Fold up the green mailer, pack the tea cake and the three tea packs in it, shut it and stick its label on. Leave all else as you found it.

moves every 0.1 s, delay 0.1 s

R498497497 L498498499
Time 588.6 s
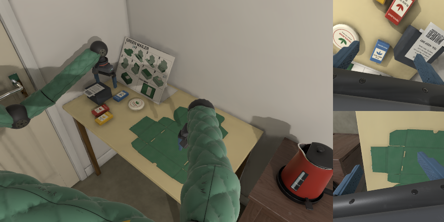C543 R529678384500600500410500543110e507579266 L416692516500600500410500543110e324683441

R499495496 L499497499
R499490497e503481511 L499492499e505489502
R498484497e503472512 L499485499e505481502
R498477497e503466512 L498478500e505475502
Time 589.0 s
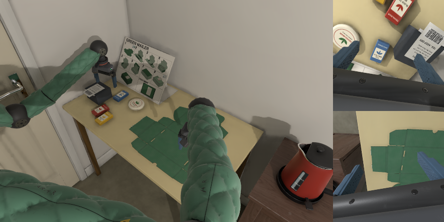C543 R530676384500600500410500543110e507578266 L416690516500600500410500543110e324682441

R498473496e502467510 L498474499e506473503
R498471496e502467509 L499472499e506473503
R498473496e502465510 L499474499e506473503
R499475497e503463512 L499477500e505473502
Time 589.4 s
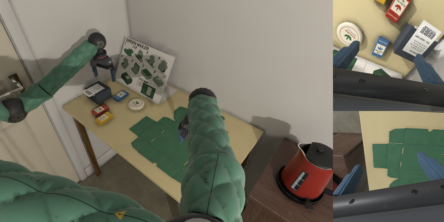C543 R529666384500600500410500543110e507571265 L416679516500600500410500543110e324673441

R499477497e503462513 L499479500e505474502
R498477497e503463512 L499478500e505475502
R498477497e503464512 L498478499e505475502
R498476496e503464511 L498477499e505474502
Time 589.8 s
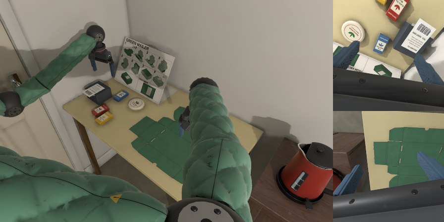C543 R529657384500600500410500543110e507562265 L416671517500600500410500543110e324664441

R498477496e503463512 L498478499e505474502
R498477496e503463512 L499478499e506474502
R498476496e503463512 L499478499e506474502
R499476496e503462512 L499478500e505474502
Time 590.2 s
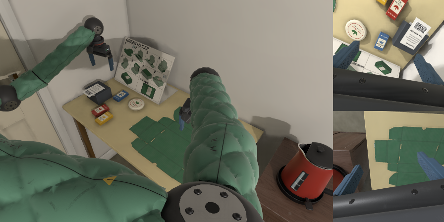C543 R529648384500600500410500543110e507554265 L416662516500600500410500543110e324655441

R499479497e503461514 L498480500e505475502
R498484497e504460516 L498485499e504477501
R498490496e504469515 L498491499e504484501
R498495496
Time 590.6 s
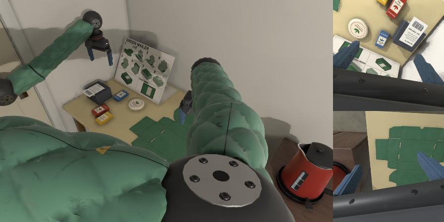C543 R529641384500600500410500543110e507544266 L416655516500600500410500543110e324647441

hold
hold
hold
hold
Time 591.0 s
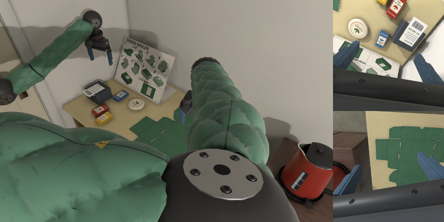C543 R529641384500600500410500543110e507543266 L416655516500600500410500543110e324646441

B501499499
B504495495
B509490490
B513486486
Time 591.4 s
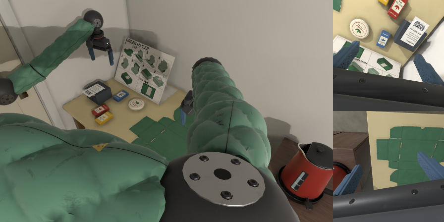C543 R531641383501600500410501544110e508543265 L419655516501600500410501544110e325646441

B517481482
R501499498 B520477478
B524473474
B526469470
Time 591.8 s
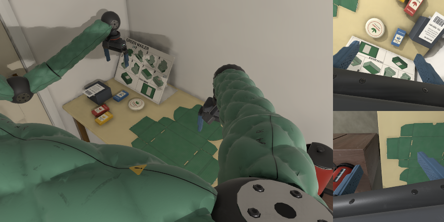C543 R546642374500600500413500549110e514542259 L442655513500600500413500549110e342646443

B528467468
B531464465
B533462463
L499499500 B533461462
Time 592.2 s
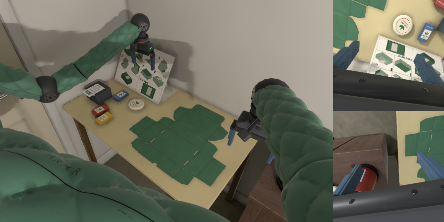C543 R568641356500600500418500557110e525543245 L477655505500600500418500557110e370646445

B534460461
B534460461
B533461463
B533462463
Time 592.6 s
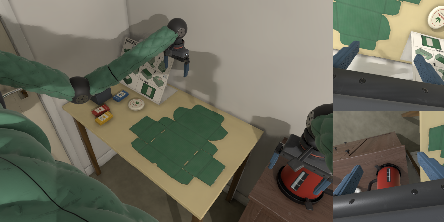C543 R592641333500600500425500566110e537543227 L519655491500600500425500566110e405646443

R496496496 B530465465
B528467467
B527469470
B524472474
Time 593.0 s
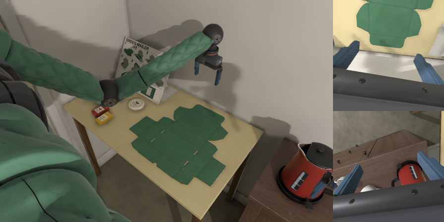C543 R610641310500600500432500573110e545544209 L553655475500600500432500573110e436646439

B521476477
B517481481
B513486486
R494495497 B509490490
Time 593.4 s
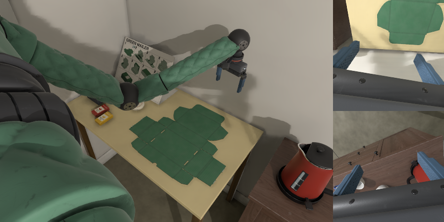C543 R622642295500600500437500577110e550543198 L575655463500600500436500577110e457646434

B504494494
hold
hold
hold
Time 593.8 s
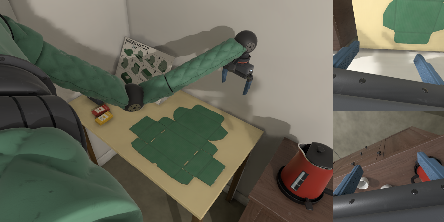C543 R623641291501600500438500578110e550545193 L579655460500600500437500578110e462647432

hold
hold
hold
R497497498
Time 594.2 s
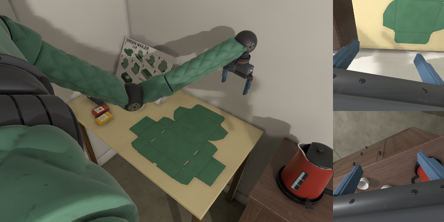C543 R623641291500600500438500578110e551543194 L579655460500600500437500578110e463646432

hold
R496496498
hold
R493496503503500501500 L497503501498501498500
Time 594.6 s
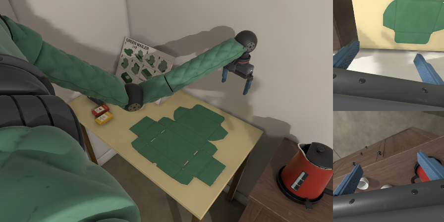C543 R623641291500600500438500578110e551544194 L579655460500600500437500578110e463646432

R478495520513499505500e497514496 L493520503490504493500
R464493536523498509500e489533489 L487536505483506488500
R459488541527497510500e485539487 L481540506483507486500
R462482537527497508500e484534489 L479534506488507485500
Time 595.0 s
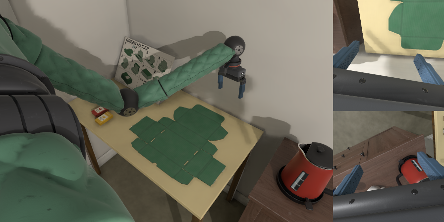C543 R614639302492597522437478575110e546556190 L575665461511598484443520580110e457652430

R461480536528496506500e481538490 L474534506497507487500
R458479537529494504500e478545492 L470535505507505490500
R456482540529491501500e479547496 L464536505513502495500
R455490541526489497500e483545502 L460534503515497499500
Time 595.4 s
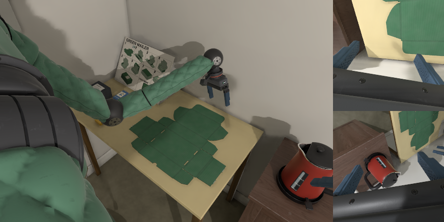C543 R599631317482581557435447555110e535579184 L565680463526595482455528585110e440664428

R456501542520488493500e492536507 L457530502513492502500
R458510543515487490500 L453529501511489504500
R461515543510487488500 L452525500508487505500
R464518543506488487500 L452522500507485505500
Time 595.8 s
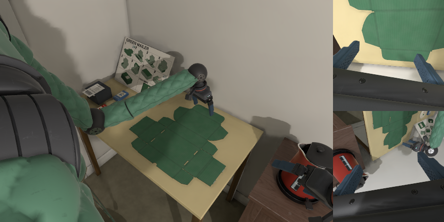C543 R581633335478566572422444527110e530594185 L546693464523597502444511582110e420674424

R467519544504488487500 L452518499506484505500
R471520543502489486500 L451516499505484505500
R473521544501489485500 L461511499503488504500
R474522546500489484500 L479505499502494503500
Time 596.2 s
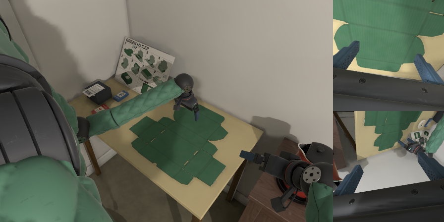C543 R569642353479566572409459511110e535603193 L527701463514598514427501568110e405680417

R477522548499489484500
R481521549499490483500e508551550
R485519549498492483500e507547552
R486519551497492483500e508544556
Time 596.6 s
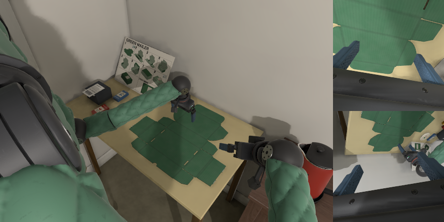C543 R560652373484571568402482496110e539622211 L524702463512598516425498566110e401681416

R490518550496494484500
R495520552496496484500
R501519553496498485500
R505518554496500485500
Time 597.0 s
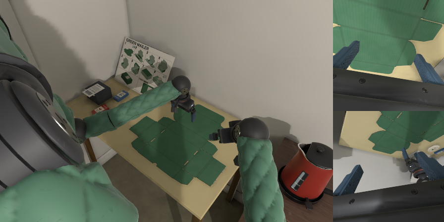C543 R557660395496577564401505488110e542639234 L524701463512598516425498566110e401681416

R510517551495502487500
R514517550495505490500
R517516549495507492500
R519515549496510494500
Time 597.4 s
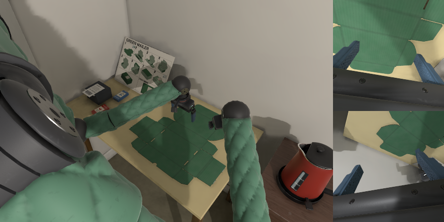C543 R562668417512581558403520491110e544649259 L524702463512598516425498566110e402681416

R522515548496512496500
R523515545496514499500
R523516545496516501500
R523519545495519504500
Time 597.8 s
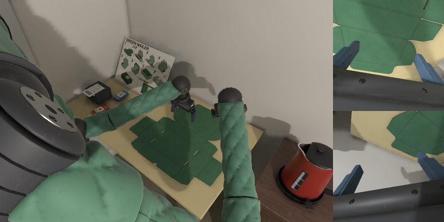C543 R572675437524583550403524507110e543655284 L524702463512598516425498566110e401681416

R521523544495521507500
R518528544495523509500
R511532542495524512500
R503536539494526515500
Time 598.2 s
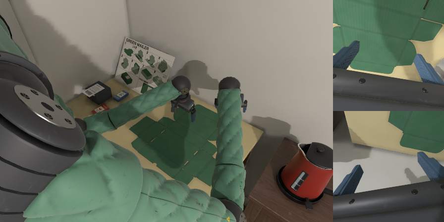C543 R580686456528589535407516533110e538656311 L524702463512598516425498566110e401681415

R492540535493526517500
R482543530492524517500
R481534520494518514500
R488517509497510507500
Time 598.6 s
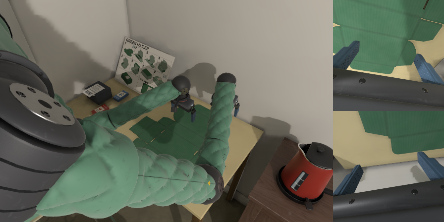C543 R576703471515597518422501562110e528655339 L524702464512598516425499566110e401681415

hold
R500499497
hold
hold
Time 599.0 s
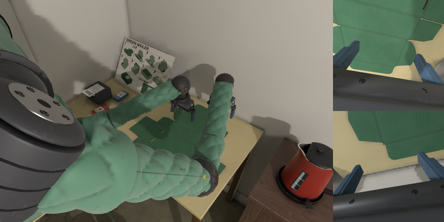C543 R575705472513598516425499566110e525654344 L524701463512598516425499566110e401681415

hold
R499498499
R499497498 L499498499
hold
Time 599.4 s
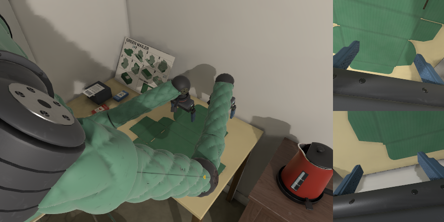C543 R575705472513598516425499566110e525654344 L524702464512598516425499566110e401681415

hold
hold
R500502509498487496481 L512513509503500496491
R500505519497473491464 L524527519506499493483
R500506523496467489500 L529535524508499492500
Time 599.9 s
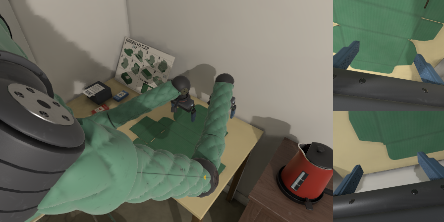C543 R575706473514598516421501561107e526653345 L526703465514597517425499566110e401681416

R500506522496467488472 L528535523508499492488
R499504520497468489500 L520535516506500493500
R499503519497468489484 L512531509504500495500
R499504519496467488500 L505520503
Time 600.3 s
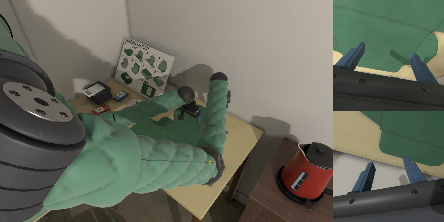C543 R575709484522596519403518518057e529647350 L537719474523594527424500565090e405680417

R499504521496467488483
R499506521497467489500
R499507521497468489484
R498511522497467489500
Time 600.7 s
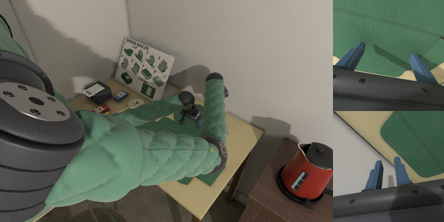C543 R574712493527593525411534470023e532641356 L538724475525593528424501565090e405680416

R497515523497468489495
R498523517497477492500
R498526510499487495500
R498518503500494498500
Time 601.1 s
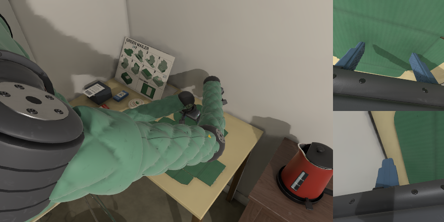C543 R574719502528590532437543436000e530637364 L538724475525593528424501565090e405680416

R498505498
hold
hold
hold
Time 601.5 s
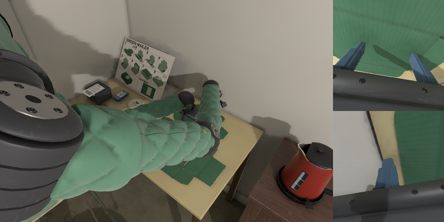C543 R573724503528590534441544432000e527636367 L538724475525593528424501565090e405680416

hold
R501503497499500500500 L501504499
R502507495499501501500 L502509499500501500500
R500507494498501502500 L502511499
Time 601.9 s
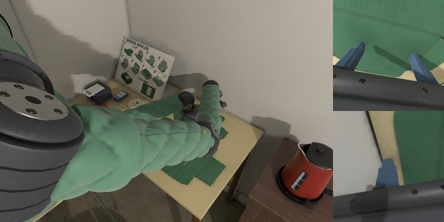C543 R574725503528590533441544432000e527636367 L538725475525593528424501565090e405680416

R498505494497500503500 L501508500
R496503493495500504500 L500506499
R495501492493500506500
R494500492493500506500
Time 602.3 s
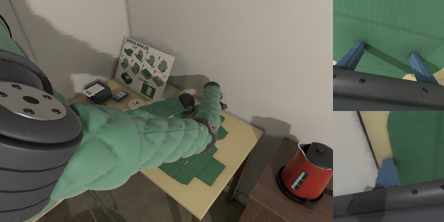C543 R573728501525593529439538431000e525635370 L539727475525592529425500566090e405680416

R495499493494500505500
R495497494
R496494494
R496490494499500501500
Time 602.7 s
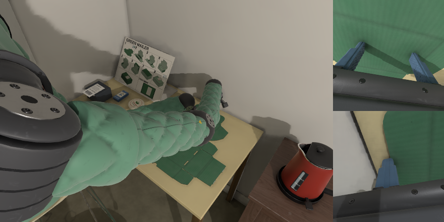C543 R572728500519596522437529428000e524632374 L539727475525593528425500566090e406680416

R495487494
R494486494497500503500
R492486493495500505500
R490485491492500508500
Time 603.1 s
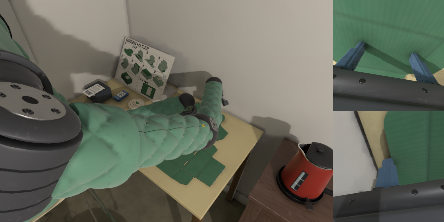C543 R572724499518596521437528428000e526633371 L538727475525593528425500566090e405680416

R490487491493500507500
R499495501503499498500e501496503
R508506511514499488500e500507493
R510514511515500488500
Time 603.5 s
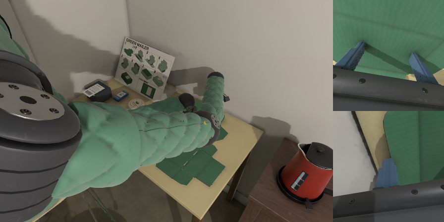C543 R571720498515598517436522427000e528631371 L538727475525593528425500566090e405680416

R506517506510500493500
R503513502
hold
R500498500501500499500
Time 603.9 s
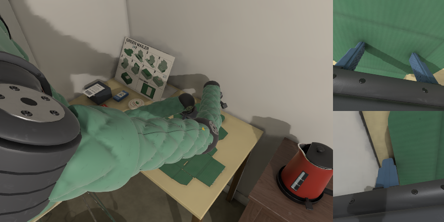C543 R573727501526592531439540431000e526635369 L538727475525593528425500566090e405680416

hold
hold
R496498494495500505500
R492498489490500509500
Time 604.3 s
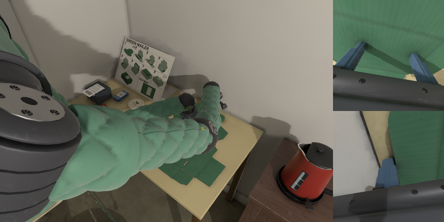C543 R574727502527591531440541432000e526635369 L538727475525593528425500566090e406680416

R492493490491500508500
R494490491494500505500
R493489489494501505500
R492488487492501506500
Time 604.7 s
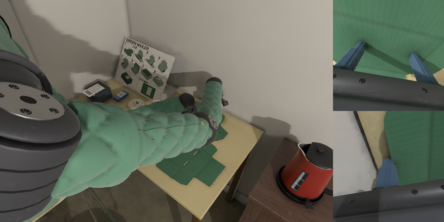C543 R572725500518596521437528428000e526632372 L538727475525593528425500566090e406680416

R491487487491500508500
R490488485490501510500
R490489479491507512500
R492491474494514514500
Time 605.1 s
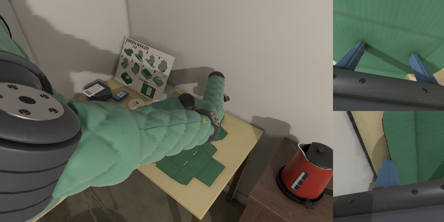C543 R569719496508599510434513426000e527629374 L538727475525593528425500566090e406680416

R496496469499519513500
R500500466502520511500
R500502466504519509500
R498505468504517509500
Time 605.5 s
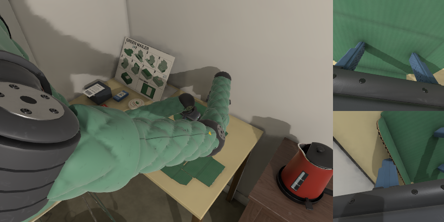C543 R567717486492599508418498444000e532636363 L539727475525593528425500566090e406680416

R497510470503517510500
R497513474503517510500
R496513481503516510500e497512485
R496513487502516510500e495509492
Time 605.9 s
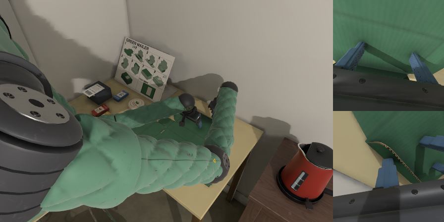C543 R566719475482597517407489465000e533646348 L539727475525593528425500566090e406680416

R497508492499518508500
R499503496496518505500
R504491500494518503500
R509480502493518501500
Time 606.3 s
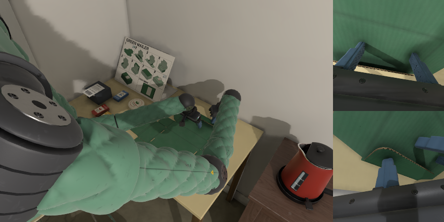C543 R565723472476595522403478488000e531650344 L539727475525593528425500566090e406680417

R514472503492518499500
R517468503492517498500
R511477501494512499500
hold
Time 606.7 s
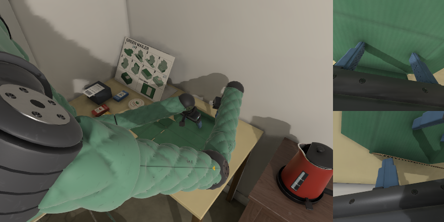C543 R571713473481597517404478516000e533647347 L539727475525593528425500566090e406680416

hold
hold
R506499481497512496500 L494493509499499501460
R512500463493524492500 L487482519497499503460
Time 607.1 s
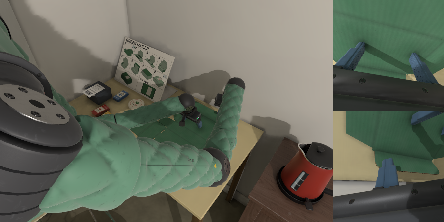C543 R572711473482597516404479521000e533646348 L539727475525593528425500566090e406680416

R515500452492530490500 L479482529494500504460
R514500453492529490500 L472490533493500506460
R517512457494522492500 L469496538492500507469
R518524467496513495500 L471496538492500507479
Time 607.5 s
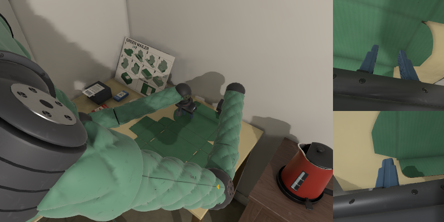C543 R578712457500600509418495557000e534654332 L531722486519596521425500566030e404679424

R515533478498506498500 L472497540492500507500
R507533490 L473499536492500507492
R502521495 L476505532493500506500
R500506498 L481511523495500504500
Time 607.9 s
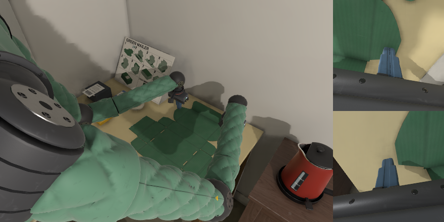C543 R584724447505600505425500566000e532656327 L519722502510599510425501566000e403675435

L489509511
L495502503500500501500
hold
hold
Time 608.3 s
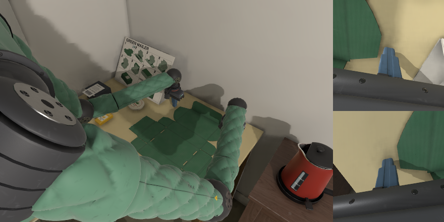C543 R584726447505600505425500566000e532657327 L514726509506600505425501566000e402673438

hold
hold
R498503501500501500500 L500503499
R496507502 L501507498
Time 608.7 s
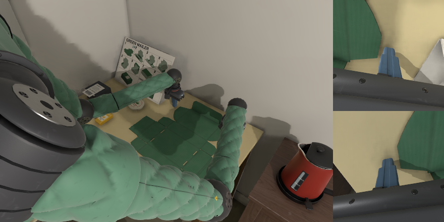C543 R584726447505600505425500566000e532657327 L514726509505600505425501566000e403673438

R496508502e500495513 L502508497
R497507502 L503506496
R496504503 L504503495
R493502505 L506503493
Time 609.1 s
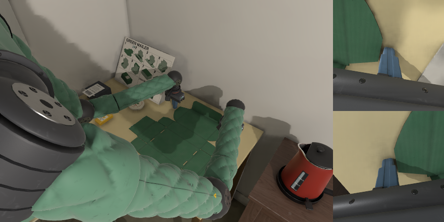C543 R583729448505600505426500567000e531656328 L515729508505600505425501566000e404673438

R491502507 L508503493
R492501506 L507502494
R495499504 L506499494
R495497504 L506496494
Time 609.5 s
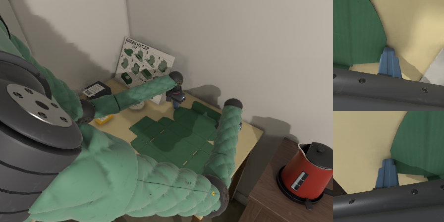C543 R581729449506600504426501567000e531656330 L516729507504600506425499566000e405673438

R494493504 L506492494
R493489504 L505488493
R491484505 L505485491
R489483506 L506484489
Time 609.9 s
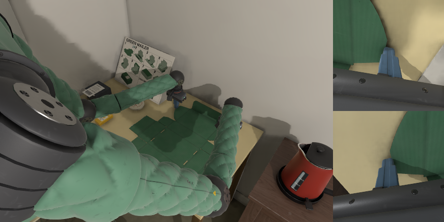C543 R582727450506600504426502567000e531656330 L517727507504600506425499566000e405673438

R489483506 L508484490
R496487503 L505487496
R505496496 L497495504
R513507488 L488506511
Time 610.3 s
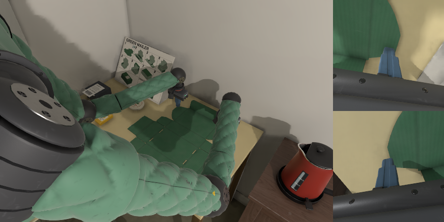C543 R578721452505600505426501567000e531656330 L519721504505600506425500566000e406673437

R512516487 L487516510
R506519491 L491519505
R501513496 L495512501
hold
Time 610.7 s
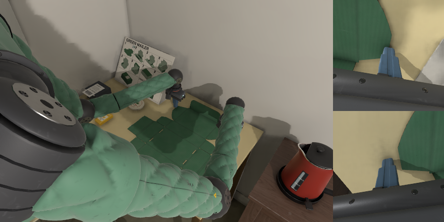C543 R582727448505600505426500567000e531657329 L515727508505600505425501566000e404673438

hold
L500499499
L499499500
R498498504500499500500 L492498502500499500500
R496498509500497500500 L486498504500498500500
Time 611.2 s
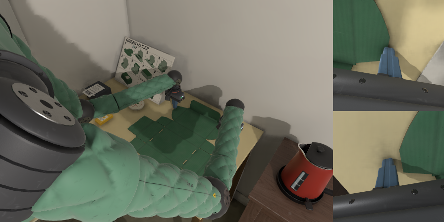C543 R583729448505600505426500567000e531657329 L515728508505600505425501566000e403673438

R495501508 L490501502500498500500
R495505504 L499504498
R494504503 L505504495
R492504505 L508503493
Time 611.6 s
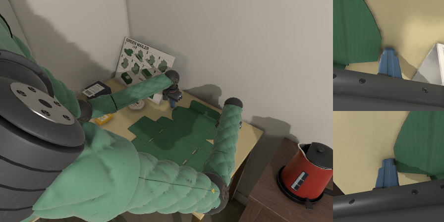C543 R581729451505600505424501565000e530656332 L511729509505600505423501564000e401674438

R490503507 L509503492
R489503508 L509502492
R492500506 L507500494
R492497506 L507497494
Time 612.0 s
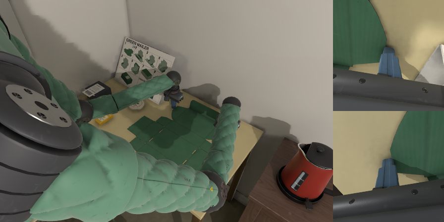C543 R580729452506600504424502565000e530656334 L513729508504600506423499564000e403673438

R491493506 L506493494
R490489506 L506489493
R489484506 L507485491
R487483507 L509483489
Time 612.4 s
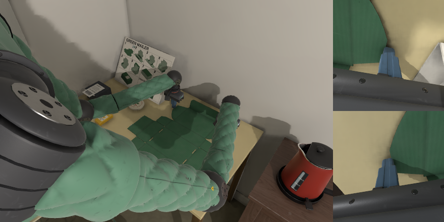C543 R580727453507600503424503565000e530656333 L513727509503600507423498564000e403674438

R487484508 L510483487e510497503
R488488507 L510486488
R497498500 L501497497
R507510491 L491509505
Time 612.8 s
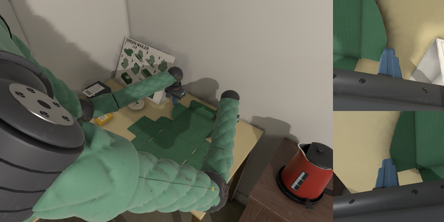C543 R578720454507600504424503565000e530655333 L515720507504600507423498564000e403673439

R510520489e503498500 L488519508
R507519492e502497504 L492519507
R502512495e500496507 L496512502
R500503497
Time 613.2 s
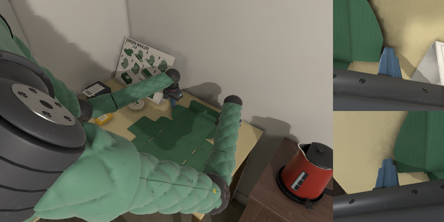C543 R581727452505600505424501565000e531656331 L511727509505600505423500564000e401674439

hold
hold
hold
hold
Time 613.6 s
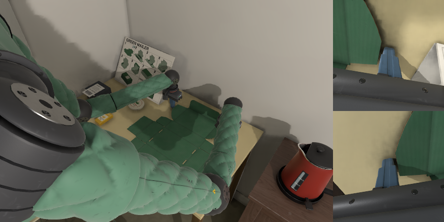C543 R581728451505600505424500565000e531656331 L511728509505600505423501564000e400674439

R495499504502500502500 L503499496498500498500
R490498508504499505500 L506499492496500495500
R490495507507499508500 L506495492494500492500
R493490504509499509500 L505490494493501490500
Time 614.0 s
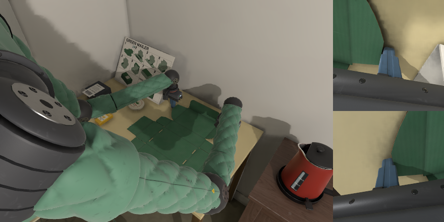C543 R579729453501600508424496564000e530656332 L512728508508600502423505564000e401674438

R492486505509499510500 L507486492492501490500
R491483507508499510500 L509484491492501490500
R490484508507499508500 L510485491493501492500
R489487509506499506500 L511487491494501494500
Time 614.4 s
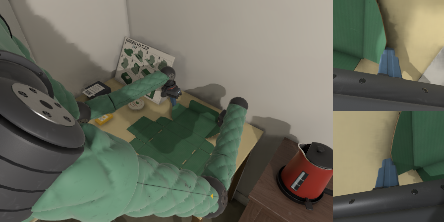C543 R577724455488597519425479562000e529657330 L514723507522597492426522563000e400675436

R488491510504499504500 L513489489496501495500
R486494510502500503500 L514492487
R489496508501500502500 L511496489
hold
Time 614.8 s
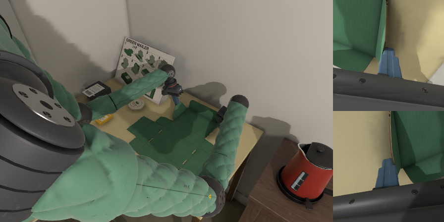C543 R572720459482595524426470560000e528658331 L519720503528595486428531562000e402675434

R504499494 L494499502
R512500486 L486500509
R516499483 L482499513
R515497486 L484496512500500499500
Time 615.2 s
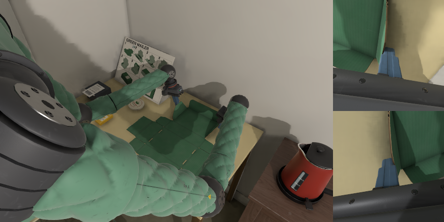C543 R574720458481595524426470560000e528658330 L518720504528595486428531562000e401675434

R510497491 L489496507
hold
hold
L500499499
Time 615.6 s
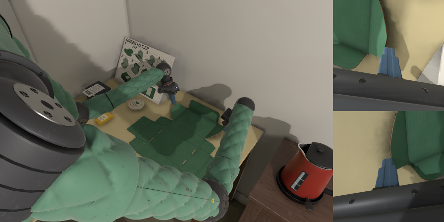C543 R578720454481595524426470560000e530658327 L513719507529595486428531562000e398675435

R500497499501500500521 L500496497500500501514
R500491499503500504500 L500483489502500502500
R500486498506500509525 L500470478505499504540
R501488497508499513500 L501474464509499506537
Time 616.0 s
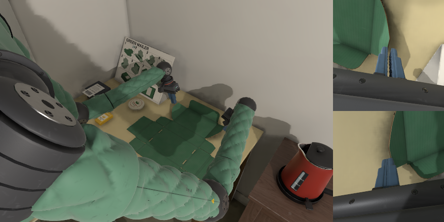C543 R578718454477594527427465559010e530658327 L513715505527595488428529563017e397675435

R501495497508499514507 L501486453511499508540
R501498498509499514500 L501494447512499510527
R499500499509500513500 L499496450511498510516
R497503502508500513500 L495500450509499507500
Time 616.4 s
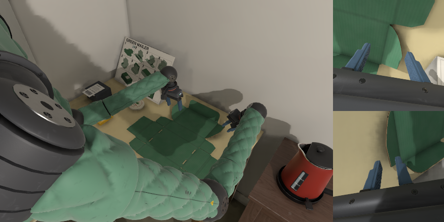C543 R579716453459583537435445553028e530658328 L514710486515599504424510564079e394679428

R494505504507500512500 L489506448506500504500
R495503503504499507500 L483510449
R497501500502500503505 L481512449
L480513451
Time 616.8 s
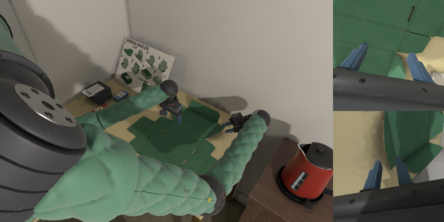C543 R577718455448573543444432547028e528658331 L509713465510599511423501564080e388683416

R499499499500500500500 L480517451500500501500
R500498499500500499497 L483524459
L488530468
L493522482
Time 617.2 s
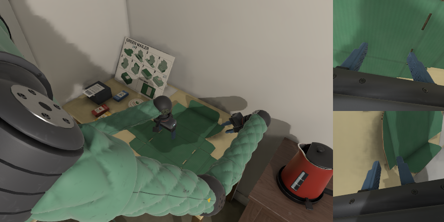C543 R577718455448573544444432547033e528657332 L502722446509599511423500564080e377685404

L497508494
R499499500
hold
hold
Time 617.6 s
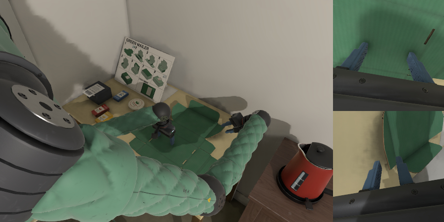C543 R577718455448573544444432547030e528657332 L501726443509599511423500564080e375686400

hold
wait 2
R497502500499499500500 L499503500500499499500
R494506502499498500500 L498507500
R487508507 L498509500500499500500
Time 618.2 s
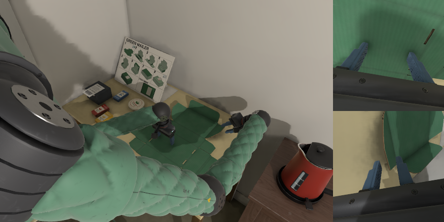C543 R577719455448574543444432547030e528657332 L501726443510599511423500564080e375686400

R482508511500500500496 L499507500
R481508513 L499507500
R486508511500500500492
R491505508
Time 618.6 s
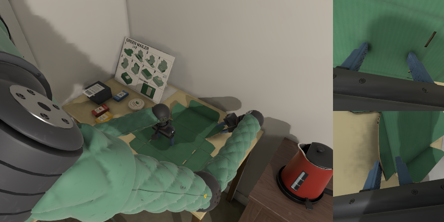C543 R571723459447574542443432547026e525658335 L500728443510599511423500563080e375686400

R496502503
R499500500
hold
R499498500500500500478
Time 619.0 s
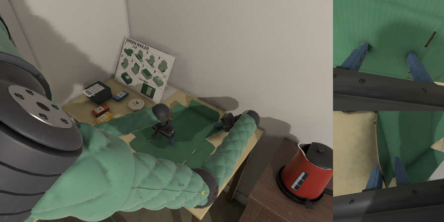C543 R569725461447574542443432547022e524658337 L500728443509599511423500563080e375686400

hold
hold
R500499499
R500497498499500501500
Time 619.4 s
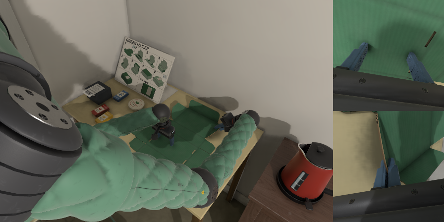C543 R569724461447573542444432547002e524658338 L500728443509599511422500563080e375686400

R499493497497500502500
R498490496494500504500
R498488496492500506500
R497487496491499507500
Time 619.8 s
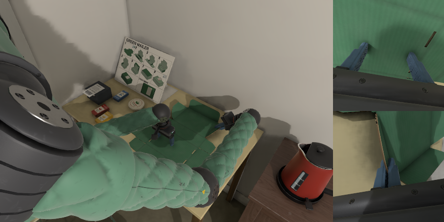C543 R569723460445574540446432550002e525657338 L500728443509599511423500564080e375686400

R496486496491499508500
R495484495492500507500
R494482493
R492480491499500502500
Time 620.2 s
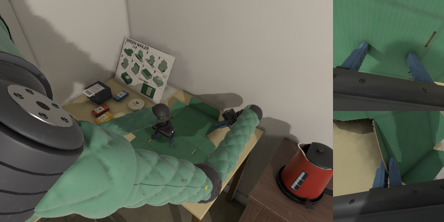C543 R568718459441573533450434556005e527655340 L500728443509599510423501563080e375686400

R490480489502499501500
R488479488504499499500
R485478486507499497500e494513475
R483478484509499495500
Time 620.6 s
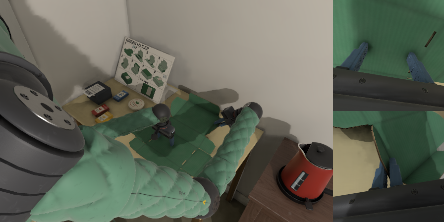C543 R565710455445574538446434552007e525660331 L500728443509599510423500564080e374686400

R481479482511499494500
R479480480513499492500
R477484479513499492500
R475488479513499492500
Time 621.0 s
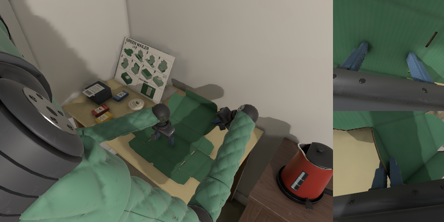C543 R560701448457574552435435539007e519669313 L500728443509599510423500564079e375686400

R474493478513498492500
R473498478512498493500
R473503478511498493500
R473507478511498492500
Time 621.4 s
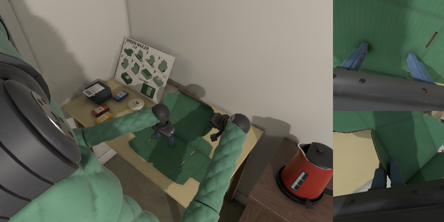C543 R552694439469566568424440524009e509676295 L500728443509599510423500564079e375686400

R474511479511498492500
R475513480511498492500
R476514481511499493500
R480514485509499494500
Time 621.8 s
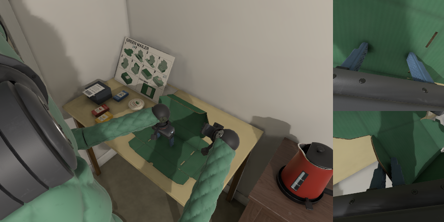C543 R545693430480554582414451512012e496680279 L500728443509599510423500564079e375686400

R485514491504498497500
R494512501
R503508511492498506500e513499519
R509504520489498509500
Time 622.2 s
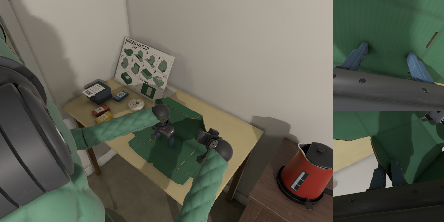C543 R543693427484547587410456507012e489681271 L500728443509599510423500564079e375686401

R514502526490498510500
R515500528494499509500
R516499528495499508500
R511498521497500506540
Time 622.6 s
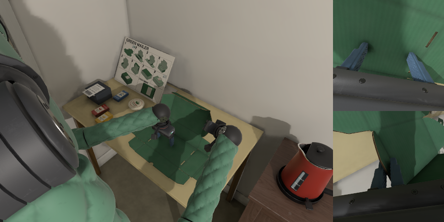C543 R550694437478558579415450513009e499679284 L500728443509599510423500564079e375686400

R505496512
R500495504
hold
hold
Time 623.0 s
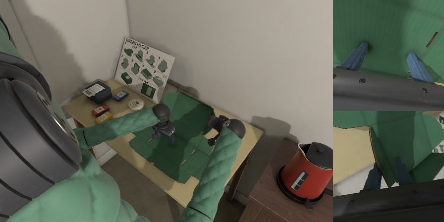C543 R553693442476559577416447514038e504678291 L500728443509599511422500563080e375686400

hold
R501498497500500501506
R503494491
R505487483500500500484
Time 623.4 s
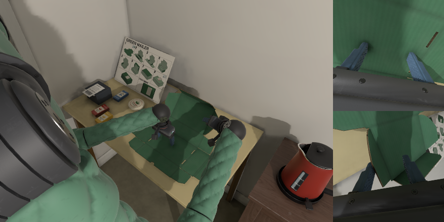C543 R553693441475558577417446514055e503678291 L500728443510599511422500563080e375686400

R507480474
R506482476
R503490487e501500495
R500497498e499501503
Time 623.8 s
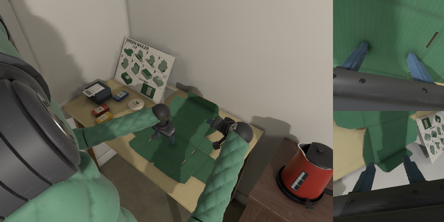C543 R556686432475558578417446514055e505677283 L500728443510599511422500563080e375686400

hold
hold
hold
hold
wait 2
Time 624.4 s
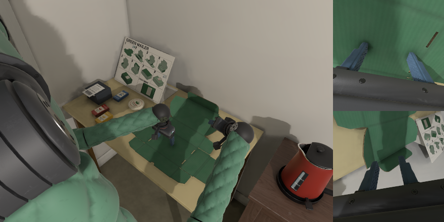C543 R556686432475558578417446514039e505677283 L500728443510599511422500563080e375686400

hold
R498499501
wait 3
R507509497494501503489
R515519495487502506479
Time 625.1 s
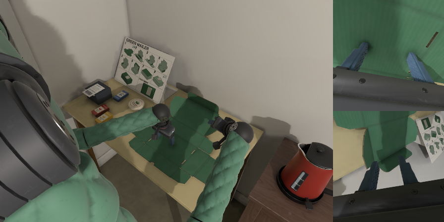C543 R556686432475558578417446514039e505677283 L500728443510599511422500563080e375686400

R519525495484502507500
R517526494483502506489
R516528494483502506500
R515529495484502506494
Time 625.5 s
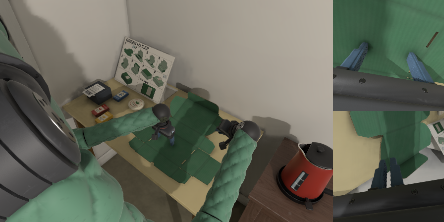C543 R563696430471570565423443528006e513674288 L500728443509599511422500563080e375686400

R513536499486502506500
R508541503489502505500
R498541509493501503500
R490536514
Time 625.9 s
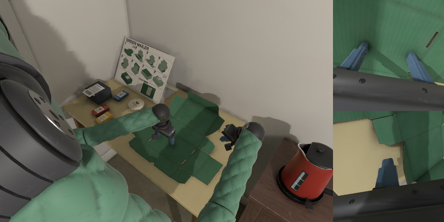C543 R569712430466579551429443541000e519671295 L500728443509599511422500563080e375686400

R482525518
R480514518
R486505512
hold
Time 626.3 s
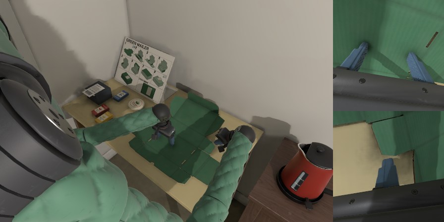C543 R563723436466580549429444543000e515672302 L500728443510599511422500563080e375686400

hold
R500499499
R501497498501500499514
R510486490504500499500
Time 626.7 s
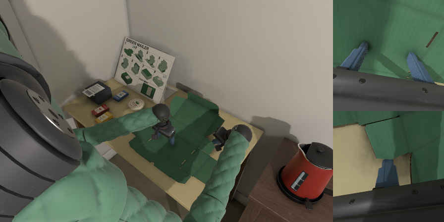C543 R562724437466580549429444543000e515672303 L500728443510599511422500563080e375686400

R521473483507500499525
R526463486510499499500
R523458498512499499504
R515460516511499498500
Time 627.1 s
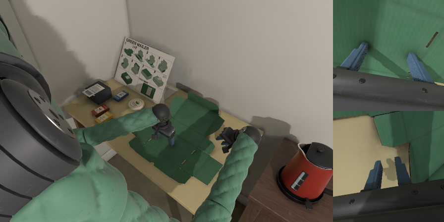C543 R569715433467576556428441537026e517672297 L500728443510599511422500563080e375686400

R507465529510499498500
R498481534507500499500
R494497530504500500500
R493502518502500500500
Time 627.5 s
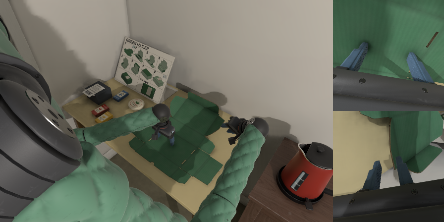C543 R573702442468568566427438528030e519670302 L500728443510599511422500563080e375686400

hold
hold
hold
R498503502501500499500
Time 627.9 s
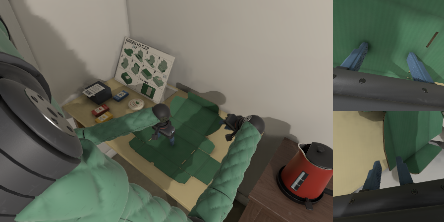C543 R572703447468567567427438527030e518670306 L500728443510599511422500563080e375686400

R496507506
R490508512
R485507517500500500496e492502518
R483508518
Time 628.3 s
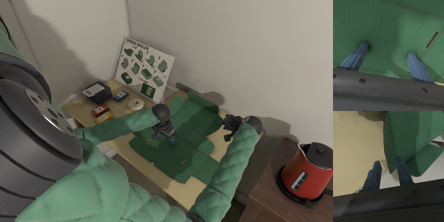C543 R570705449468567567426438526030e517671307 L500728443510599511422500563080e375686400

R487507515500500499492
R492503510
R495501505
hold
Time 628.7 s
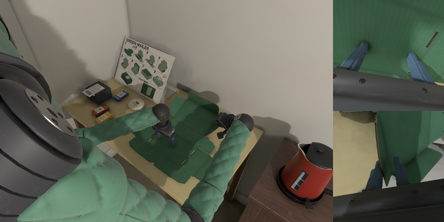C543 R565708455468567567426438526022e513672312 L500728443510599511422500563080e375686400

hold
R500499499500500500478
hold
hold
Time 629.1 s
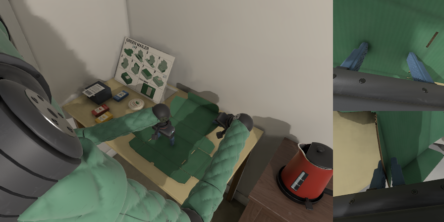C543 R565708456468567567426438526003e513672312 L500728443510599511422500563080e375686400

hold
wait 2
R499501502495500504500
R500504503490499508500
R500504504488499510500
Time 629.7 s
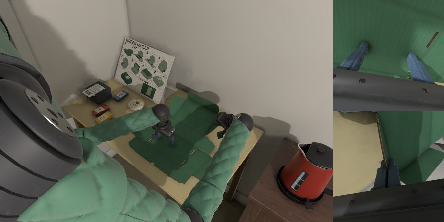C543 R565709456467568566427437528002e514671313 L500728443510599511422500563080e375686400

R499504503488499511500
R498502501488499511500
R497500499487499511500
R496499497486499512500
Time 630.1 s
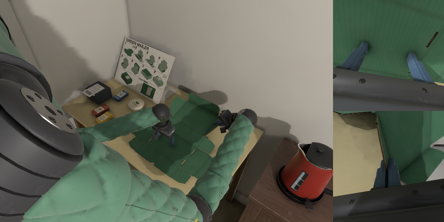C543 R566711457458572555436433538002e519667321 L500728443509599511422500562080e375686400

R495499497487499512500
R494498495487499512500
R493497495487499512500
R494496496491500508500
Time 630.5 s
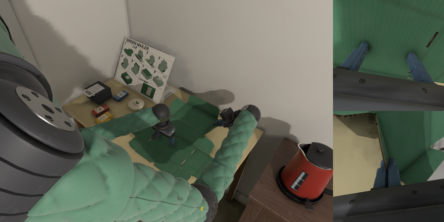C543 R565712456447574542445433550002e523662328 L500728443509599511422500563080e375686400

hold
R497496499498500503500
hold
R498497500
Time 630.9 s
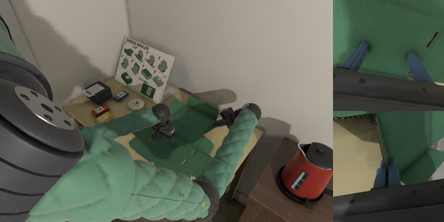C543 R564712455444574537449434554002e524661330 L500728444510599511422500562080e375686400

R497494499500500502500
R493487495504499498500
R488479489509499494500
R484476483512499492500
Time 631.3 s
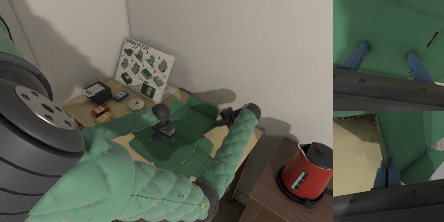C543 R563710454445574539447433552002e523663327 L500728444509599511422500562080e375686400

R482477480513500491500
R480480479513500491500
R478483479514499491500
R477486479514499491500
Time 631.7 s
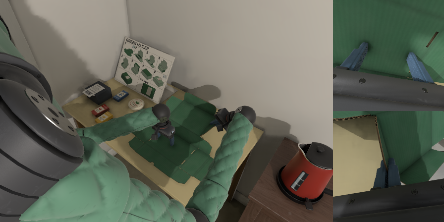C543 R558702447458573553436434540003e516671309 L500728443510599511422500563080e375686400

R477489479514499490500
R477492479514499490500
R476496478514499490500
R478498479514499491500
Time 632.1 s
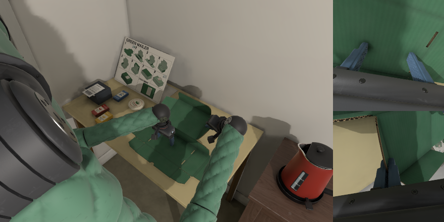C543 R550697438470567568424440525002e505677291 L500728443509599511422500563080e375686400

R479500480514499491500
R481501482514500490500
R483501484513500491500
R488500490509500494500e479503484
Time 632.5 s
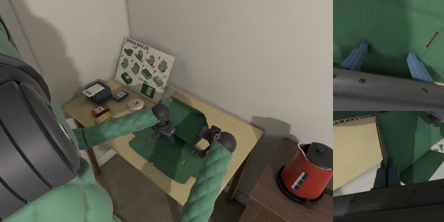C543 R543696429480555581414450513002e493681276 L500728443510599511423500563080e375686400

R494499497505500497500
R503495508499499502500
R510493518495499506500
R516493525493500508500
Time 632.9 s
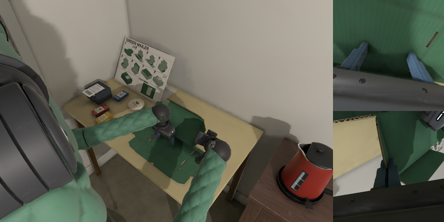C543 R541695428483550585411455509002e489681272 L500728443510599511423500563080e375686400

R519495529493501507500
R520498529494501506500
R516501524495501505540
R507502514498501503540
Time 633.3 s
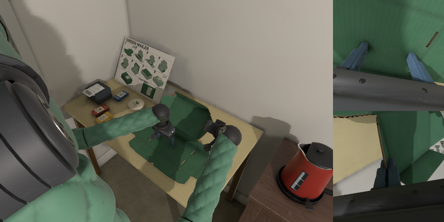C543 R550693438478557579416448513002e500679286 L500728443509599511423500563080e375686400

R500500506500501501540
R498498500501501500533
hold
hold
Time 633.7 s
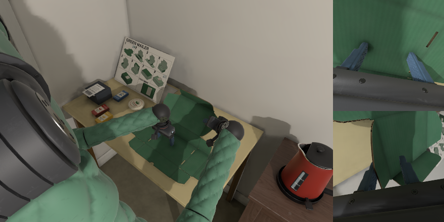C543 R552694441476558578417446515042e503678290 L500728443509599511423500563080e375686400

hold
hold
R500498499500500500505
R501494494
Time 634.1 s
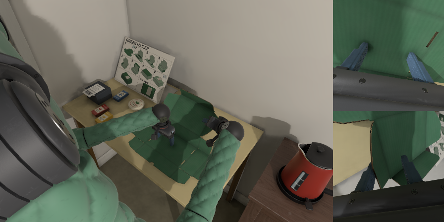C543 R552694441477558578417446515049e502678290 L500728443509599511423500563080e375686400

R504489486500500500485e502500493
R507483476e504499486
R508481474e506497483
R505486483
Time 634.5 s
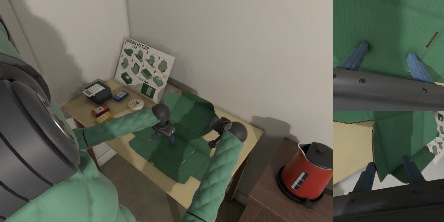C543 R554690436477558578417446515051e503678286 L500728443509599511423500563080e375686400

hold
hold
hold
hold
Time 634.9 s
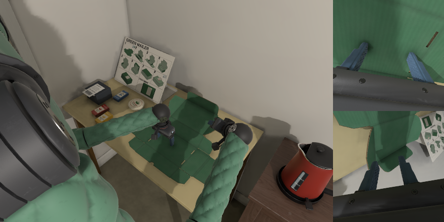C543 R556687432477557578417446515039e504678283 L500728443509599511423500563080e375686400

hold
R506510497493501503489
R513521494487502505479
R518525493484503507500
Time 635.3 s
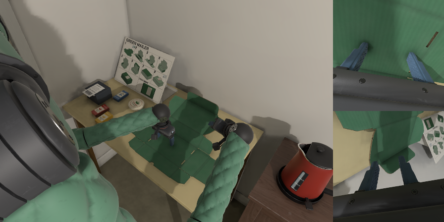C543 R557690431476562575419445520039e505677283 L500728443509599511423500563080e375686400

R517524493484503507479
R517526493484503507500
R516529494484502507493
R513537498486502506500
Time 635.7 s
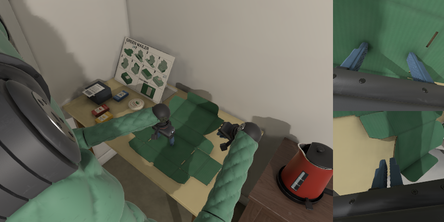C543 R565702428471574561426443535000e513674287 L500728443509599511423500563080e375686400

R508544504488502505500
R498543511493501503500
R490536516
R481525519
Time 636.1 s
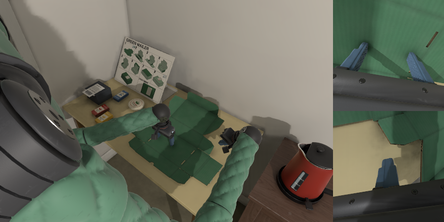C543 R567719431467580550431443545000e517672296 L500728443509599511423500563080e375686400

R479513517
R486505511
hold
R499499500
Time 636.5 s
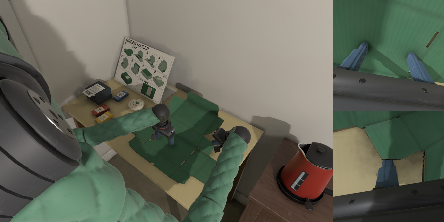C543 R561725437467580550430444545000e513673301 L500728443509599511423500563080e375686400

hold
R498499498
R491498489502500498500
R484497478504500496500
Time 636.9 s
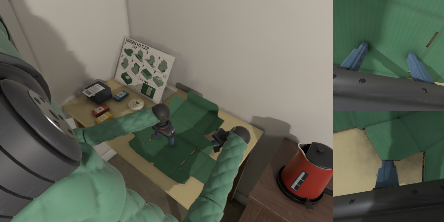C543 R560725436468580550430444544000e513673301 L500728443509599511423500563080e375686400

R479498472503501494500
R478498473501501494500e479509468
R476492479499502494500
R473485487496502493500
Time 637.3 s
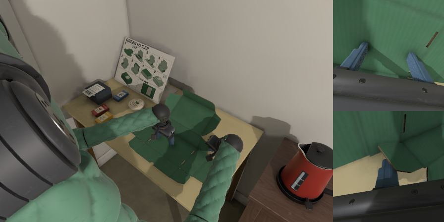C543 R552724425475581553426448544000e506677287 L500728443510599511423500563080e375686400

R470482497494503493500
R468485505494503493500
R469491514
R471498521
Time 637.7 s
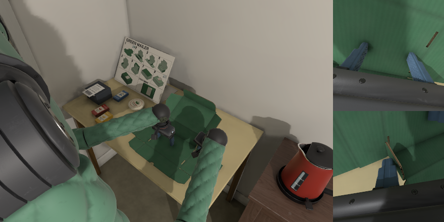C543 R540718424486587548424459550000e500679282 L500728443509599511423500563080e375686400

R478507527499500500500
R485513530
R494512525
R499508516501499500500
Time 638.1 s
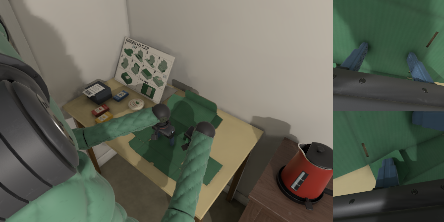C543 R532722436486587547424460551000e496681291 L500728443509599511423500563080e375686400

R500505507501494497500
R499500499502490494500
R500490485502487493500
R502482472502487493500
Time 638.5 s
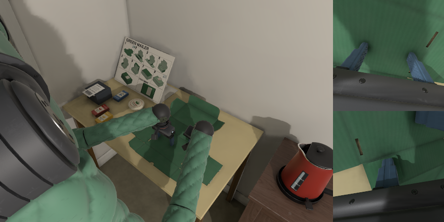C543 R532723438486587547417463542000e498680293 L500728443509599511423500563080e375686400

R511483467502487493500
R518490471503487494500
R524497478504486495500
R524503484505487496500
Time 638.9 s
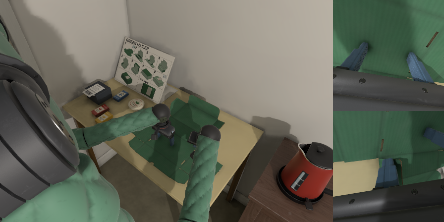C543 R538718425485587548407471524000e506677281 L500728443509599511423500563080e375686400

R515503492503492498500
R505500497501497499500
hold
hold
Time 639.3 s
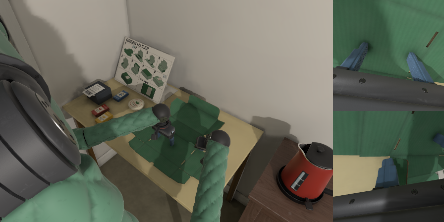C543 R543719423483585549405473513000e512674276 L500728443509599511423500563080e375686400

R499499499500500500500
hold
R494500492499495498500
R487501482497489495500
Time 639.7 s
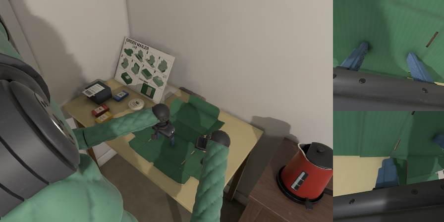C543 R543719422483585549405473513000e512674276 L500728443509599511423500563080e375686400

R484501475496485493500
R484500474496484492500
R483500474496483493500e509492483
R483500475496483493500
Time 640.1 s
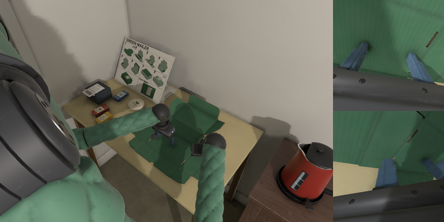C543 R537720412482590541402483494000e516671268 L500728443509599511423500563080e375686400

R480500477496484493500
R479500479496484493500
R475500481495484493500
R473499483495484493500
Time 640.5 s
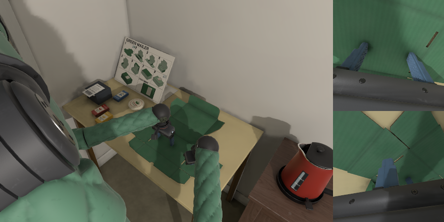C543 R529720402483593531405492471000e519667261 L500728443509599511423500563080e375686400

R469499486495484494500
R469500487494484494500
R467499488494483494500
R467498489494484494500
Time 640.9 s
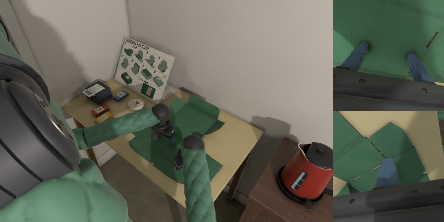C543 R516720396486597520414498450000e522665259 L500728443509599511423500563080e375686400

R466498490494484494500
R467499491494484494500
R465503495494486494500
R465507500493488494500
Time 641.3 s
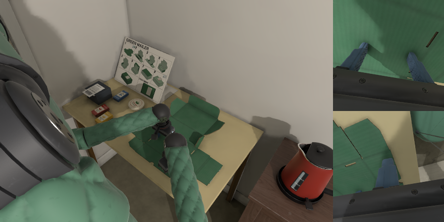C543 R503720392492599509428500431000e524665261 L500728443509599511423500563080e375686400

R469510508494492494500
R474512514494496494500
R484509511496499496500
R492504506
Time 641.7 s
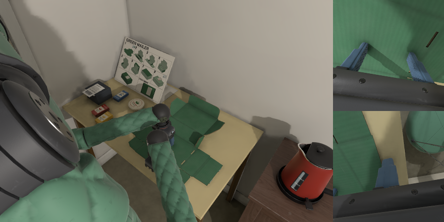C543 R491725395499600501435500424000e521668271 L500728443509599511423500563080e375686400

hold
hold
R501504499
R502508500501501500500
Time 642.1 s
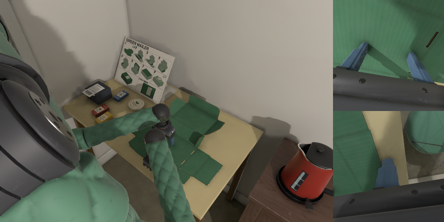C543 R490726396500600500435500424000e520669274 L500728443509599511423500563080e375686400

R503510501
R502507503
R503504505
R504502507
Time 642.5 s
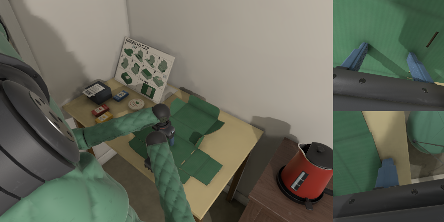C543 R491729396500600501434500425000e519670274 L500728443509599511423500563080e375686400

R505502508
R504501507
R504499507501500499500
R504496506
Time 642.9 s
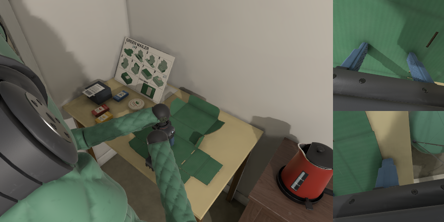C543 R492729397499600499434499425000e520670276 L500728443510599511422500563080e375686400

R503491506
R502486506
R503480507
R505477509
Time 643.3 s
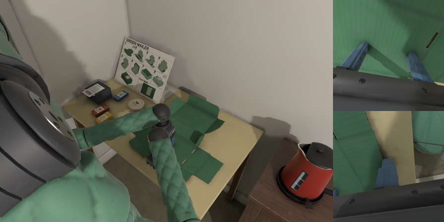C543 R493726399500600499434499425000e521669277 L501728444510599511422500563080e375686400

R507478511
R508482512
R506489510
R502497505
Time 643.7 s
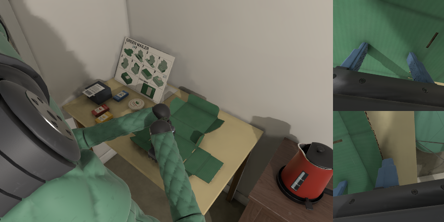C543 R496718401500600499434499425000e523668279 L501728444510599512422501563080e375686400

R492507493
R483515484
R484522485e487506484
R491524491
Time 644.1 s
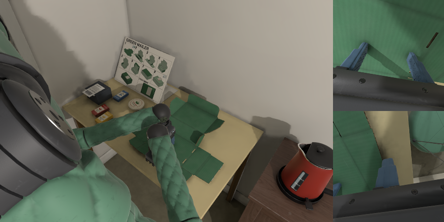C543 R492722398500600500434500425000e522669276 L501728444510599512422500563080e375686400

R496517496
R499506499
R499500500
hold
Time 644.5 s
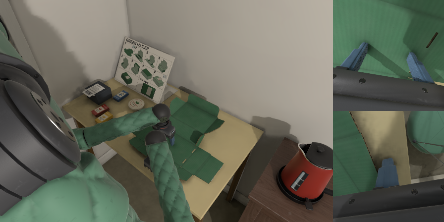C543 R491728396500600501434501425000e519670274 L501728444510599512422500563080e375686400

R501499499
R516499493500499500500
R530499488500497500500
R527499492
R515499501
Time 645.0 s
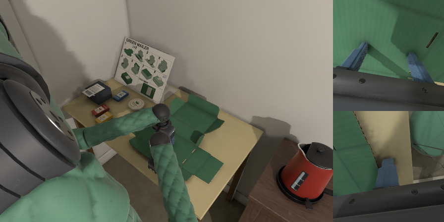C543 R497729394500600501436501423000e522668271 L501728444510599512422500563080e375686400

R505499505504500497500
R504497505508500493500
R503492505511500490500
R504486506512500489500
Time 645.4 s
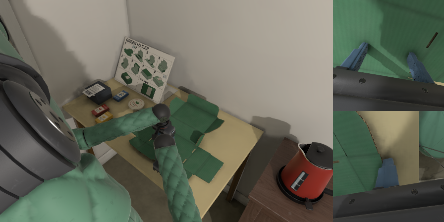C543 R501728394504600506436507423000e524666268 L501728444510599512422501563080e375686400

R505484507513501489500
R506485508514500490500
R507484510512499496500
R508484511510497503500
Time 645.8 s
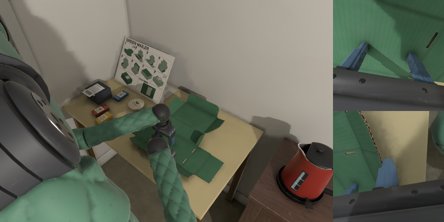C543 R503723396519595524439530427000e524665262 L501728444510599512422500563080e375686400

R511482514508496509500
R514484515507496512500
R516488517507496512500
R515494518508496511500
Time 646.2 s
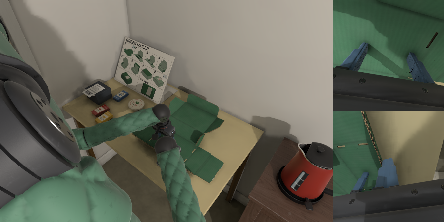C543 R507717402507593535440532427000e528661259 L501728444510599512422500562080e375686400

R515498519507496508500
R515502519505498506500
R515506518503499503500
R513508516
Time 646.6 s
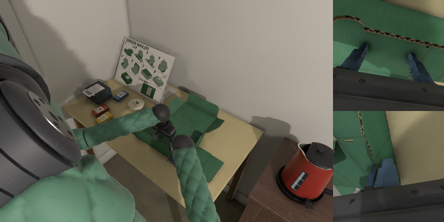C543 R513716409493590544439531427000e533658261 L501728444510599512422500562080e375686400

R508506510
R502501503500500500500
R495494494499500503500
R490490485498499506500
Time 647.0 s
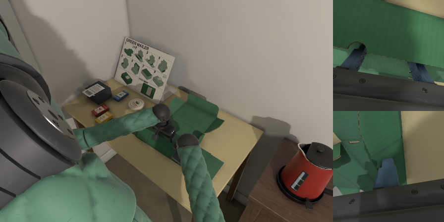C543 R517719413491589545439531427000e534659264 L501728444510599512422500562080e375686400

R488493474498499509500
R490499465500498511500
R495506460502498511500
R500509463503498511500
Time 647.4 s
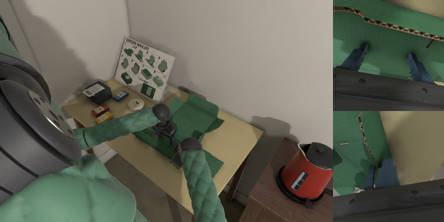C543 R513716403480588543438522425000e536655255 L501728444510599512422500562080e375686400

R500507476
R500501492500499503500
R498499500
R499499501500500500500
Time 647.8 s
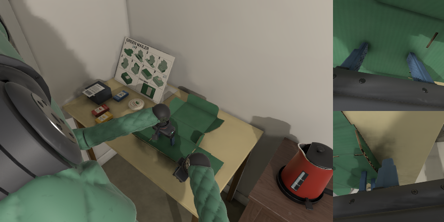C543 R514719393470584545437518424000e537650245 L501728444510599512422500562080e375686400

hold
hold
R507505498501499502500
R515511497502498503500
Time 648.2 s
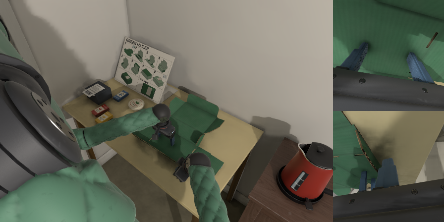C543 R514719393470584545437518424000e537650245 L501728444510599512422500562080e375686400

R521514496503498503500
R520512497503499503500
R522507503501500501500
R522500512498500498500
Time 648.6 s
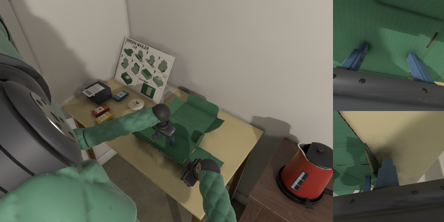C543 R521724392465581547438518424000e538648244 L501728444510599512422500562080e375686400

R517492523496501495500
R510486530495501493500
R499484533494502492500
R490486533494502492500
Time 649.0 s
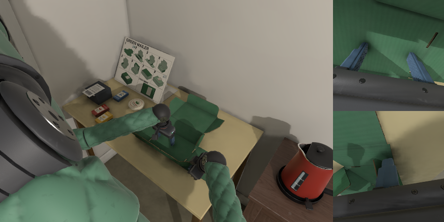C543 R529723400470585544438518423000e542649253 L501728444510599512422500562080e375686400

R479492529
R472497523
R466504514
R465508507
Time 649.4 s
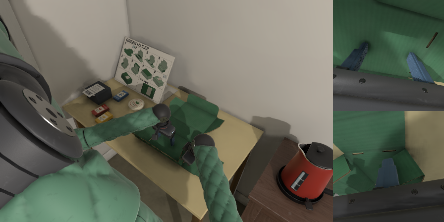C543 R522720411477589539438518423000e540654265 L501728444510599512422500562080e375686400

R473509499
R482507496
R491503497
R498500499
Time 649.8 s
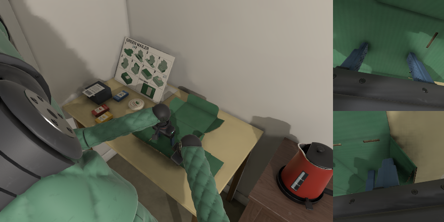C543 R511723412477589540438518423000e536658267 L501728444510599512422500562080e375686400

R513494502
R528488503
R535488498e513489499
R532493489
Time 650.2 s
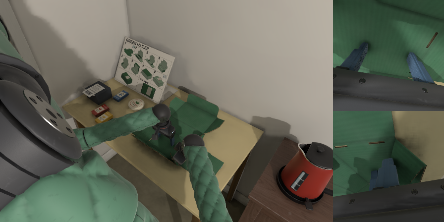C543 R516721413477589540438518424000e538656267 L501728444510599512422500562080e375686400

R526498481501500501500
R520500479502499502500
R510502484501499502500
R502500495501500501500
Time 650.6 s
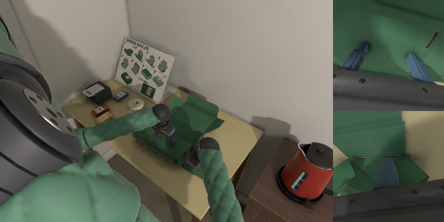C543 R528720406475588541438518423000e542651260 L501728444510599512422500562080e375686400

hold
hold
R500497500498500499518
R505490500493501496500
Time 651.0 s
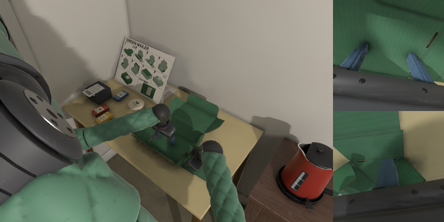C543 R529720405474587541438518424000e542651258 L501728444510599512422500562080e375686400

R511482500488502492533
R515477501484502490500
R516476503483502490532
R516477514482501492500
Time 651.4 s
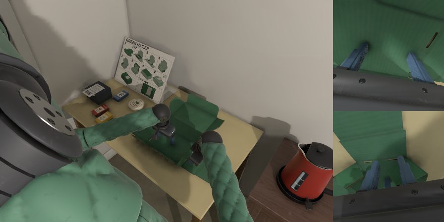C543 R533715405483594528438512423036e547648265 L501728444510599512422500562080e375686400

R516478526482501494540
R517479538481500496534
R514483542483500498521
R504491541488500499500
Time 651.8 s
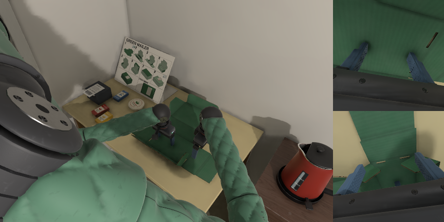C543 R541706414492600504437498422102e553645287 L501728444510599512422500562080e375686400

R494498535493500499500
R492501521
hold
hold
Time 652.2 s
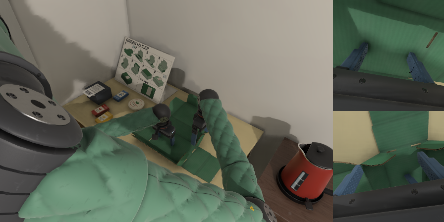C543 R541705429493599491437489423110e552644307 L501728444510599511422500562080e375686400

R499498499
R499500500
R497506500499499501500
R495511498
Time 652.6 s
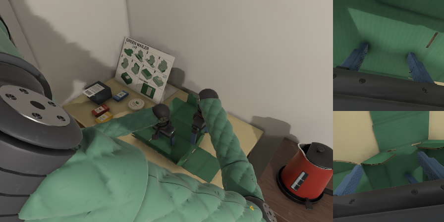C543 R541705429493599492437490423110e552644307 L501728444510599512422500562080e375686400

R491508491
R488503485
R486499482
R485499482
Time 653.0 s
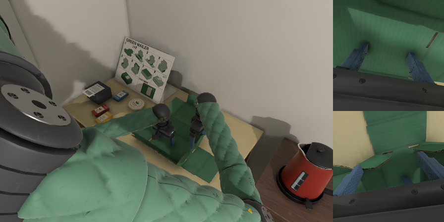C543 R538708425493599491438488422110e551646305 L501728444510599512422501562080e375686400

R484500482
R485502483500500500496
R491504489504500496500
R495506495508500493486
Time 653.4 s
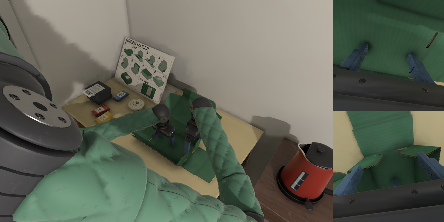C543 R532708418493599492438490422110e551647298 L501728444510599512422500562080e375686400

R498505499507500494500
R498506499503500498489
hold
R498507500500500499487
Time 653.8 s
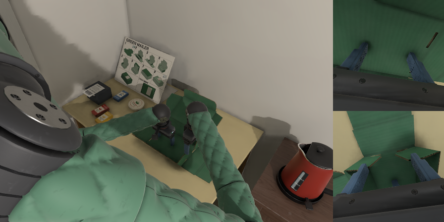C543 R531709417500600500438500422083e550648293 L501728444510599512422500562080e375686400

R497508500
R497506501501500499487
R497508500501500500500
R497506500500500500488
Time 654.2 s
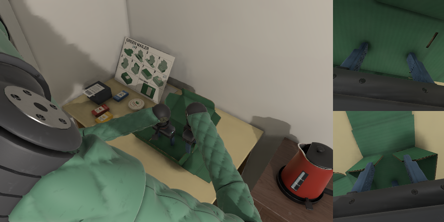C543 R531710417500600500438500422055e550648293 L501728444510599512422500562080e375686400

R497508500
R498507500500500500489
R498508500
R498507499500500500494
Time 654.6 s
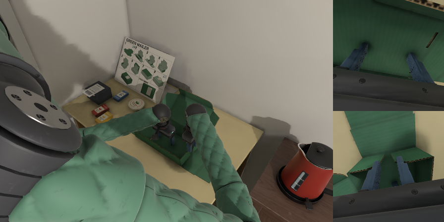C543 R531712417500600500438500422029e549649293 L501728444510599512422500562080e375686400

R498509499
R499509499500500500495
R499510499
R499510499
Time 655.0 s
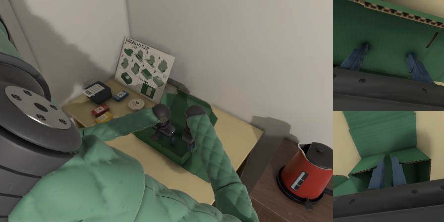C543 R531713417500600501438500422014e549649293 L501728444510599512422500562080e375686400

R499511499
R499511499
R499511499
R499511499499501500504
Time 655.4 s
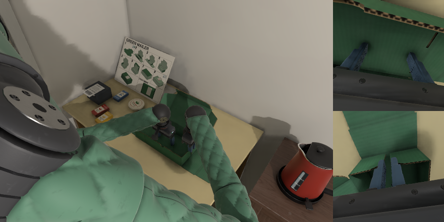C543 R531714418500600501438501422012e549649293 L501728444510599512422500562080e375686400

R499511499499501500504
R499510499500500500504
R499510499500500500504
R499510498499500500505
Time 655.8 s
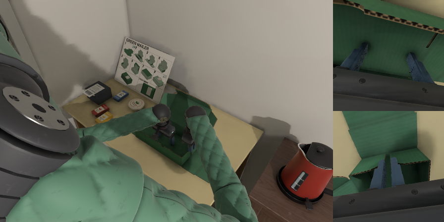C543 R531714418500600501438501422011e548649293 L501728444510599512422500562080e375686400

R499510498499500500505
R499510499499500500505
R499510499500500500505
R499510499500500500505
R499510499499500500505
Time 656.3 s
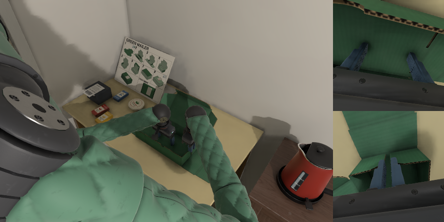C543 R531714418500600501438501422011e549649293 L501728444510599512422500562080e375686400

R499510499499500500504
R499507499500500500504
R500502499500500500504
R500499499499500500504
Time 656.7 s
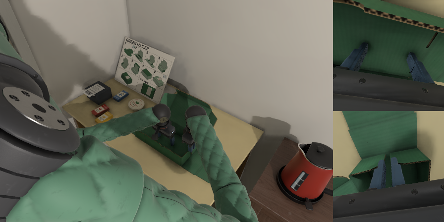C543 R531714417500600501438501422012e549649293 L501728444510599512422500562080e375686400

R500500500
R500504501
R500509501
R499510501
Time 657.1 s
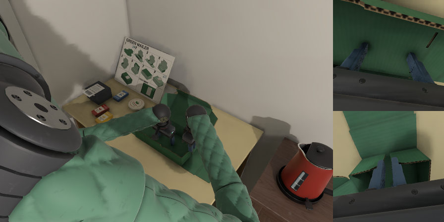C543 R531713417500600500438500422014e549649293 L501728444510599512422500562080e375686400

hold
R500509500
hold
hold
R499509499497500502496
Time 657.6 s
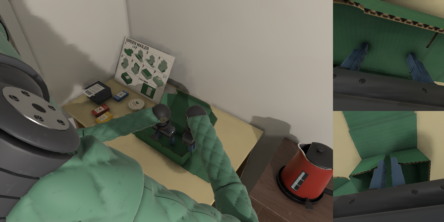C543 R531714417500600500438500422012e549649293 L501728444510599512422500562080e375686400

R498509498494500504500
R497509498492500506500
R497506498493500506500
R497506498494500505500
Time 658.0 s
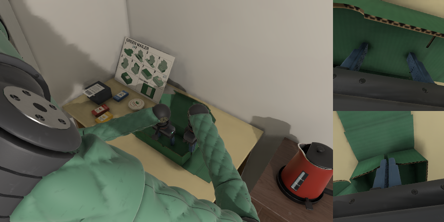C543 R531715417493599492438489422004e549649297 L501728444510599512422500562080e375686400

R497505498494500504500
hold
hold
L488495503497502496482
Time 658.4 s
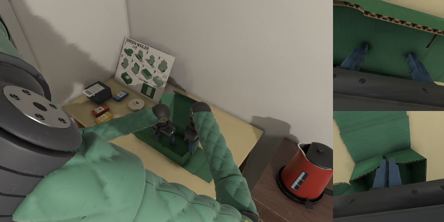C543 R530715417489598486439482423004e548649300 L501728444510599512422500562080e375686400

L478484507494502492460
L468481513492502489460
R497505499500500500500 L465484515491502486460
L462490517490502485468
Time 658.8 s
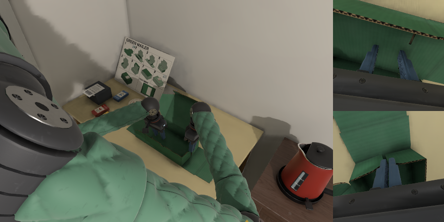C543 R530715417489598486439482423004e548649300 L491722447522598503424515564040e365685400

L462493516490502485460
L460498517490503486500
L458503518490503486500
L457507518490503487500
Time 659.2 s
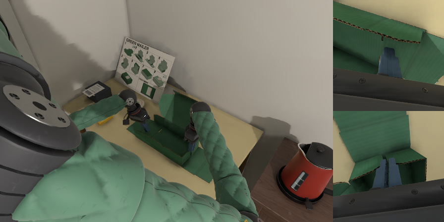C543 R530715417488598486439482423004e548649300 L475720454542590488433540562000e345682399

L456509513491502488500
L459507495493502491500e466489485
R499506498 L465505476496501495500
L484503465
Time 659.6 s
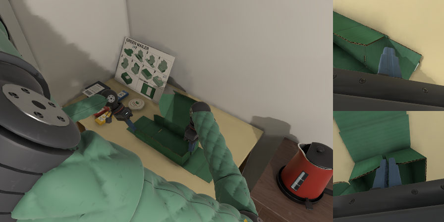C543 R530715417488598485439481423004e548649300 L457724456554581476442556559000e327676396

L504502466
L519501471
L525500476
L517499487
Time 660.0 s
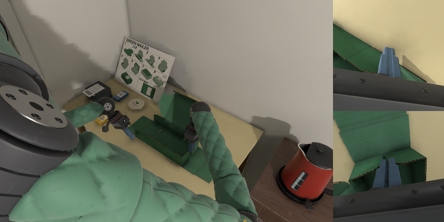C543 R530715417488598486439481423004e548649300 L460725443555580476442557558000e324675387

L506499495
hold
L499499499
hold
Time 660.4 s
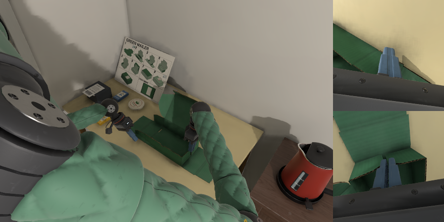C543 R530715417488598485439481423004e548649300 L463725441555580476442557558000e327676386

hold
L505499510501500501500
L511499520502500503500e519507517
L521499524504499505500
L528499519506499506500
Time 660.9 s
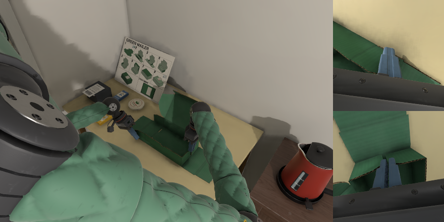C543 R530715417488598486439481423004e548649300 L465725445553582477441555559000e330678389

L534498510507499507500
R499505498500500500500 L536497500506498507500
L533497488504498505500
L528498480
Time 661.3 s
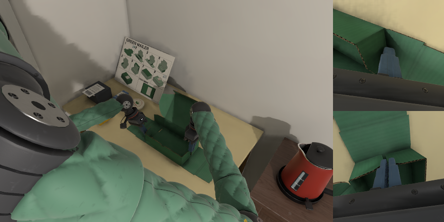C543 R530715417488598485439481423004e548649300 L478725450545588484435544562000e344682395

L519499476
L512498476
L505498479
L502498483
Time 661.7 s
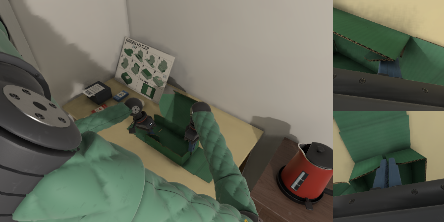C543 R530715417488598485439481423004e548649300 L487724442543589487434542562000e351684392

L499499491
L499499498
L498500510
L496500521e505501513
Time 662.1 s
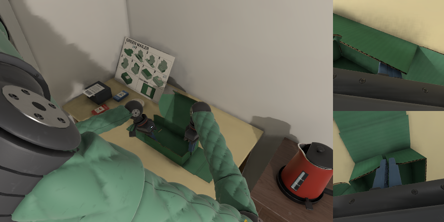C543 R530715417488598485439481423004e548649300 L487724438544589486434542562000e351684389

L489499528e500499516
L482499527e492497515
L475500520499501498500e484495511
L473500512497501497500
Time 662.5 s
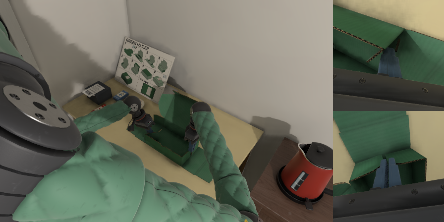C543 R530715417488598485439481423004e548649300 L483724448544589486434542562000e349683394

L482499505
L493499502
L500499500500500499500
R499506498
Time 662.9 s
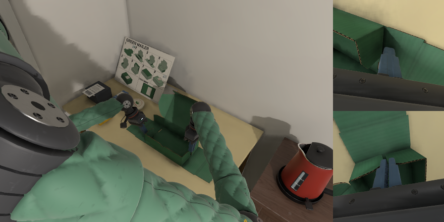C543 R530715417488598485439481423004e548649300 L476725451546587484436545562000e342681395

hold
L499499501
L493498516498501497500
L486498536494502493500
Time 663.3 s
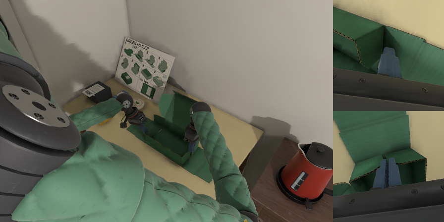C543 R530715417488598485439481423004e548649300 L476725452547587483436546561000e342681395

L488497551494502492500
L497497556495501494500
L512497552e527501537
L524498548500500499500e538502536
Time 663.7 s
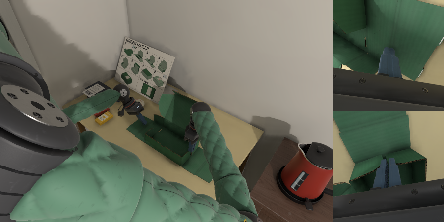C543 R530715417488598485439481423004e548649300 L473724473554580475442557559000e342679407

L534499532502500498500
L539500516504500497500
L537501495506500495500
L532499481508500494500
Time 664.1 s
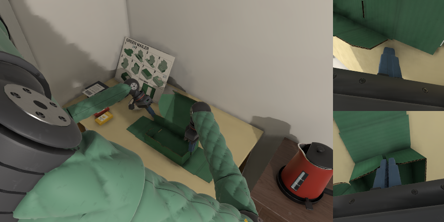C543 R530715417488598485439481423003e548649300 L487725485557579478444557561000e355680418

L520499481506499496500
L508498491503499498500
hold
hold
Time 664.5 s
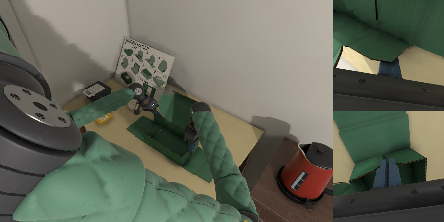C543 R530715417488598485439481423004e548649300 L494724480561578483447555564000e359682413

L487499494501500501500
L476498486503499503500
L475498475504498505500
L485498467505497506500e489502476
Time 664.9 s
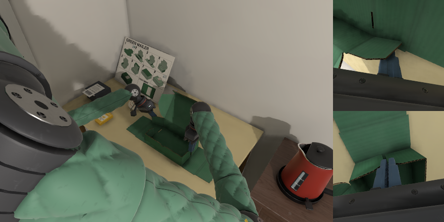C543 R530715417488598485439481423003e548649300 L488724476559580486445552565000e354682411

L496499463506497507500e500504474
L506500462506497508500
L517500467
L526499475
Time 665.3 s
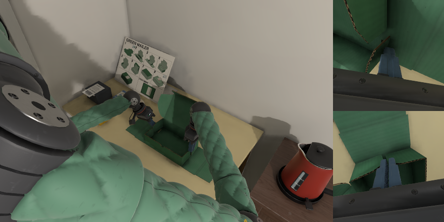C543 R530715417488598485439481423004e548649300 L488724461551586495437541566000e351683400

L532499487
L533500495
L526499501
L516499504
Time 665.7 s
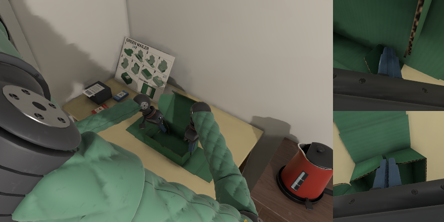C543 R530715417488598485439481423004e548649300 L501725457550586495437541566000e361685398

L508498503
L500498501
L486497497
L472497495
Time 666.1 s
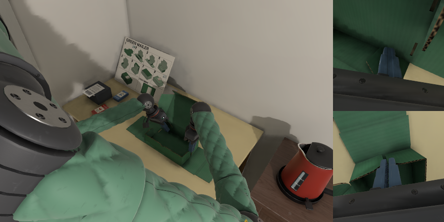C543 R530715417488598485439481423004e548649300 L503724458550586495437541566000e365685400

L465498501
L466499511
L473500520499501498500e483496510
L480501523498501497500e490496513
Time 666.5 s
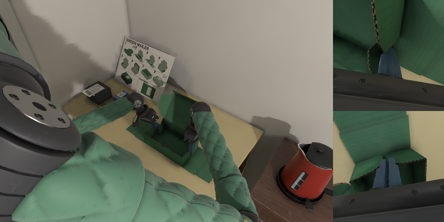C543 R530715417488598485439481423004e548649300 L490724460551586495437541566000e354684399

L489500516498501498500e496498511
L496499506
hold
hold
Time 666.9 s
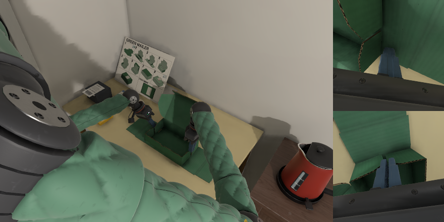C543 R530715417488598485439481423003e548649300 L486724466553585492439544566000e350683402

hold
hold
R498501499 L480493506501498508500
R498498499 L461487513503497516500
R499498499 L451485519504496520500
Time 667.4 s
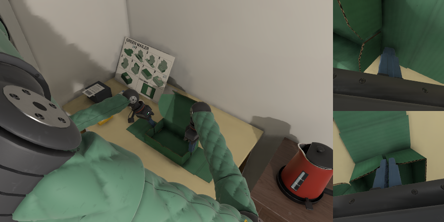C543 R530715417488598485439481423005e548649300 L483724466549587493437541565000e349682403

R499500499 L450487521505496521500
R499502499 L451492524506496522500
R499504499 L453498525507497521500
R500506498 L466511519505498516500
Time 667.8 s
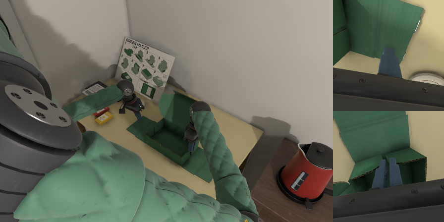C543 R530714417488598485439481423006e548649300 L463719475522597501425516564000e341679412

R500507498 L479521511503499510500
L492516504
hold
L500499499
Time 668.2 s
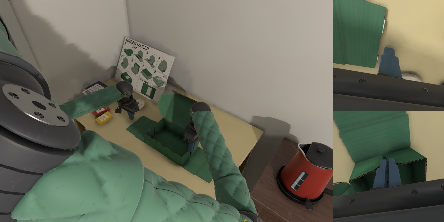C543 R530715417488598485439481423004e548649300 L453725481507600506422501563000e338676417

hold
R499506498
hold
L500501499
L500505497501499501500
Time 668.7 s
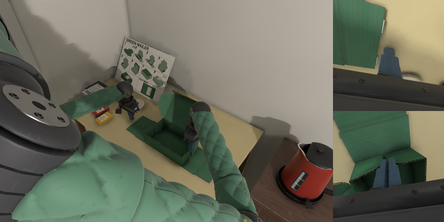C543 R530715417488598485439481423004e548649300 L453726481507600507422501563000e338677417

L500507496
L501507495
L503505495
L506502494
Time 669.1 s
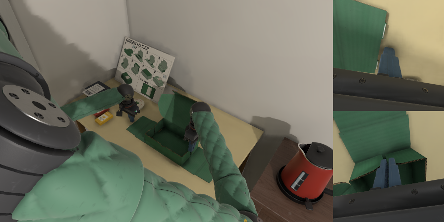C543 R530715417488598485439481423004e548649300 L453729480506600508421500562000e339677416

L508502492
L508502492
L506500494
L505497494
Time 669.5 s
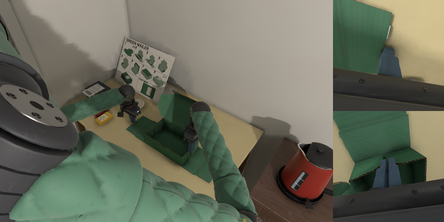C543 R530715417488598485439481423004e548649300 L455729478505600508421499562000e340677415

L504493495
L503488495
L505483495
L508478493
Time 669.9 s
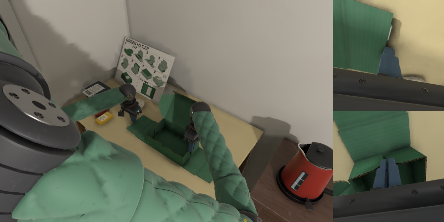C543 R530715417488598485439481423003e548649300 L456726478505600508421499562000e341678415

L510477491
L510480490
L509485491
L508489492
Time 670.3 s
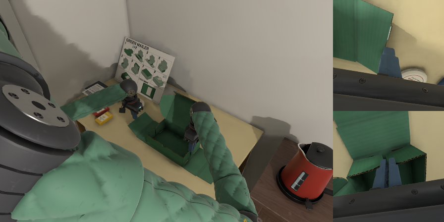C543 R530715417488598485439481423004e548649300 L459718475505600508421499562000e343678416

L499499500
L483511512
L477521517
L483528512
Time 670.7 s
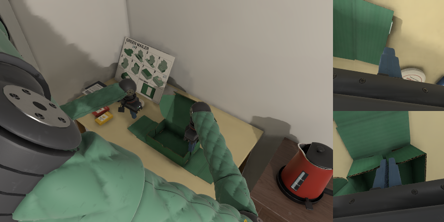C543 R530715417488598485439481423004e548649300 L456719478505600508421499562000e342678416

L493523504
L498512501
hold
hold
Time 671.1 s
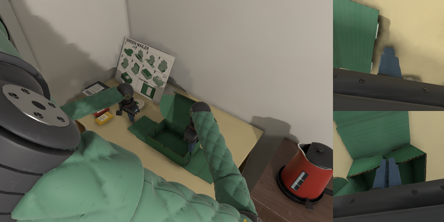C543 R530715417488598485439481423004e548649300 L453727480506600507421500562000e339677416

hold
hold
L508500493
L515501488
L513500490
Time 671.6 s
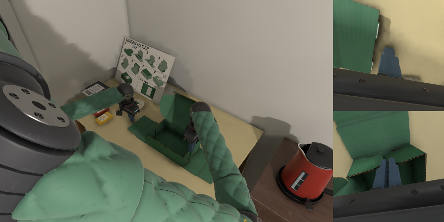C543 R530715417488598485439481423004e548649300 L454728479506600507421500562000e339677415

L505498495
L502493496
L504487495
L507481493
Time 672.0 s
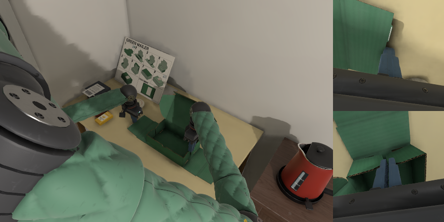C543 R530715417488598485439481423004e548649300 L457727477505600508421499562000e342678415

L509478491500500499514
L510479490502500497510
L509483491504500496532
L508491492504500496500
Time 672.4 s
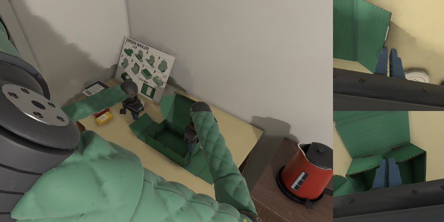C543 R530715417488598485439481423005e548649300 L460719475506599509421499562012e343678415

L506496493504500496540
L508499491502500497527
L509497491501500499514
L512491490
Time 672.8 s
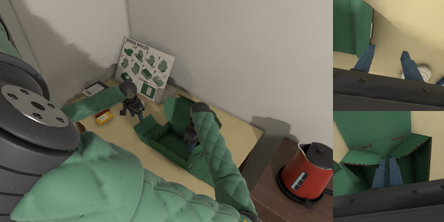C543 R530715417489598486439482423007e548649300 L463716472511598514422500562052e342679413

L514487487500500500504
L515483487
L513482488
L513486488497500497500
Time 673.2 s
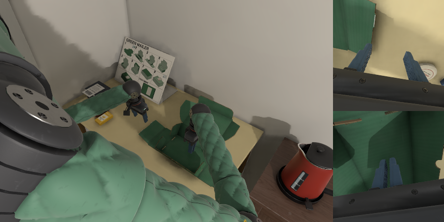C543 R530717417488598485439481423007e548650300 L468711468511598514422500562064e347680412

L515490487495500493507
L518493487494500491500
L519495487495499490505
L520498486496499489500
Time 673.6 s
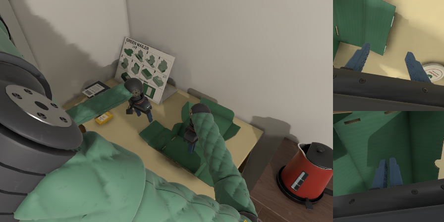C543 R530717417488598485439481423007e548650300 L475707463519598509422510562071e351682409

L519502486496499488496
L517505486497499487500
L516506487498498487485
L514506489500498488500
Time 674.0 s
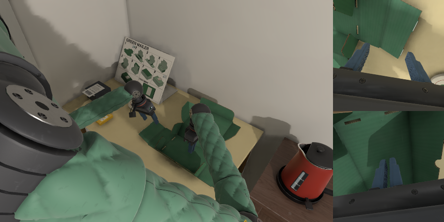C543 R530717417488598485439481423007e548650300 L483708458535594503424526560072e353683401

L513506490501498489487
L511505492503498492500
L509505493504497494497
L508504494506498498500
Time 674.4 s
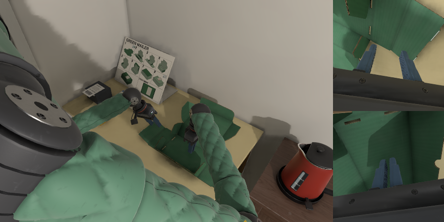C543 R530717417488598485439481423007e548650300 L489711454548587506427537558047e352684393

L507502494507498501500
L505500496505499501500
hold
hold
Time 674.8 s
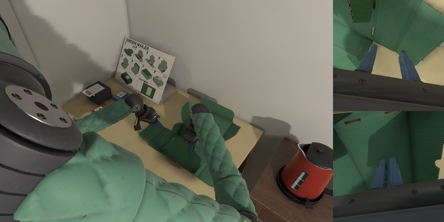C543 R530717417488598485439481423007e548650300 L492712452549586514426533559044e353684388

hold
hold
hold
L498499500
hold
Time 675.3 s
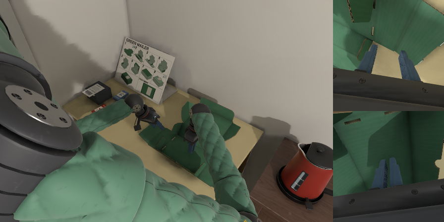C543 R530717417488598485439481423007e548650300 L492712452549586514426533559044e353684388

hold
hold
L533500471
L562501447
L552499456
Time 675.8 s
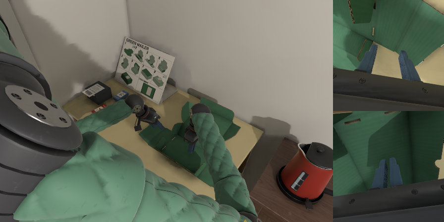C543 R530717417488598485439481423007e548650300 L496713449549586514426533559044e357685387

L521499482
L501499497
hold
hold
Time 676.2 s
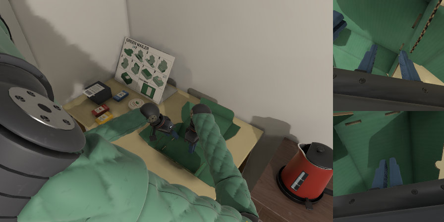C543 R530717416488598486439481423007e548650300 L510713437549586514426532559044e368686381

hold
L501499499
L503499498
L502499498
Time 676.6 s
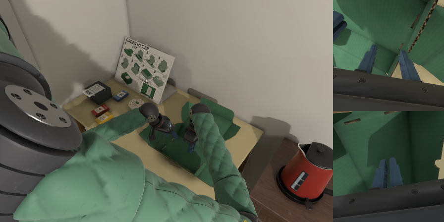C543 R530717417488598485439481423007e548650300 L509713437549586514426533559044e368686381

hold
hold
hold
hold
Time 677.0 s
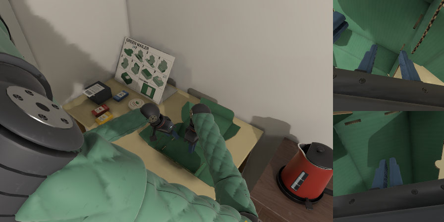C543 R530717417488598486439481423007e548650300 L510713437549586514426533559044e368686381

L497500502506499504500
L496503504512499509500
L498505503518499513500
L501506502521499516500
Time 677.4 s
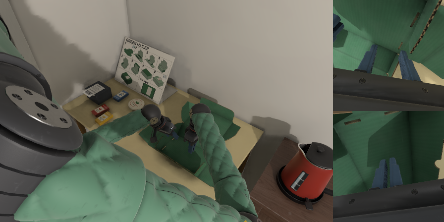C543 R530717417488598485439481423007e548650300 L509714438543587522424523560044e369687381

L500506502521499516500
R499498500500500500507 L498507504519500513491
R499497500 L496508506513501506500
R499496500 L494510507507501500500
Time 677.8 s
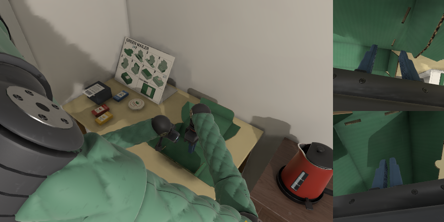C543 R530717417488598485439481423007e548650300 L510717439525585547422489562044e375687382

L493512506500500493500
L493511505495500488500
L494510503494500489500
L496509502495500494500
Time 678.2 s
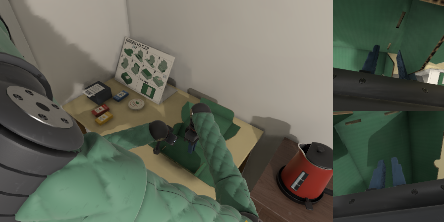C543 R530716417488598485439481423014e548650300 L508722441531581549422493562035e369687383

L499509500
L500510498
L501511497501500499500
L501509498501500498503
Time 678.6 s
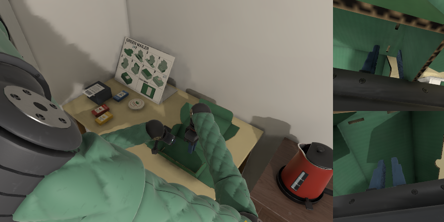C543 R530716417488598485439481423014e548650300 L507725442534583545421499562035e367686383

L500505499501500498503
L499503500501500499487
L498499500
R499498500 L497494501
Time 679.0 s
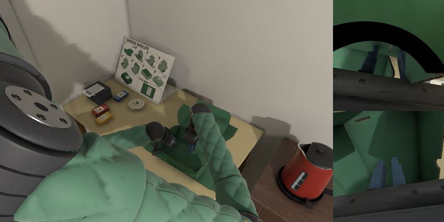C543 R530716417488598485439481423014e548650300 L508726441535582545421500562038e367686382

L498491501
L499492501
L499495500
L498497500500500500478
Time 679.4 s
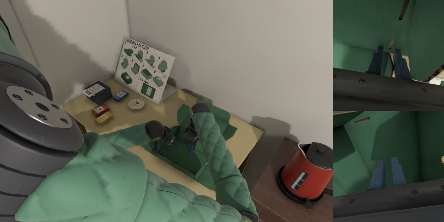C543 R530716417488598485439481423014e548650300 L507724442535582546421500562022e366686382

L498499500
L498500501
hold
hold
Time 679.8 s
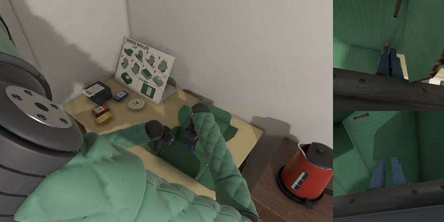C543 R530716417488598485439481423014e548650300 L507724442535582546421500562002e366686382

L498501501
L498502501
hold
hold
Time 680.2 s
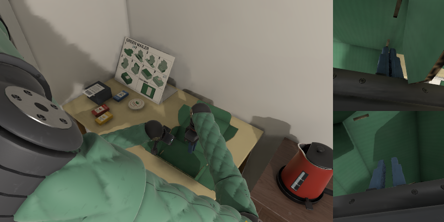C543 R530716416488598485439481423014e548650300 L507724442536581546422500562002e366686382

L499506500500500501508
L499510501
L499513501499500501500
L499514502
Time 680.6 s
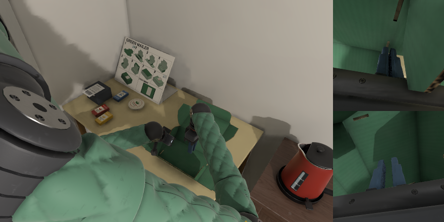C543 R530716416488598486439481423014e548649300 L507725441536581546422499562003e365686382

L500512502
L500512502
R499499500 L500513502
L500514502
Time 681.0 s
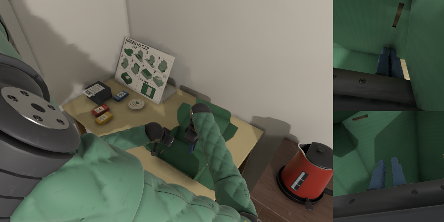C543 R530716416488598486439481423014e548649300 L507726442536581546422499562003e366686382

hold
L500513501
L500506501e502500505
L500500501e502500505
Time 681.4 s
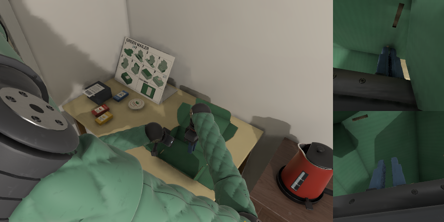C543 R530716416488598485439481423014e548650300 L507726442536581546421499562003e366686382

L500498501e503500504
hold
hold
hold
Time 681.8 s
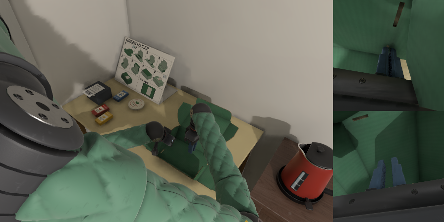C543 R530716417488598485439481423014e548650300 L507726442535582545422499562003e366686383

hold
hold
L499499500500500499490
hold
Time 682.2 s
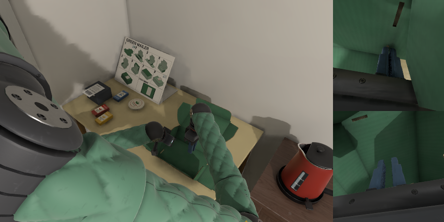C543 R530716416488598485439481423014e548649300 L507726442535582546422500562003e366686383

hold
hold
hold
R506486494505499495524 L499496500500500500522
R515473488510498491540 L499494500
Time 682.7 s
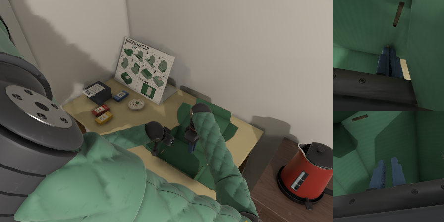C543 R530716417488598485439481423014e548649300 L507726442536582545422500562002e366686383

R523472485510497493540 L499490500
R527479486506498496540 L498486498500500501500
R530488487501499499538 L496474495495499504500
R529494490497500502540 L495464490489497508511
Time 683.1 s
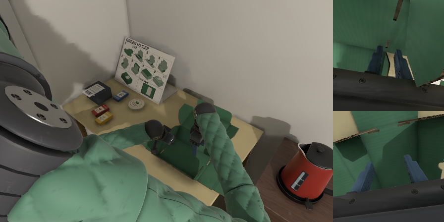C543 R539706411498600497440496420068e554644288 L507723442535582545422500562024e366686383

R528497491495500504522 L501466484486497510500
R525497491495500504500 L510478478486498511518
R517497493 L519488470485499511500e551500494
L523496466486500511521
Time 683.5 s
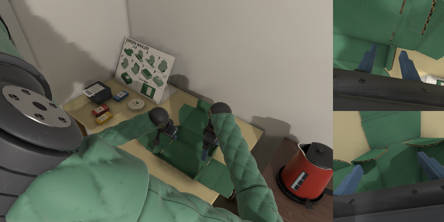C543 R551705407493599492441490420109e558640286 L508711436523592531420500559054e377687380

L521514470488500509500
L515530478490500507506
L509538487493500504500
L503535496497500502500
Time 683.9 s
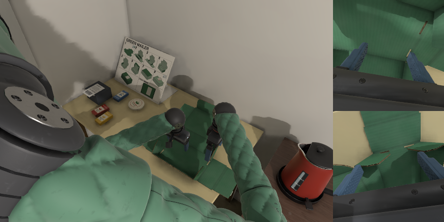C543 R553705406493599491441489420109e558639286 L517717424510598515420500559080e393686376

L499524500
L499513500
L499506500
R498499500 L499503500
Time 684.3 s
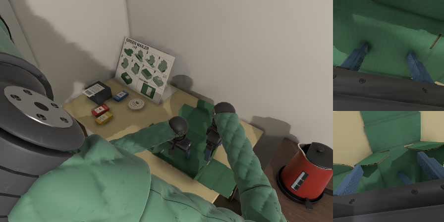C543 R553704407493599491441489420109e558639286 L518728423508599512419500559079e394686375

R495499503 L495503503
R490499507 L490503507
R485499511 L483503512
R480498513 L479502515
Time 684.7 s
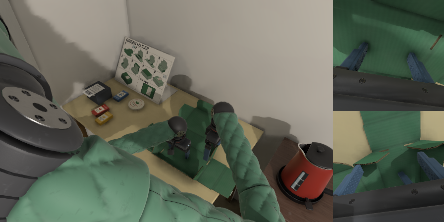C543 R551705408493599491441489420109e558640287 L517728423509599512420501559079e393686376

R477497515 L475502517
R477498515 L475502518
R479499515 L477502516
R482499513 L480502514
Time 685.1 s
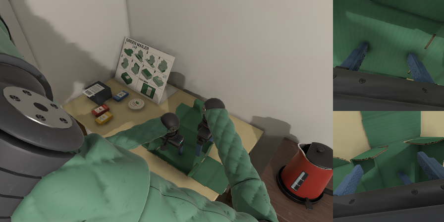C543 R543704413493599491441489420109e555643293 L509728430509599511420501559079e386687378

R487499510 L484501510
R491498507 L489502508
R494498503 L493503505
L496505503
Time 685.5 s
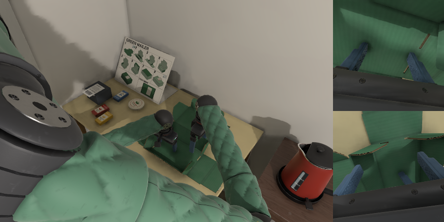C543 R537704418493599491441489420109e553645298 L503728434509599511420500559080e381687379

hold
hold
R504499500499500500500 L500500501500502500491
R508499499499501500500 L503496501500503500500
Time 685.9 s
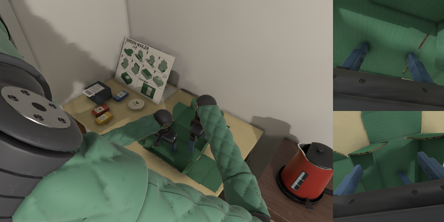C543 R537704418493599491441489420109e553645298 L502728434509599512420500559079e381687379

R511499499499502500500 L506496499501503500500
R511498498 L506497496
R511498498499501500500 L504502495
R510498498499502501500 L502506497500500500500
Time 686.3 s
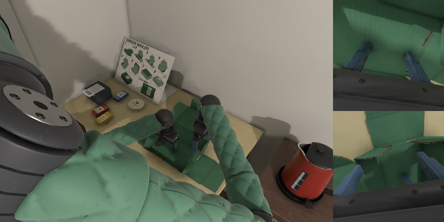C543 R541705418492599490439487421109e554644298 L504727434509599512422500562070e382687380

R506498500 L500505499
L499505500
hold
hold
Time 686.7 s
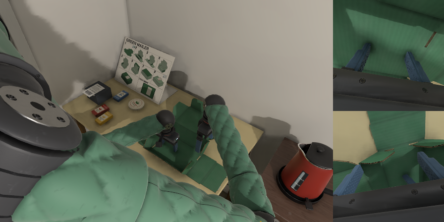C543 R544704417491599489438486423109e555643298 L505728433509599512422500562069e383687380

R501507500
R502513498
R496510492
R489502485
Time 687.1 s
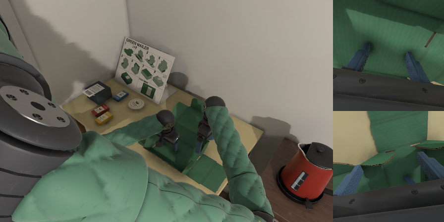C543 R545707417491599489438486423109e554643298 L505728433509599511422500562069e383687380

R485498482
R484498481
R484500480499500500500
R485502482499500500496
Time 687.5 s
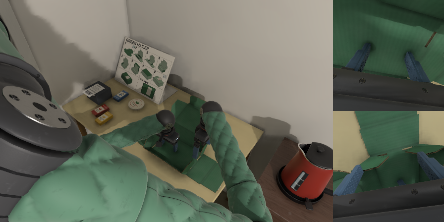C543 R540708410492599490438487423110e554644291 L505728433509599511422500562069e383687380

R491505490505500496500
R498507498510500492490
R500505501509500493500
R499505501504500496489
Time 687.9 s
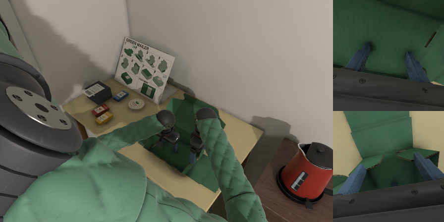C543 R537709406497600497437496422095e553645283 L505728433509599511422500562069e383687380

R498507501
R498506501500500499486
R497508501
R497507501500500500487
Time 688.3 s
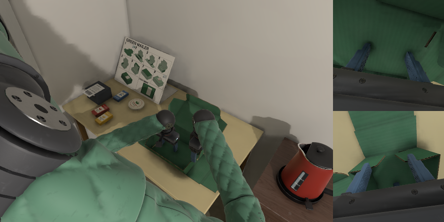C543 R537710406500600500437500422068e552646282 L505728433509599511422500562069e383687380

R496508500
R498507500500500500489
R498509500
R498508500500500500491
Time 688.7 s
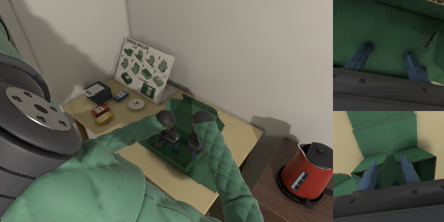C543 R537712407500600500437501422042e552646282 L505728433509599511422500562069e383687380

R498509499
R499508499499500500497
R499509499
R499508499
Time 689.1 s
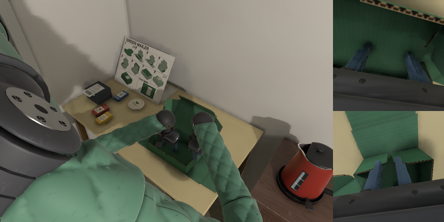C543 R537713407500600501437501422026e551647282 L505728433509599511422500562069e383687380

R499509499
R499509499
R499509499
R499509499500500500503
R499509499500500500503
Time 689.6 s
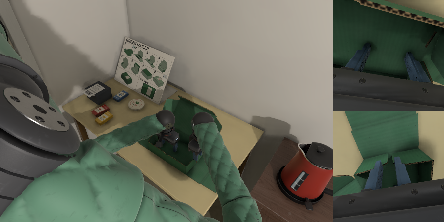C543 R537713407500600501437501422025e551647282 L505728433509599511422500562069e384687381

R499509499499500500503
R499509499499500499503
R499509499499500499503
R499509499499500500503
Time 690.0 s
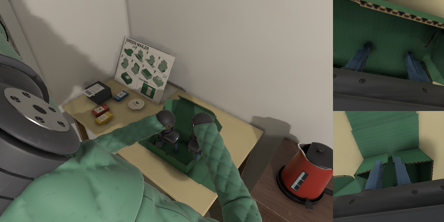C543 R537713407501600501437502422024e551647282 L505728433509599511422500562069e384687381

R499509499499500500503
R499508499499500500503
R499508499499500500503
R499508499499500500503 L498493500500500500472
R499509499499500500503 L497471500e503500505
R499508499499500500503 L492451505500500500460
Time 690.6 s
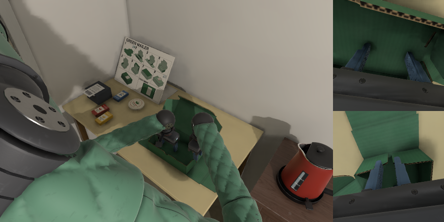C543 R537713407500600501438501422023e551647282 L505727433509599511422500562070e384687380

R498508499499500500503 L485446511499500499460
R498508499499500500504 L474457519497501497466
R498508499499500500504 L463477526495501496500
R499508499499500499503 L456491531493501495496
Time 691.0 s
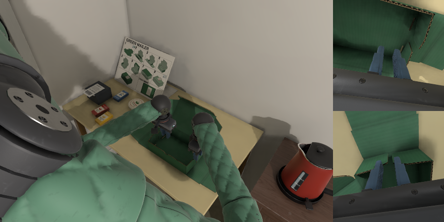C543 R537713407500600501438501422023e551647282 L500708437511599509422503562013e382687383

R499509500499500499503 L456498532492501494500
R499509499499500500503 L455500532492501493500
R498508499500500500504 L456502531492501493500
R498509499500500500503 L458506531492501492492
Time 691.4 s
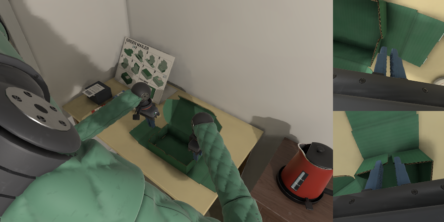C543 R537713407501600501438501422024e551647282 L482706450520598499424516563009e368686386

R499509499499500500503 L460513532492501491500
R499509499499500500503 L461522531491501491500
R499508499499500500503 L466528528492501491500
R499508499499500500503 L476533520494501492500
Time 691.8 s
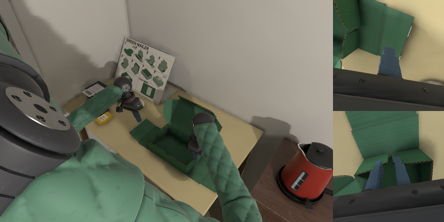C543 R537713407501600501438501422024e551647282 L465711463532594486428533561000e355685388

R499508499499500500503 L489536510
R499509499499500500503 L497530502499500498500
R499509499500500500503 L500515500
R499508499500500500503
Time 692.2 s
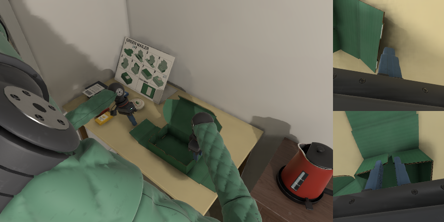C543 R537713407501600500438501422023e551647282 L459725468539590480432542559000e351684388

R499508499499500500503
R498508499499500500503
R498508499499500500503
R498508499499500500503
R499508499500500500503
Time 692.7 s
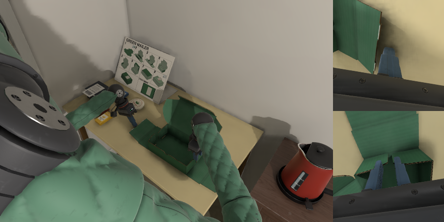C543 R537713407501600501438501422024e551647282 L459726469539590481431542559000e351684387

R499508499500500500503
R499508499499500500503
R499508499499500500503
R499509499499500500503
R499508499499500500503
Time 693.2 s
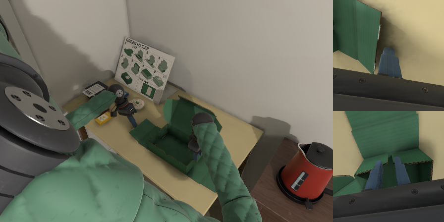C543 R537713407501600501437501422023e551647282 L459726468539590481431542559000e351684387

R499508499499500500503 L500499499
R499508499500500500503 L505501496
R499508499500500500503 L510502493499501500500e511502498
R499508499499500500503 L510497492500501501500
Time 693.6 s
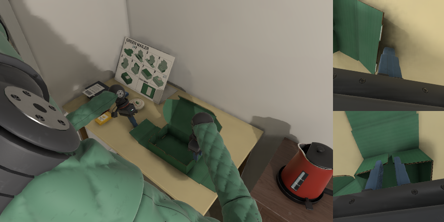C543 R537713407501600501438501422023e551647282 L460727468539590481431542559000e351684387

R499508499499500500503 L509490493501500502500
R499508499499500500503 L508487493503499504500
R499508499500500500504 L509487492506499506514
R499508499500500500503 L509489491510499507510
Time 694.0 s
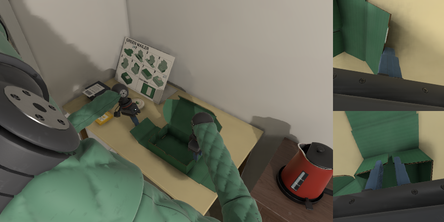C543 R537713407501600501437501422023e551647282 L463723465535592483429537560000e354684387

R499508499499500500504 L508489493514499508532
R499509499499500500503 L506490495514499509500
R499508499499500500504 L504491496514498510540
R499508499499500500503 L504491496512497510535
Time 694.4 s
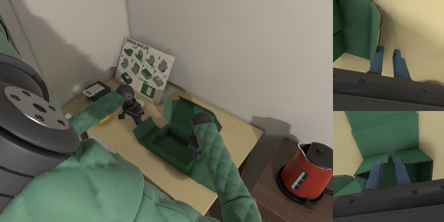C543 R537713407501600501437501422024e551647282 L466718463523597502425517564030e354684386

R499509499499500500503 L505492495510498510500
R499509499500500500503 L504493496506499507500
R499508499500500500503
R499508499499500500503
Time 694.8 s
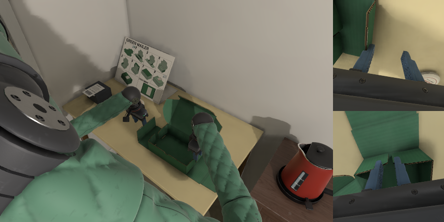C543 R537713407501600501437501422024e551647282 L468716461511598514422500563054e357685387

R499508499499500500503 L500500500
R499508499499500500503
R499508499499500500503
R499509499499500500503
R499508499499500500503
R499508499499500500503
R499508499500500500503
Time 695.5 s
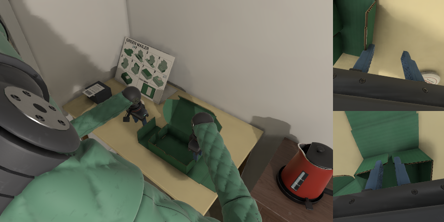C543 R537713407500600501438501422024e551647282 L468716461511598513422500563054e357685387

R499508499500500500503
R499508499499500500503
R499508499499500500503 L502496498500500500508
R499508499499500499503 L507489494
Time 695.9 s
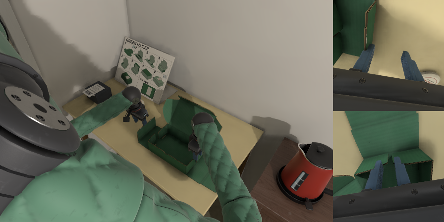C543 R537713407500600501438501422024e551647282 L468716461511598514422500563054e357685387

R499508499499500499503 L512484490500500500510
R499508499499500500503 L514483488
R499508499500500500503 L515486488499500498512
R499508499500500500503 L515488488496500495500
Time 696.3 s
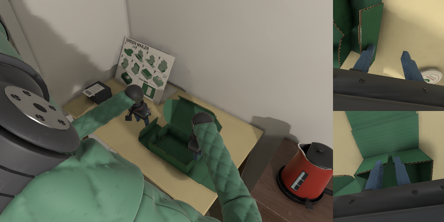C543 R537713407501600500438501422024e551647282 L472711458511598513422500563054e361685387

L517491488494500492506
L519494487494500490500
L519497486495499489505
R499509499 L518500485496499488500
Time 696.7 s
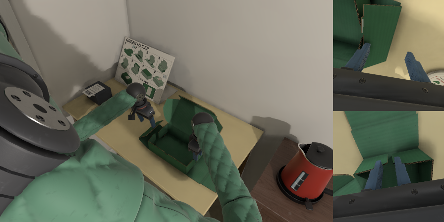C543 R537713407500600501438501422024e551647282 L479707453521598507423512563071e365686383

R499508498499500500503 L517504486497499488496
R499508499499500500503 L517506488497498487500
R499509499499500500503 L517507489498498487487
R499509499499500500503 L514509490500498488500
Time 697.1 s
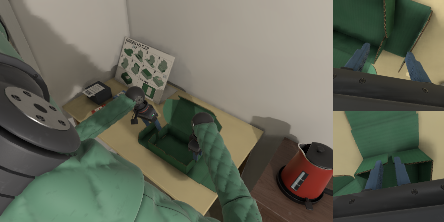C543 R537713407500600501438501422023e551647282 L487708447537593503425528560071e367686375

R499508499499500500503 L512508492501497490488
R499508499499500499503 L510507493502497492500
R499508499499500499503 L508505494504498496497
R499508499499500500504 L507503495506498500500
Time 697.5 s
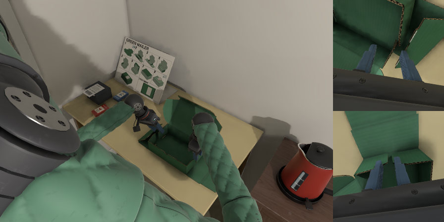C543 R537713407500600501438501422023e551647282 L493711444550587506428537558048e365685367

R499508499500500500504 L506502497506498501500
R499509499500500500503
R499509499499500500503
R498508499499500500503 L499499500
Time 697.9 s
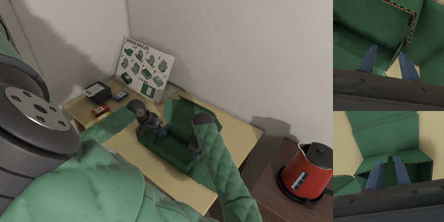C543 R537713407500600501438501422024e551647282 L495712442549586513426533559045e366685364

R498508499499500500503 L499499500
R499509499499500500503
R499509499499500500503
R499508499499500500503
R498508499499500500503
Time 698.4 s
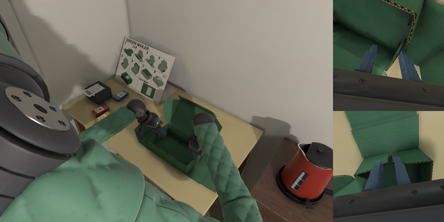C543 R537713407500600501438501422024e551647282 L495712442549586513426533559045e366685364

R498508499499500499503
R499508499499500499503
R498508499499500500503
R498508499499500500503 L497498501500501501474
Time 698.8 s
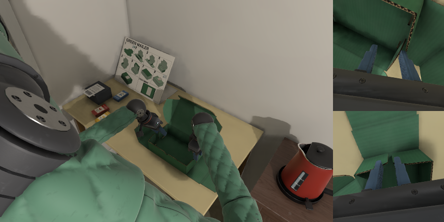C543 R537713407501600501438501422024e551647282 L495712442549586513426533559045e366685364

R498509499499500500503 L489493505500505506500
R498508499499500500503 L480489509498508512463
R498508499500500500503 L475492509496506516500
R499508499500500500503 L472500505495503517495e507503520
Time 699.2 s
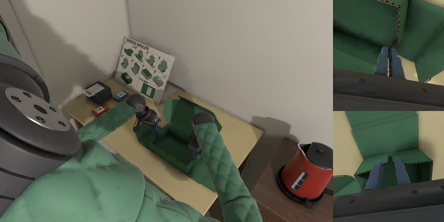C543 R537713407501600501438501422024e551647282 L490710445540591509428526564005e365685370

R499508499499500500503 L472510498496501515500
R498508499499500500503 L473518493496500512500
R498508499499500500503 L480524487497499507500
R498508499499500500503 L490524486499499503500
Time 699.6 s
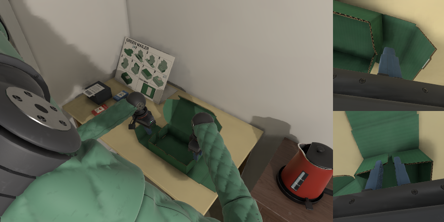C543 R537713407500600501438501422023e551647282 L479715443522598502424515564000e364686374

R498508499499500500503 L506515489
R499508499499500500503 L521505493
R499509499499500500503 L529499489
R499508499499500500503 L527499480
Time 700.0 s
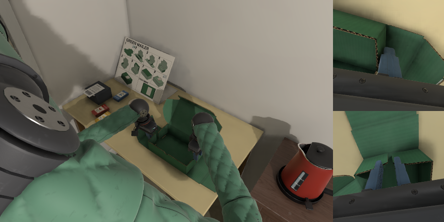C543 R537713407500600501438501422023e551647282 L484721439520598502424514563000e366686372

R498508499500500500504 L521499474
R498508499500500500503 L512499472
R498508499499500500503 L503499477
R498508499499500500503 L498499484
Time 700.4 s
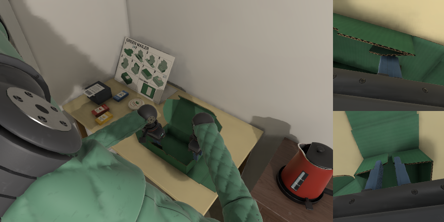C543 R537713407500600501438501422023e551647282 L492721428520598502424514563000e372686367

R498508499499500499503 L498499492
R499509499499500499503 L499499499
R498509500499501500503 L499500512
R498508499499501500503 L497499525
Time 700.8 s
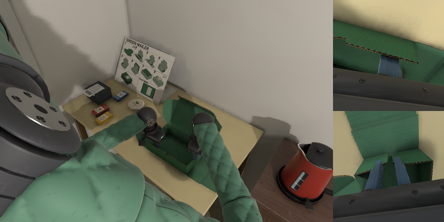C543 R537713407501600501438501422024e551647282 L491721426520598502424514563000e371685364

R499509499499500500503 L490499531
R499509499499500500503 L481500529
R498508499499500500503 L474500522
R498508499499500500503 L473496514
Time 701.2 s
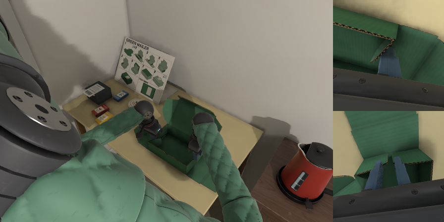C543 R537713407500600501438501422024e551647282 L486721438520598502424514563000e370686371

R498508499500500500503 L480482513501500501500
R499509499500500500503 L490468514501500502500
R499509499499500500503 L497460517503500503500
R499509499499500500503 L497461522504499505514
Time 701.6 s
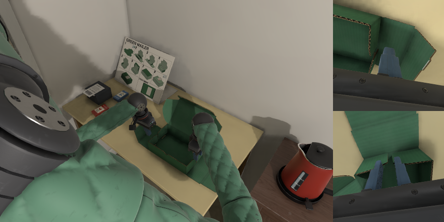C543 R537713407500600501438501422024e551647282 L480712443518598503424512563000e365686374

R499508499499500500503 L487470531506498505510
R499508499499500500503 L477482539508498504532
R498508499499500499503 L468495538506499503500
R498508499499500499503 L465504532502500501540
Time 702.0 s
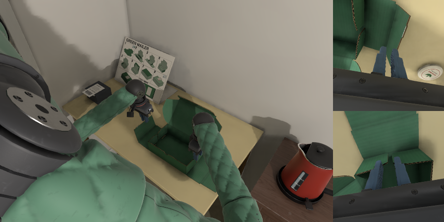C543 R537713407500600501438501422024e551647282 L474702457512598513422501562022e366686384

R498508499499500500503 L472517521500500500522
R498508499499500500503 L484526512
R499509499500500500503 L496529504
R499509499500500500503 L503525498
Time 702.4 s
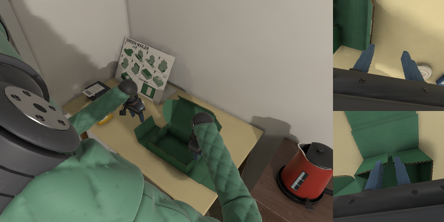C543 R537713407501600501438501422024e551647282 L464710465512598513422501562054e358685387

R499508499499500500503 L503515496
R499508499499500500503 L501506498
R498508499499500500503 L500500500
R498508499499500500503
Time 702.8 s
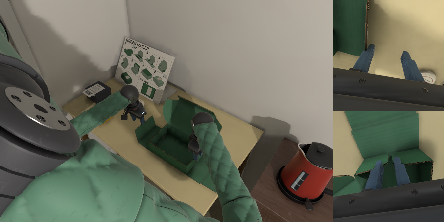C543 R537713407501600501438501422023e551647282 L465715464511598513422501562054e357685386

R498508499499500500503
R499508499499500500503
R499508499499500500503
R499508499500500500503
R499508499500500500503
R499508499499500500503
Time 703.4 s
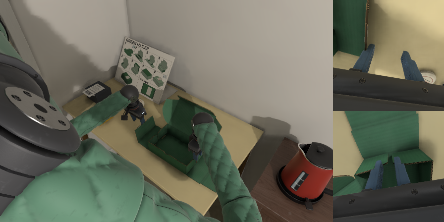C543 R537713407500600501438501422023e551647282 L465715464511598514422501562054e357685386

R499508499499500500503
R498508499499500500503
R499508499499500500504
R499508499499500500503 L500499499
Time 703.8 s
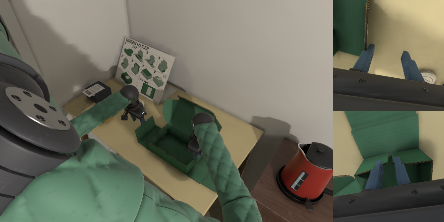C543 R537713407500600501438501422024e551647282 L465715464511598514422501562054e357685386

R499509499499500500503 L504499493
R499509499500500500503 L508498487500499500508
L511492485
L512486486500500500510
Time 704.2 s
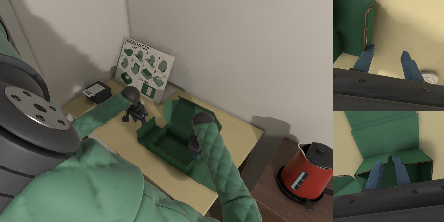C543 R537713407500600501438501422024e551647282 L468715460511598514421500561054e358685384

L513483487
L513485488
R498508499499500500503 L514488489497500497500
R498508499499500500503 L514491490495500494503
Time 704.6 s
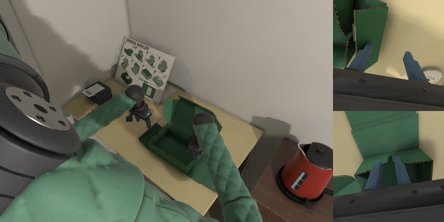C543 R537713407500600501438501422024e551647282 L473709455511598513421501562064e363686383

R498508499499500499503 L509494493496500495500
R499508499499500499503
R499508499499500500503
R498509499499500500503
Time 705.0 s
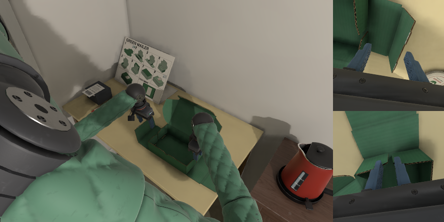C543 R537713407501600501438501422024e551647282 L477707453517598509422508562067e366686380

R498509499499500500503
R498508499499500500503
R499508499499500500503
R499508499499500500503
R498508499499500500503
R498508499499500500503
R498508499499500500503
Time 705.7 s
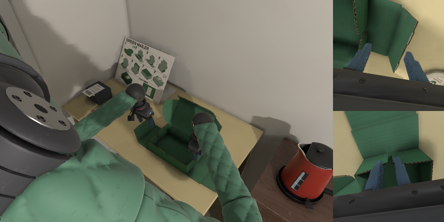C543 R537713407500600501438501422023e551647282 L477707453517598509422508562067e366686380

R499508499499500500503
R499508499500500500503
R499508499500500500503
R498508499499500500503
R498508499499500500503 L495499504500500495483
R498508499499500500503 L486497511499499486500
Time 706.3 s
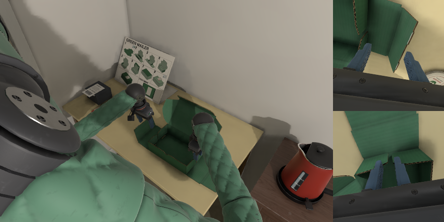C543 R537713407500600501438501422023e551647282 L477707453517598509422508562067e366686380

R498508499499500500503 L484501512500499483473
R498508499499500499503 L491510507503498485500
R499508499499500499503 L499516501504498489490
R499508499499500500503 L501516498502499494500
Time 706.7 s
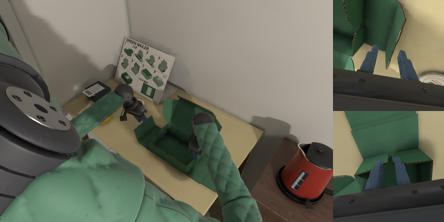C543 R537713407501600501438501422023e551647282 L472709457536593511424522560040e356685374

R499508499499500501503 L501512499
R499508499500500500503 L500506499499500499500
R499508499500500500503 L500501500500500499470
R498508499499500500503 L499499500500500500500
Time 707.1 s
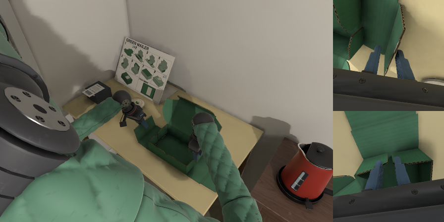C543 R537713407500600501438501422023e551647282 L473714456540591512424526560030e354684371

R498508499499500500503
R498508499499500500503
R499508499499500500503 L500496498501500502500
R499508499499500500503 L503490496504500505500
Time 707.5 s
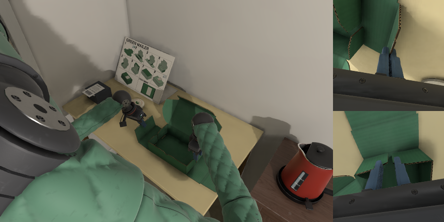C543 R537713407500600501438501422023e551647282 L473714456540591513424525560002e354684371

R499508499499500500503 L506484494506500508500
R498508499500501500504 L509480492508500510500
R498508499500500499503 L512479490508500510500
R498508499499500499503 L515478488508500511500
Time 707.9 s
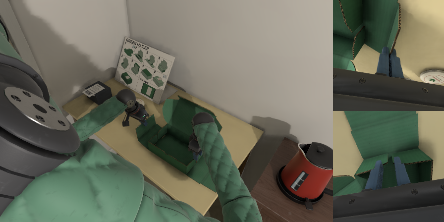C543 R537713407500600501438501422024e551647282 L475708454530593521422511562002e358685372

R498509499499500500503 L517481486508500510500
R499509499499500500503 L519483485507501509500
R499508498499500500503 L520486485506501508500
R499508498499500500503 L520490485506500507500
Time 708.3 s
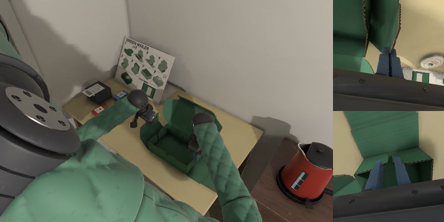C543 R537713407500600501438501422024e551647282 L482701449514593532422491562002e367686375

R499508499499500500503 L519493486505500506500
R499508499499500500503 L516496487503500504500
R499508499499500500503 L511498491502501502500
R499508499499500500503
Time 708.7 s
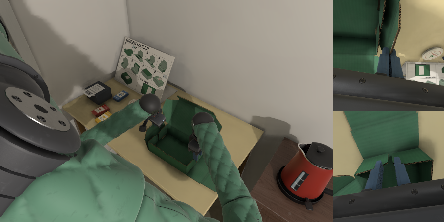C543 R537713407500600501438501422024e551647282 L489698443505592540423478560002e375687375

R499508499499500499503 L496501503499500498500
R499508499499500499503 L487503511498500497500
R498508499499500500503 L481507515497500496500
R498508499499501500503 L479511516496500494500
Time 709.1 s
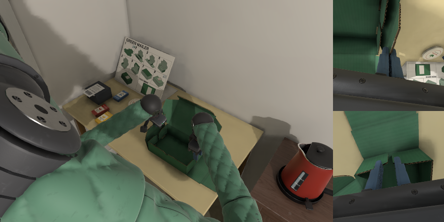C543 R537713407501600501438501422024e551647282 L488698444506592539423479561002e375686375

R498508499499501500503 L483510513496500494533
R499508499499500500503 L488506509496500495500
R499508498499500500503 L493493505497500496540
R499508498500500500503 L495478503497500496525
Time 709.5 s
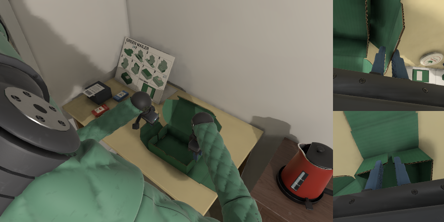C543 R537713407500600501438501422024e551647282 L481702449512593534422488562025e367686375

R499508499500500500503 L490479508492500492513
R498508499499500500503 L478495517482501484500
R498508499499500500503 L468510524475501478500e489498486
R498508499499500500503 L469516524474501477500e495498485
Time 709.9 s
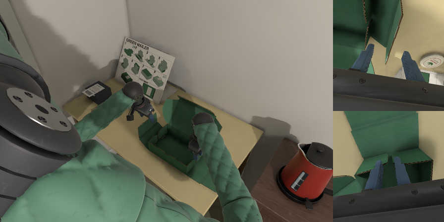C543 R537713407500600501438501422024e551647282 L477696453525595521422506563057e365686374

R498508499499500500503 L477523517478501482500
R499509499499500500503 L488528509484502488504
R499509499499500500503 L499528502490502493500
R499508498499500500503 L502521499495501497500
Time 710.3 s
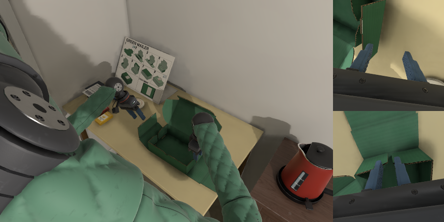C543 R537713407500600501438501422024e551647282 L467706461549587491430545556061e362685370

R499508498499500500503 L502510498498500499500
R499508499499500500503
R498508499499500500503
R498508499499500499503
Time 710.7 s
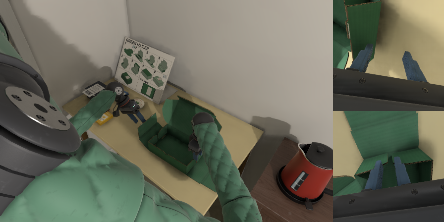C543 R537713407500600501438501422024e551647282 L468711460552584486432550554061e363685370

R498508499500500499503
R498509499500500500503
R498508499499500500503
R498508499499500500503
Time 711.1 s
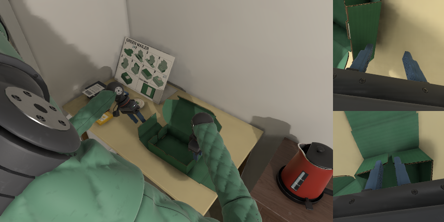C543 R537713407501600501438502422024e551647282 L468711460552585486432550554061e363685370

R498508499499500500503
R498508499499500500503 L499499501
R498508499499500500503
R498508499499500500503 L500498502e494501510
R498508499499500500503 L500497503501500500500e485500518
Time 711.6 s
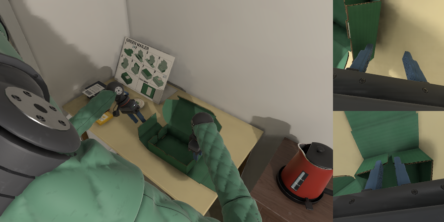C543 R537713407501600501438501422024e551647282 L468711460552585486432550554061e363685370

R498508499499500500503 L500497503e479499524
R498508499499500500503 L500498502501500499500e476497527
R498508499499500500503 L500498502e473496530
R498508499500500500503 L499499501e472495532
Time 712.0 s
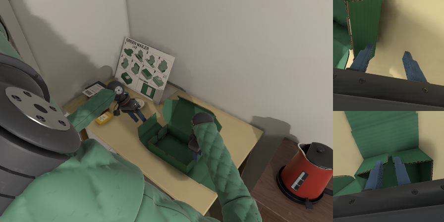C543 R537713407501600501438501422024e551647282 L469711461552585488432549554061e354684378

R499509499500500500503 L499500498e472493532
R499508498499500500503 L498500497499500500500e475492530
R499508498499500500503 L497500497e478492527
R499509499499500500503 L497501497499500500500e483494522
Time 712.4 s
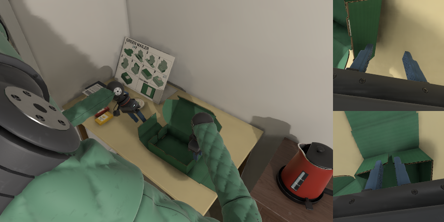C543 R537713407501600501438501422024e551647282 L468711461552585488432550554061e342681390

R499508499499500500503 Le489496516
R498508498499500501503 L499499498
R499508498499500501503 L499499499
R499508498500500500503
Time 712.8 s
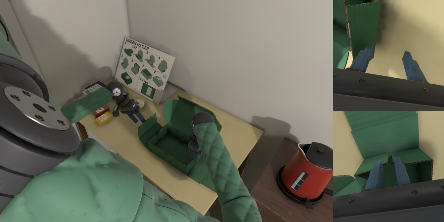C543 R537713407501600501438501422024e551647282 L468711460552585487432550554061e336679396

R499508498500500499503
R499508498499500500503
R499508498499500500503
R499508499499500500503
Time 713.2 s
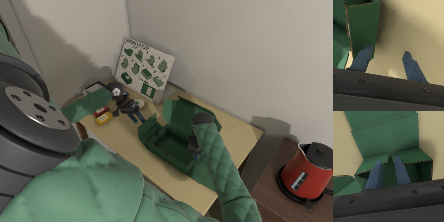C543 R537713407501600501438501422024e551647282 L468711460552585487432550554061e336679396

R499509499499500500503
R499508498499500500503
R499508498500500500503
R499508498500500500503
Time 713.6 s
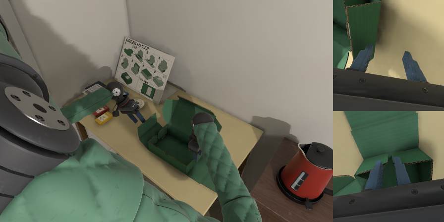C543 R537713407501600501438501422024e551647282 L468711460552585487432550554061e336679396

R499508498499500500503 L506500495498500498500
R499508498499500500503 L516502486496500495500
R499509498499500500503 L523503481494499492504
R499508498499500500503 L525504480493499490500
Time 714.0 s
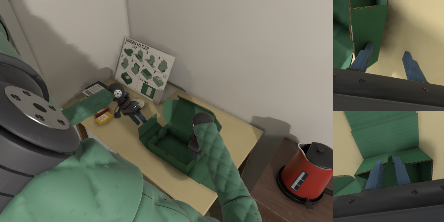C543 R537713407501600501438501422024e551647282 L472712457556581483435555552061e338680395

R499508498499500500503 L523505483494498489500
R499508499499500500503 L521506485495497489500
R499508499499500500503 L518503487498497492495
R499508499500500500503 L516498489503497496500
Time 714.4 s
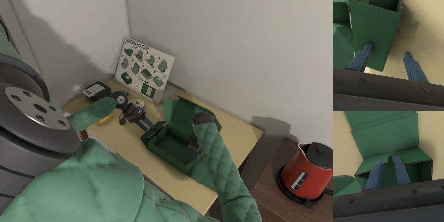C543 R537713407501600501438501422024e551647282 L481714450568570479442569544065e343682387

R499509498500500500503 L513495492506497501491
R499508498499500500503 L513494492508497504500
R499508498499500500503 L514495491511497508495
R499508499499500500503 L515495490516496513500e524505486
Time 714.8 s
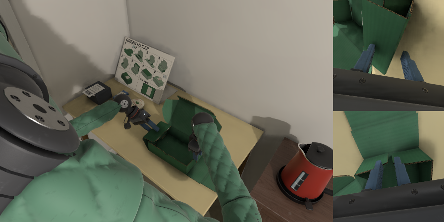C543 R537713407501600501438501422024e551647282 L487713447567573488439563548048e347683382

R499508498499500500503 L516497489519496515496e528505485
R499508498499500500503 L516499489518497514500e527504488
R498509499499500500503 L513500491513498510500
R498508499499500500503 L506500495507499505500
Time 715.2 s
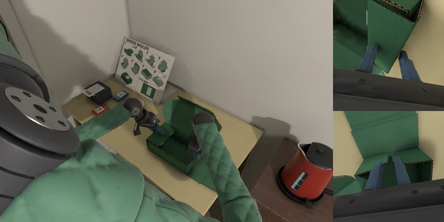C543 R537713407501600501438501422024e551647282 L494712442551585511427537557044e356685376

R498508499499500500503
R498508499499500500503
R498508499499500500503
R498508499500500500503
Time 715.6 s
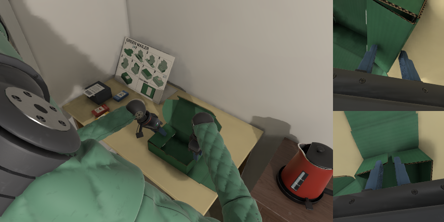C543 R537713407500600501438501422023e551647282 L495712441549586514426533558044e358685375

R498508499500500500503
R498508499499500500503
R499508499499500500503
R498508499499500500503
R498508499499500500504
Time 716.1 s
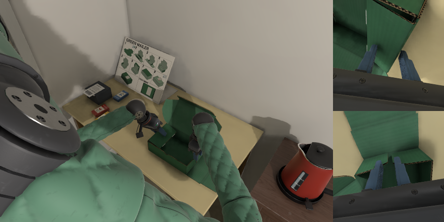C543 R537714407500600501438501422023e551647282 L495712441549586514426533558044e358685375

R498508499499500500503
R498508499499500500503 L501501499502500502500
R498508499499500499503 L502503498508500506500
R499508499499500499503 L504505499514499511500
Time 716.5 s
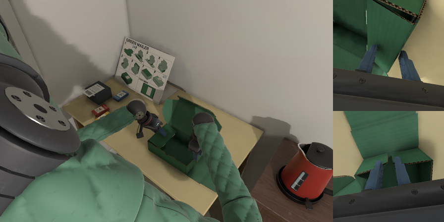C543 R537713407500600501438501422024e551647282 L495712441547587517425530559044e359685375

R498508499499500500503 L504507500519499515500
R498509499500500501503 L504509501521500516500
R498509499500500500503 L502510502521501514500
R498508499499500500503 L500512504516501509491
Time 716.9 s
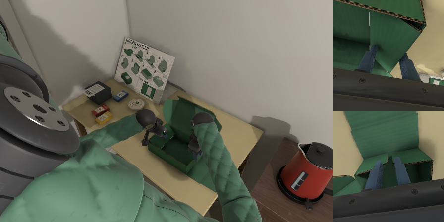C543 R537713407500600501438501422024e551647282 L496715442528587541421496562045e364686374

R498508499499500500503 L497514505509501502500
R498508499499500500503 L495515506502501496500
R498508499499500500503 L495514504496500490500
R498509499499500500503 L496515504493500488500
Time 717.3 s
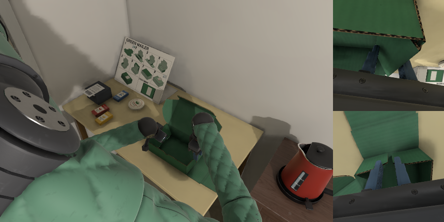C543 R537713407500600501438501422024e551647282 L495719443527582550422487562036e362685375

R499508499499500500503 L495513503494500491500
R499508498499500500503 L496510502497500495500
R499508498499500500503 L498508500
R498508498499500500503 L499510499
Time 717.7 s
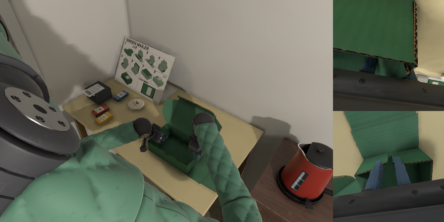C543 R537713407500600501438501422024e551647282 L494723444536582545421500562036e357685375

R498508499499500500503 L500512499
R498508499499500500503 L500513499501500499503
R498508499499500500503
R498508499499500500503 L498507502503500498487e495500503
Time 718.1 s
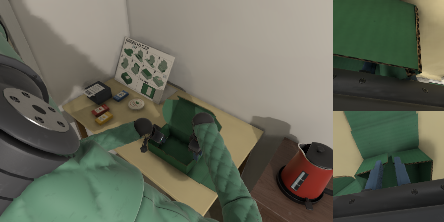C543 R537713407500600501438501422024e551647282 L495725443534584543421500562036e358685375

R498508499499500500503 L497500502503500497500
R498508499499500500503 L497496503
R498508499499500499503 L498495503
R498508499499500499503 L498496502
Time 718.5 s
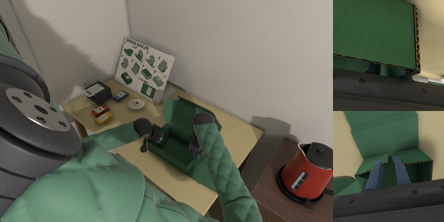C543 R537713407500600501438501422024e551647282 L494724444535583544421500561023e357685376

R498508499499500500503
R498508499499500500503 L499499501501500500477
R498508499500500500503 L498499501
R497509499499500500503 L499500499
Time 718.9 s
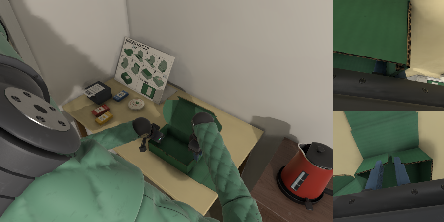C543 R537713407501600501438501422024e551647282 L494724445535582545421500562009e356685376

R498509499499500500503 L499500500
R498508499499500500503 L499501500
R498508498499500500503 L499502500
R498508498499500500503 L499502500500500499500
R498508499499500500503
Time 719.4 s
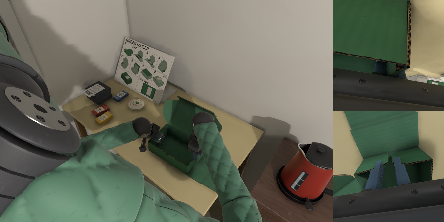C543 R537713407501600501438501422024e551647282 L494724445535582545421500562009e356685376

R498508499499500500503
R498508499499500500503
R498508499499500500503
R498508498499500500503
R498508498500500500503
R498508498500500500503
R498508499499500500503
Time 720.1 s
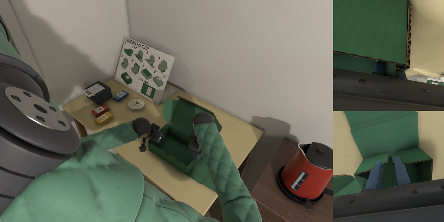C543 R537713407501600501438501422024e551647282 L494724445536582545421500562009e356685376

R498508499499500500503
R498508499499500500503 L499505500500500500508
R498508498499500500503 L499508500
R498508498499500500503 L499512500
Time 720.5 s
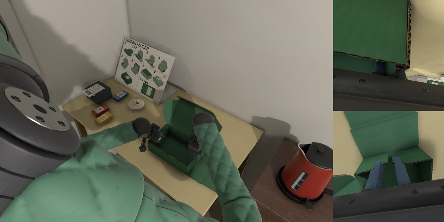C543 R537713407500600501438501422024e551647282 L494724445536582545421500562010e356685376

R498509499499500500503 L499515500
R498509499499500500503 L500515500
R498509499499500500503 L500517501
R498508499499500500503 L500517501
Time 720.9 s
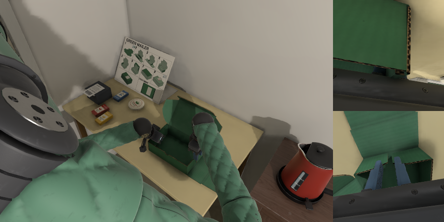C543 R537713407500600501438501422024e551647282 L493725444534584543421500562010e357685376

R498508499499500500503 L501518502
R498509499499500500503
R498509499499500500503 L501517502504500496500
R498508499499500500503 L501513502
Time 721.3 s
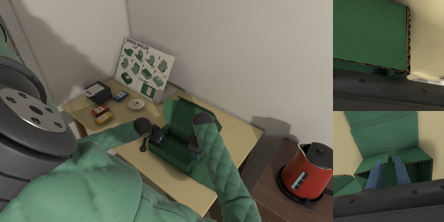C543 R537713407500600501437501422024e551647283 L493726444533585542421500562010e358685376

R498508499499500500503 L501505502
R498508498499500500503 L501502502
R498508498499500500503 L501501502
R498508498499500500503
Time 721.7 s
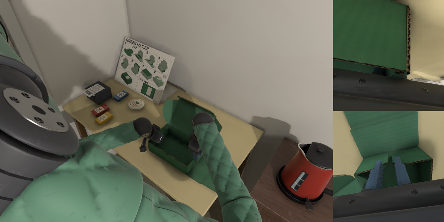C543 R537713407500600501437501422024e551647282 L493725444533584543421500562010e358685376

R498508498499500499503
R498508498499500499503
R498508498499500500503
R498508498499500500503
R498508498499500500503
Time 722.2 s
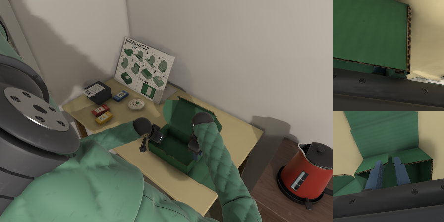C543 R537713407501600501437501422024e551647282 L493725444534583543421500562010e357685376

R498508498499500500503
R498508498499500500503
R498508498499500500503 L501503501502500497490
R498508498499500500503
R498508499499500500503
R498508499499500500503
R498508499499500500503
R498508498499500500503
R498508498499500500503
R498508498499500500503
R498508498499500500503
R498508499499500500503
R498508499499500500503
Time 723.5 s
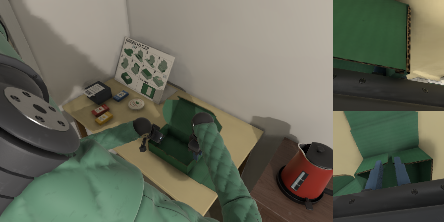C543 R537713407501600501437501422024e551647282 L493725444534584543421500562009e357685376

R498508499499500500503
R498508498499500500503
R498508498499500500503
R498508498499500500503
R498508499499500500503
R498508499499500500503
R499506498499501500494
R504492494500508501500
R510479490501516501488
R516477486502525501500
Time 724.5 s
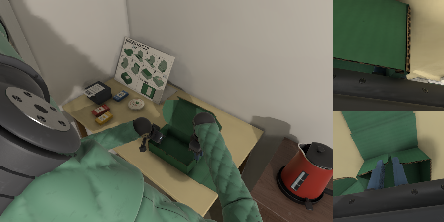C543 R538712405500600501432501427009e551647281 L493725444534584543422500562009e357685376

R520486483503532501500 L500503501
R523496481503536502500
R524502481503537501491
R522508483502537501500 L498501503
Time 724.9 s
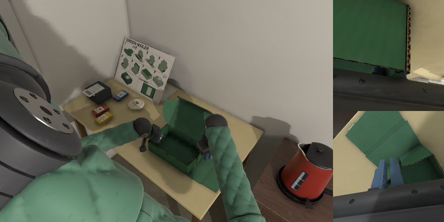C543 R548707398499600506406501465000e549648271 L494725444535583543422501562009e357685376

R520511483502536500500 L496500504
R518513484501535500500 L492500508
R518515485501536499500 L487501510
R517517486501536499500 L485501510
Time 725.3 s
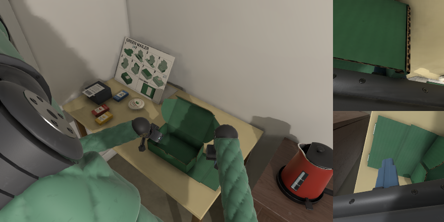C543 R557712391501600508401500517000e542652263 L492725446535583544421501562009e355685376

R517520486501535499500e483512494 L486501510
R513526490500527499500 L492503506
R508530494500517499500 L497505503
R504521497500508500500
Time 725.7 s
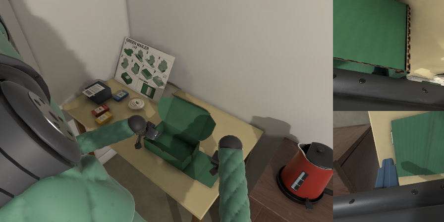C543 R563722386506600507419501558000e535657260 L488725449535583544421501561009e351684378

R501508499500503500500
hold
R498498500
L499504501503500498500
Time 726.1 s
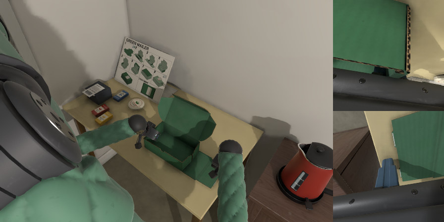C543 R564726386506600507422500562000e532659260 L488725449534584543421501562009e352684378

hold
R499501501
R500505502
R499507503500499499500
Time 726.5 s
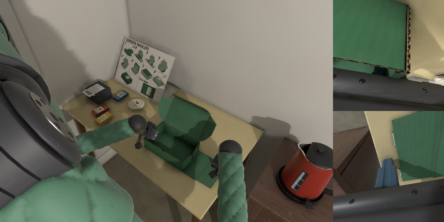C543 R564726386506600507422501562000e532659260 L488725449534584543421501562009e352684378

R498507503
R495505504
R493502504
R491503506
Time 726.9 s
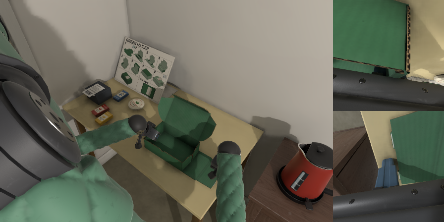C543 R564729387507600506421501561000e531660262 L488725449534583543421501562009e352684378

R491503506
R493501505
R494498504501500501500
R495494503
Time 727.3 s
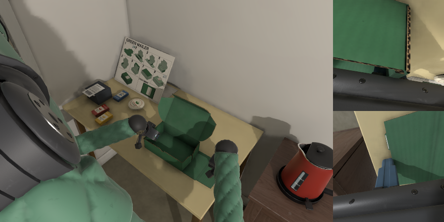C543 R562729388507600506421502561000e531660263 L488725449534584543421500562009e352684378

R494488503 L499504501
R492482503
R489478505
R488477508
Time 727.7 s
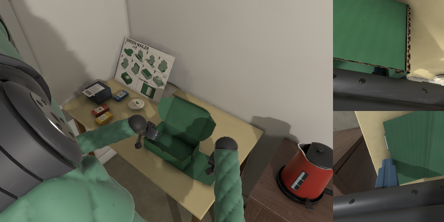C543 R561724389507600506421502561000e531660263 L488725449534584543421500562009e352684378

R487481509
R488486508
R489491507
R498500500
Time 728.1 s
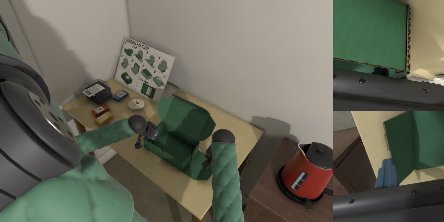C543 R558717392507600506421502562000e532660264 L487725449534584543421500562009e352684378

R514513488
R521524483
R516529487
R506525495
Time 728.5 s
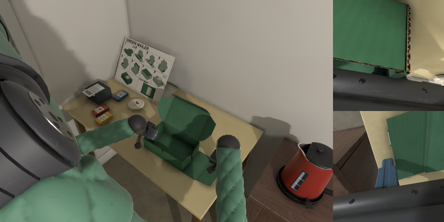C543 R563723388506600507421501561000e532659262 L487725449534584543421500562009e352684378

R500512499
hold
hold
hold
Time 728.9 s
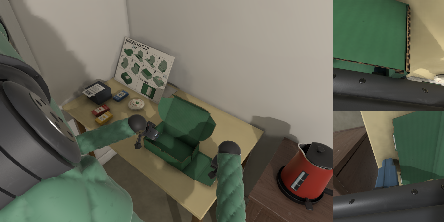C543 R564728387506600507421501561000e531660261 L487725449534584543421500562009e352684378

R500487498508500510500
R499477497516499520530
R495479500520500523500
R488489507520502523540
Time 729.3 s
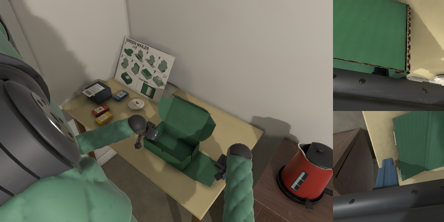C543 R564723386489597521422478559000e531659257 L487725449534584543422500562009e352684378

R483499512516502519500
R483505513512501514500
R485506511506500508500
R487502509
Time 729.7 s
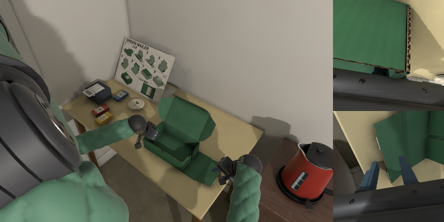C543 R558723390467585540433449553040e525662254 L488725449534584543422500562009e352684378

R490496507503502499500
R491491505505503498494
R491487504506504497500
R491487505506505496486
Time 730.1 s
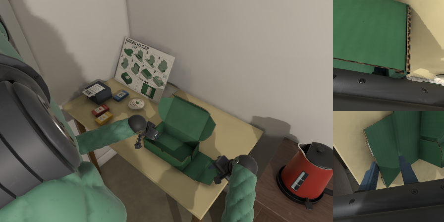C543 R554721393468583545434446552040e522663253 L488725449534583543422500562009e352684378

R490487506506505496500
R491488506505504496495
R494490505
R496493503500501498500
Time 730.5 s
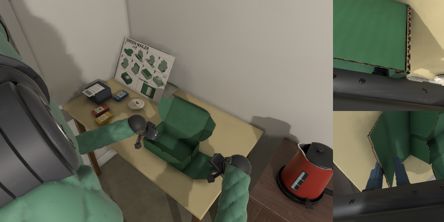C543 R551717395476581553434446552022e518665250 L488725449535583543422500562009e352684379

hold
R499498500500500499478
hold
hold
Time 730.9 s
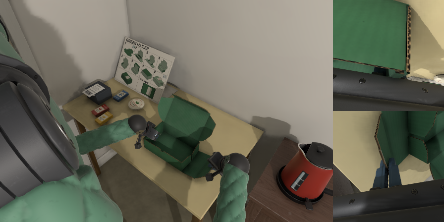C543 R551716396477582553434447553002e517665249 L488725449535583543422501562009e352684378

hold
R499498500499500498500
R495491503493500492500
R490482507488500484500
R486476511485500481500
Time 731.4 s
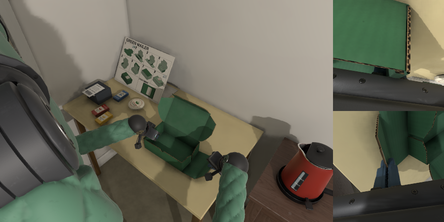C543 R550715396480584551432451555002e518665250 L488725449535583543422501562009e352684378

R484475513486500482500
R482477515486500482500
R480480516487500483500
R479482517488500484500
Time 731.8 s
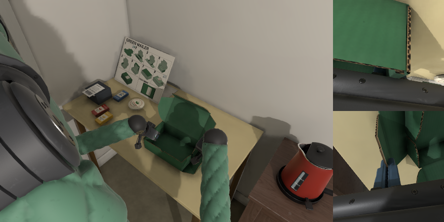C543 R545705401505595531423484562002e523665260 L488725449535583543421501562009e352684378

R478484517489500484500
R478489516490500486500
R479492515492500489500
R481494514494500492500
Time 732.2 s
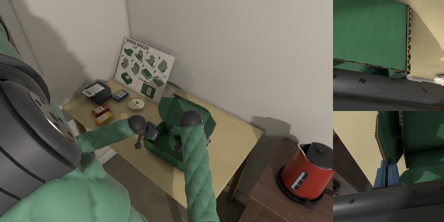C543 R536700407526595515422511562002e524667275 L488725449535583543421501562009e352684378

R484496511496500494500
R490498506498499496500
R497499501500499499500
R508502493503500504500
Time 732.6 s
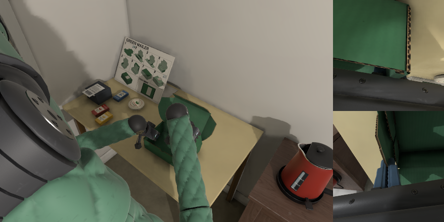C543 R530698411535593508424523561002e523669284 L488725449535583543421501562009e352684378

R518504486507500508500
R524508481511500513500
R524509481513500516533e503492458
R519506484512500515500
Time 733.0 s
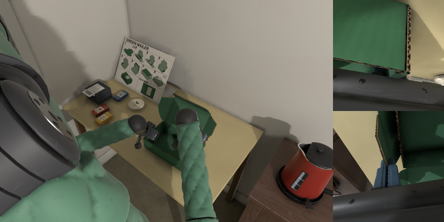C543 R537700407524596517422509562002e523668274 L488725449535583543421501562009e352684378

R513499489510500512540
R510486491509500511521
R513478488509500512508
R527489477510499516500
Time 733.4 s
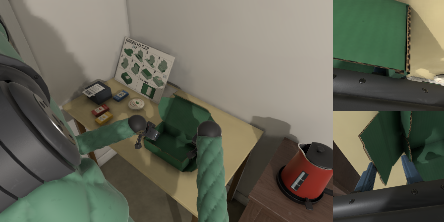C543 R544700401505595531423484561050e524665261 L488725449535583543421501562009e352684378

R537510469510499519504
R533524472510499518500
R521528483508498516500
R505527495506498511500
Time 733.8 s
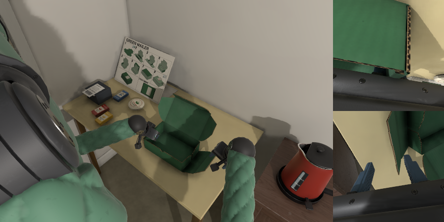C543 R557702391482588544429457556060e525659248 L488725449534583543421500562009e352684378

R498521502504500506500
R495513503
R497503501500500500500
hold
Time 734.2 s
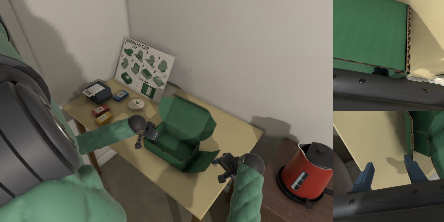C543 R558711390471582549434446552060e522661248 L488725449535583543421501562009e352684378

hold
R490500509503500505508
R480500517507500509512
R474499521508500510500
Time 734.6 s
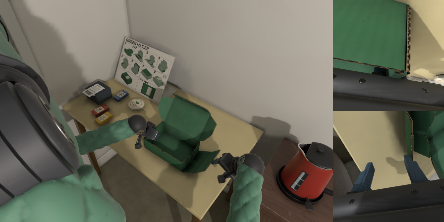C543 R557712391469581550435444551060e522662248 L488725449534583543421500562009e352684378

R474498521507500508512
R473500522506500506500
R474502521505501505496
R475503520505502503500
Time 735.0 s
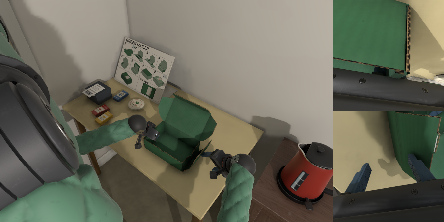C543 R547712400460571558443431545075e516667253 L488725449535583543421501562009e352684378

R478502518504503500483
R481501517501505493500
R483498517498506486492
R482498516492505479500e490507510
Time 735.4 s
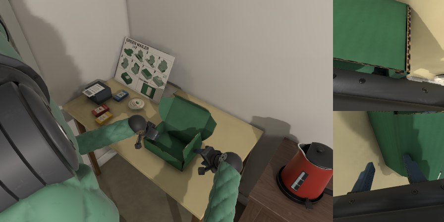C543 R538713407463568563445429544058e509671256 L488725449535583543421501562009e352684378

R483499515488504475495e491508517
R480502517488503475500
R479505517490502480500
R486505512493502487500
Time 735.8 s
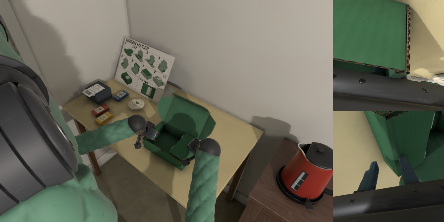C543 R532712412491583555429456555044e506674261 L487725449533583544421499561009e352684378

hold
hold
R500499499
hold
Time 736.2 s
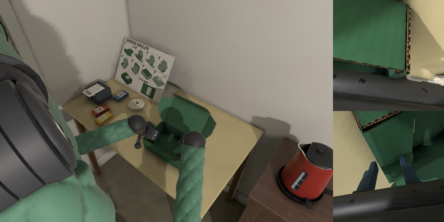C543 R529713416502586550426467559044e503676265 L487725449534583543421500562009e352684378

R499500500499500499500
R499502502497499494500
R499504504495499487500
R499506505492500480500
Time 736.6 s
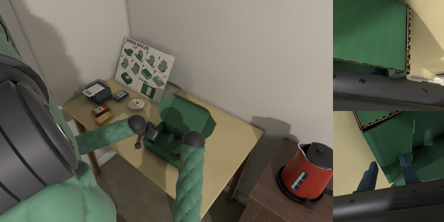C543 R529714416504587549425471559044e503676266 L487725449534583543421500562009e352684378

R500507504490501475500
R501508502490500475500
R503509500492500477490
R506510498496500484500
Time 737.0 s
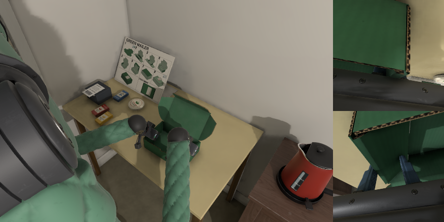C543 R529716417532587538420502560045e501677271 L487725449534583543421500562009e352684378

R507512497501500492500
R506514496506499502500
R505512496509499508500
R504511496508500509500e505496486
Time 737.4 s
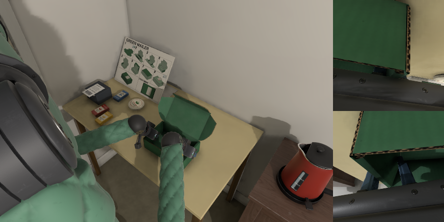C543 R532721417543582539421512560035e500678270 L487725449534583543421500562009e352684378

R504513495505500506500
R503514496
R502515497
R502514497498501500500
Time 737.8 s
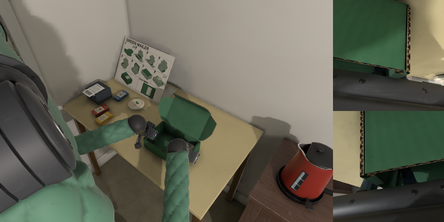C543 R532724416534581548420499560037e501676265 L488725449535583543421501562009e352684378

R502514497498501500496
R502514497498501499507
R503513498498501498490
R505509497498501498481
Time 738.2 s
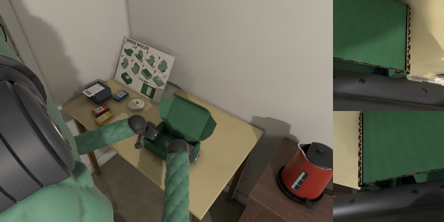C543 R531725416533582547420498560035e501676266 L488725449535583543421501562009e352684378

R506505496499501498464
R500499500500500500500 L500499500500500500500
R499499501501500499504
hold
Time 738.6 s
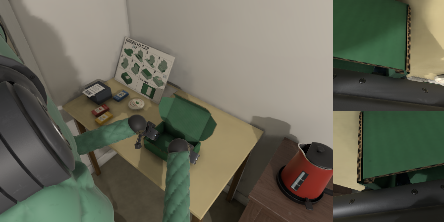C543 R531725416531583546420497560022e502676266 L488725449535584543422501562009e352684379

hold
hold
hold
R501499498501500497489
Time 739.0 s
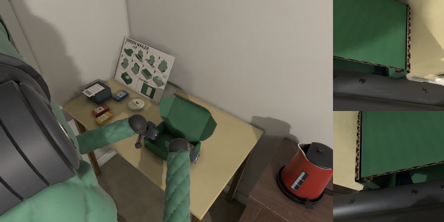C543 R531725417532583546420497560029e501677266 L488725449535584542422501562009e352684379

R504498496500501496471
R504498496500501496500
R503499497
hold
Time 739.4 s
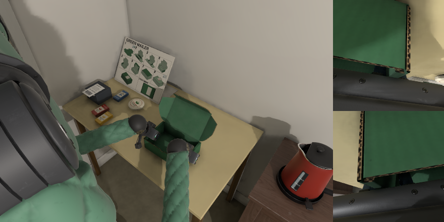C543 R532724416535582546420501560030e501677265 L488725449535584543422501562009e352684378

R501500498
R501502498
R500503499
R499504500
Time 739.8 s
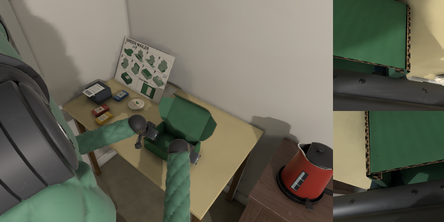C543 R533724415535582546421499561010e501676265 L488725448535584543422501562009e352684378

hold
hold
R498507500501499499508
R498511500
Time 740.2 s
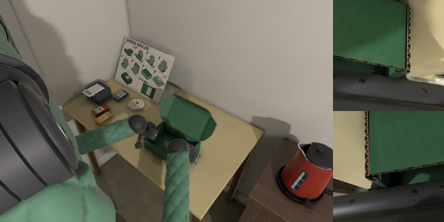C543 R533724415536582545421501561009e501677265 L488725448534584542422501562009e352684378

R498515500
R499516500501499500508
R499517500
R499519501
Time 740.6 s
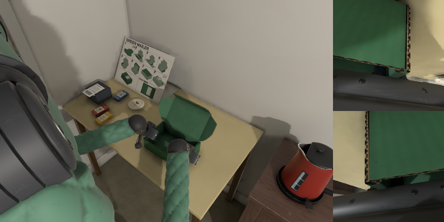C543 R533725415535583544421501561010e501677266 L488725448534584542422501562009e353684379

R500519501
R500519502
hold
R500517502
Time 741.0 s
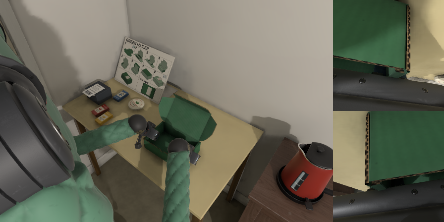C543 R533726415534584542421501561010e501677267 L488725448534584542422501562009e353684379

R500510502
R500504502
R500502502
hold
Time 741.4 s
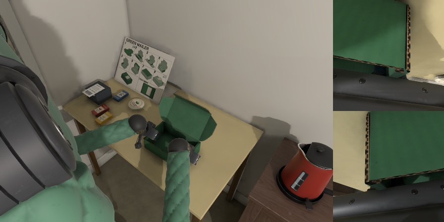C543 R533726415534584542421501561010e501677267 L488725449534584542422501562009e353684379

hold
hold
R499503501504498498518 L499499500501500499519
R499500501 L499495500
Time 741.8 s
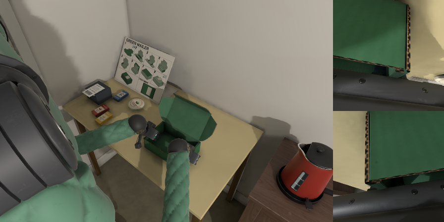C543 R533725415535583543421501561010e500677266 L488725449534584542422501562009e352684379

R498495501503499498522 L498490499500500499523
R495487494e501497491 L494482495500500499500
R490478487502499498504e501495483 L489476489500500500506
R485467479e501494478 L485468483
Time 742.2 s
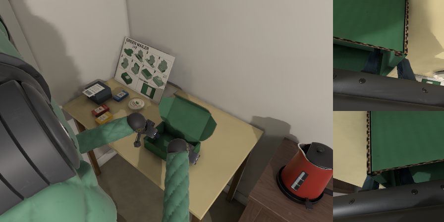C543 R532722413535582545420501561036e501677264 L487720447535584543422501562036e351684378

R482461476501500500504e500494477 L483462479500500500504
R481456475e500494478 L482457476
R482459477e500494481 L483458478
R489474486e501497490 L489474487
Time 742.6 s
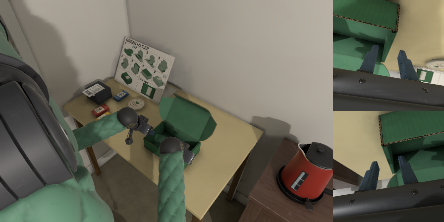C543 R524706403535581546420500560040e500674254 L480704438535584543422501562040e346682372

L496491497
R499500501
hold
R498499500
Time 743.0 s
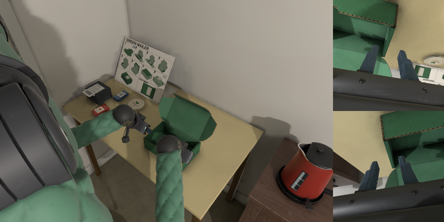C543 R523702401535581546420500560040e500673251 L478700437534584543422501562040e344682370

hold
R497498499
R497498499 L498500499
hold
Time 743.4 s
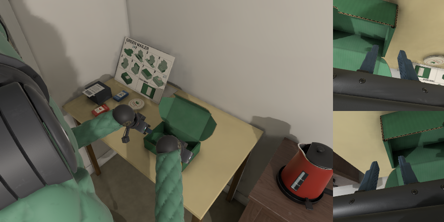C543 R522702401535581546420500560040e500673251 L478699436534584543422501562040e344681370

hold
hold
R514495493496500502510 L493501520498500501509
R529490484492501506520 L488503539496500503518
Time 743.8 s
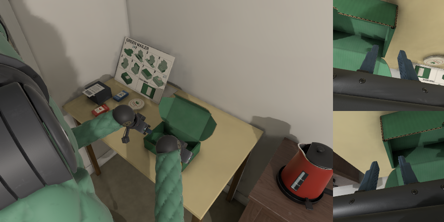C543 R523702401535582546420500560040e500673251 L478700437534584542422501562040e344681370

R537488480491501508500 L486505549494500504500
R538488478490501508527 L486506550494500504509
R537488478490501507500e533483498 L486505550495499504500
R534487479491501507500e531484500 L485503548495499505509
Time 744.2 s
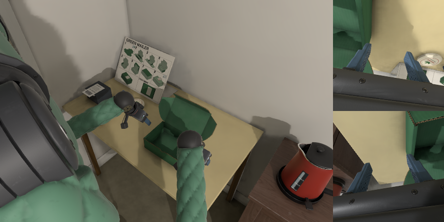C543 R538697392526590534421500561070e511668250 L473703457529589536422501562067e345683383

R521490486494500505500 L484502549494500505500
R507495494 L483503549494500504510
L483503549494500504500
L484503550494500505509
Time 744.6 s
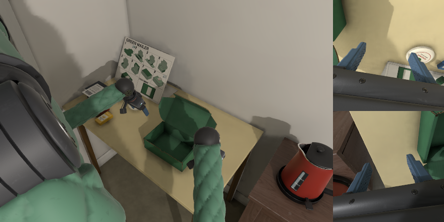C543 R546695388521594527421500561070e519664249 L466704477524593528421501562086e347682398

L485503550495500505500
L487503548495500504509
L487503548495499504500
L486505548495499505506
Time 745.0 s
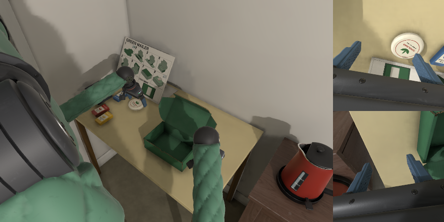C543 R546695388521594527421500561070e519664249 L461706498517596520421501562104e350681413

L487515542495500504500
L489523533496500503500
L492517519
L496505506
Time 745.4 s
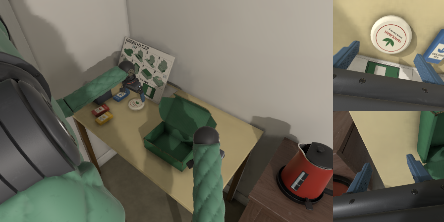C543 R546695388521594527421500561070e519664249 L456714515512598514421501561110e354678425

hold
L500498498
L500498498500500500500
L500499499
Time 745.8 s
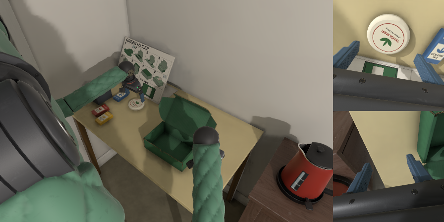C543 R546694388521594527421500561070e519664249 L456714515512598514421501561110e354678426

R501500500
R501500500
R501499500
hold
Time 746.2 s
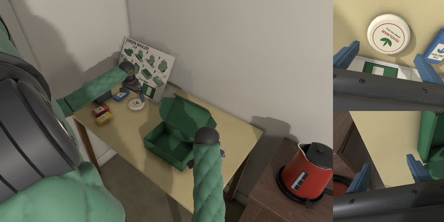C543 R546695388521594527421500561070e519664249 L456714515512598514421501561110e354678426

hold
hold
L500510497
L500520495
L499523496500500501500
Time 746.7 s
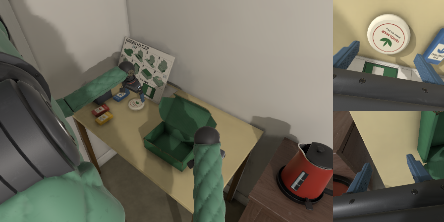C543 R547695388521594527421500561070e520664249 L456716515512598514421501561110e354678426

L499519499
L499517499
L500516499
L500509499
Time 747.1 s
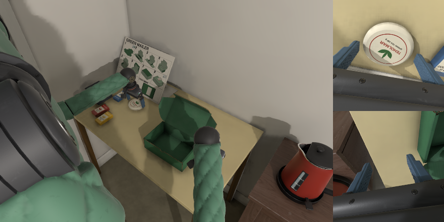C543 R547695388521594527421500561070e520664249 L456725514511598514421500561110e354678424

hold
hold
L499498499500500500480
hold
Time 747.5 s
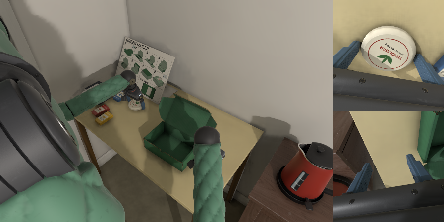C543 R547695388521594527421500561070e520664249 L456728514511598514421500561110e354679423

hold
hold
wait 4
L501498500
hold
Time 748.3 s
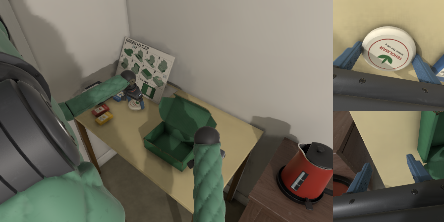C543 R547695388521594527421500561070e520664249 L456728514511598514421500561099e354679423

hold
hold
L499477494500502500500
L498458486500505500500
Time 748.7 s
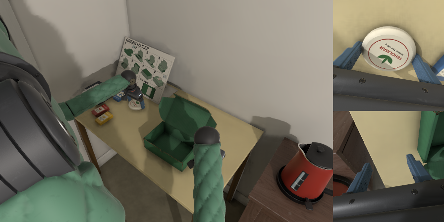C543 R547695388521594527421500561070e520664249 L456727514511598513421500561099e354679424

L500456472500509500500
L504466459500513500500
L508473452500516500500
L510478450500518500500
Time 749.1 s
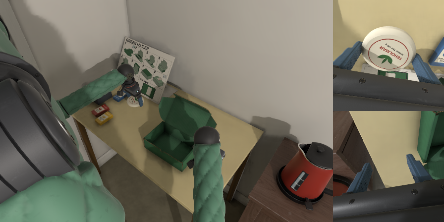C543 R547695388521594527421500561070e520664249 L457711501513598512431500572099e349678423

L513479450499518500500
L515479450499518500500
L519479452499518500500
L522482454500519500500
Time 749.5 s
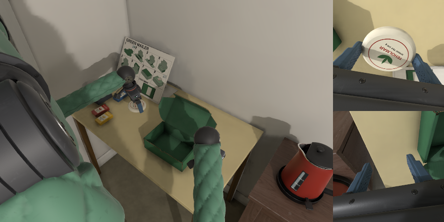C543 R547695388521594527421500561070e520664249 L463702480515598509452500588099e344677422

L525483455500520499500
L527485454499519499500
L531486454499519500500
L536488457500520500500e532504508
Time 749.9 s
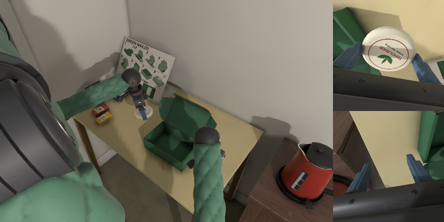C543 R547695388521594527421500561070e520664249 L474696462518598504478500597099e347677424

L538491460500520500500
L540493461499519500500
L540495463499518500500
L538500467500517499500
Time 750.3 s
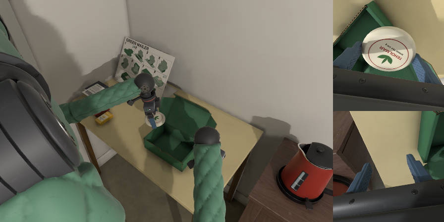C543 R547695388521594527421500561070e520663249 L490693445517598499505500600099e360678428

L529518476500513499500
L517534485500508500500
L506527493
L501510498500501499500
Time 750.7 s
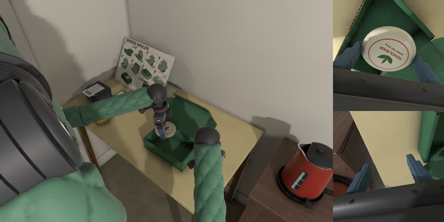C543 R547695388521594527421500561070e520663249 L502703436516599496522500598099e370679429

hold
hold
R499499500 L498498501
hold
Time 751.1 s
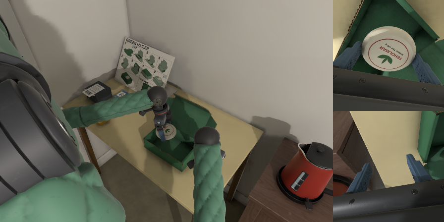C543 R547695388521594527421500561070e519663249 L502704436517598496522500597099e369679428

hold
L498499502
hold
hold
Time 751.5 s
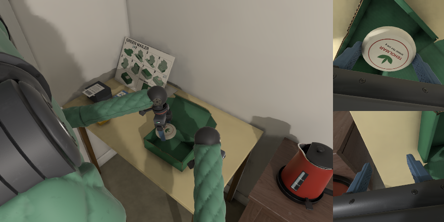C543 R547695388521594527421500561070e519663249 L501704436517598496522500598099e369679429

hold
L498511499
L497523499e497503493
L497531500
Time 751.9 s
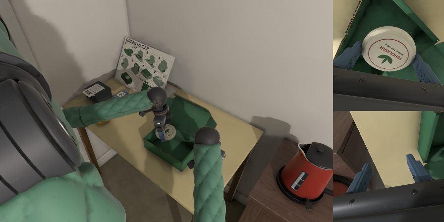C543 R547695388521594527421500561070e519663249 L501707436517598496522500598099e368679428

L498531500
L498530501
L498529500
L498522500
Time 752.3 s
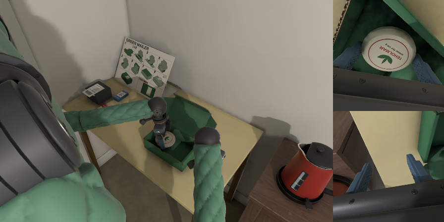C543 R547695388521594527421500561070e520664249 L501721436517598496522500598099e366680426

L498514500
L499506500
L499502500500500500514
L499499500500500500510
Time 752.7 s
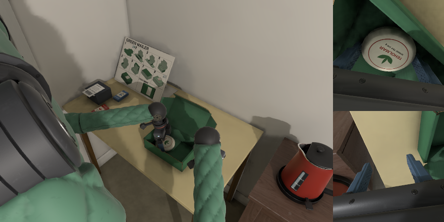C543 R547695388521594527421500561070e520664249 L501726436517598496522500598099e365680425

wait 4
L499499500
hold
L500499499
hold
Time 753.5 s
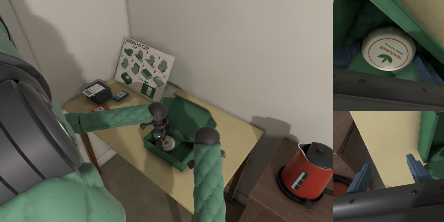C543 R547695388521594527421500561070e520664249 L501726436517598496522500598109e365680425

hold
hold
L499477500
L498455501
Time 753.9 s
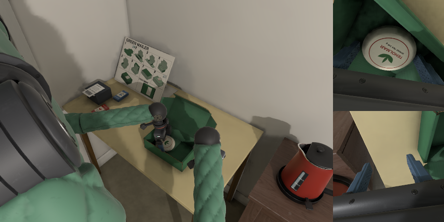C543 R547695388521594527421500561070e520664249 L501726436517598496522500598109e366680424

L490447505500497500500e501498506
L479456510499493500492
L465473516499488500500
L454490522500484500486
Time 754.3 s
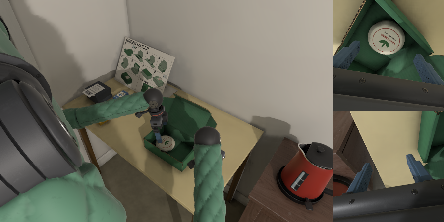C543 R547695388521594527421500561070e520664249 L496707439518598497516500599109e364679426

L447501526500481500500
L447502528500480500495
L448502528500480500500e461494483
L448500527500480500494e463494481
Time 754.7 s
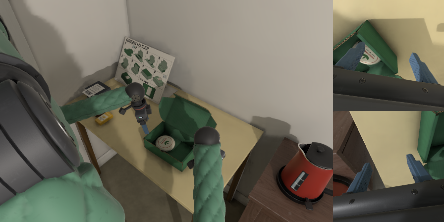C543 R547695388521594527421500561070e520664249 L475706450518598502488501599090e346677422

L448500525500480501500
L447500526500480501494
L449500527501480500500
L449500527501480500494
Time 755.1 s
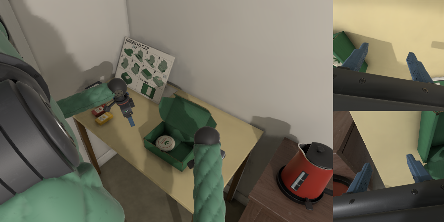C543 R547695388521594527421500561070e520664249 L453707461517598506461501592078e329674414

L448500528500480501500
L448499528500481501495e477493479
L449500527501481500500
L448503526501481500495
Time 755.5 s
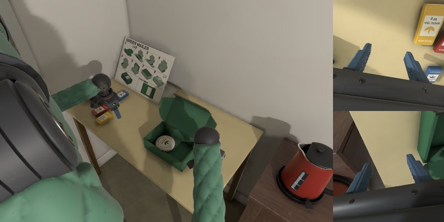C543 R547695388521594527421500561070e520664249 L432707473514598510436501577067e317670406

L455513522500483500500
L463521518500486501500
L478517510501492501500
L492506504
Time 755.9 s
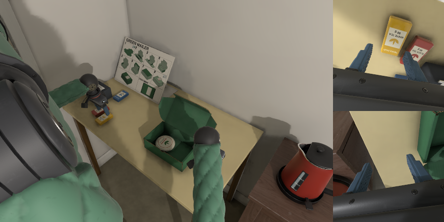C543 R547695388521594527421500561070e520663250 L414713482511598513421501561062e310667396

hold
L500498499500500500500
L500498498
L500500498
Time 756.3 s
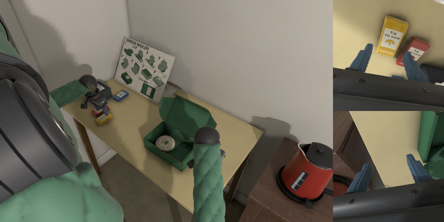C543 R547695388521594527421500561070e520664250 L413714483511598514420501560062e309667395

L499511499500504500500
L498521500500507500500
L498522501500505500500
L498520500500502500500
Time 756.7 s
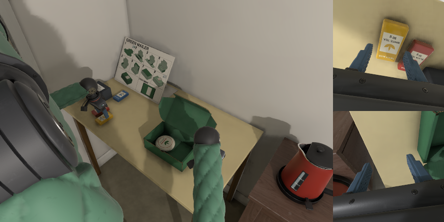C543 R547695388521594527421500561070e520663250 L413720483512598513424501565062e308666396

L499518498
L499515498
L499508499
hold
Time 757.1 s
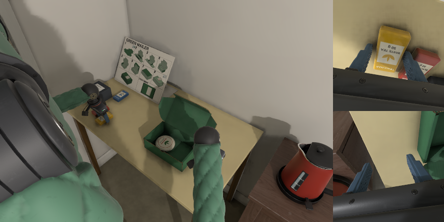C543 R547695388521594527421500561070e520663250 L412727482512598513424501565062e309667395

L500499499
L500498499500500500478
hold
hold
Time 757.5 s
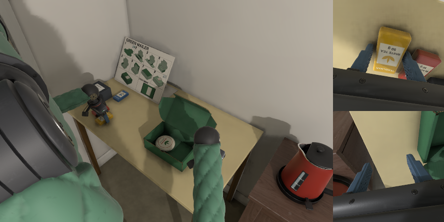C543 R547695388521594527421500561070e520663250 L413727482512598513424501565050e309667395

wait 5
L500498498
hold
hold
hold
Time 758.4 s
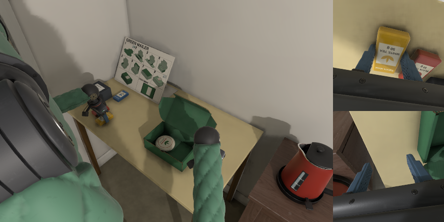C543 R547695388521594527421500561070e520663250 L413727482512598513424501565049e309667395

L505478496
L513459492
L525458484
L535470477
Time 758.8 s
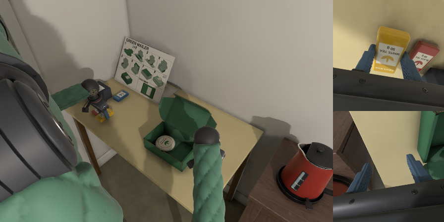C543 R547695388521594527421500561070e520663250 L416717480512598513424500565049e309667396

L542478475
L543483476500499500500
L543484476e538518499
L543484475
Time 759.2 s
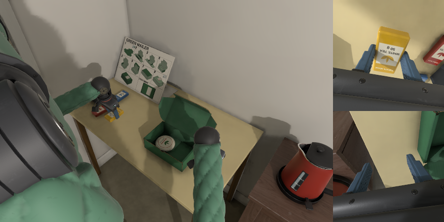C543 R547695388521594527421500561070e520664250 L434709470511598513424500565049e320672397

L544486473
L544488473
L545489473500499499500
L545489472
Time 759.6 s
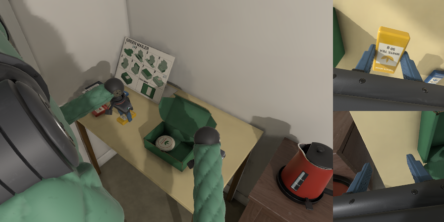C543 R547695388521594527421500561070e520663250 L453703459512598513424500565049e335679396

L544491472500499500500
L544493473
L544494473
L544494473
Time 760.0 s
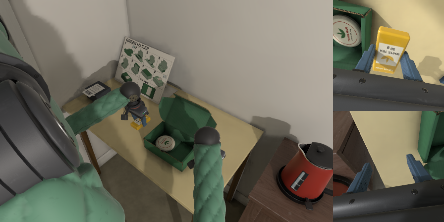C543 R547695388521594527421500561070e520663250 L472700448511598514423500563049e353684394

L544495472500499499500
L543498473
L543500474
L544501474
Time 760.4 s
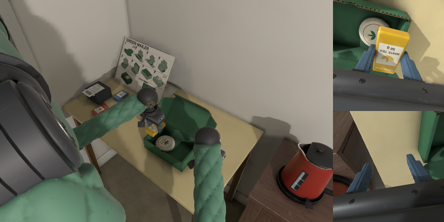C543 R547695388521594527421500561070e520663249 L491700437511598514422500563049e370686390

L543502474499499500500
L544504473
L545505473
L541506475
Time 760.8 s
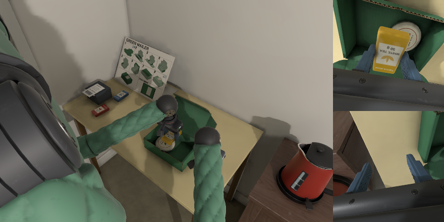C543 R547695388521594527421500561070e520663250 L510701426511599513421500562049e387686385

L526503483500500499500
L507500495
hold
hold
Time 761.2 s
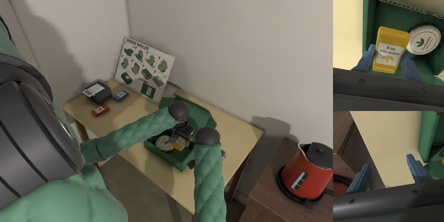C543 R547695388521594527421500561070e519664250 L520703420511598513421501562049e396686382

hold
hold
hold
L499499500
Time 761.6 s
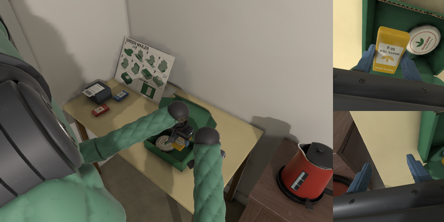C543 R547695388521594527421500561070e519664250 L519703420511598513421501562049e396686382

hold
hold
hold
L499511500501499500500
L500524500
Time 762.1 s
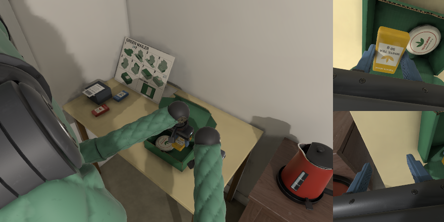C543 R547695388521594527421500561070e519664250 L519703420511598513421501562049e396686382

L500531499e497501502
L500530499e497501503
L499530500
L498527500
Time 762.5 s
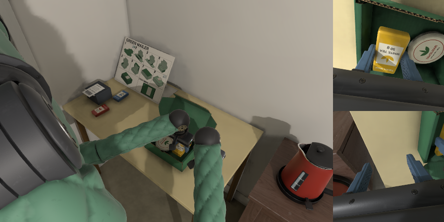C543 R547695388521594527421500561070e520664250 L520715420511598514421500561049e394686382

L497523501
L498516501
L498507501
L499502500500500500514
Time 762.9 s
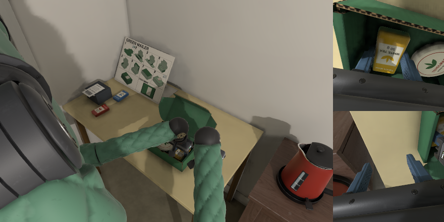C543 R547695388521594527421500561070e520664250 L520725420511598514421500561049e392686382

hold
L499498500
hold
hold
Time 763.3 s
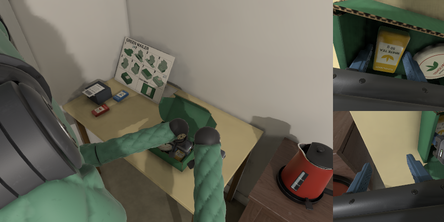C543 R547695388521594527421500561070e520664250 L520726420511598514421500561063e392686382

hold
L498477500
L497456500
L491448505
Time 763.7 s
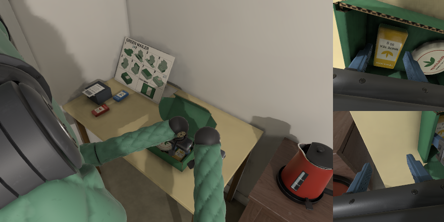C543 R547695388521594527421500561070e520664250 L519720420511598514421500561063e392686382

L482455512500500500504
L469472521499501500500
L460489527e472502517
L454497532500501500500
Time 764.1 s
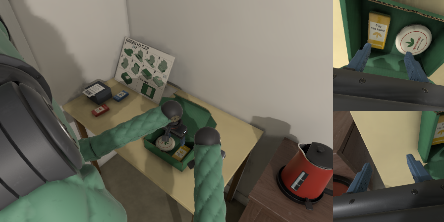C543 R547695388521594527421500561070e520664250 L511705426511598513421501562067e389686384

L454498533
L454499533500501500500
L454499533500502500500
L454499532
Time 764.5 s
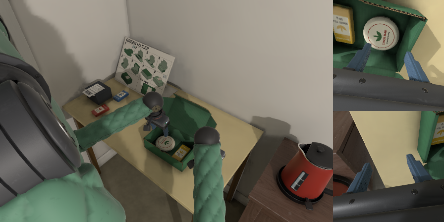C543 R547695388521594527421500561070e520664250 L492705439512598513422501563067e373687390

L454499532500501501504
L455500532500501501500
L455500532500501500500
L454501532500501500500
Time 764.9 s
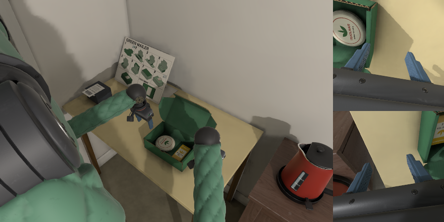C543 R547695388521594527421500561070e520664249 L473705453512598513424501565071e357685395

L453501531500502500500
L454501530
L453500531501501500500
L454499531500501500500
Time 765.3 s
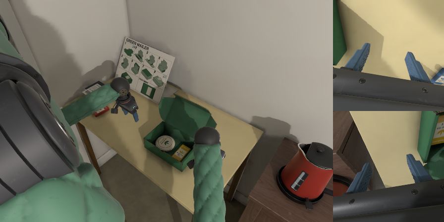C543 R547695388521594527421500561070e520664249 L454706466512598513425501566071e341680400

L454499531500501500504
L454499531500501500500
L454500531501502500500
L453499531
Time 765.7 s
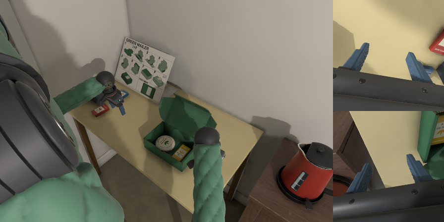C543 R547695388521594527421500561070e520664249 L435706479513598512426501567075e325674403

L453499531500501500500
L454500531500501501500
L456503530
L461512527500501500500
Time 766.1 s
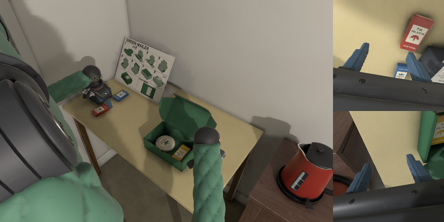C543 R547695388521594527421500561070e520664250 L416706492512598512428500569075e312667407

L467520522500501500500
L481515512
L493505503
hold
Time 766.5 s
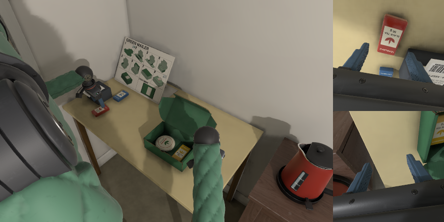C543 R546695388521594527421500561070e520664250 L404713500513598512428501570075e305662408

hold
hold
hold
L500498498
hold
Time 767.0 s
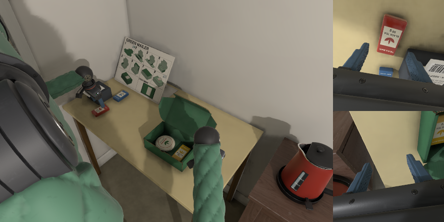C543 R546695388521594527421500561070e520664250 L404713500513598512428501570075e305662408

hold
hold
L501511498501502500500
L502523499501504500500
L502527499
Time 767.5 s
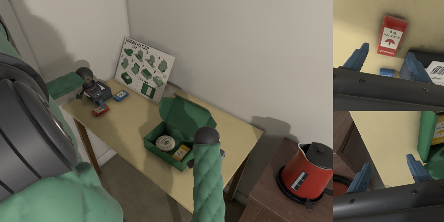C543 R547695388521594527421500561070e520664250 L405716499513598512430500571075e305662407

L500522500
L500519498500501500500
L500516498
L499509499
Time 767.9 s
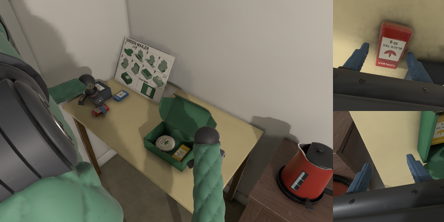C543 R547695388521594527421500561070e520664250 L405726500513598512431500573075e306663407

L499502499
hold
L500498498500500499465
L500498499
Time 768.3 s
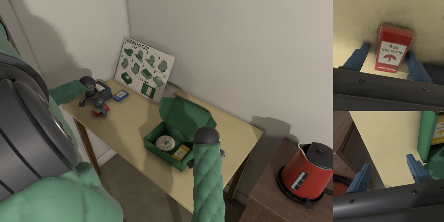C543 R546695388521594527421500561070e520664250 L405728499513598512431500573075e306664406

hold
hold
hold
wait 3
L506479495e504502502
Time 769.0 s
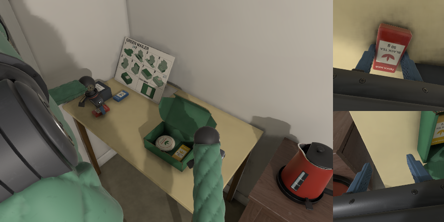C543 R547695388521594527421500561070e520664250 L405728500514598512431501573049e306664406

L515461490500499501500
L526459481
L534471473500499500500
L540479470500498500500
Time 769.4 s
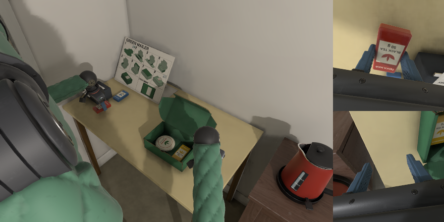C543 R546695388521594527421500561070e520664250 L411717496513598512431500572049e308665407

L543482469500498500500
L544484469
L543485470500499500500
L544486469500498499500e537518494
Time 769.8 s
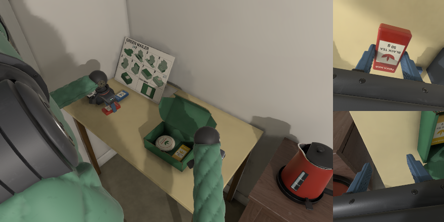C543 R547695388521594527421500561070e520664250 L428709483512598513429500571049e318670406

L543488468
L543490468500498500500
L543491469
L544492467499498500500
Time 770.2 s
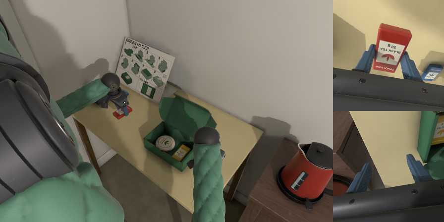C543 R547695388521594527421500561070e520664250 L447704471513598513427500569049e332677403

L542493467
L543493467500499499500
L542493469500499499500
L544495467500498499500
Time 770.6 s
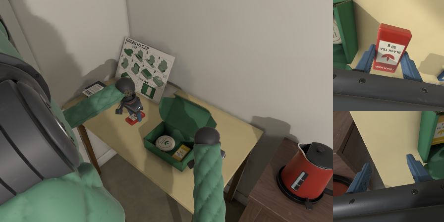C543 R547695388521594527421500561070e520664250 L465702458512598513426500567049e348682400

L544497468500498500500
L545499467500498500500
L545499468
L545500468500498499500
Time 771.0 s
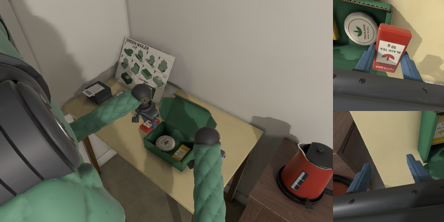C543 R547695388521594527421500561070e520664249 L485701444512598514424500565049e365686394

L545501469
L543502469499499500500
L543504469499499500500
L543505469500498499500
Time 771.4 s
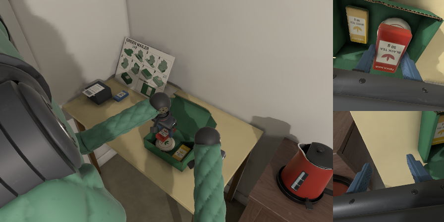C543 R547695388521594527421500561070e520664250 L504702431512598514423500563049e382687388

L539505471500498499500
L524502481
L508500494
hold
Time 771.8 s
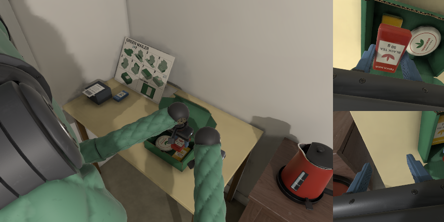C543 R547695388521594527421500561070e520664250 L520704420511598514421500561049e396686382

hold
L498498500
hold
hold
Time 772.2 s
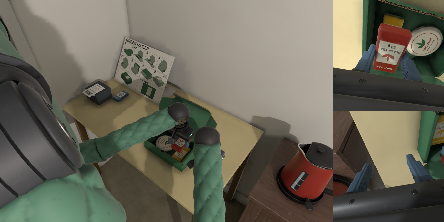C543 R547695388521594527421500561070e519664250 L520704420512598513421501561049e396686382

L499499501
L498499501
hold
L498498500
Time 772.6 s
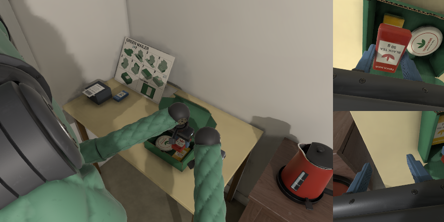C543 R547695388521594527421500561070e519664250 L520705420512598514421501562049e396686382

hold
L499506500
L499519501
L499530501
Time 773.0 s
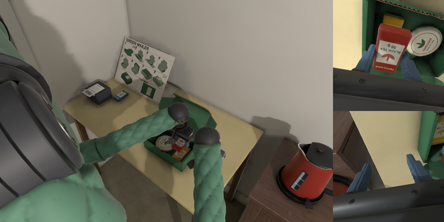C543 R547695388521594527421500561070e520664250 L520705420512598514421501562049e395686382

L498532501
L498529501
L498521500
L499513500501499500500e501500504
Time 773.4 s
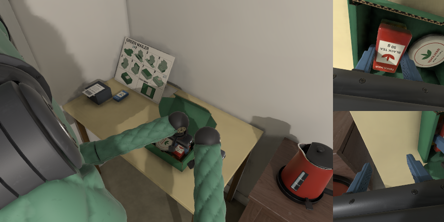C543 R547695388521594527421500561070e520664250 L520718420512598514421501562049e393686382

L499506500
L499500500500500500514
L498500500
hold
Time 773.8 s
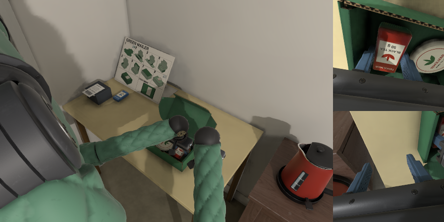C543 R547695388521594527421500561070e520664250 L520722420512598514421501561049e392686382

hold
hold
hold
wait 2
L498476501
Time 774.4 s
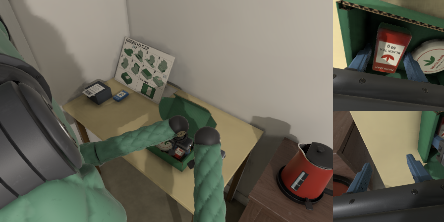C543 R547695388521594527421500561070e520664250 L520722420511598514421500561063e392686382

L496455503500500500504
L484451512
L469464521500500500503
L459478529
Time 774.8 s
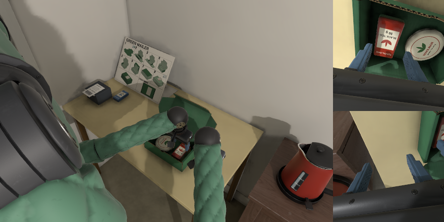C543 R547695388521594527421500561070e520664250 L517709422511598514421500561063e392686383

L455489532
L455494533
L456495533500500500503
L457494536e469498520
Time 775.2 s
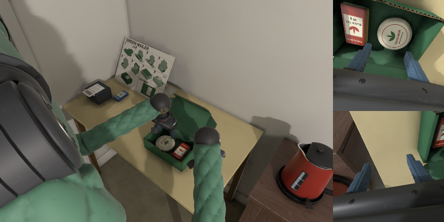C543 R547695388521594527421500561070e520664250 L500703434512598514421501561066e379687388

L458495537500500501505
L459495540
L461496541500500500500
L463497541
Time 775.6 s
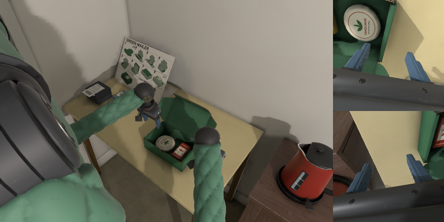C543 R547695388521594527421500561070e520664249 L482701450511598514421500561071e365686396

L464497542
L464498544
L463499545500500500503
L464501546
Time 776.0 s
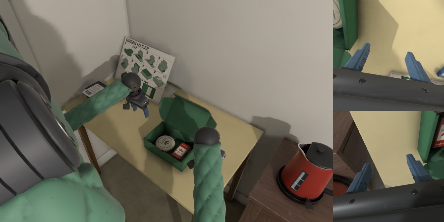C543 R547695388521594527421500561070e520664249 L467700468512598514421501561071e354683403

L466503547
L468503547
L470503546
L471503546501501500500
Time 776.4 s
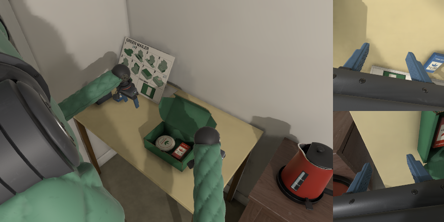C543 R547695388521594527421500561070e520664249 L453701488512598514421501562074e345680412

L472503546
L473504547
L473506549
L475506550
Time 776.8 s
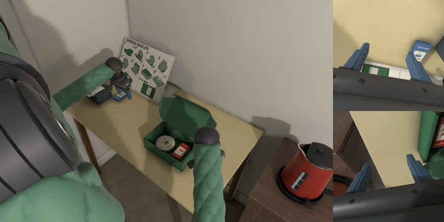C543 R547695388521594527421500561070e520664249 L441703508512598514422501562074e339676421

L476508551
L480518546
L483527536500500500500
L490519520
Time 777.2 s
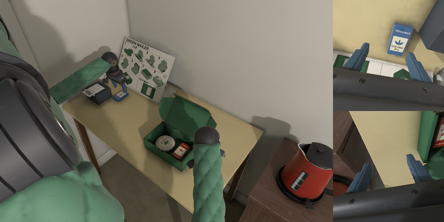C543 R547695388521594527421500561070e520664249 L432709528512598514422501562074e338672431

L496506505
hold
hold
hold
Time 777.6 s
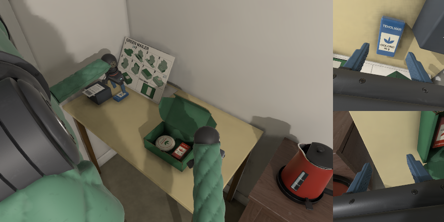C543 R546695388521594527421500561070e520663249 L429714534512598514422501562074e338671433

hold
L501499499
L502499499
hold
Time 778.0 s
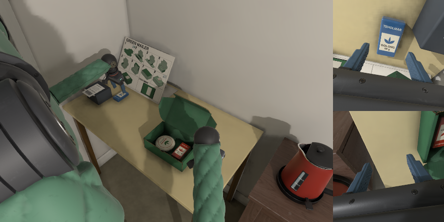C543 R547695388521594527421500561070e520664249 L429714534512598514422501562074e338671433

hold
hold
L500510499
L501521500500499501500
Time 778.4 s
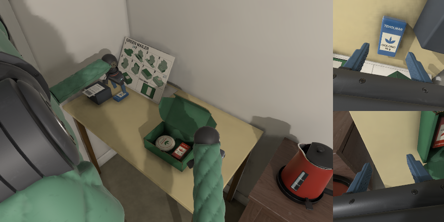C543 R547695388521594527421500561070e520663249 L429714534512598514422501562074e338671433

L501524500
L501519501
L500517500
L500514498
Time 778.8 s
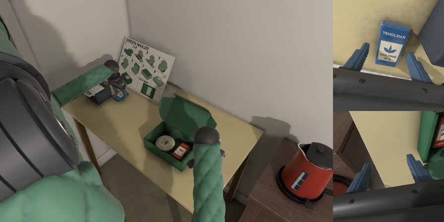C543 R547695388521594527421500561070e520664249 L430725534511599513421500562074e340672432

L500509498
hold
hold
L500498499500500500466
hold
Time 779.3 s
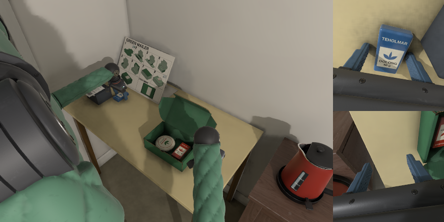C543 R546695388521594527421500561070e520663249 L430728534511598514421500562074e341673431

hold
hold
hold
hold
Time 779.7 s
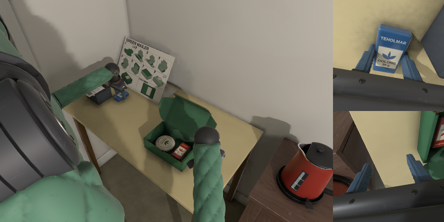C543 R547695388521594527421500561070e520664249 L430728534511598513421500562049e341673431

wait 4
L499497499
hold
hold
hold
L502476491501501500500
L506457482501503500500
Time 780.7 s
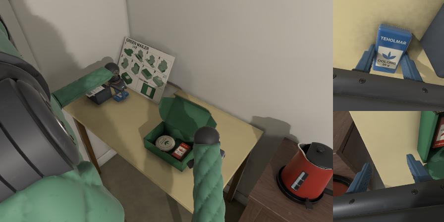C543 R546695388521594527421500561070e520664249 L430728534511598513421500562049e341672431

L511457468500507500500e493500495
L515471456499511500500e493502490
L518479450500513500500
L520482450500513500500
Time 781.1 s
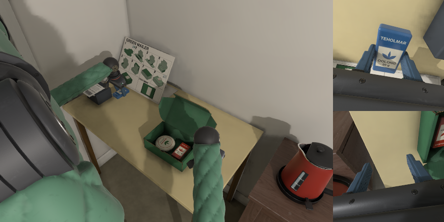C543 R546695388521594527421500561070e520664249 L434713522512598513427500569049e336672428

L522483449499513500500
L523483448499513500500
L525483450500514500500
L527482450500514500500
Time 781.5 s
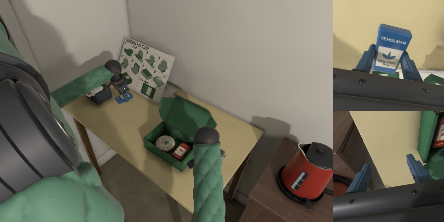C543 R547695388521594527421500561070e520664249 L443707502514598511441500581049e333673424

L528482450499514499500e511504497
L529484450499514499500
L531486451499514500500
L533488453500514500500
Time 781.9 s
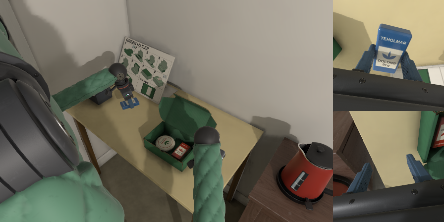C543 R547695388521594527421500561070e520663249 L455700481516598507459500591049e335674422

L535489456500513500500
L537488457500514500500
L537491458499514500500e533508503
L537493458499514500500e535509500
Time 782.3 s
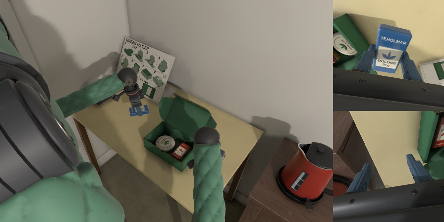C543 R547695388521594527421500561070e520663249 L470695462517598504478499598049e344676424

L538494459500513499500
L539495461500513500500
L541498461499514500500
L541504465499513500500
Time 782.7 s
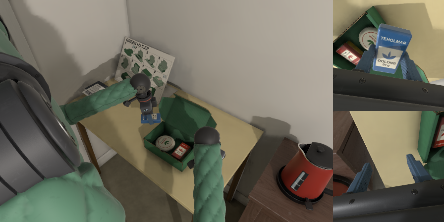C543 R547695388521594527421500561070e520664249 L486694445517598501497500600049e358679424

L531520475500510499500
L521534484500506499500
L508527493499503499500
hold
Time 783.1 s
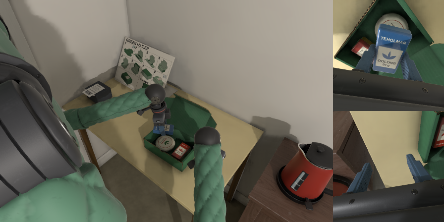C543 R547695388521594527421500561070e520664249 L500701434517599498512500599049e369680424

hold
L498499500
hold
hold
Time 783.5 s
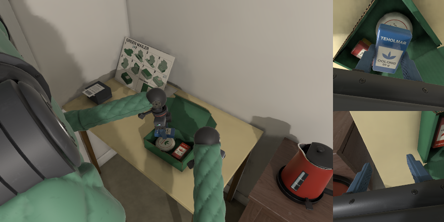C543 R547695388521594527421500561070e519663249 L501704433518598497513501599049e369681424

L498500501
hold
hold
hold
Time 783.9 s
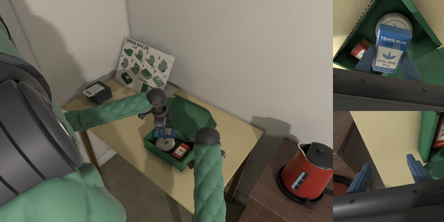C543 R547695388521594527421500561070e520663249 L501705434518598497513501599049e369681424

L498513501
L497527502e497501495
L498534502e497502494
L500531501e499501495
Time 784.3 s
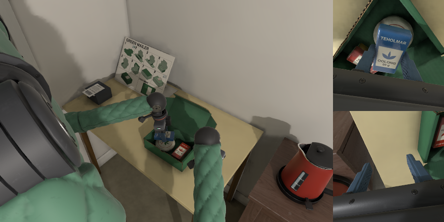C543 R547695388521594527421500561070e520663249 L500712434517598497513501599049e367681423

L500525500501501500500e501501497
L499518500
L498510500
L498502500500499500514
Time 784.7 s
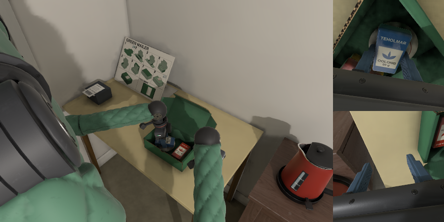C543 R547695388521594527421500561070e520664249 L501722434517599498514500599049e366681421

hold
hold
hold
L499499501
hold
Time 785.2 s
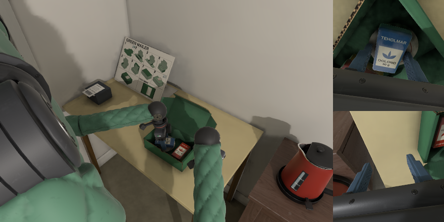C543 R547695388521594527421500561070e520664249 L501723434517599498513500599063e366681420

hold
hold
R509493518502499503482 L500478500
R519488535504498506465 L500457502500500499491
R525486545505497508500 L498449508499497498500
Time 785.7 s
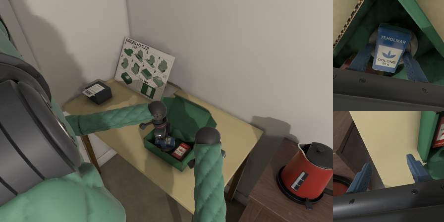C543 R548694390520594528421498561067e520664252 L501720434517599498513500599063e367681421

R525487545505496508472 L495453516498492498474
R524485544505496508500 L493455524496486497500
R522485543505497508483 L491459532496482495484
R521488542505497508500 L489464537495479494500e504502492
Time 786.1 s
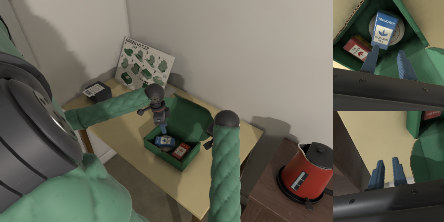C543 R559689409507593535419485556017e527664269 L500700440521598497502503600037e368681423

R518495540505497507500 L489468540495477494489
R506507529503498505500 L489474543494475494500
R495517517 L489479546494474494491
R492514508501500500500 L489486549494473493500
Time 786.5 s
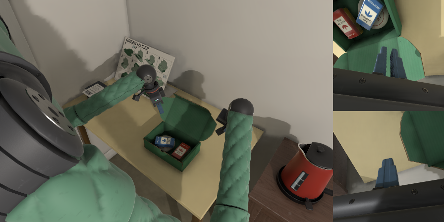C543 R566688425496591541419473552000e531663284 L496687457530595498471512595009e368682419

L489493549495473493500
L489504547495473493500
R499499499 L491512541495476494500e514505484
L500520521497485496500
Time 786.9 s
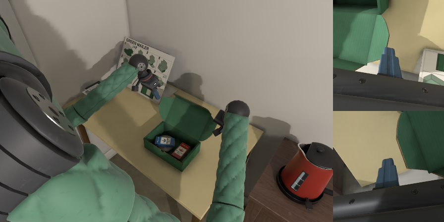C543 R564692427496591541419473552000e529665286 L491684478539592503439524575000e371683414

L507523502
L507516494
L502506496
hold
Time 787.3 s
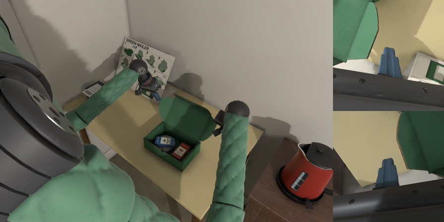C543 R564692427496591541419473552000e529665286 L492692483542591505430528566000e373685408

hold
hold
hold
R493498502 L505498496
R486496503500501500500 L510497491501500500500
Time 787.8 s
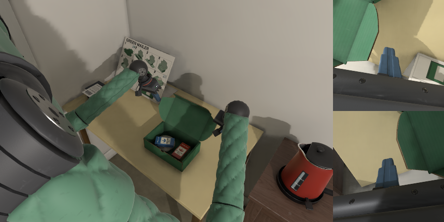C543 R564692427496591541419473552000e529665286 L492693483542591506430528566000e373685408

R482494503 L509494486
R481492502501500501500 L506490483500501499500
R479491502504498504500 L506489481497502496500
R479493503506497508500 L507490481494503493500
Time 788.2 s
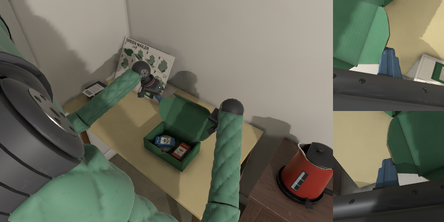C543 R558690429496591542419472552000e527666286 L496691478542590506431528566000e375685406

R482494505506496512500 L508493483491504492500
R484495506504496514500 L510495485488504492500
R485496507503496515500 L511496488486504493500
R487497507503496515500 L510497490485504494500
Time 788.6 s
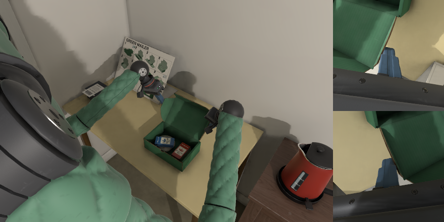C543 R551688430480586548423456546000e524668287 L499688471551586493438543565000e377686402

R489498506502497515500 L509498491485503494500
R490498505502498514500 L508498492486502494500
R493498503502498510500 L505498495491502496500
R496498501501499504500 L501498497496501498500
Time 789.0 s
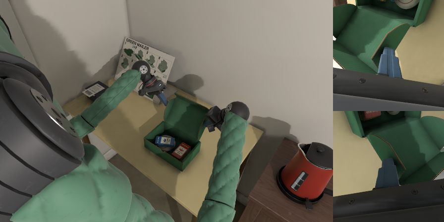C543 R547688433460578549432439541000e522669291 L503688467558577474445561557000e383686400

hold
R499499500
hold
R497498496502499503500 L497498496498501497500
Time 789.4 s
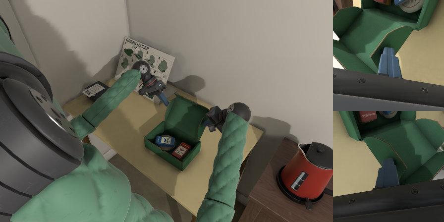C543 R546688433457576549434437540000e521670292 L504687467559575470446564555000e384686400

R493496492505499506500 L493496492495501493500e501501489
R488494486504499506500 L489495486495501494500e498501485
R485493482501500504500 L486495482496501498500e495501486
R483495480499500503500 L484497479498500501500
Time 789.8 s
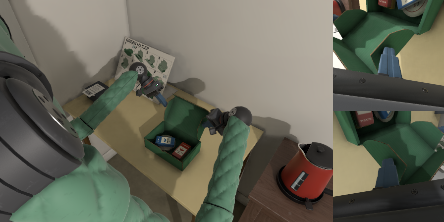C543 R544687430452571552437431536000e519671288 L501686464563570466451570553000e383686396

R483499480498500502500 L484500479498500502500
R484502481498499502500 L484502480498500502500
R484505482498499502500 L484504481497500502500
R484508482498500502500 L484507482497500502500
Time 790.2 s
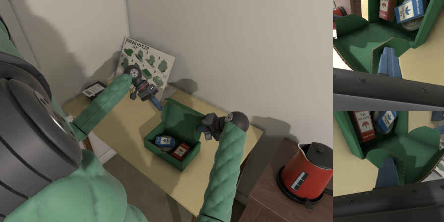C543 R537686422450570550440430538000e516672280 L495686456562570464450570550000e377687389

R484510482498500502500 L485510483498501502500
R489507488498500501500 L490508489499501501500
L496503495
L499500499499500500500
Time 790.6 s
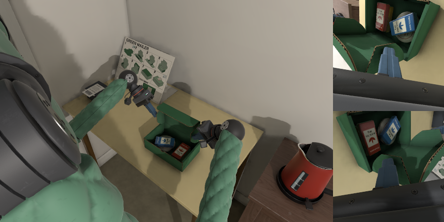C543 R532690415448570548441429540000e512673274 L489690449560571462448570549000e372687384

hold
R499499500
R495501495499500500500 L496501495e503500497
R491504490499500501500 L493504490499500501500
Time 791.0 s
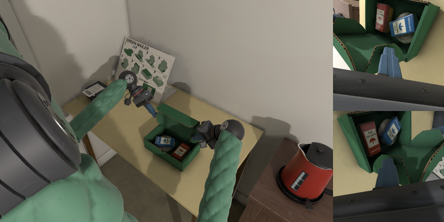C543 R532690415448571548441430540000e513673274 L489690449560570461448571548000e372687383

R489508488498500502500 L490507487498500502500
R489510488498500502500 L489509487498500502500
R489513488498500502500 L490512488498500502500
R490512490498500501500 L491513490497500501500
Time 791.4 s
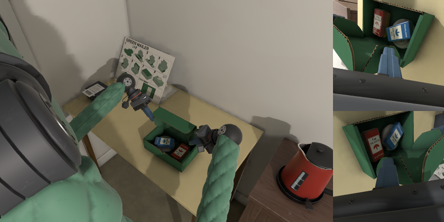C543 R528693411447571546443429542000e510673270 L486693445558571460446570547000e369686379

R494508494498500501500 L494509494
R497503498
L499500499
hold
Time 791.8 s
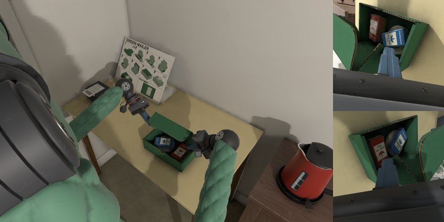C543 R526697408446571545444429544000e509674267 L484697442558570458446571545000e366686376

R498499500
R496503497499500500500e496502501 L498503496499501501500
R493509493499500501500 L495508492
R492514491499500501500 L494513491499500501500
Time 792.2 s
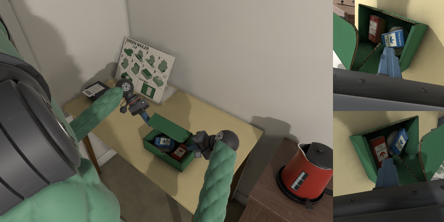C543 R526698407445571544444430544000e508674267 L484698441557570457445571545000e366686376

R492515492 L493516492
R493516494 L494517493e498499494
R494516495 L495517495e499499494
R496511497 L497512497
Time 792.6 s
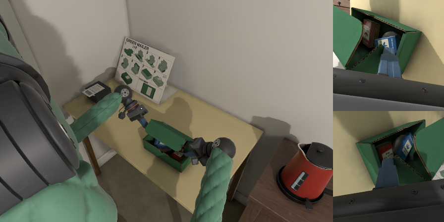C543 R523705404445571544445429545000e505675264 L481705438556571457445571544000e363685373

L498505499
hold
hold
L496499504
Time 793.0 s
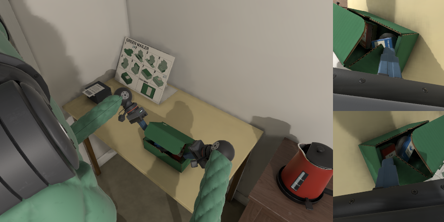C543 R523707403445571544445429545000e504675263 L481707437556571457445571544000e362685371

L495499509501501502500
L501501516507501509500
L509502519513500517500
R499500501 L512503514516500520500
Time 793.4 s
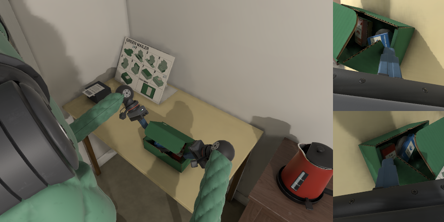C543 R523707403445571544445429545000e504675263 L481708442550578461440563549000e363686376

L512504505514500517500e517502522
L507507499509500510500
R500497498 L503510497
R507492492 L499508498
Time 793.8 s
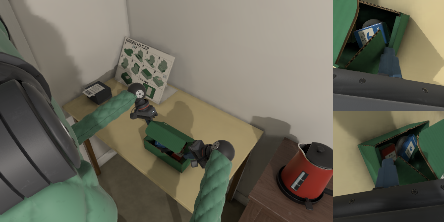C543 R523708404445571544445430545000e504675263 L485710444532591475429541557000e367686385

R514484487
R513468491
R505454498
R501447501
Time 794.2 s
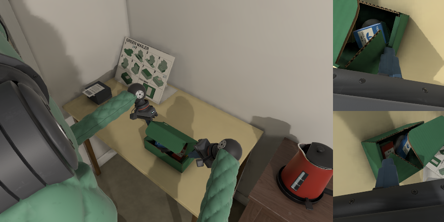C543 R527698400445571544445429545000e507673260 L485710444533591475429541557000e367686385

R499446502500499499514e515496508
R492452504502493493509e517495510
R485464507504485485517
R481477508506480479500
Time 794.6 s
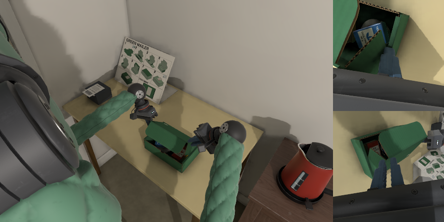C543 R526678401447574542437433539008e513671262 L485710444533591475429541557000e367686385

R482491508507478477513
R483499508507477477500
R483500509507476476508
R484501509507477476500
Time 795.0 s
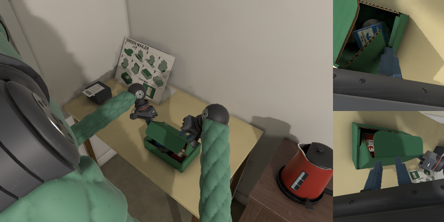C543 R519675404462585535410456509034e523666266 L485710444533591475429541557000e367686385

R485501508507477475509
R485500508507477476500
R484499510507476476509
R483500511507476476500
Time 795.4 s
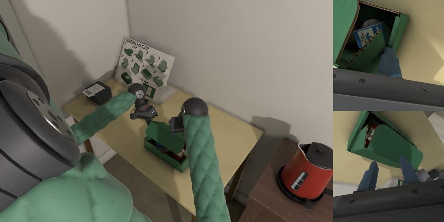C543 R512676408482592535404491474052e530662268 L485710444533591475429541557000e367686385

R484500511507477476509
R483499510507478476500
R481499511507477476508
R479502515507478477500
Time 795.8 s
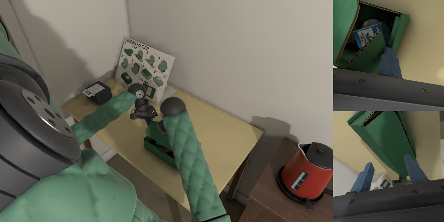C543 R506676412502591541421527445069e536659272 L485710444533591475429541557000e367686385

R477507518506481480500
R477513519503489488500
R480517517501495495500
R488512511
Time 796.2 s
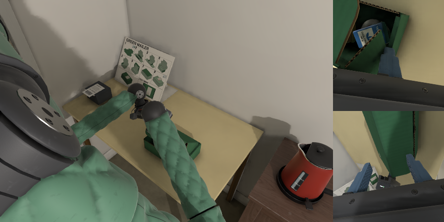C543 R497680419513586549444547432069e537658278 L485710444533591475429541557000e367686385

R495504503
hold
R499499499
R500501500
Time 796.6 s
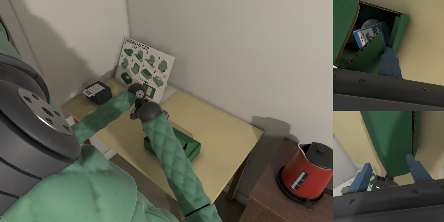C543 R495682421513586549445547431069e535660281 L485710444533591475429541557000e368686385

R503510500499500502500
R507519501498499503500
R508520503497499503500
R506516506496499503500
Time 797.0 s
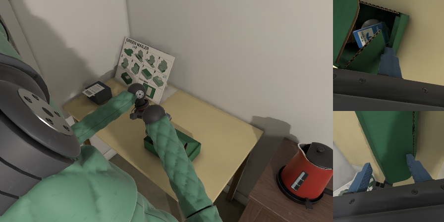C543 R497688421510588547444544430069e535660280 L485710444533591475429541557000e368686385

R505516507495500504500
R505519507495500504500
R505520507495500504500
R505519507494500504500
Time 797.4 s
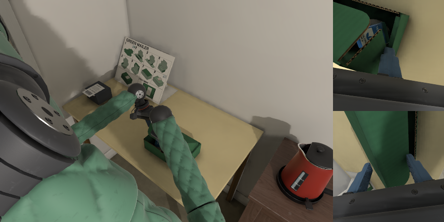C543 R499696424504591541442536427069e536660283 L485710444533591475429541557000e367686385

R504522506492500506500
R502523504490500508500
R500520501490500508500
R499513499492500506500
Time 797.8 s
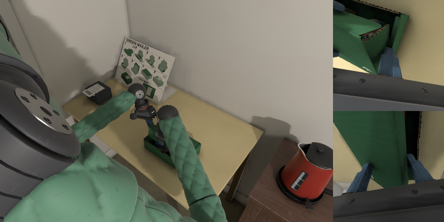C543 R501704427496595530439522424070e536660288 L485710444533591475429541557000e368686385

R499508498494500504500
R499506498496500503516
R498505496496500503500 L499504498
R495505493495500503531 L499501499
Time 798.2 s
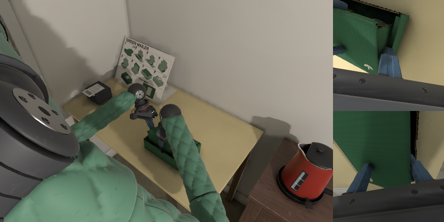C543 R501706426492596525439515423071e536660291 L485710444533591475429541557000e368686385

R494504491494500504500 L496496501
R493500492495500504512e496502503 L492489505
R494499494496500503500 L484478510
R495499495496500502500 L479474512
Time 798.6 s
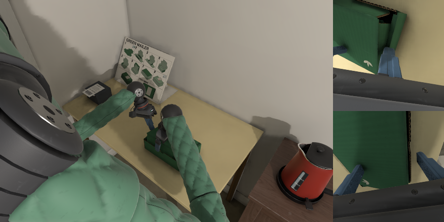C543 R499707423487597519438507422106e535661291 L484708446532591475429540557000e367686386

R496502496495500503500 L484481509
R497505497494500505500
R498507498493500506500 L499499500
R499507499494500505500
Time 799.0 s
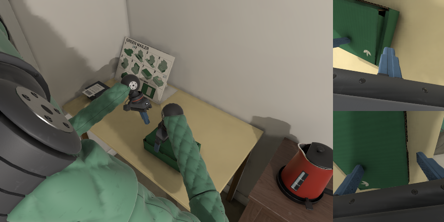C543 R498708422483598513438500422106e534661292 L478702449532591475429541557000e364686388

R499507500495500504500
R499505500496500503500
R499504500
hold
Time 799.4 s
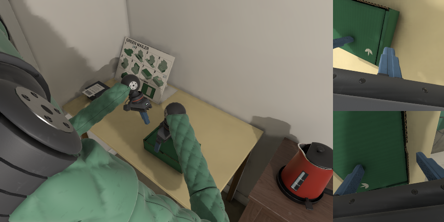C543 R498709422479597507438492422105e534661295 L478702449532591475429541557000e364686388

hold
hold
R507486497500499501493 L481500511501492496514
R516470494501499500469 L461500521501484492508
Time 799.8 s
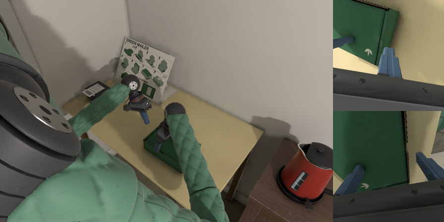C543 R498709422479597508438493422106e534661295 L478702449533591476428541557000e364686388

R530467492504500499500 L449498525502480490500e469495463
R540478488506500498460 L448496526503479490500e474493461
R547486486507500497475 L451497526503479490500e480492462
R548489487508500497471 L453498527502479490504e485492463
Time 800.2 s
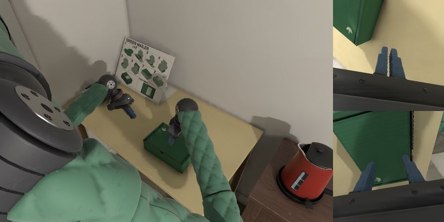C543 R512699419481597514438499421048e541656288 L458701460550586490421550536006e352684374

R550491488508500496500 L450500528502478490500e489492461
R549492488508500496472 L449499528503477489506e494492461
R548492488508500496500 L449499528503477489500e494491465
R545492488508500497500 L448500528503477489503e479488475
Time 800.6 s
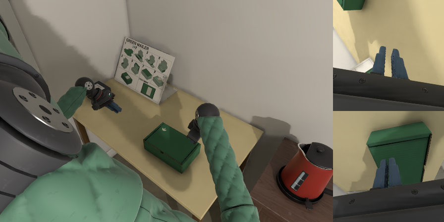C543 R533695414486596525438511422000e547650276 L437701472563577510422562513013e346680357

R529493493505500498500 L448500527503477489500e481488478
L447500527503477489500e485489478
L448500527502477489500e492491479
L447500528502477489505e483489485
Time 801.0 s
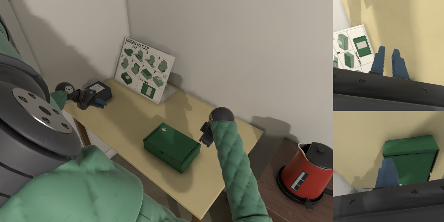C543 R543693411488594531439517423000e550646269 L415701483567566535432573491016e338675346

R499500500 L448500527503477489500e490492487
L446500528503477489500e493494489
L447499528503478490500e502499493
L447498529502479490505e500499498
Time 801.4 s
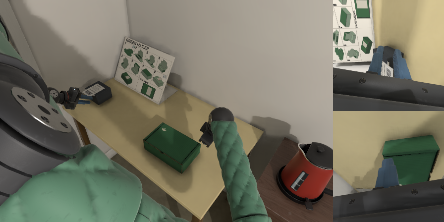C543 R543694411488594530439517423000e550646269 L393701494561554557451583474021e333671340

L447498530502480490500e505502501
L451498527502482491500e511505502
L467499517502487494500e512505502
L488500506
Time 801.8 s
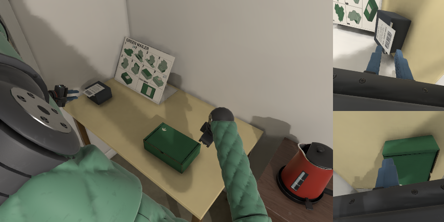C543 R543694411488594530439517423000e550646269 L372700505550545574470589466026e333671340

hold
hold
hold
L499499500
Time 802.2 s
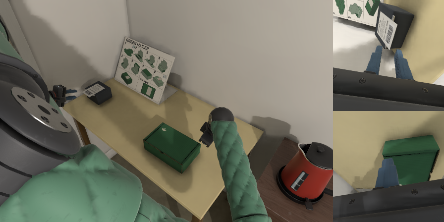C543 R543694411488594530439517423000e550646269 L371700506549544575472589466026e335671339

R499498500
R498498500
hold
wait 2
L505507505506501495500
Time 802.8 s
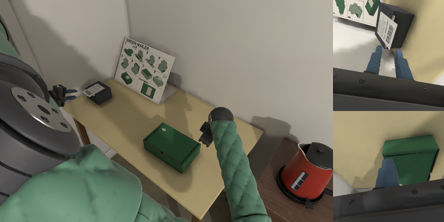C543 R543694412488595530439517423000e550646269 L371700506549544575472589466026e335671340

L509515510512502489500e495501509
L509518512514501487500e506506511
L508516512513501488500e512509512
L510512514511501490500e513510516
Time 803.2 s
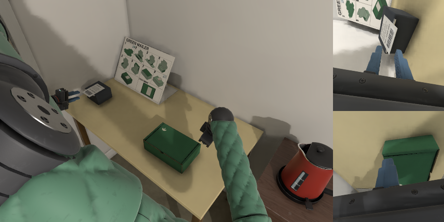C543 R543693411488594530439517423000e550646269 L374705509554528579482596478026e334672342

L512508516509500493500e518512519
L514505518506500495500
L514504518503500497500
L509501512
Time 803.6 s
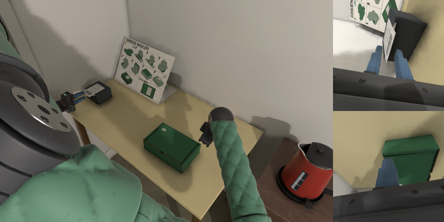C543 R543694412488595530439517423000e550646269 L379710516557511581493599491026e342677349

hold
hold
L499499499
L500499500500500500474
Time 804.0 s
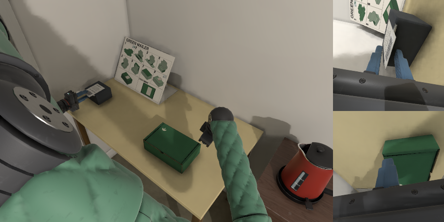C543 R543694412488595530439517423000e550646269 L382710519557510581494599492026e344678352

L500499500
hold
hold
hold
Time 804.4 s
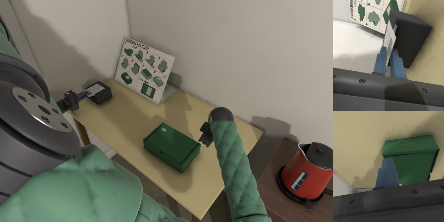C543 R543694411488595530439517423000e550646269 L382710519557510581494599492000e344678352

hold
L499497499
L499493499498500501500
L497488498496500503500
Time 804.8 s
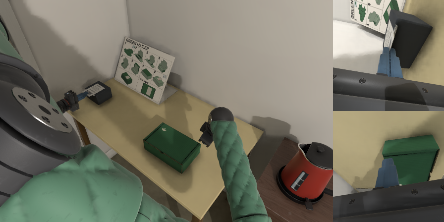C543 R543694411488594530439517423000e550646269 L382710519557510581493599492000e344678352

L495483495495500504500
L492478490495500504500
L489473487495500504500
L484470483495500504500
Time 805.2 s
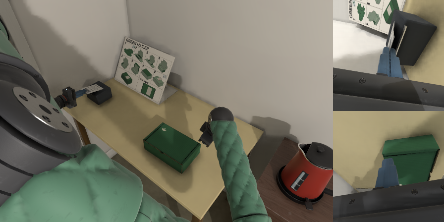C543 R543693412488595530439517423000e550646269 L380703517556518581488598486000e329673351

L481470480496501503500
L486480485498501502500
hold
L500498499
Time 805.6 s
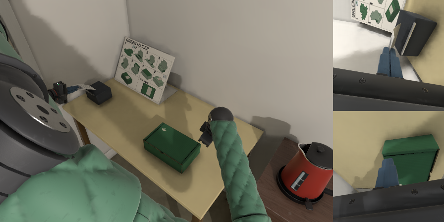C543 R543693411488595530439517423000e550646269 L374693511556526579484597480000e315664346

hold
L502498499
L519495496
L537491493
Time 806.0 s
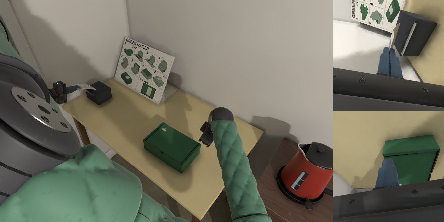C543 R543694412488595530439517423000e550646269 L375692510556526579483597480000e315664346

L548489491e548521492
L549490492
L551491491e547517495
L546491492e526509500
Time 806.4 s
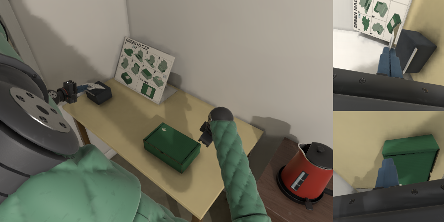C543 R543694412488595530439517423000e550646269 L393689508556525579484597480000e331671343

L528494495e510504503
L509497498e503502503
Le502502502
hold
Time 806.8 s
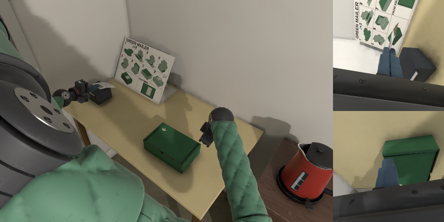C543 R543694411488594530439517423000e550646269 L406687505555525579483597480000e337673342

Le501501503
Le493499505
Le487498507
Le491499506
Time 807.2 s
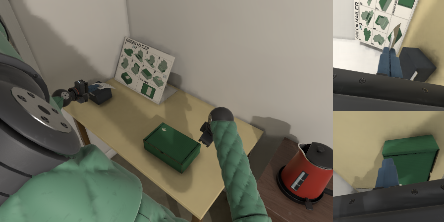C543 R543694411488594530439517423000e550646269 L406687505556525579483597480000e336673343

hold
hold
hold
B499499500
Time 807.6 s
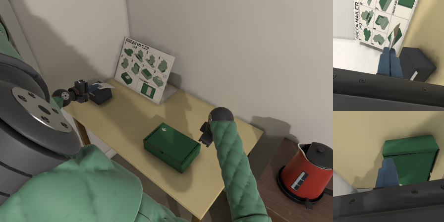C543 R543693411488594530439517423000e550646269 L406687506556525579484597481000e333672344

B497494500
L499499499 B494486500
B489477500
B484467500
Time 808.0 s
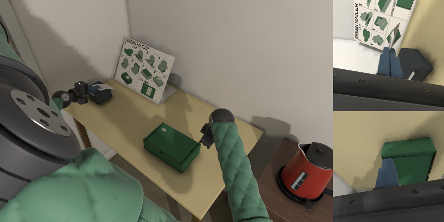C543 R544694408488595530439517423000e551646266 L406687502556526579484597480000e333672341

B481459500
B478452500
B475448499
B474445499
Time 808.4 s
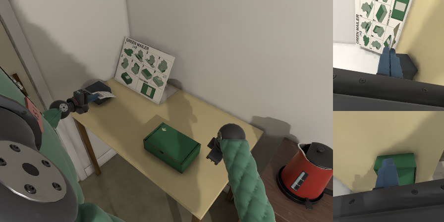C543 R549693388488594531439517423000e555646248 L411686482556525579484597481000e338672323

B473442499
B473441500
B473444500
B474445500
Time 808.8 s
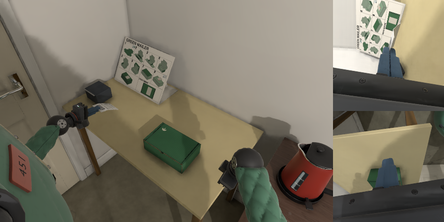C543 R555694363488595530439517423000e561646223 L418687457556525579484597481000e344672299

B477450499
B479455499
B482463500
B486471500
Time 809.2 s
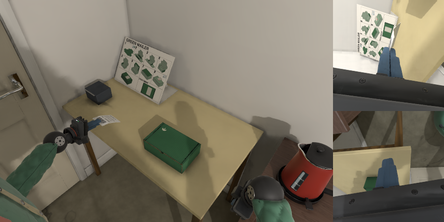C543 R561694340488594531439517423000e567646201 L424686435556525579483597481000e349672276

B491480500
B496491500
hold
hold
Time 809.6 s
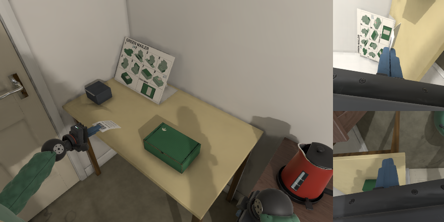C543 R563694333488594531439517423000e569646192 L425687428556525579483597481000e352672267

hold
hold
hold
hold
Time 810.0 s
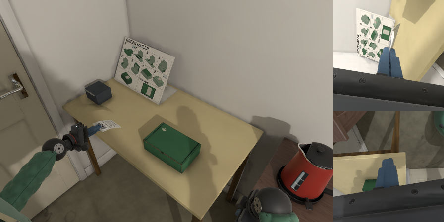C543 R562694334488595530439517423000e569646191 L425687428556525579484597480000e352672267

hold
hold
hold
Le488497507
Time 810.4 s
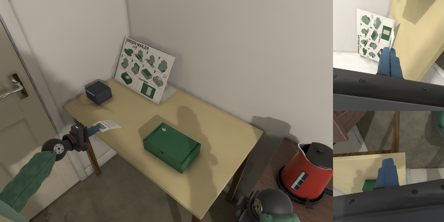C543 R562694333488594531439517423000e569646191 L425687428556525579483597481000e352672267

Le469492515
Le460488521
Le463489521
Le469489520
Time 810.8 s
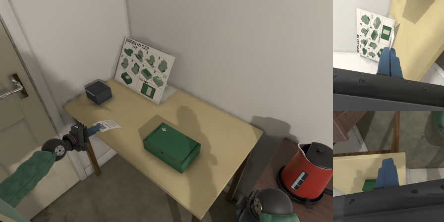C543 R562693334488594530439517423000e569646191 L425687428556525579483597481000e341669271

Le472490519
Le475490519
Le478491517
Le480491517
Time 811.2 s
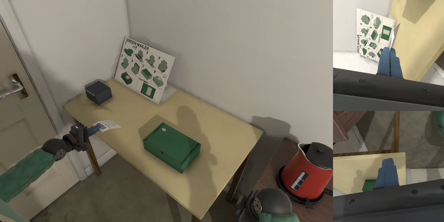C543 R562694334488595530439517423000e569646191 L425687428556525579483597480000e328664279

Le482491517
Le483491517
Le484492516
Le485492517
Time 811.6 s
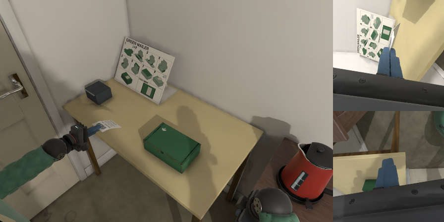C543 R562693334488595530439517423000e569646191 L425687428556525579484597481000e320660285

Le485492517
Le485491517
Le486491517
Le485490519
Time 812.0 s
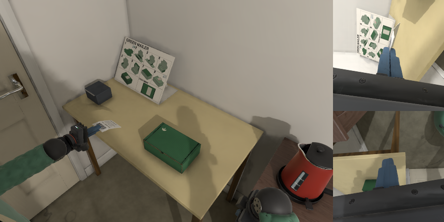C543 R562694334488595530439517423000e569646191 L425687428556525579484597481000e313656291

Le485489520
Le485488522
Le486489521
hold
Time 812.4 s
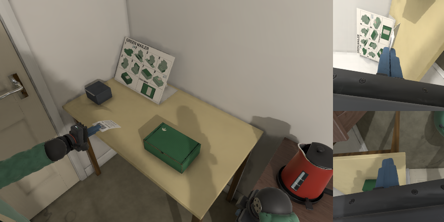C543 R562693334488595530439517423000e569646191 L425687428556525579484597481000e306651298

hold
hold
hold
R495499520 L522501496e519517502
R489499542 L545504493500499500500e535531504
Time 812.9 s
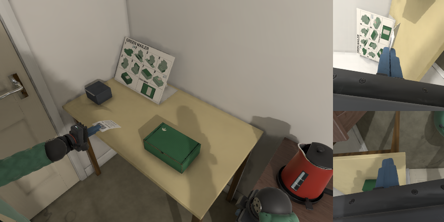C543 R562693334488595530439517423000e569646191 L425687428556525579484597480000e304649300

R487499554 L556506492e542535506
R488499554 L556506491e542531507
R487498552 L555505490500499500500e543529506
R487497550 L554504490
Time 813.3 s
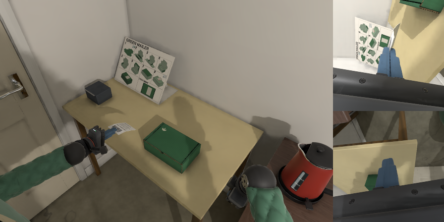C543 R558694354488595530439517423000e567650211 L446690426555525580484597480000e320662301

R487498549 L553504490
R487498551 L553503489e548526504
R488500551 L553503490500499500500e549524504
R488499553 L556504490e553522503
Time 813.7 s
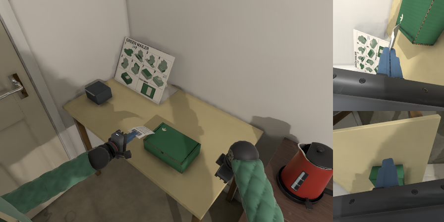C543 R553694375488595530439517423000e563651233 L468692422554525580484597480000e339673301

R488500551500501499500 L556504492e555520502
R488498550 L556504492500499499500e556518501
R488498550 L555504491e557515500
R489497548 L553502490e555512498
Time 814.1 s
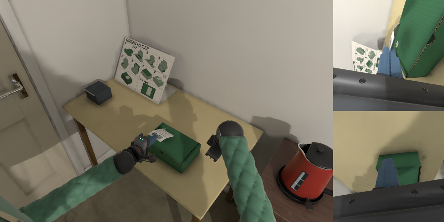C543 R548695398489595530438517423000e558649255 L492695420553525581485597480000e361682300

R493498528 L532500493
R497498509
L500498497
hold
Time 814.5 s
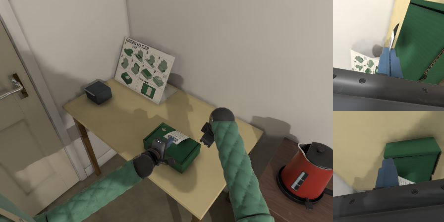C543 R545695412489595530438517423000e553646268 L507696417553525581485597480000e376685298

R500498498
hold
R502499499
R502499498
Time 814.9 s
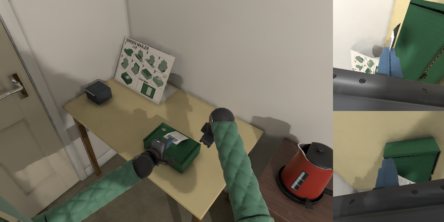C543 R544694411489595530438517423000e553646268 L507695417553525581485597480000e376685298

L500499498
hold
R500498498 L500498498
hold
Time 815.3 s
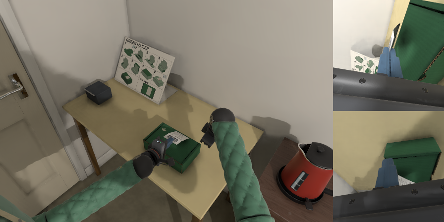C543 R545695411489595530438517423000e553646268 L507696417553525581485597480000e376685298

hold
Le497500515
Le491499523
Le490499526
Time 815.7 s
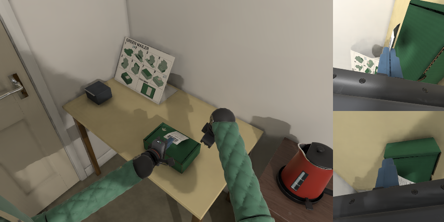C543 R545695411489595530438517423000e553646268 L507696417553525581485597480000e375685300

R497498501 L500500499e493499522
R486499509499500500500 L500504499e503501507
R475499518497500500500 L500508498500499501500e511502494
R467497523496500501500 L500510497e511502492
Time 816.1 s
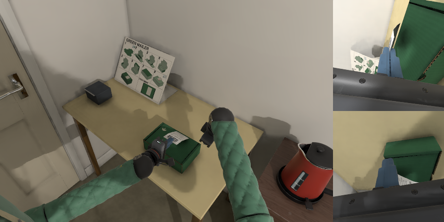C543 R543695413489595530438517423000e552646270 L507697417553525581485597480000e371684306

R469495522496500500500 L498508498500500500500e508501495
R468495522496500500500 L497510497e507501492
R470498521496500500500 L497511495502500499500e510501487
R472502521496500500500 L498511494503500498500
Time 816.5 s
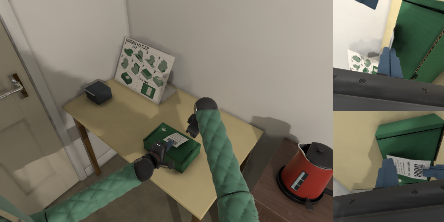C543 R530694423488596524438512422000e544643283 L506701417552525581485597480000e373684301

R474507519496500500500 L498510494504500497500
R483518513 L498507496504500497500e524501471
R492527505 L498504497503500497500e526500472
R498527500 L499501498502500498500e518500485
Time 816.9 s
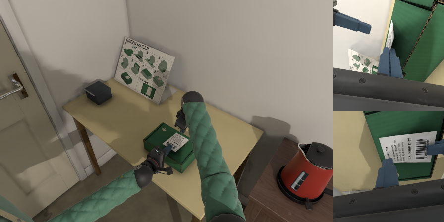C543 R520698431488598518438507422000e535640294 L505706415553519583488598485000e379684290

R500521499500500500500
R500517499
R498512499
hold
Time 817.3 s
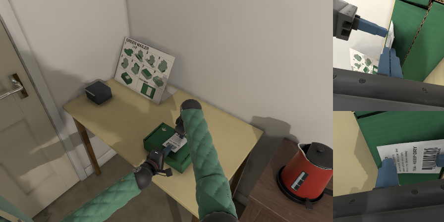C543 R519709431488598518438507422000e531641296 L505707415553517583490599486000e383684285

R499501498 L500498498
hold
hold
L500498498500500500514
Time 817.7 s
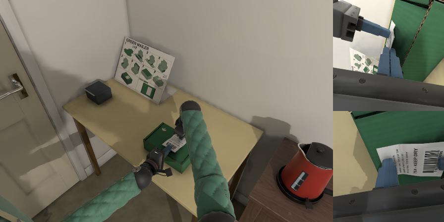C543 R519710432488598518438507422000e531641296 L505707415553517583490599486000e383684285

L500498498500500500508
hold
hold
L499499498
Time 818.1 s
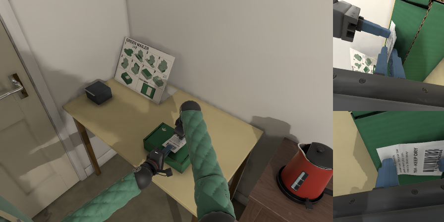C543 R519710432488598518438507422000e531641296 L505707415553517583489598486006e383684285

L496498494
L492498488e494499495
L486496480e485497491
L481494476500500500504e478495490
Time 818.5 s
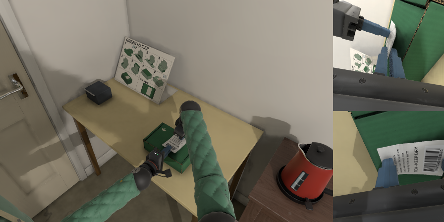C543 R519710431488598518438507422000e531641296 L504707413553517583489598486006e382684283

L475490473498500501500
L470486476496500503518
L465485493493501505500e450492524
L464486511490501506515e455494537
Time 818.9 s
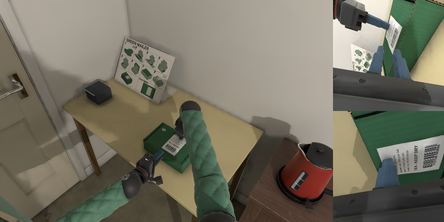C543 R519710431488598518438507422000e531641296 L494703403553521583487598483024e367680279

L465486522489501507500e462494544
L467486525489502508515e460491556
L467485526489502508500e456486567
L467485527488502508515e456482570
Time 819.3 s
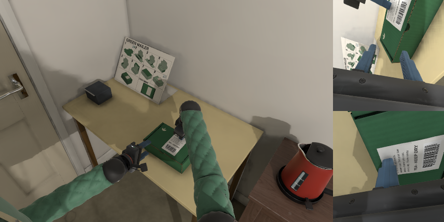C543 R519710431488598518438507422000e531641296 L479698410551538577478592469055e348677296

L466484527488501507500e460478569
L470485524490501507500e466477561
L482490514494501504500
L494496504
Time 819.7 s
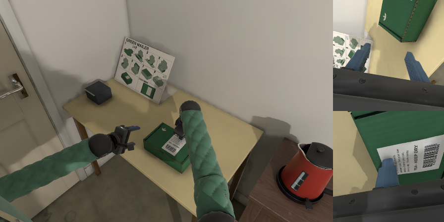C543 R519710431488598518438507422000e531642296 L465692422548555568468583455070e330668321

hold
hold
hold
R500500499
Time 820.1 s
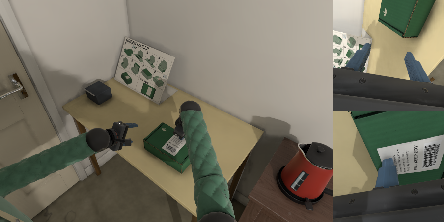C543 R519710431488598518438507422000e531642296 L464691423548557567467582454070e328666324

R499494498
R497488497
R490486488 L500498498
R484490478
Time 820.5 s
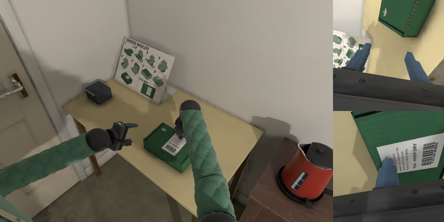C543 R518708431488598518438507422000e532642295 L464692423548557567467582454070e328666324

R485500477
R490506485
R496511493
R499511497
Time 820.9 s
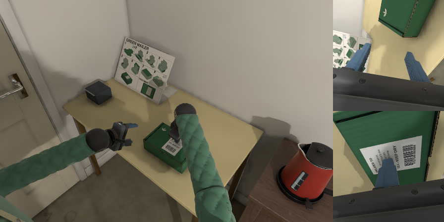C543 R513708424488598518438507422000e533647288 L464691423548557567467582454070e328666324

R500506499
R500501499
R500495498
R498489496
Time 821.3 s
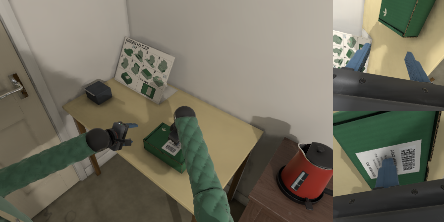C543 R513710423488598518438507422000e532647288 L464691423548557567467582454070e328666324

R491487487
R484490478
R485499478
R490507486
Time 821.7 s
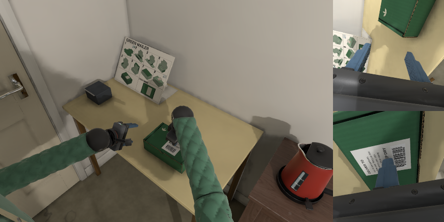C543 R509707419488598518438507422000e534650283 L464692423548557567467582454070e328666324

R495511494
R498511497
hold
R500502498
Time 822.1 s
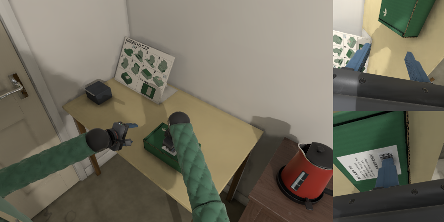C543 R507711415488598518438507422000e533652281 L464691423548557567467582454070e328666324

hold
hold
R501482497500502500514 L500498499500500501540
R503463493501503500529
R510456487502508500500
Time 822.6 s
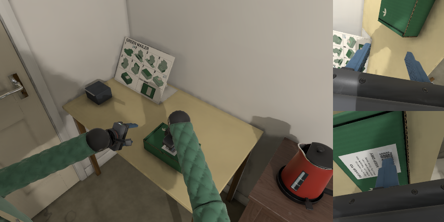C543 R507706415489598518437507423000e534652280 L464691423547557567466582454070e328666325

R517463478503513500540
R521469475504516499538
R521476475504517499540e513505476
R522478476504517499526e511505477
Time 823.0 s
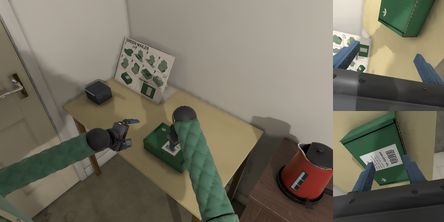C543 R514692407493597525424511436067e540654271 L464691423547557567466582454110e328666325

R522479475504517500532
R520479475504517500500
R519480476503516499500
R512486484502510499500
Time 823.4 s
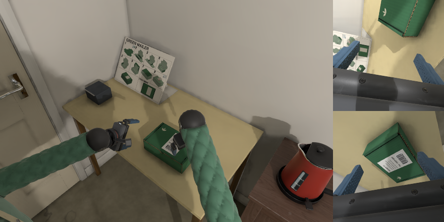C543 R523684397501595531410515458109e544657259 L464691423547557567466582454110e328666325

hold
hold
hold
hold
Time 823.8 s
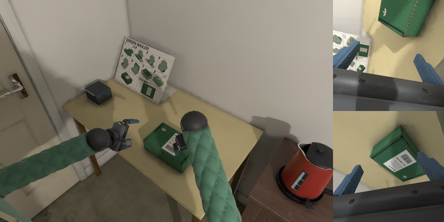C543 R525682395503595532408516464109e545658256 L464691423547557567466582454110e328666325

hold
hold
hold
hold
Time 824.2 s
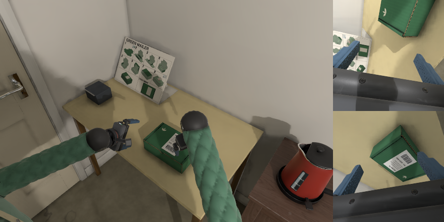C543 R525682395503595532408516463109e545658256 L464691423547557567466582454110e328666325

hold
hold
hold
hold
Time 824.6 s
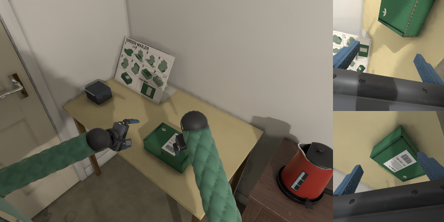C543 R525682395503595532408516463109e545658256 L464691423547557567466582454110e328666325

done
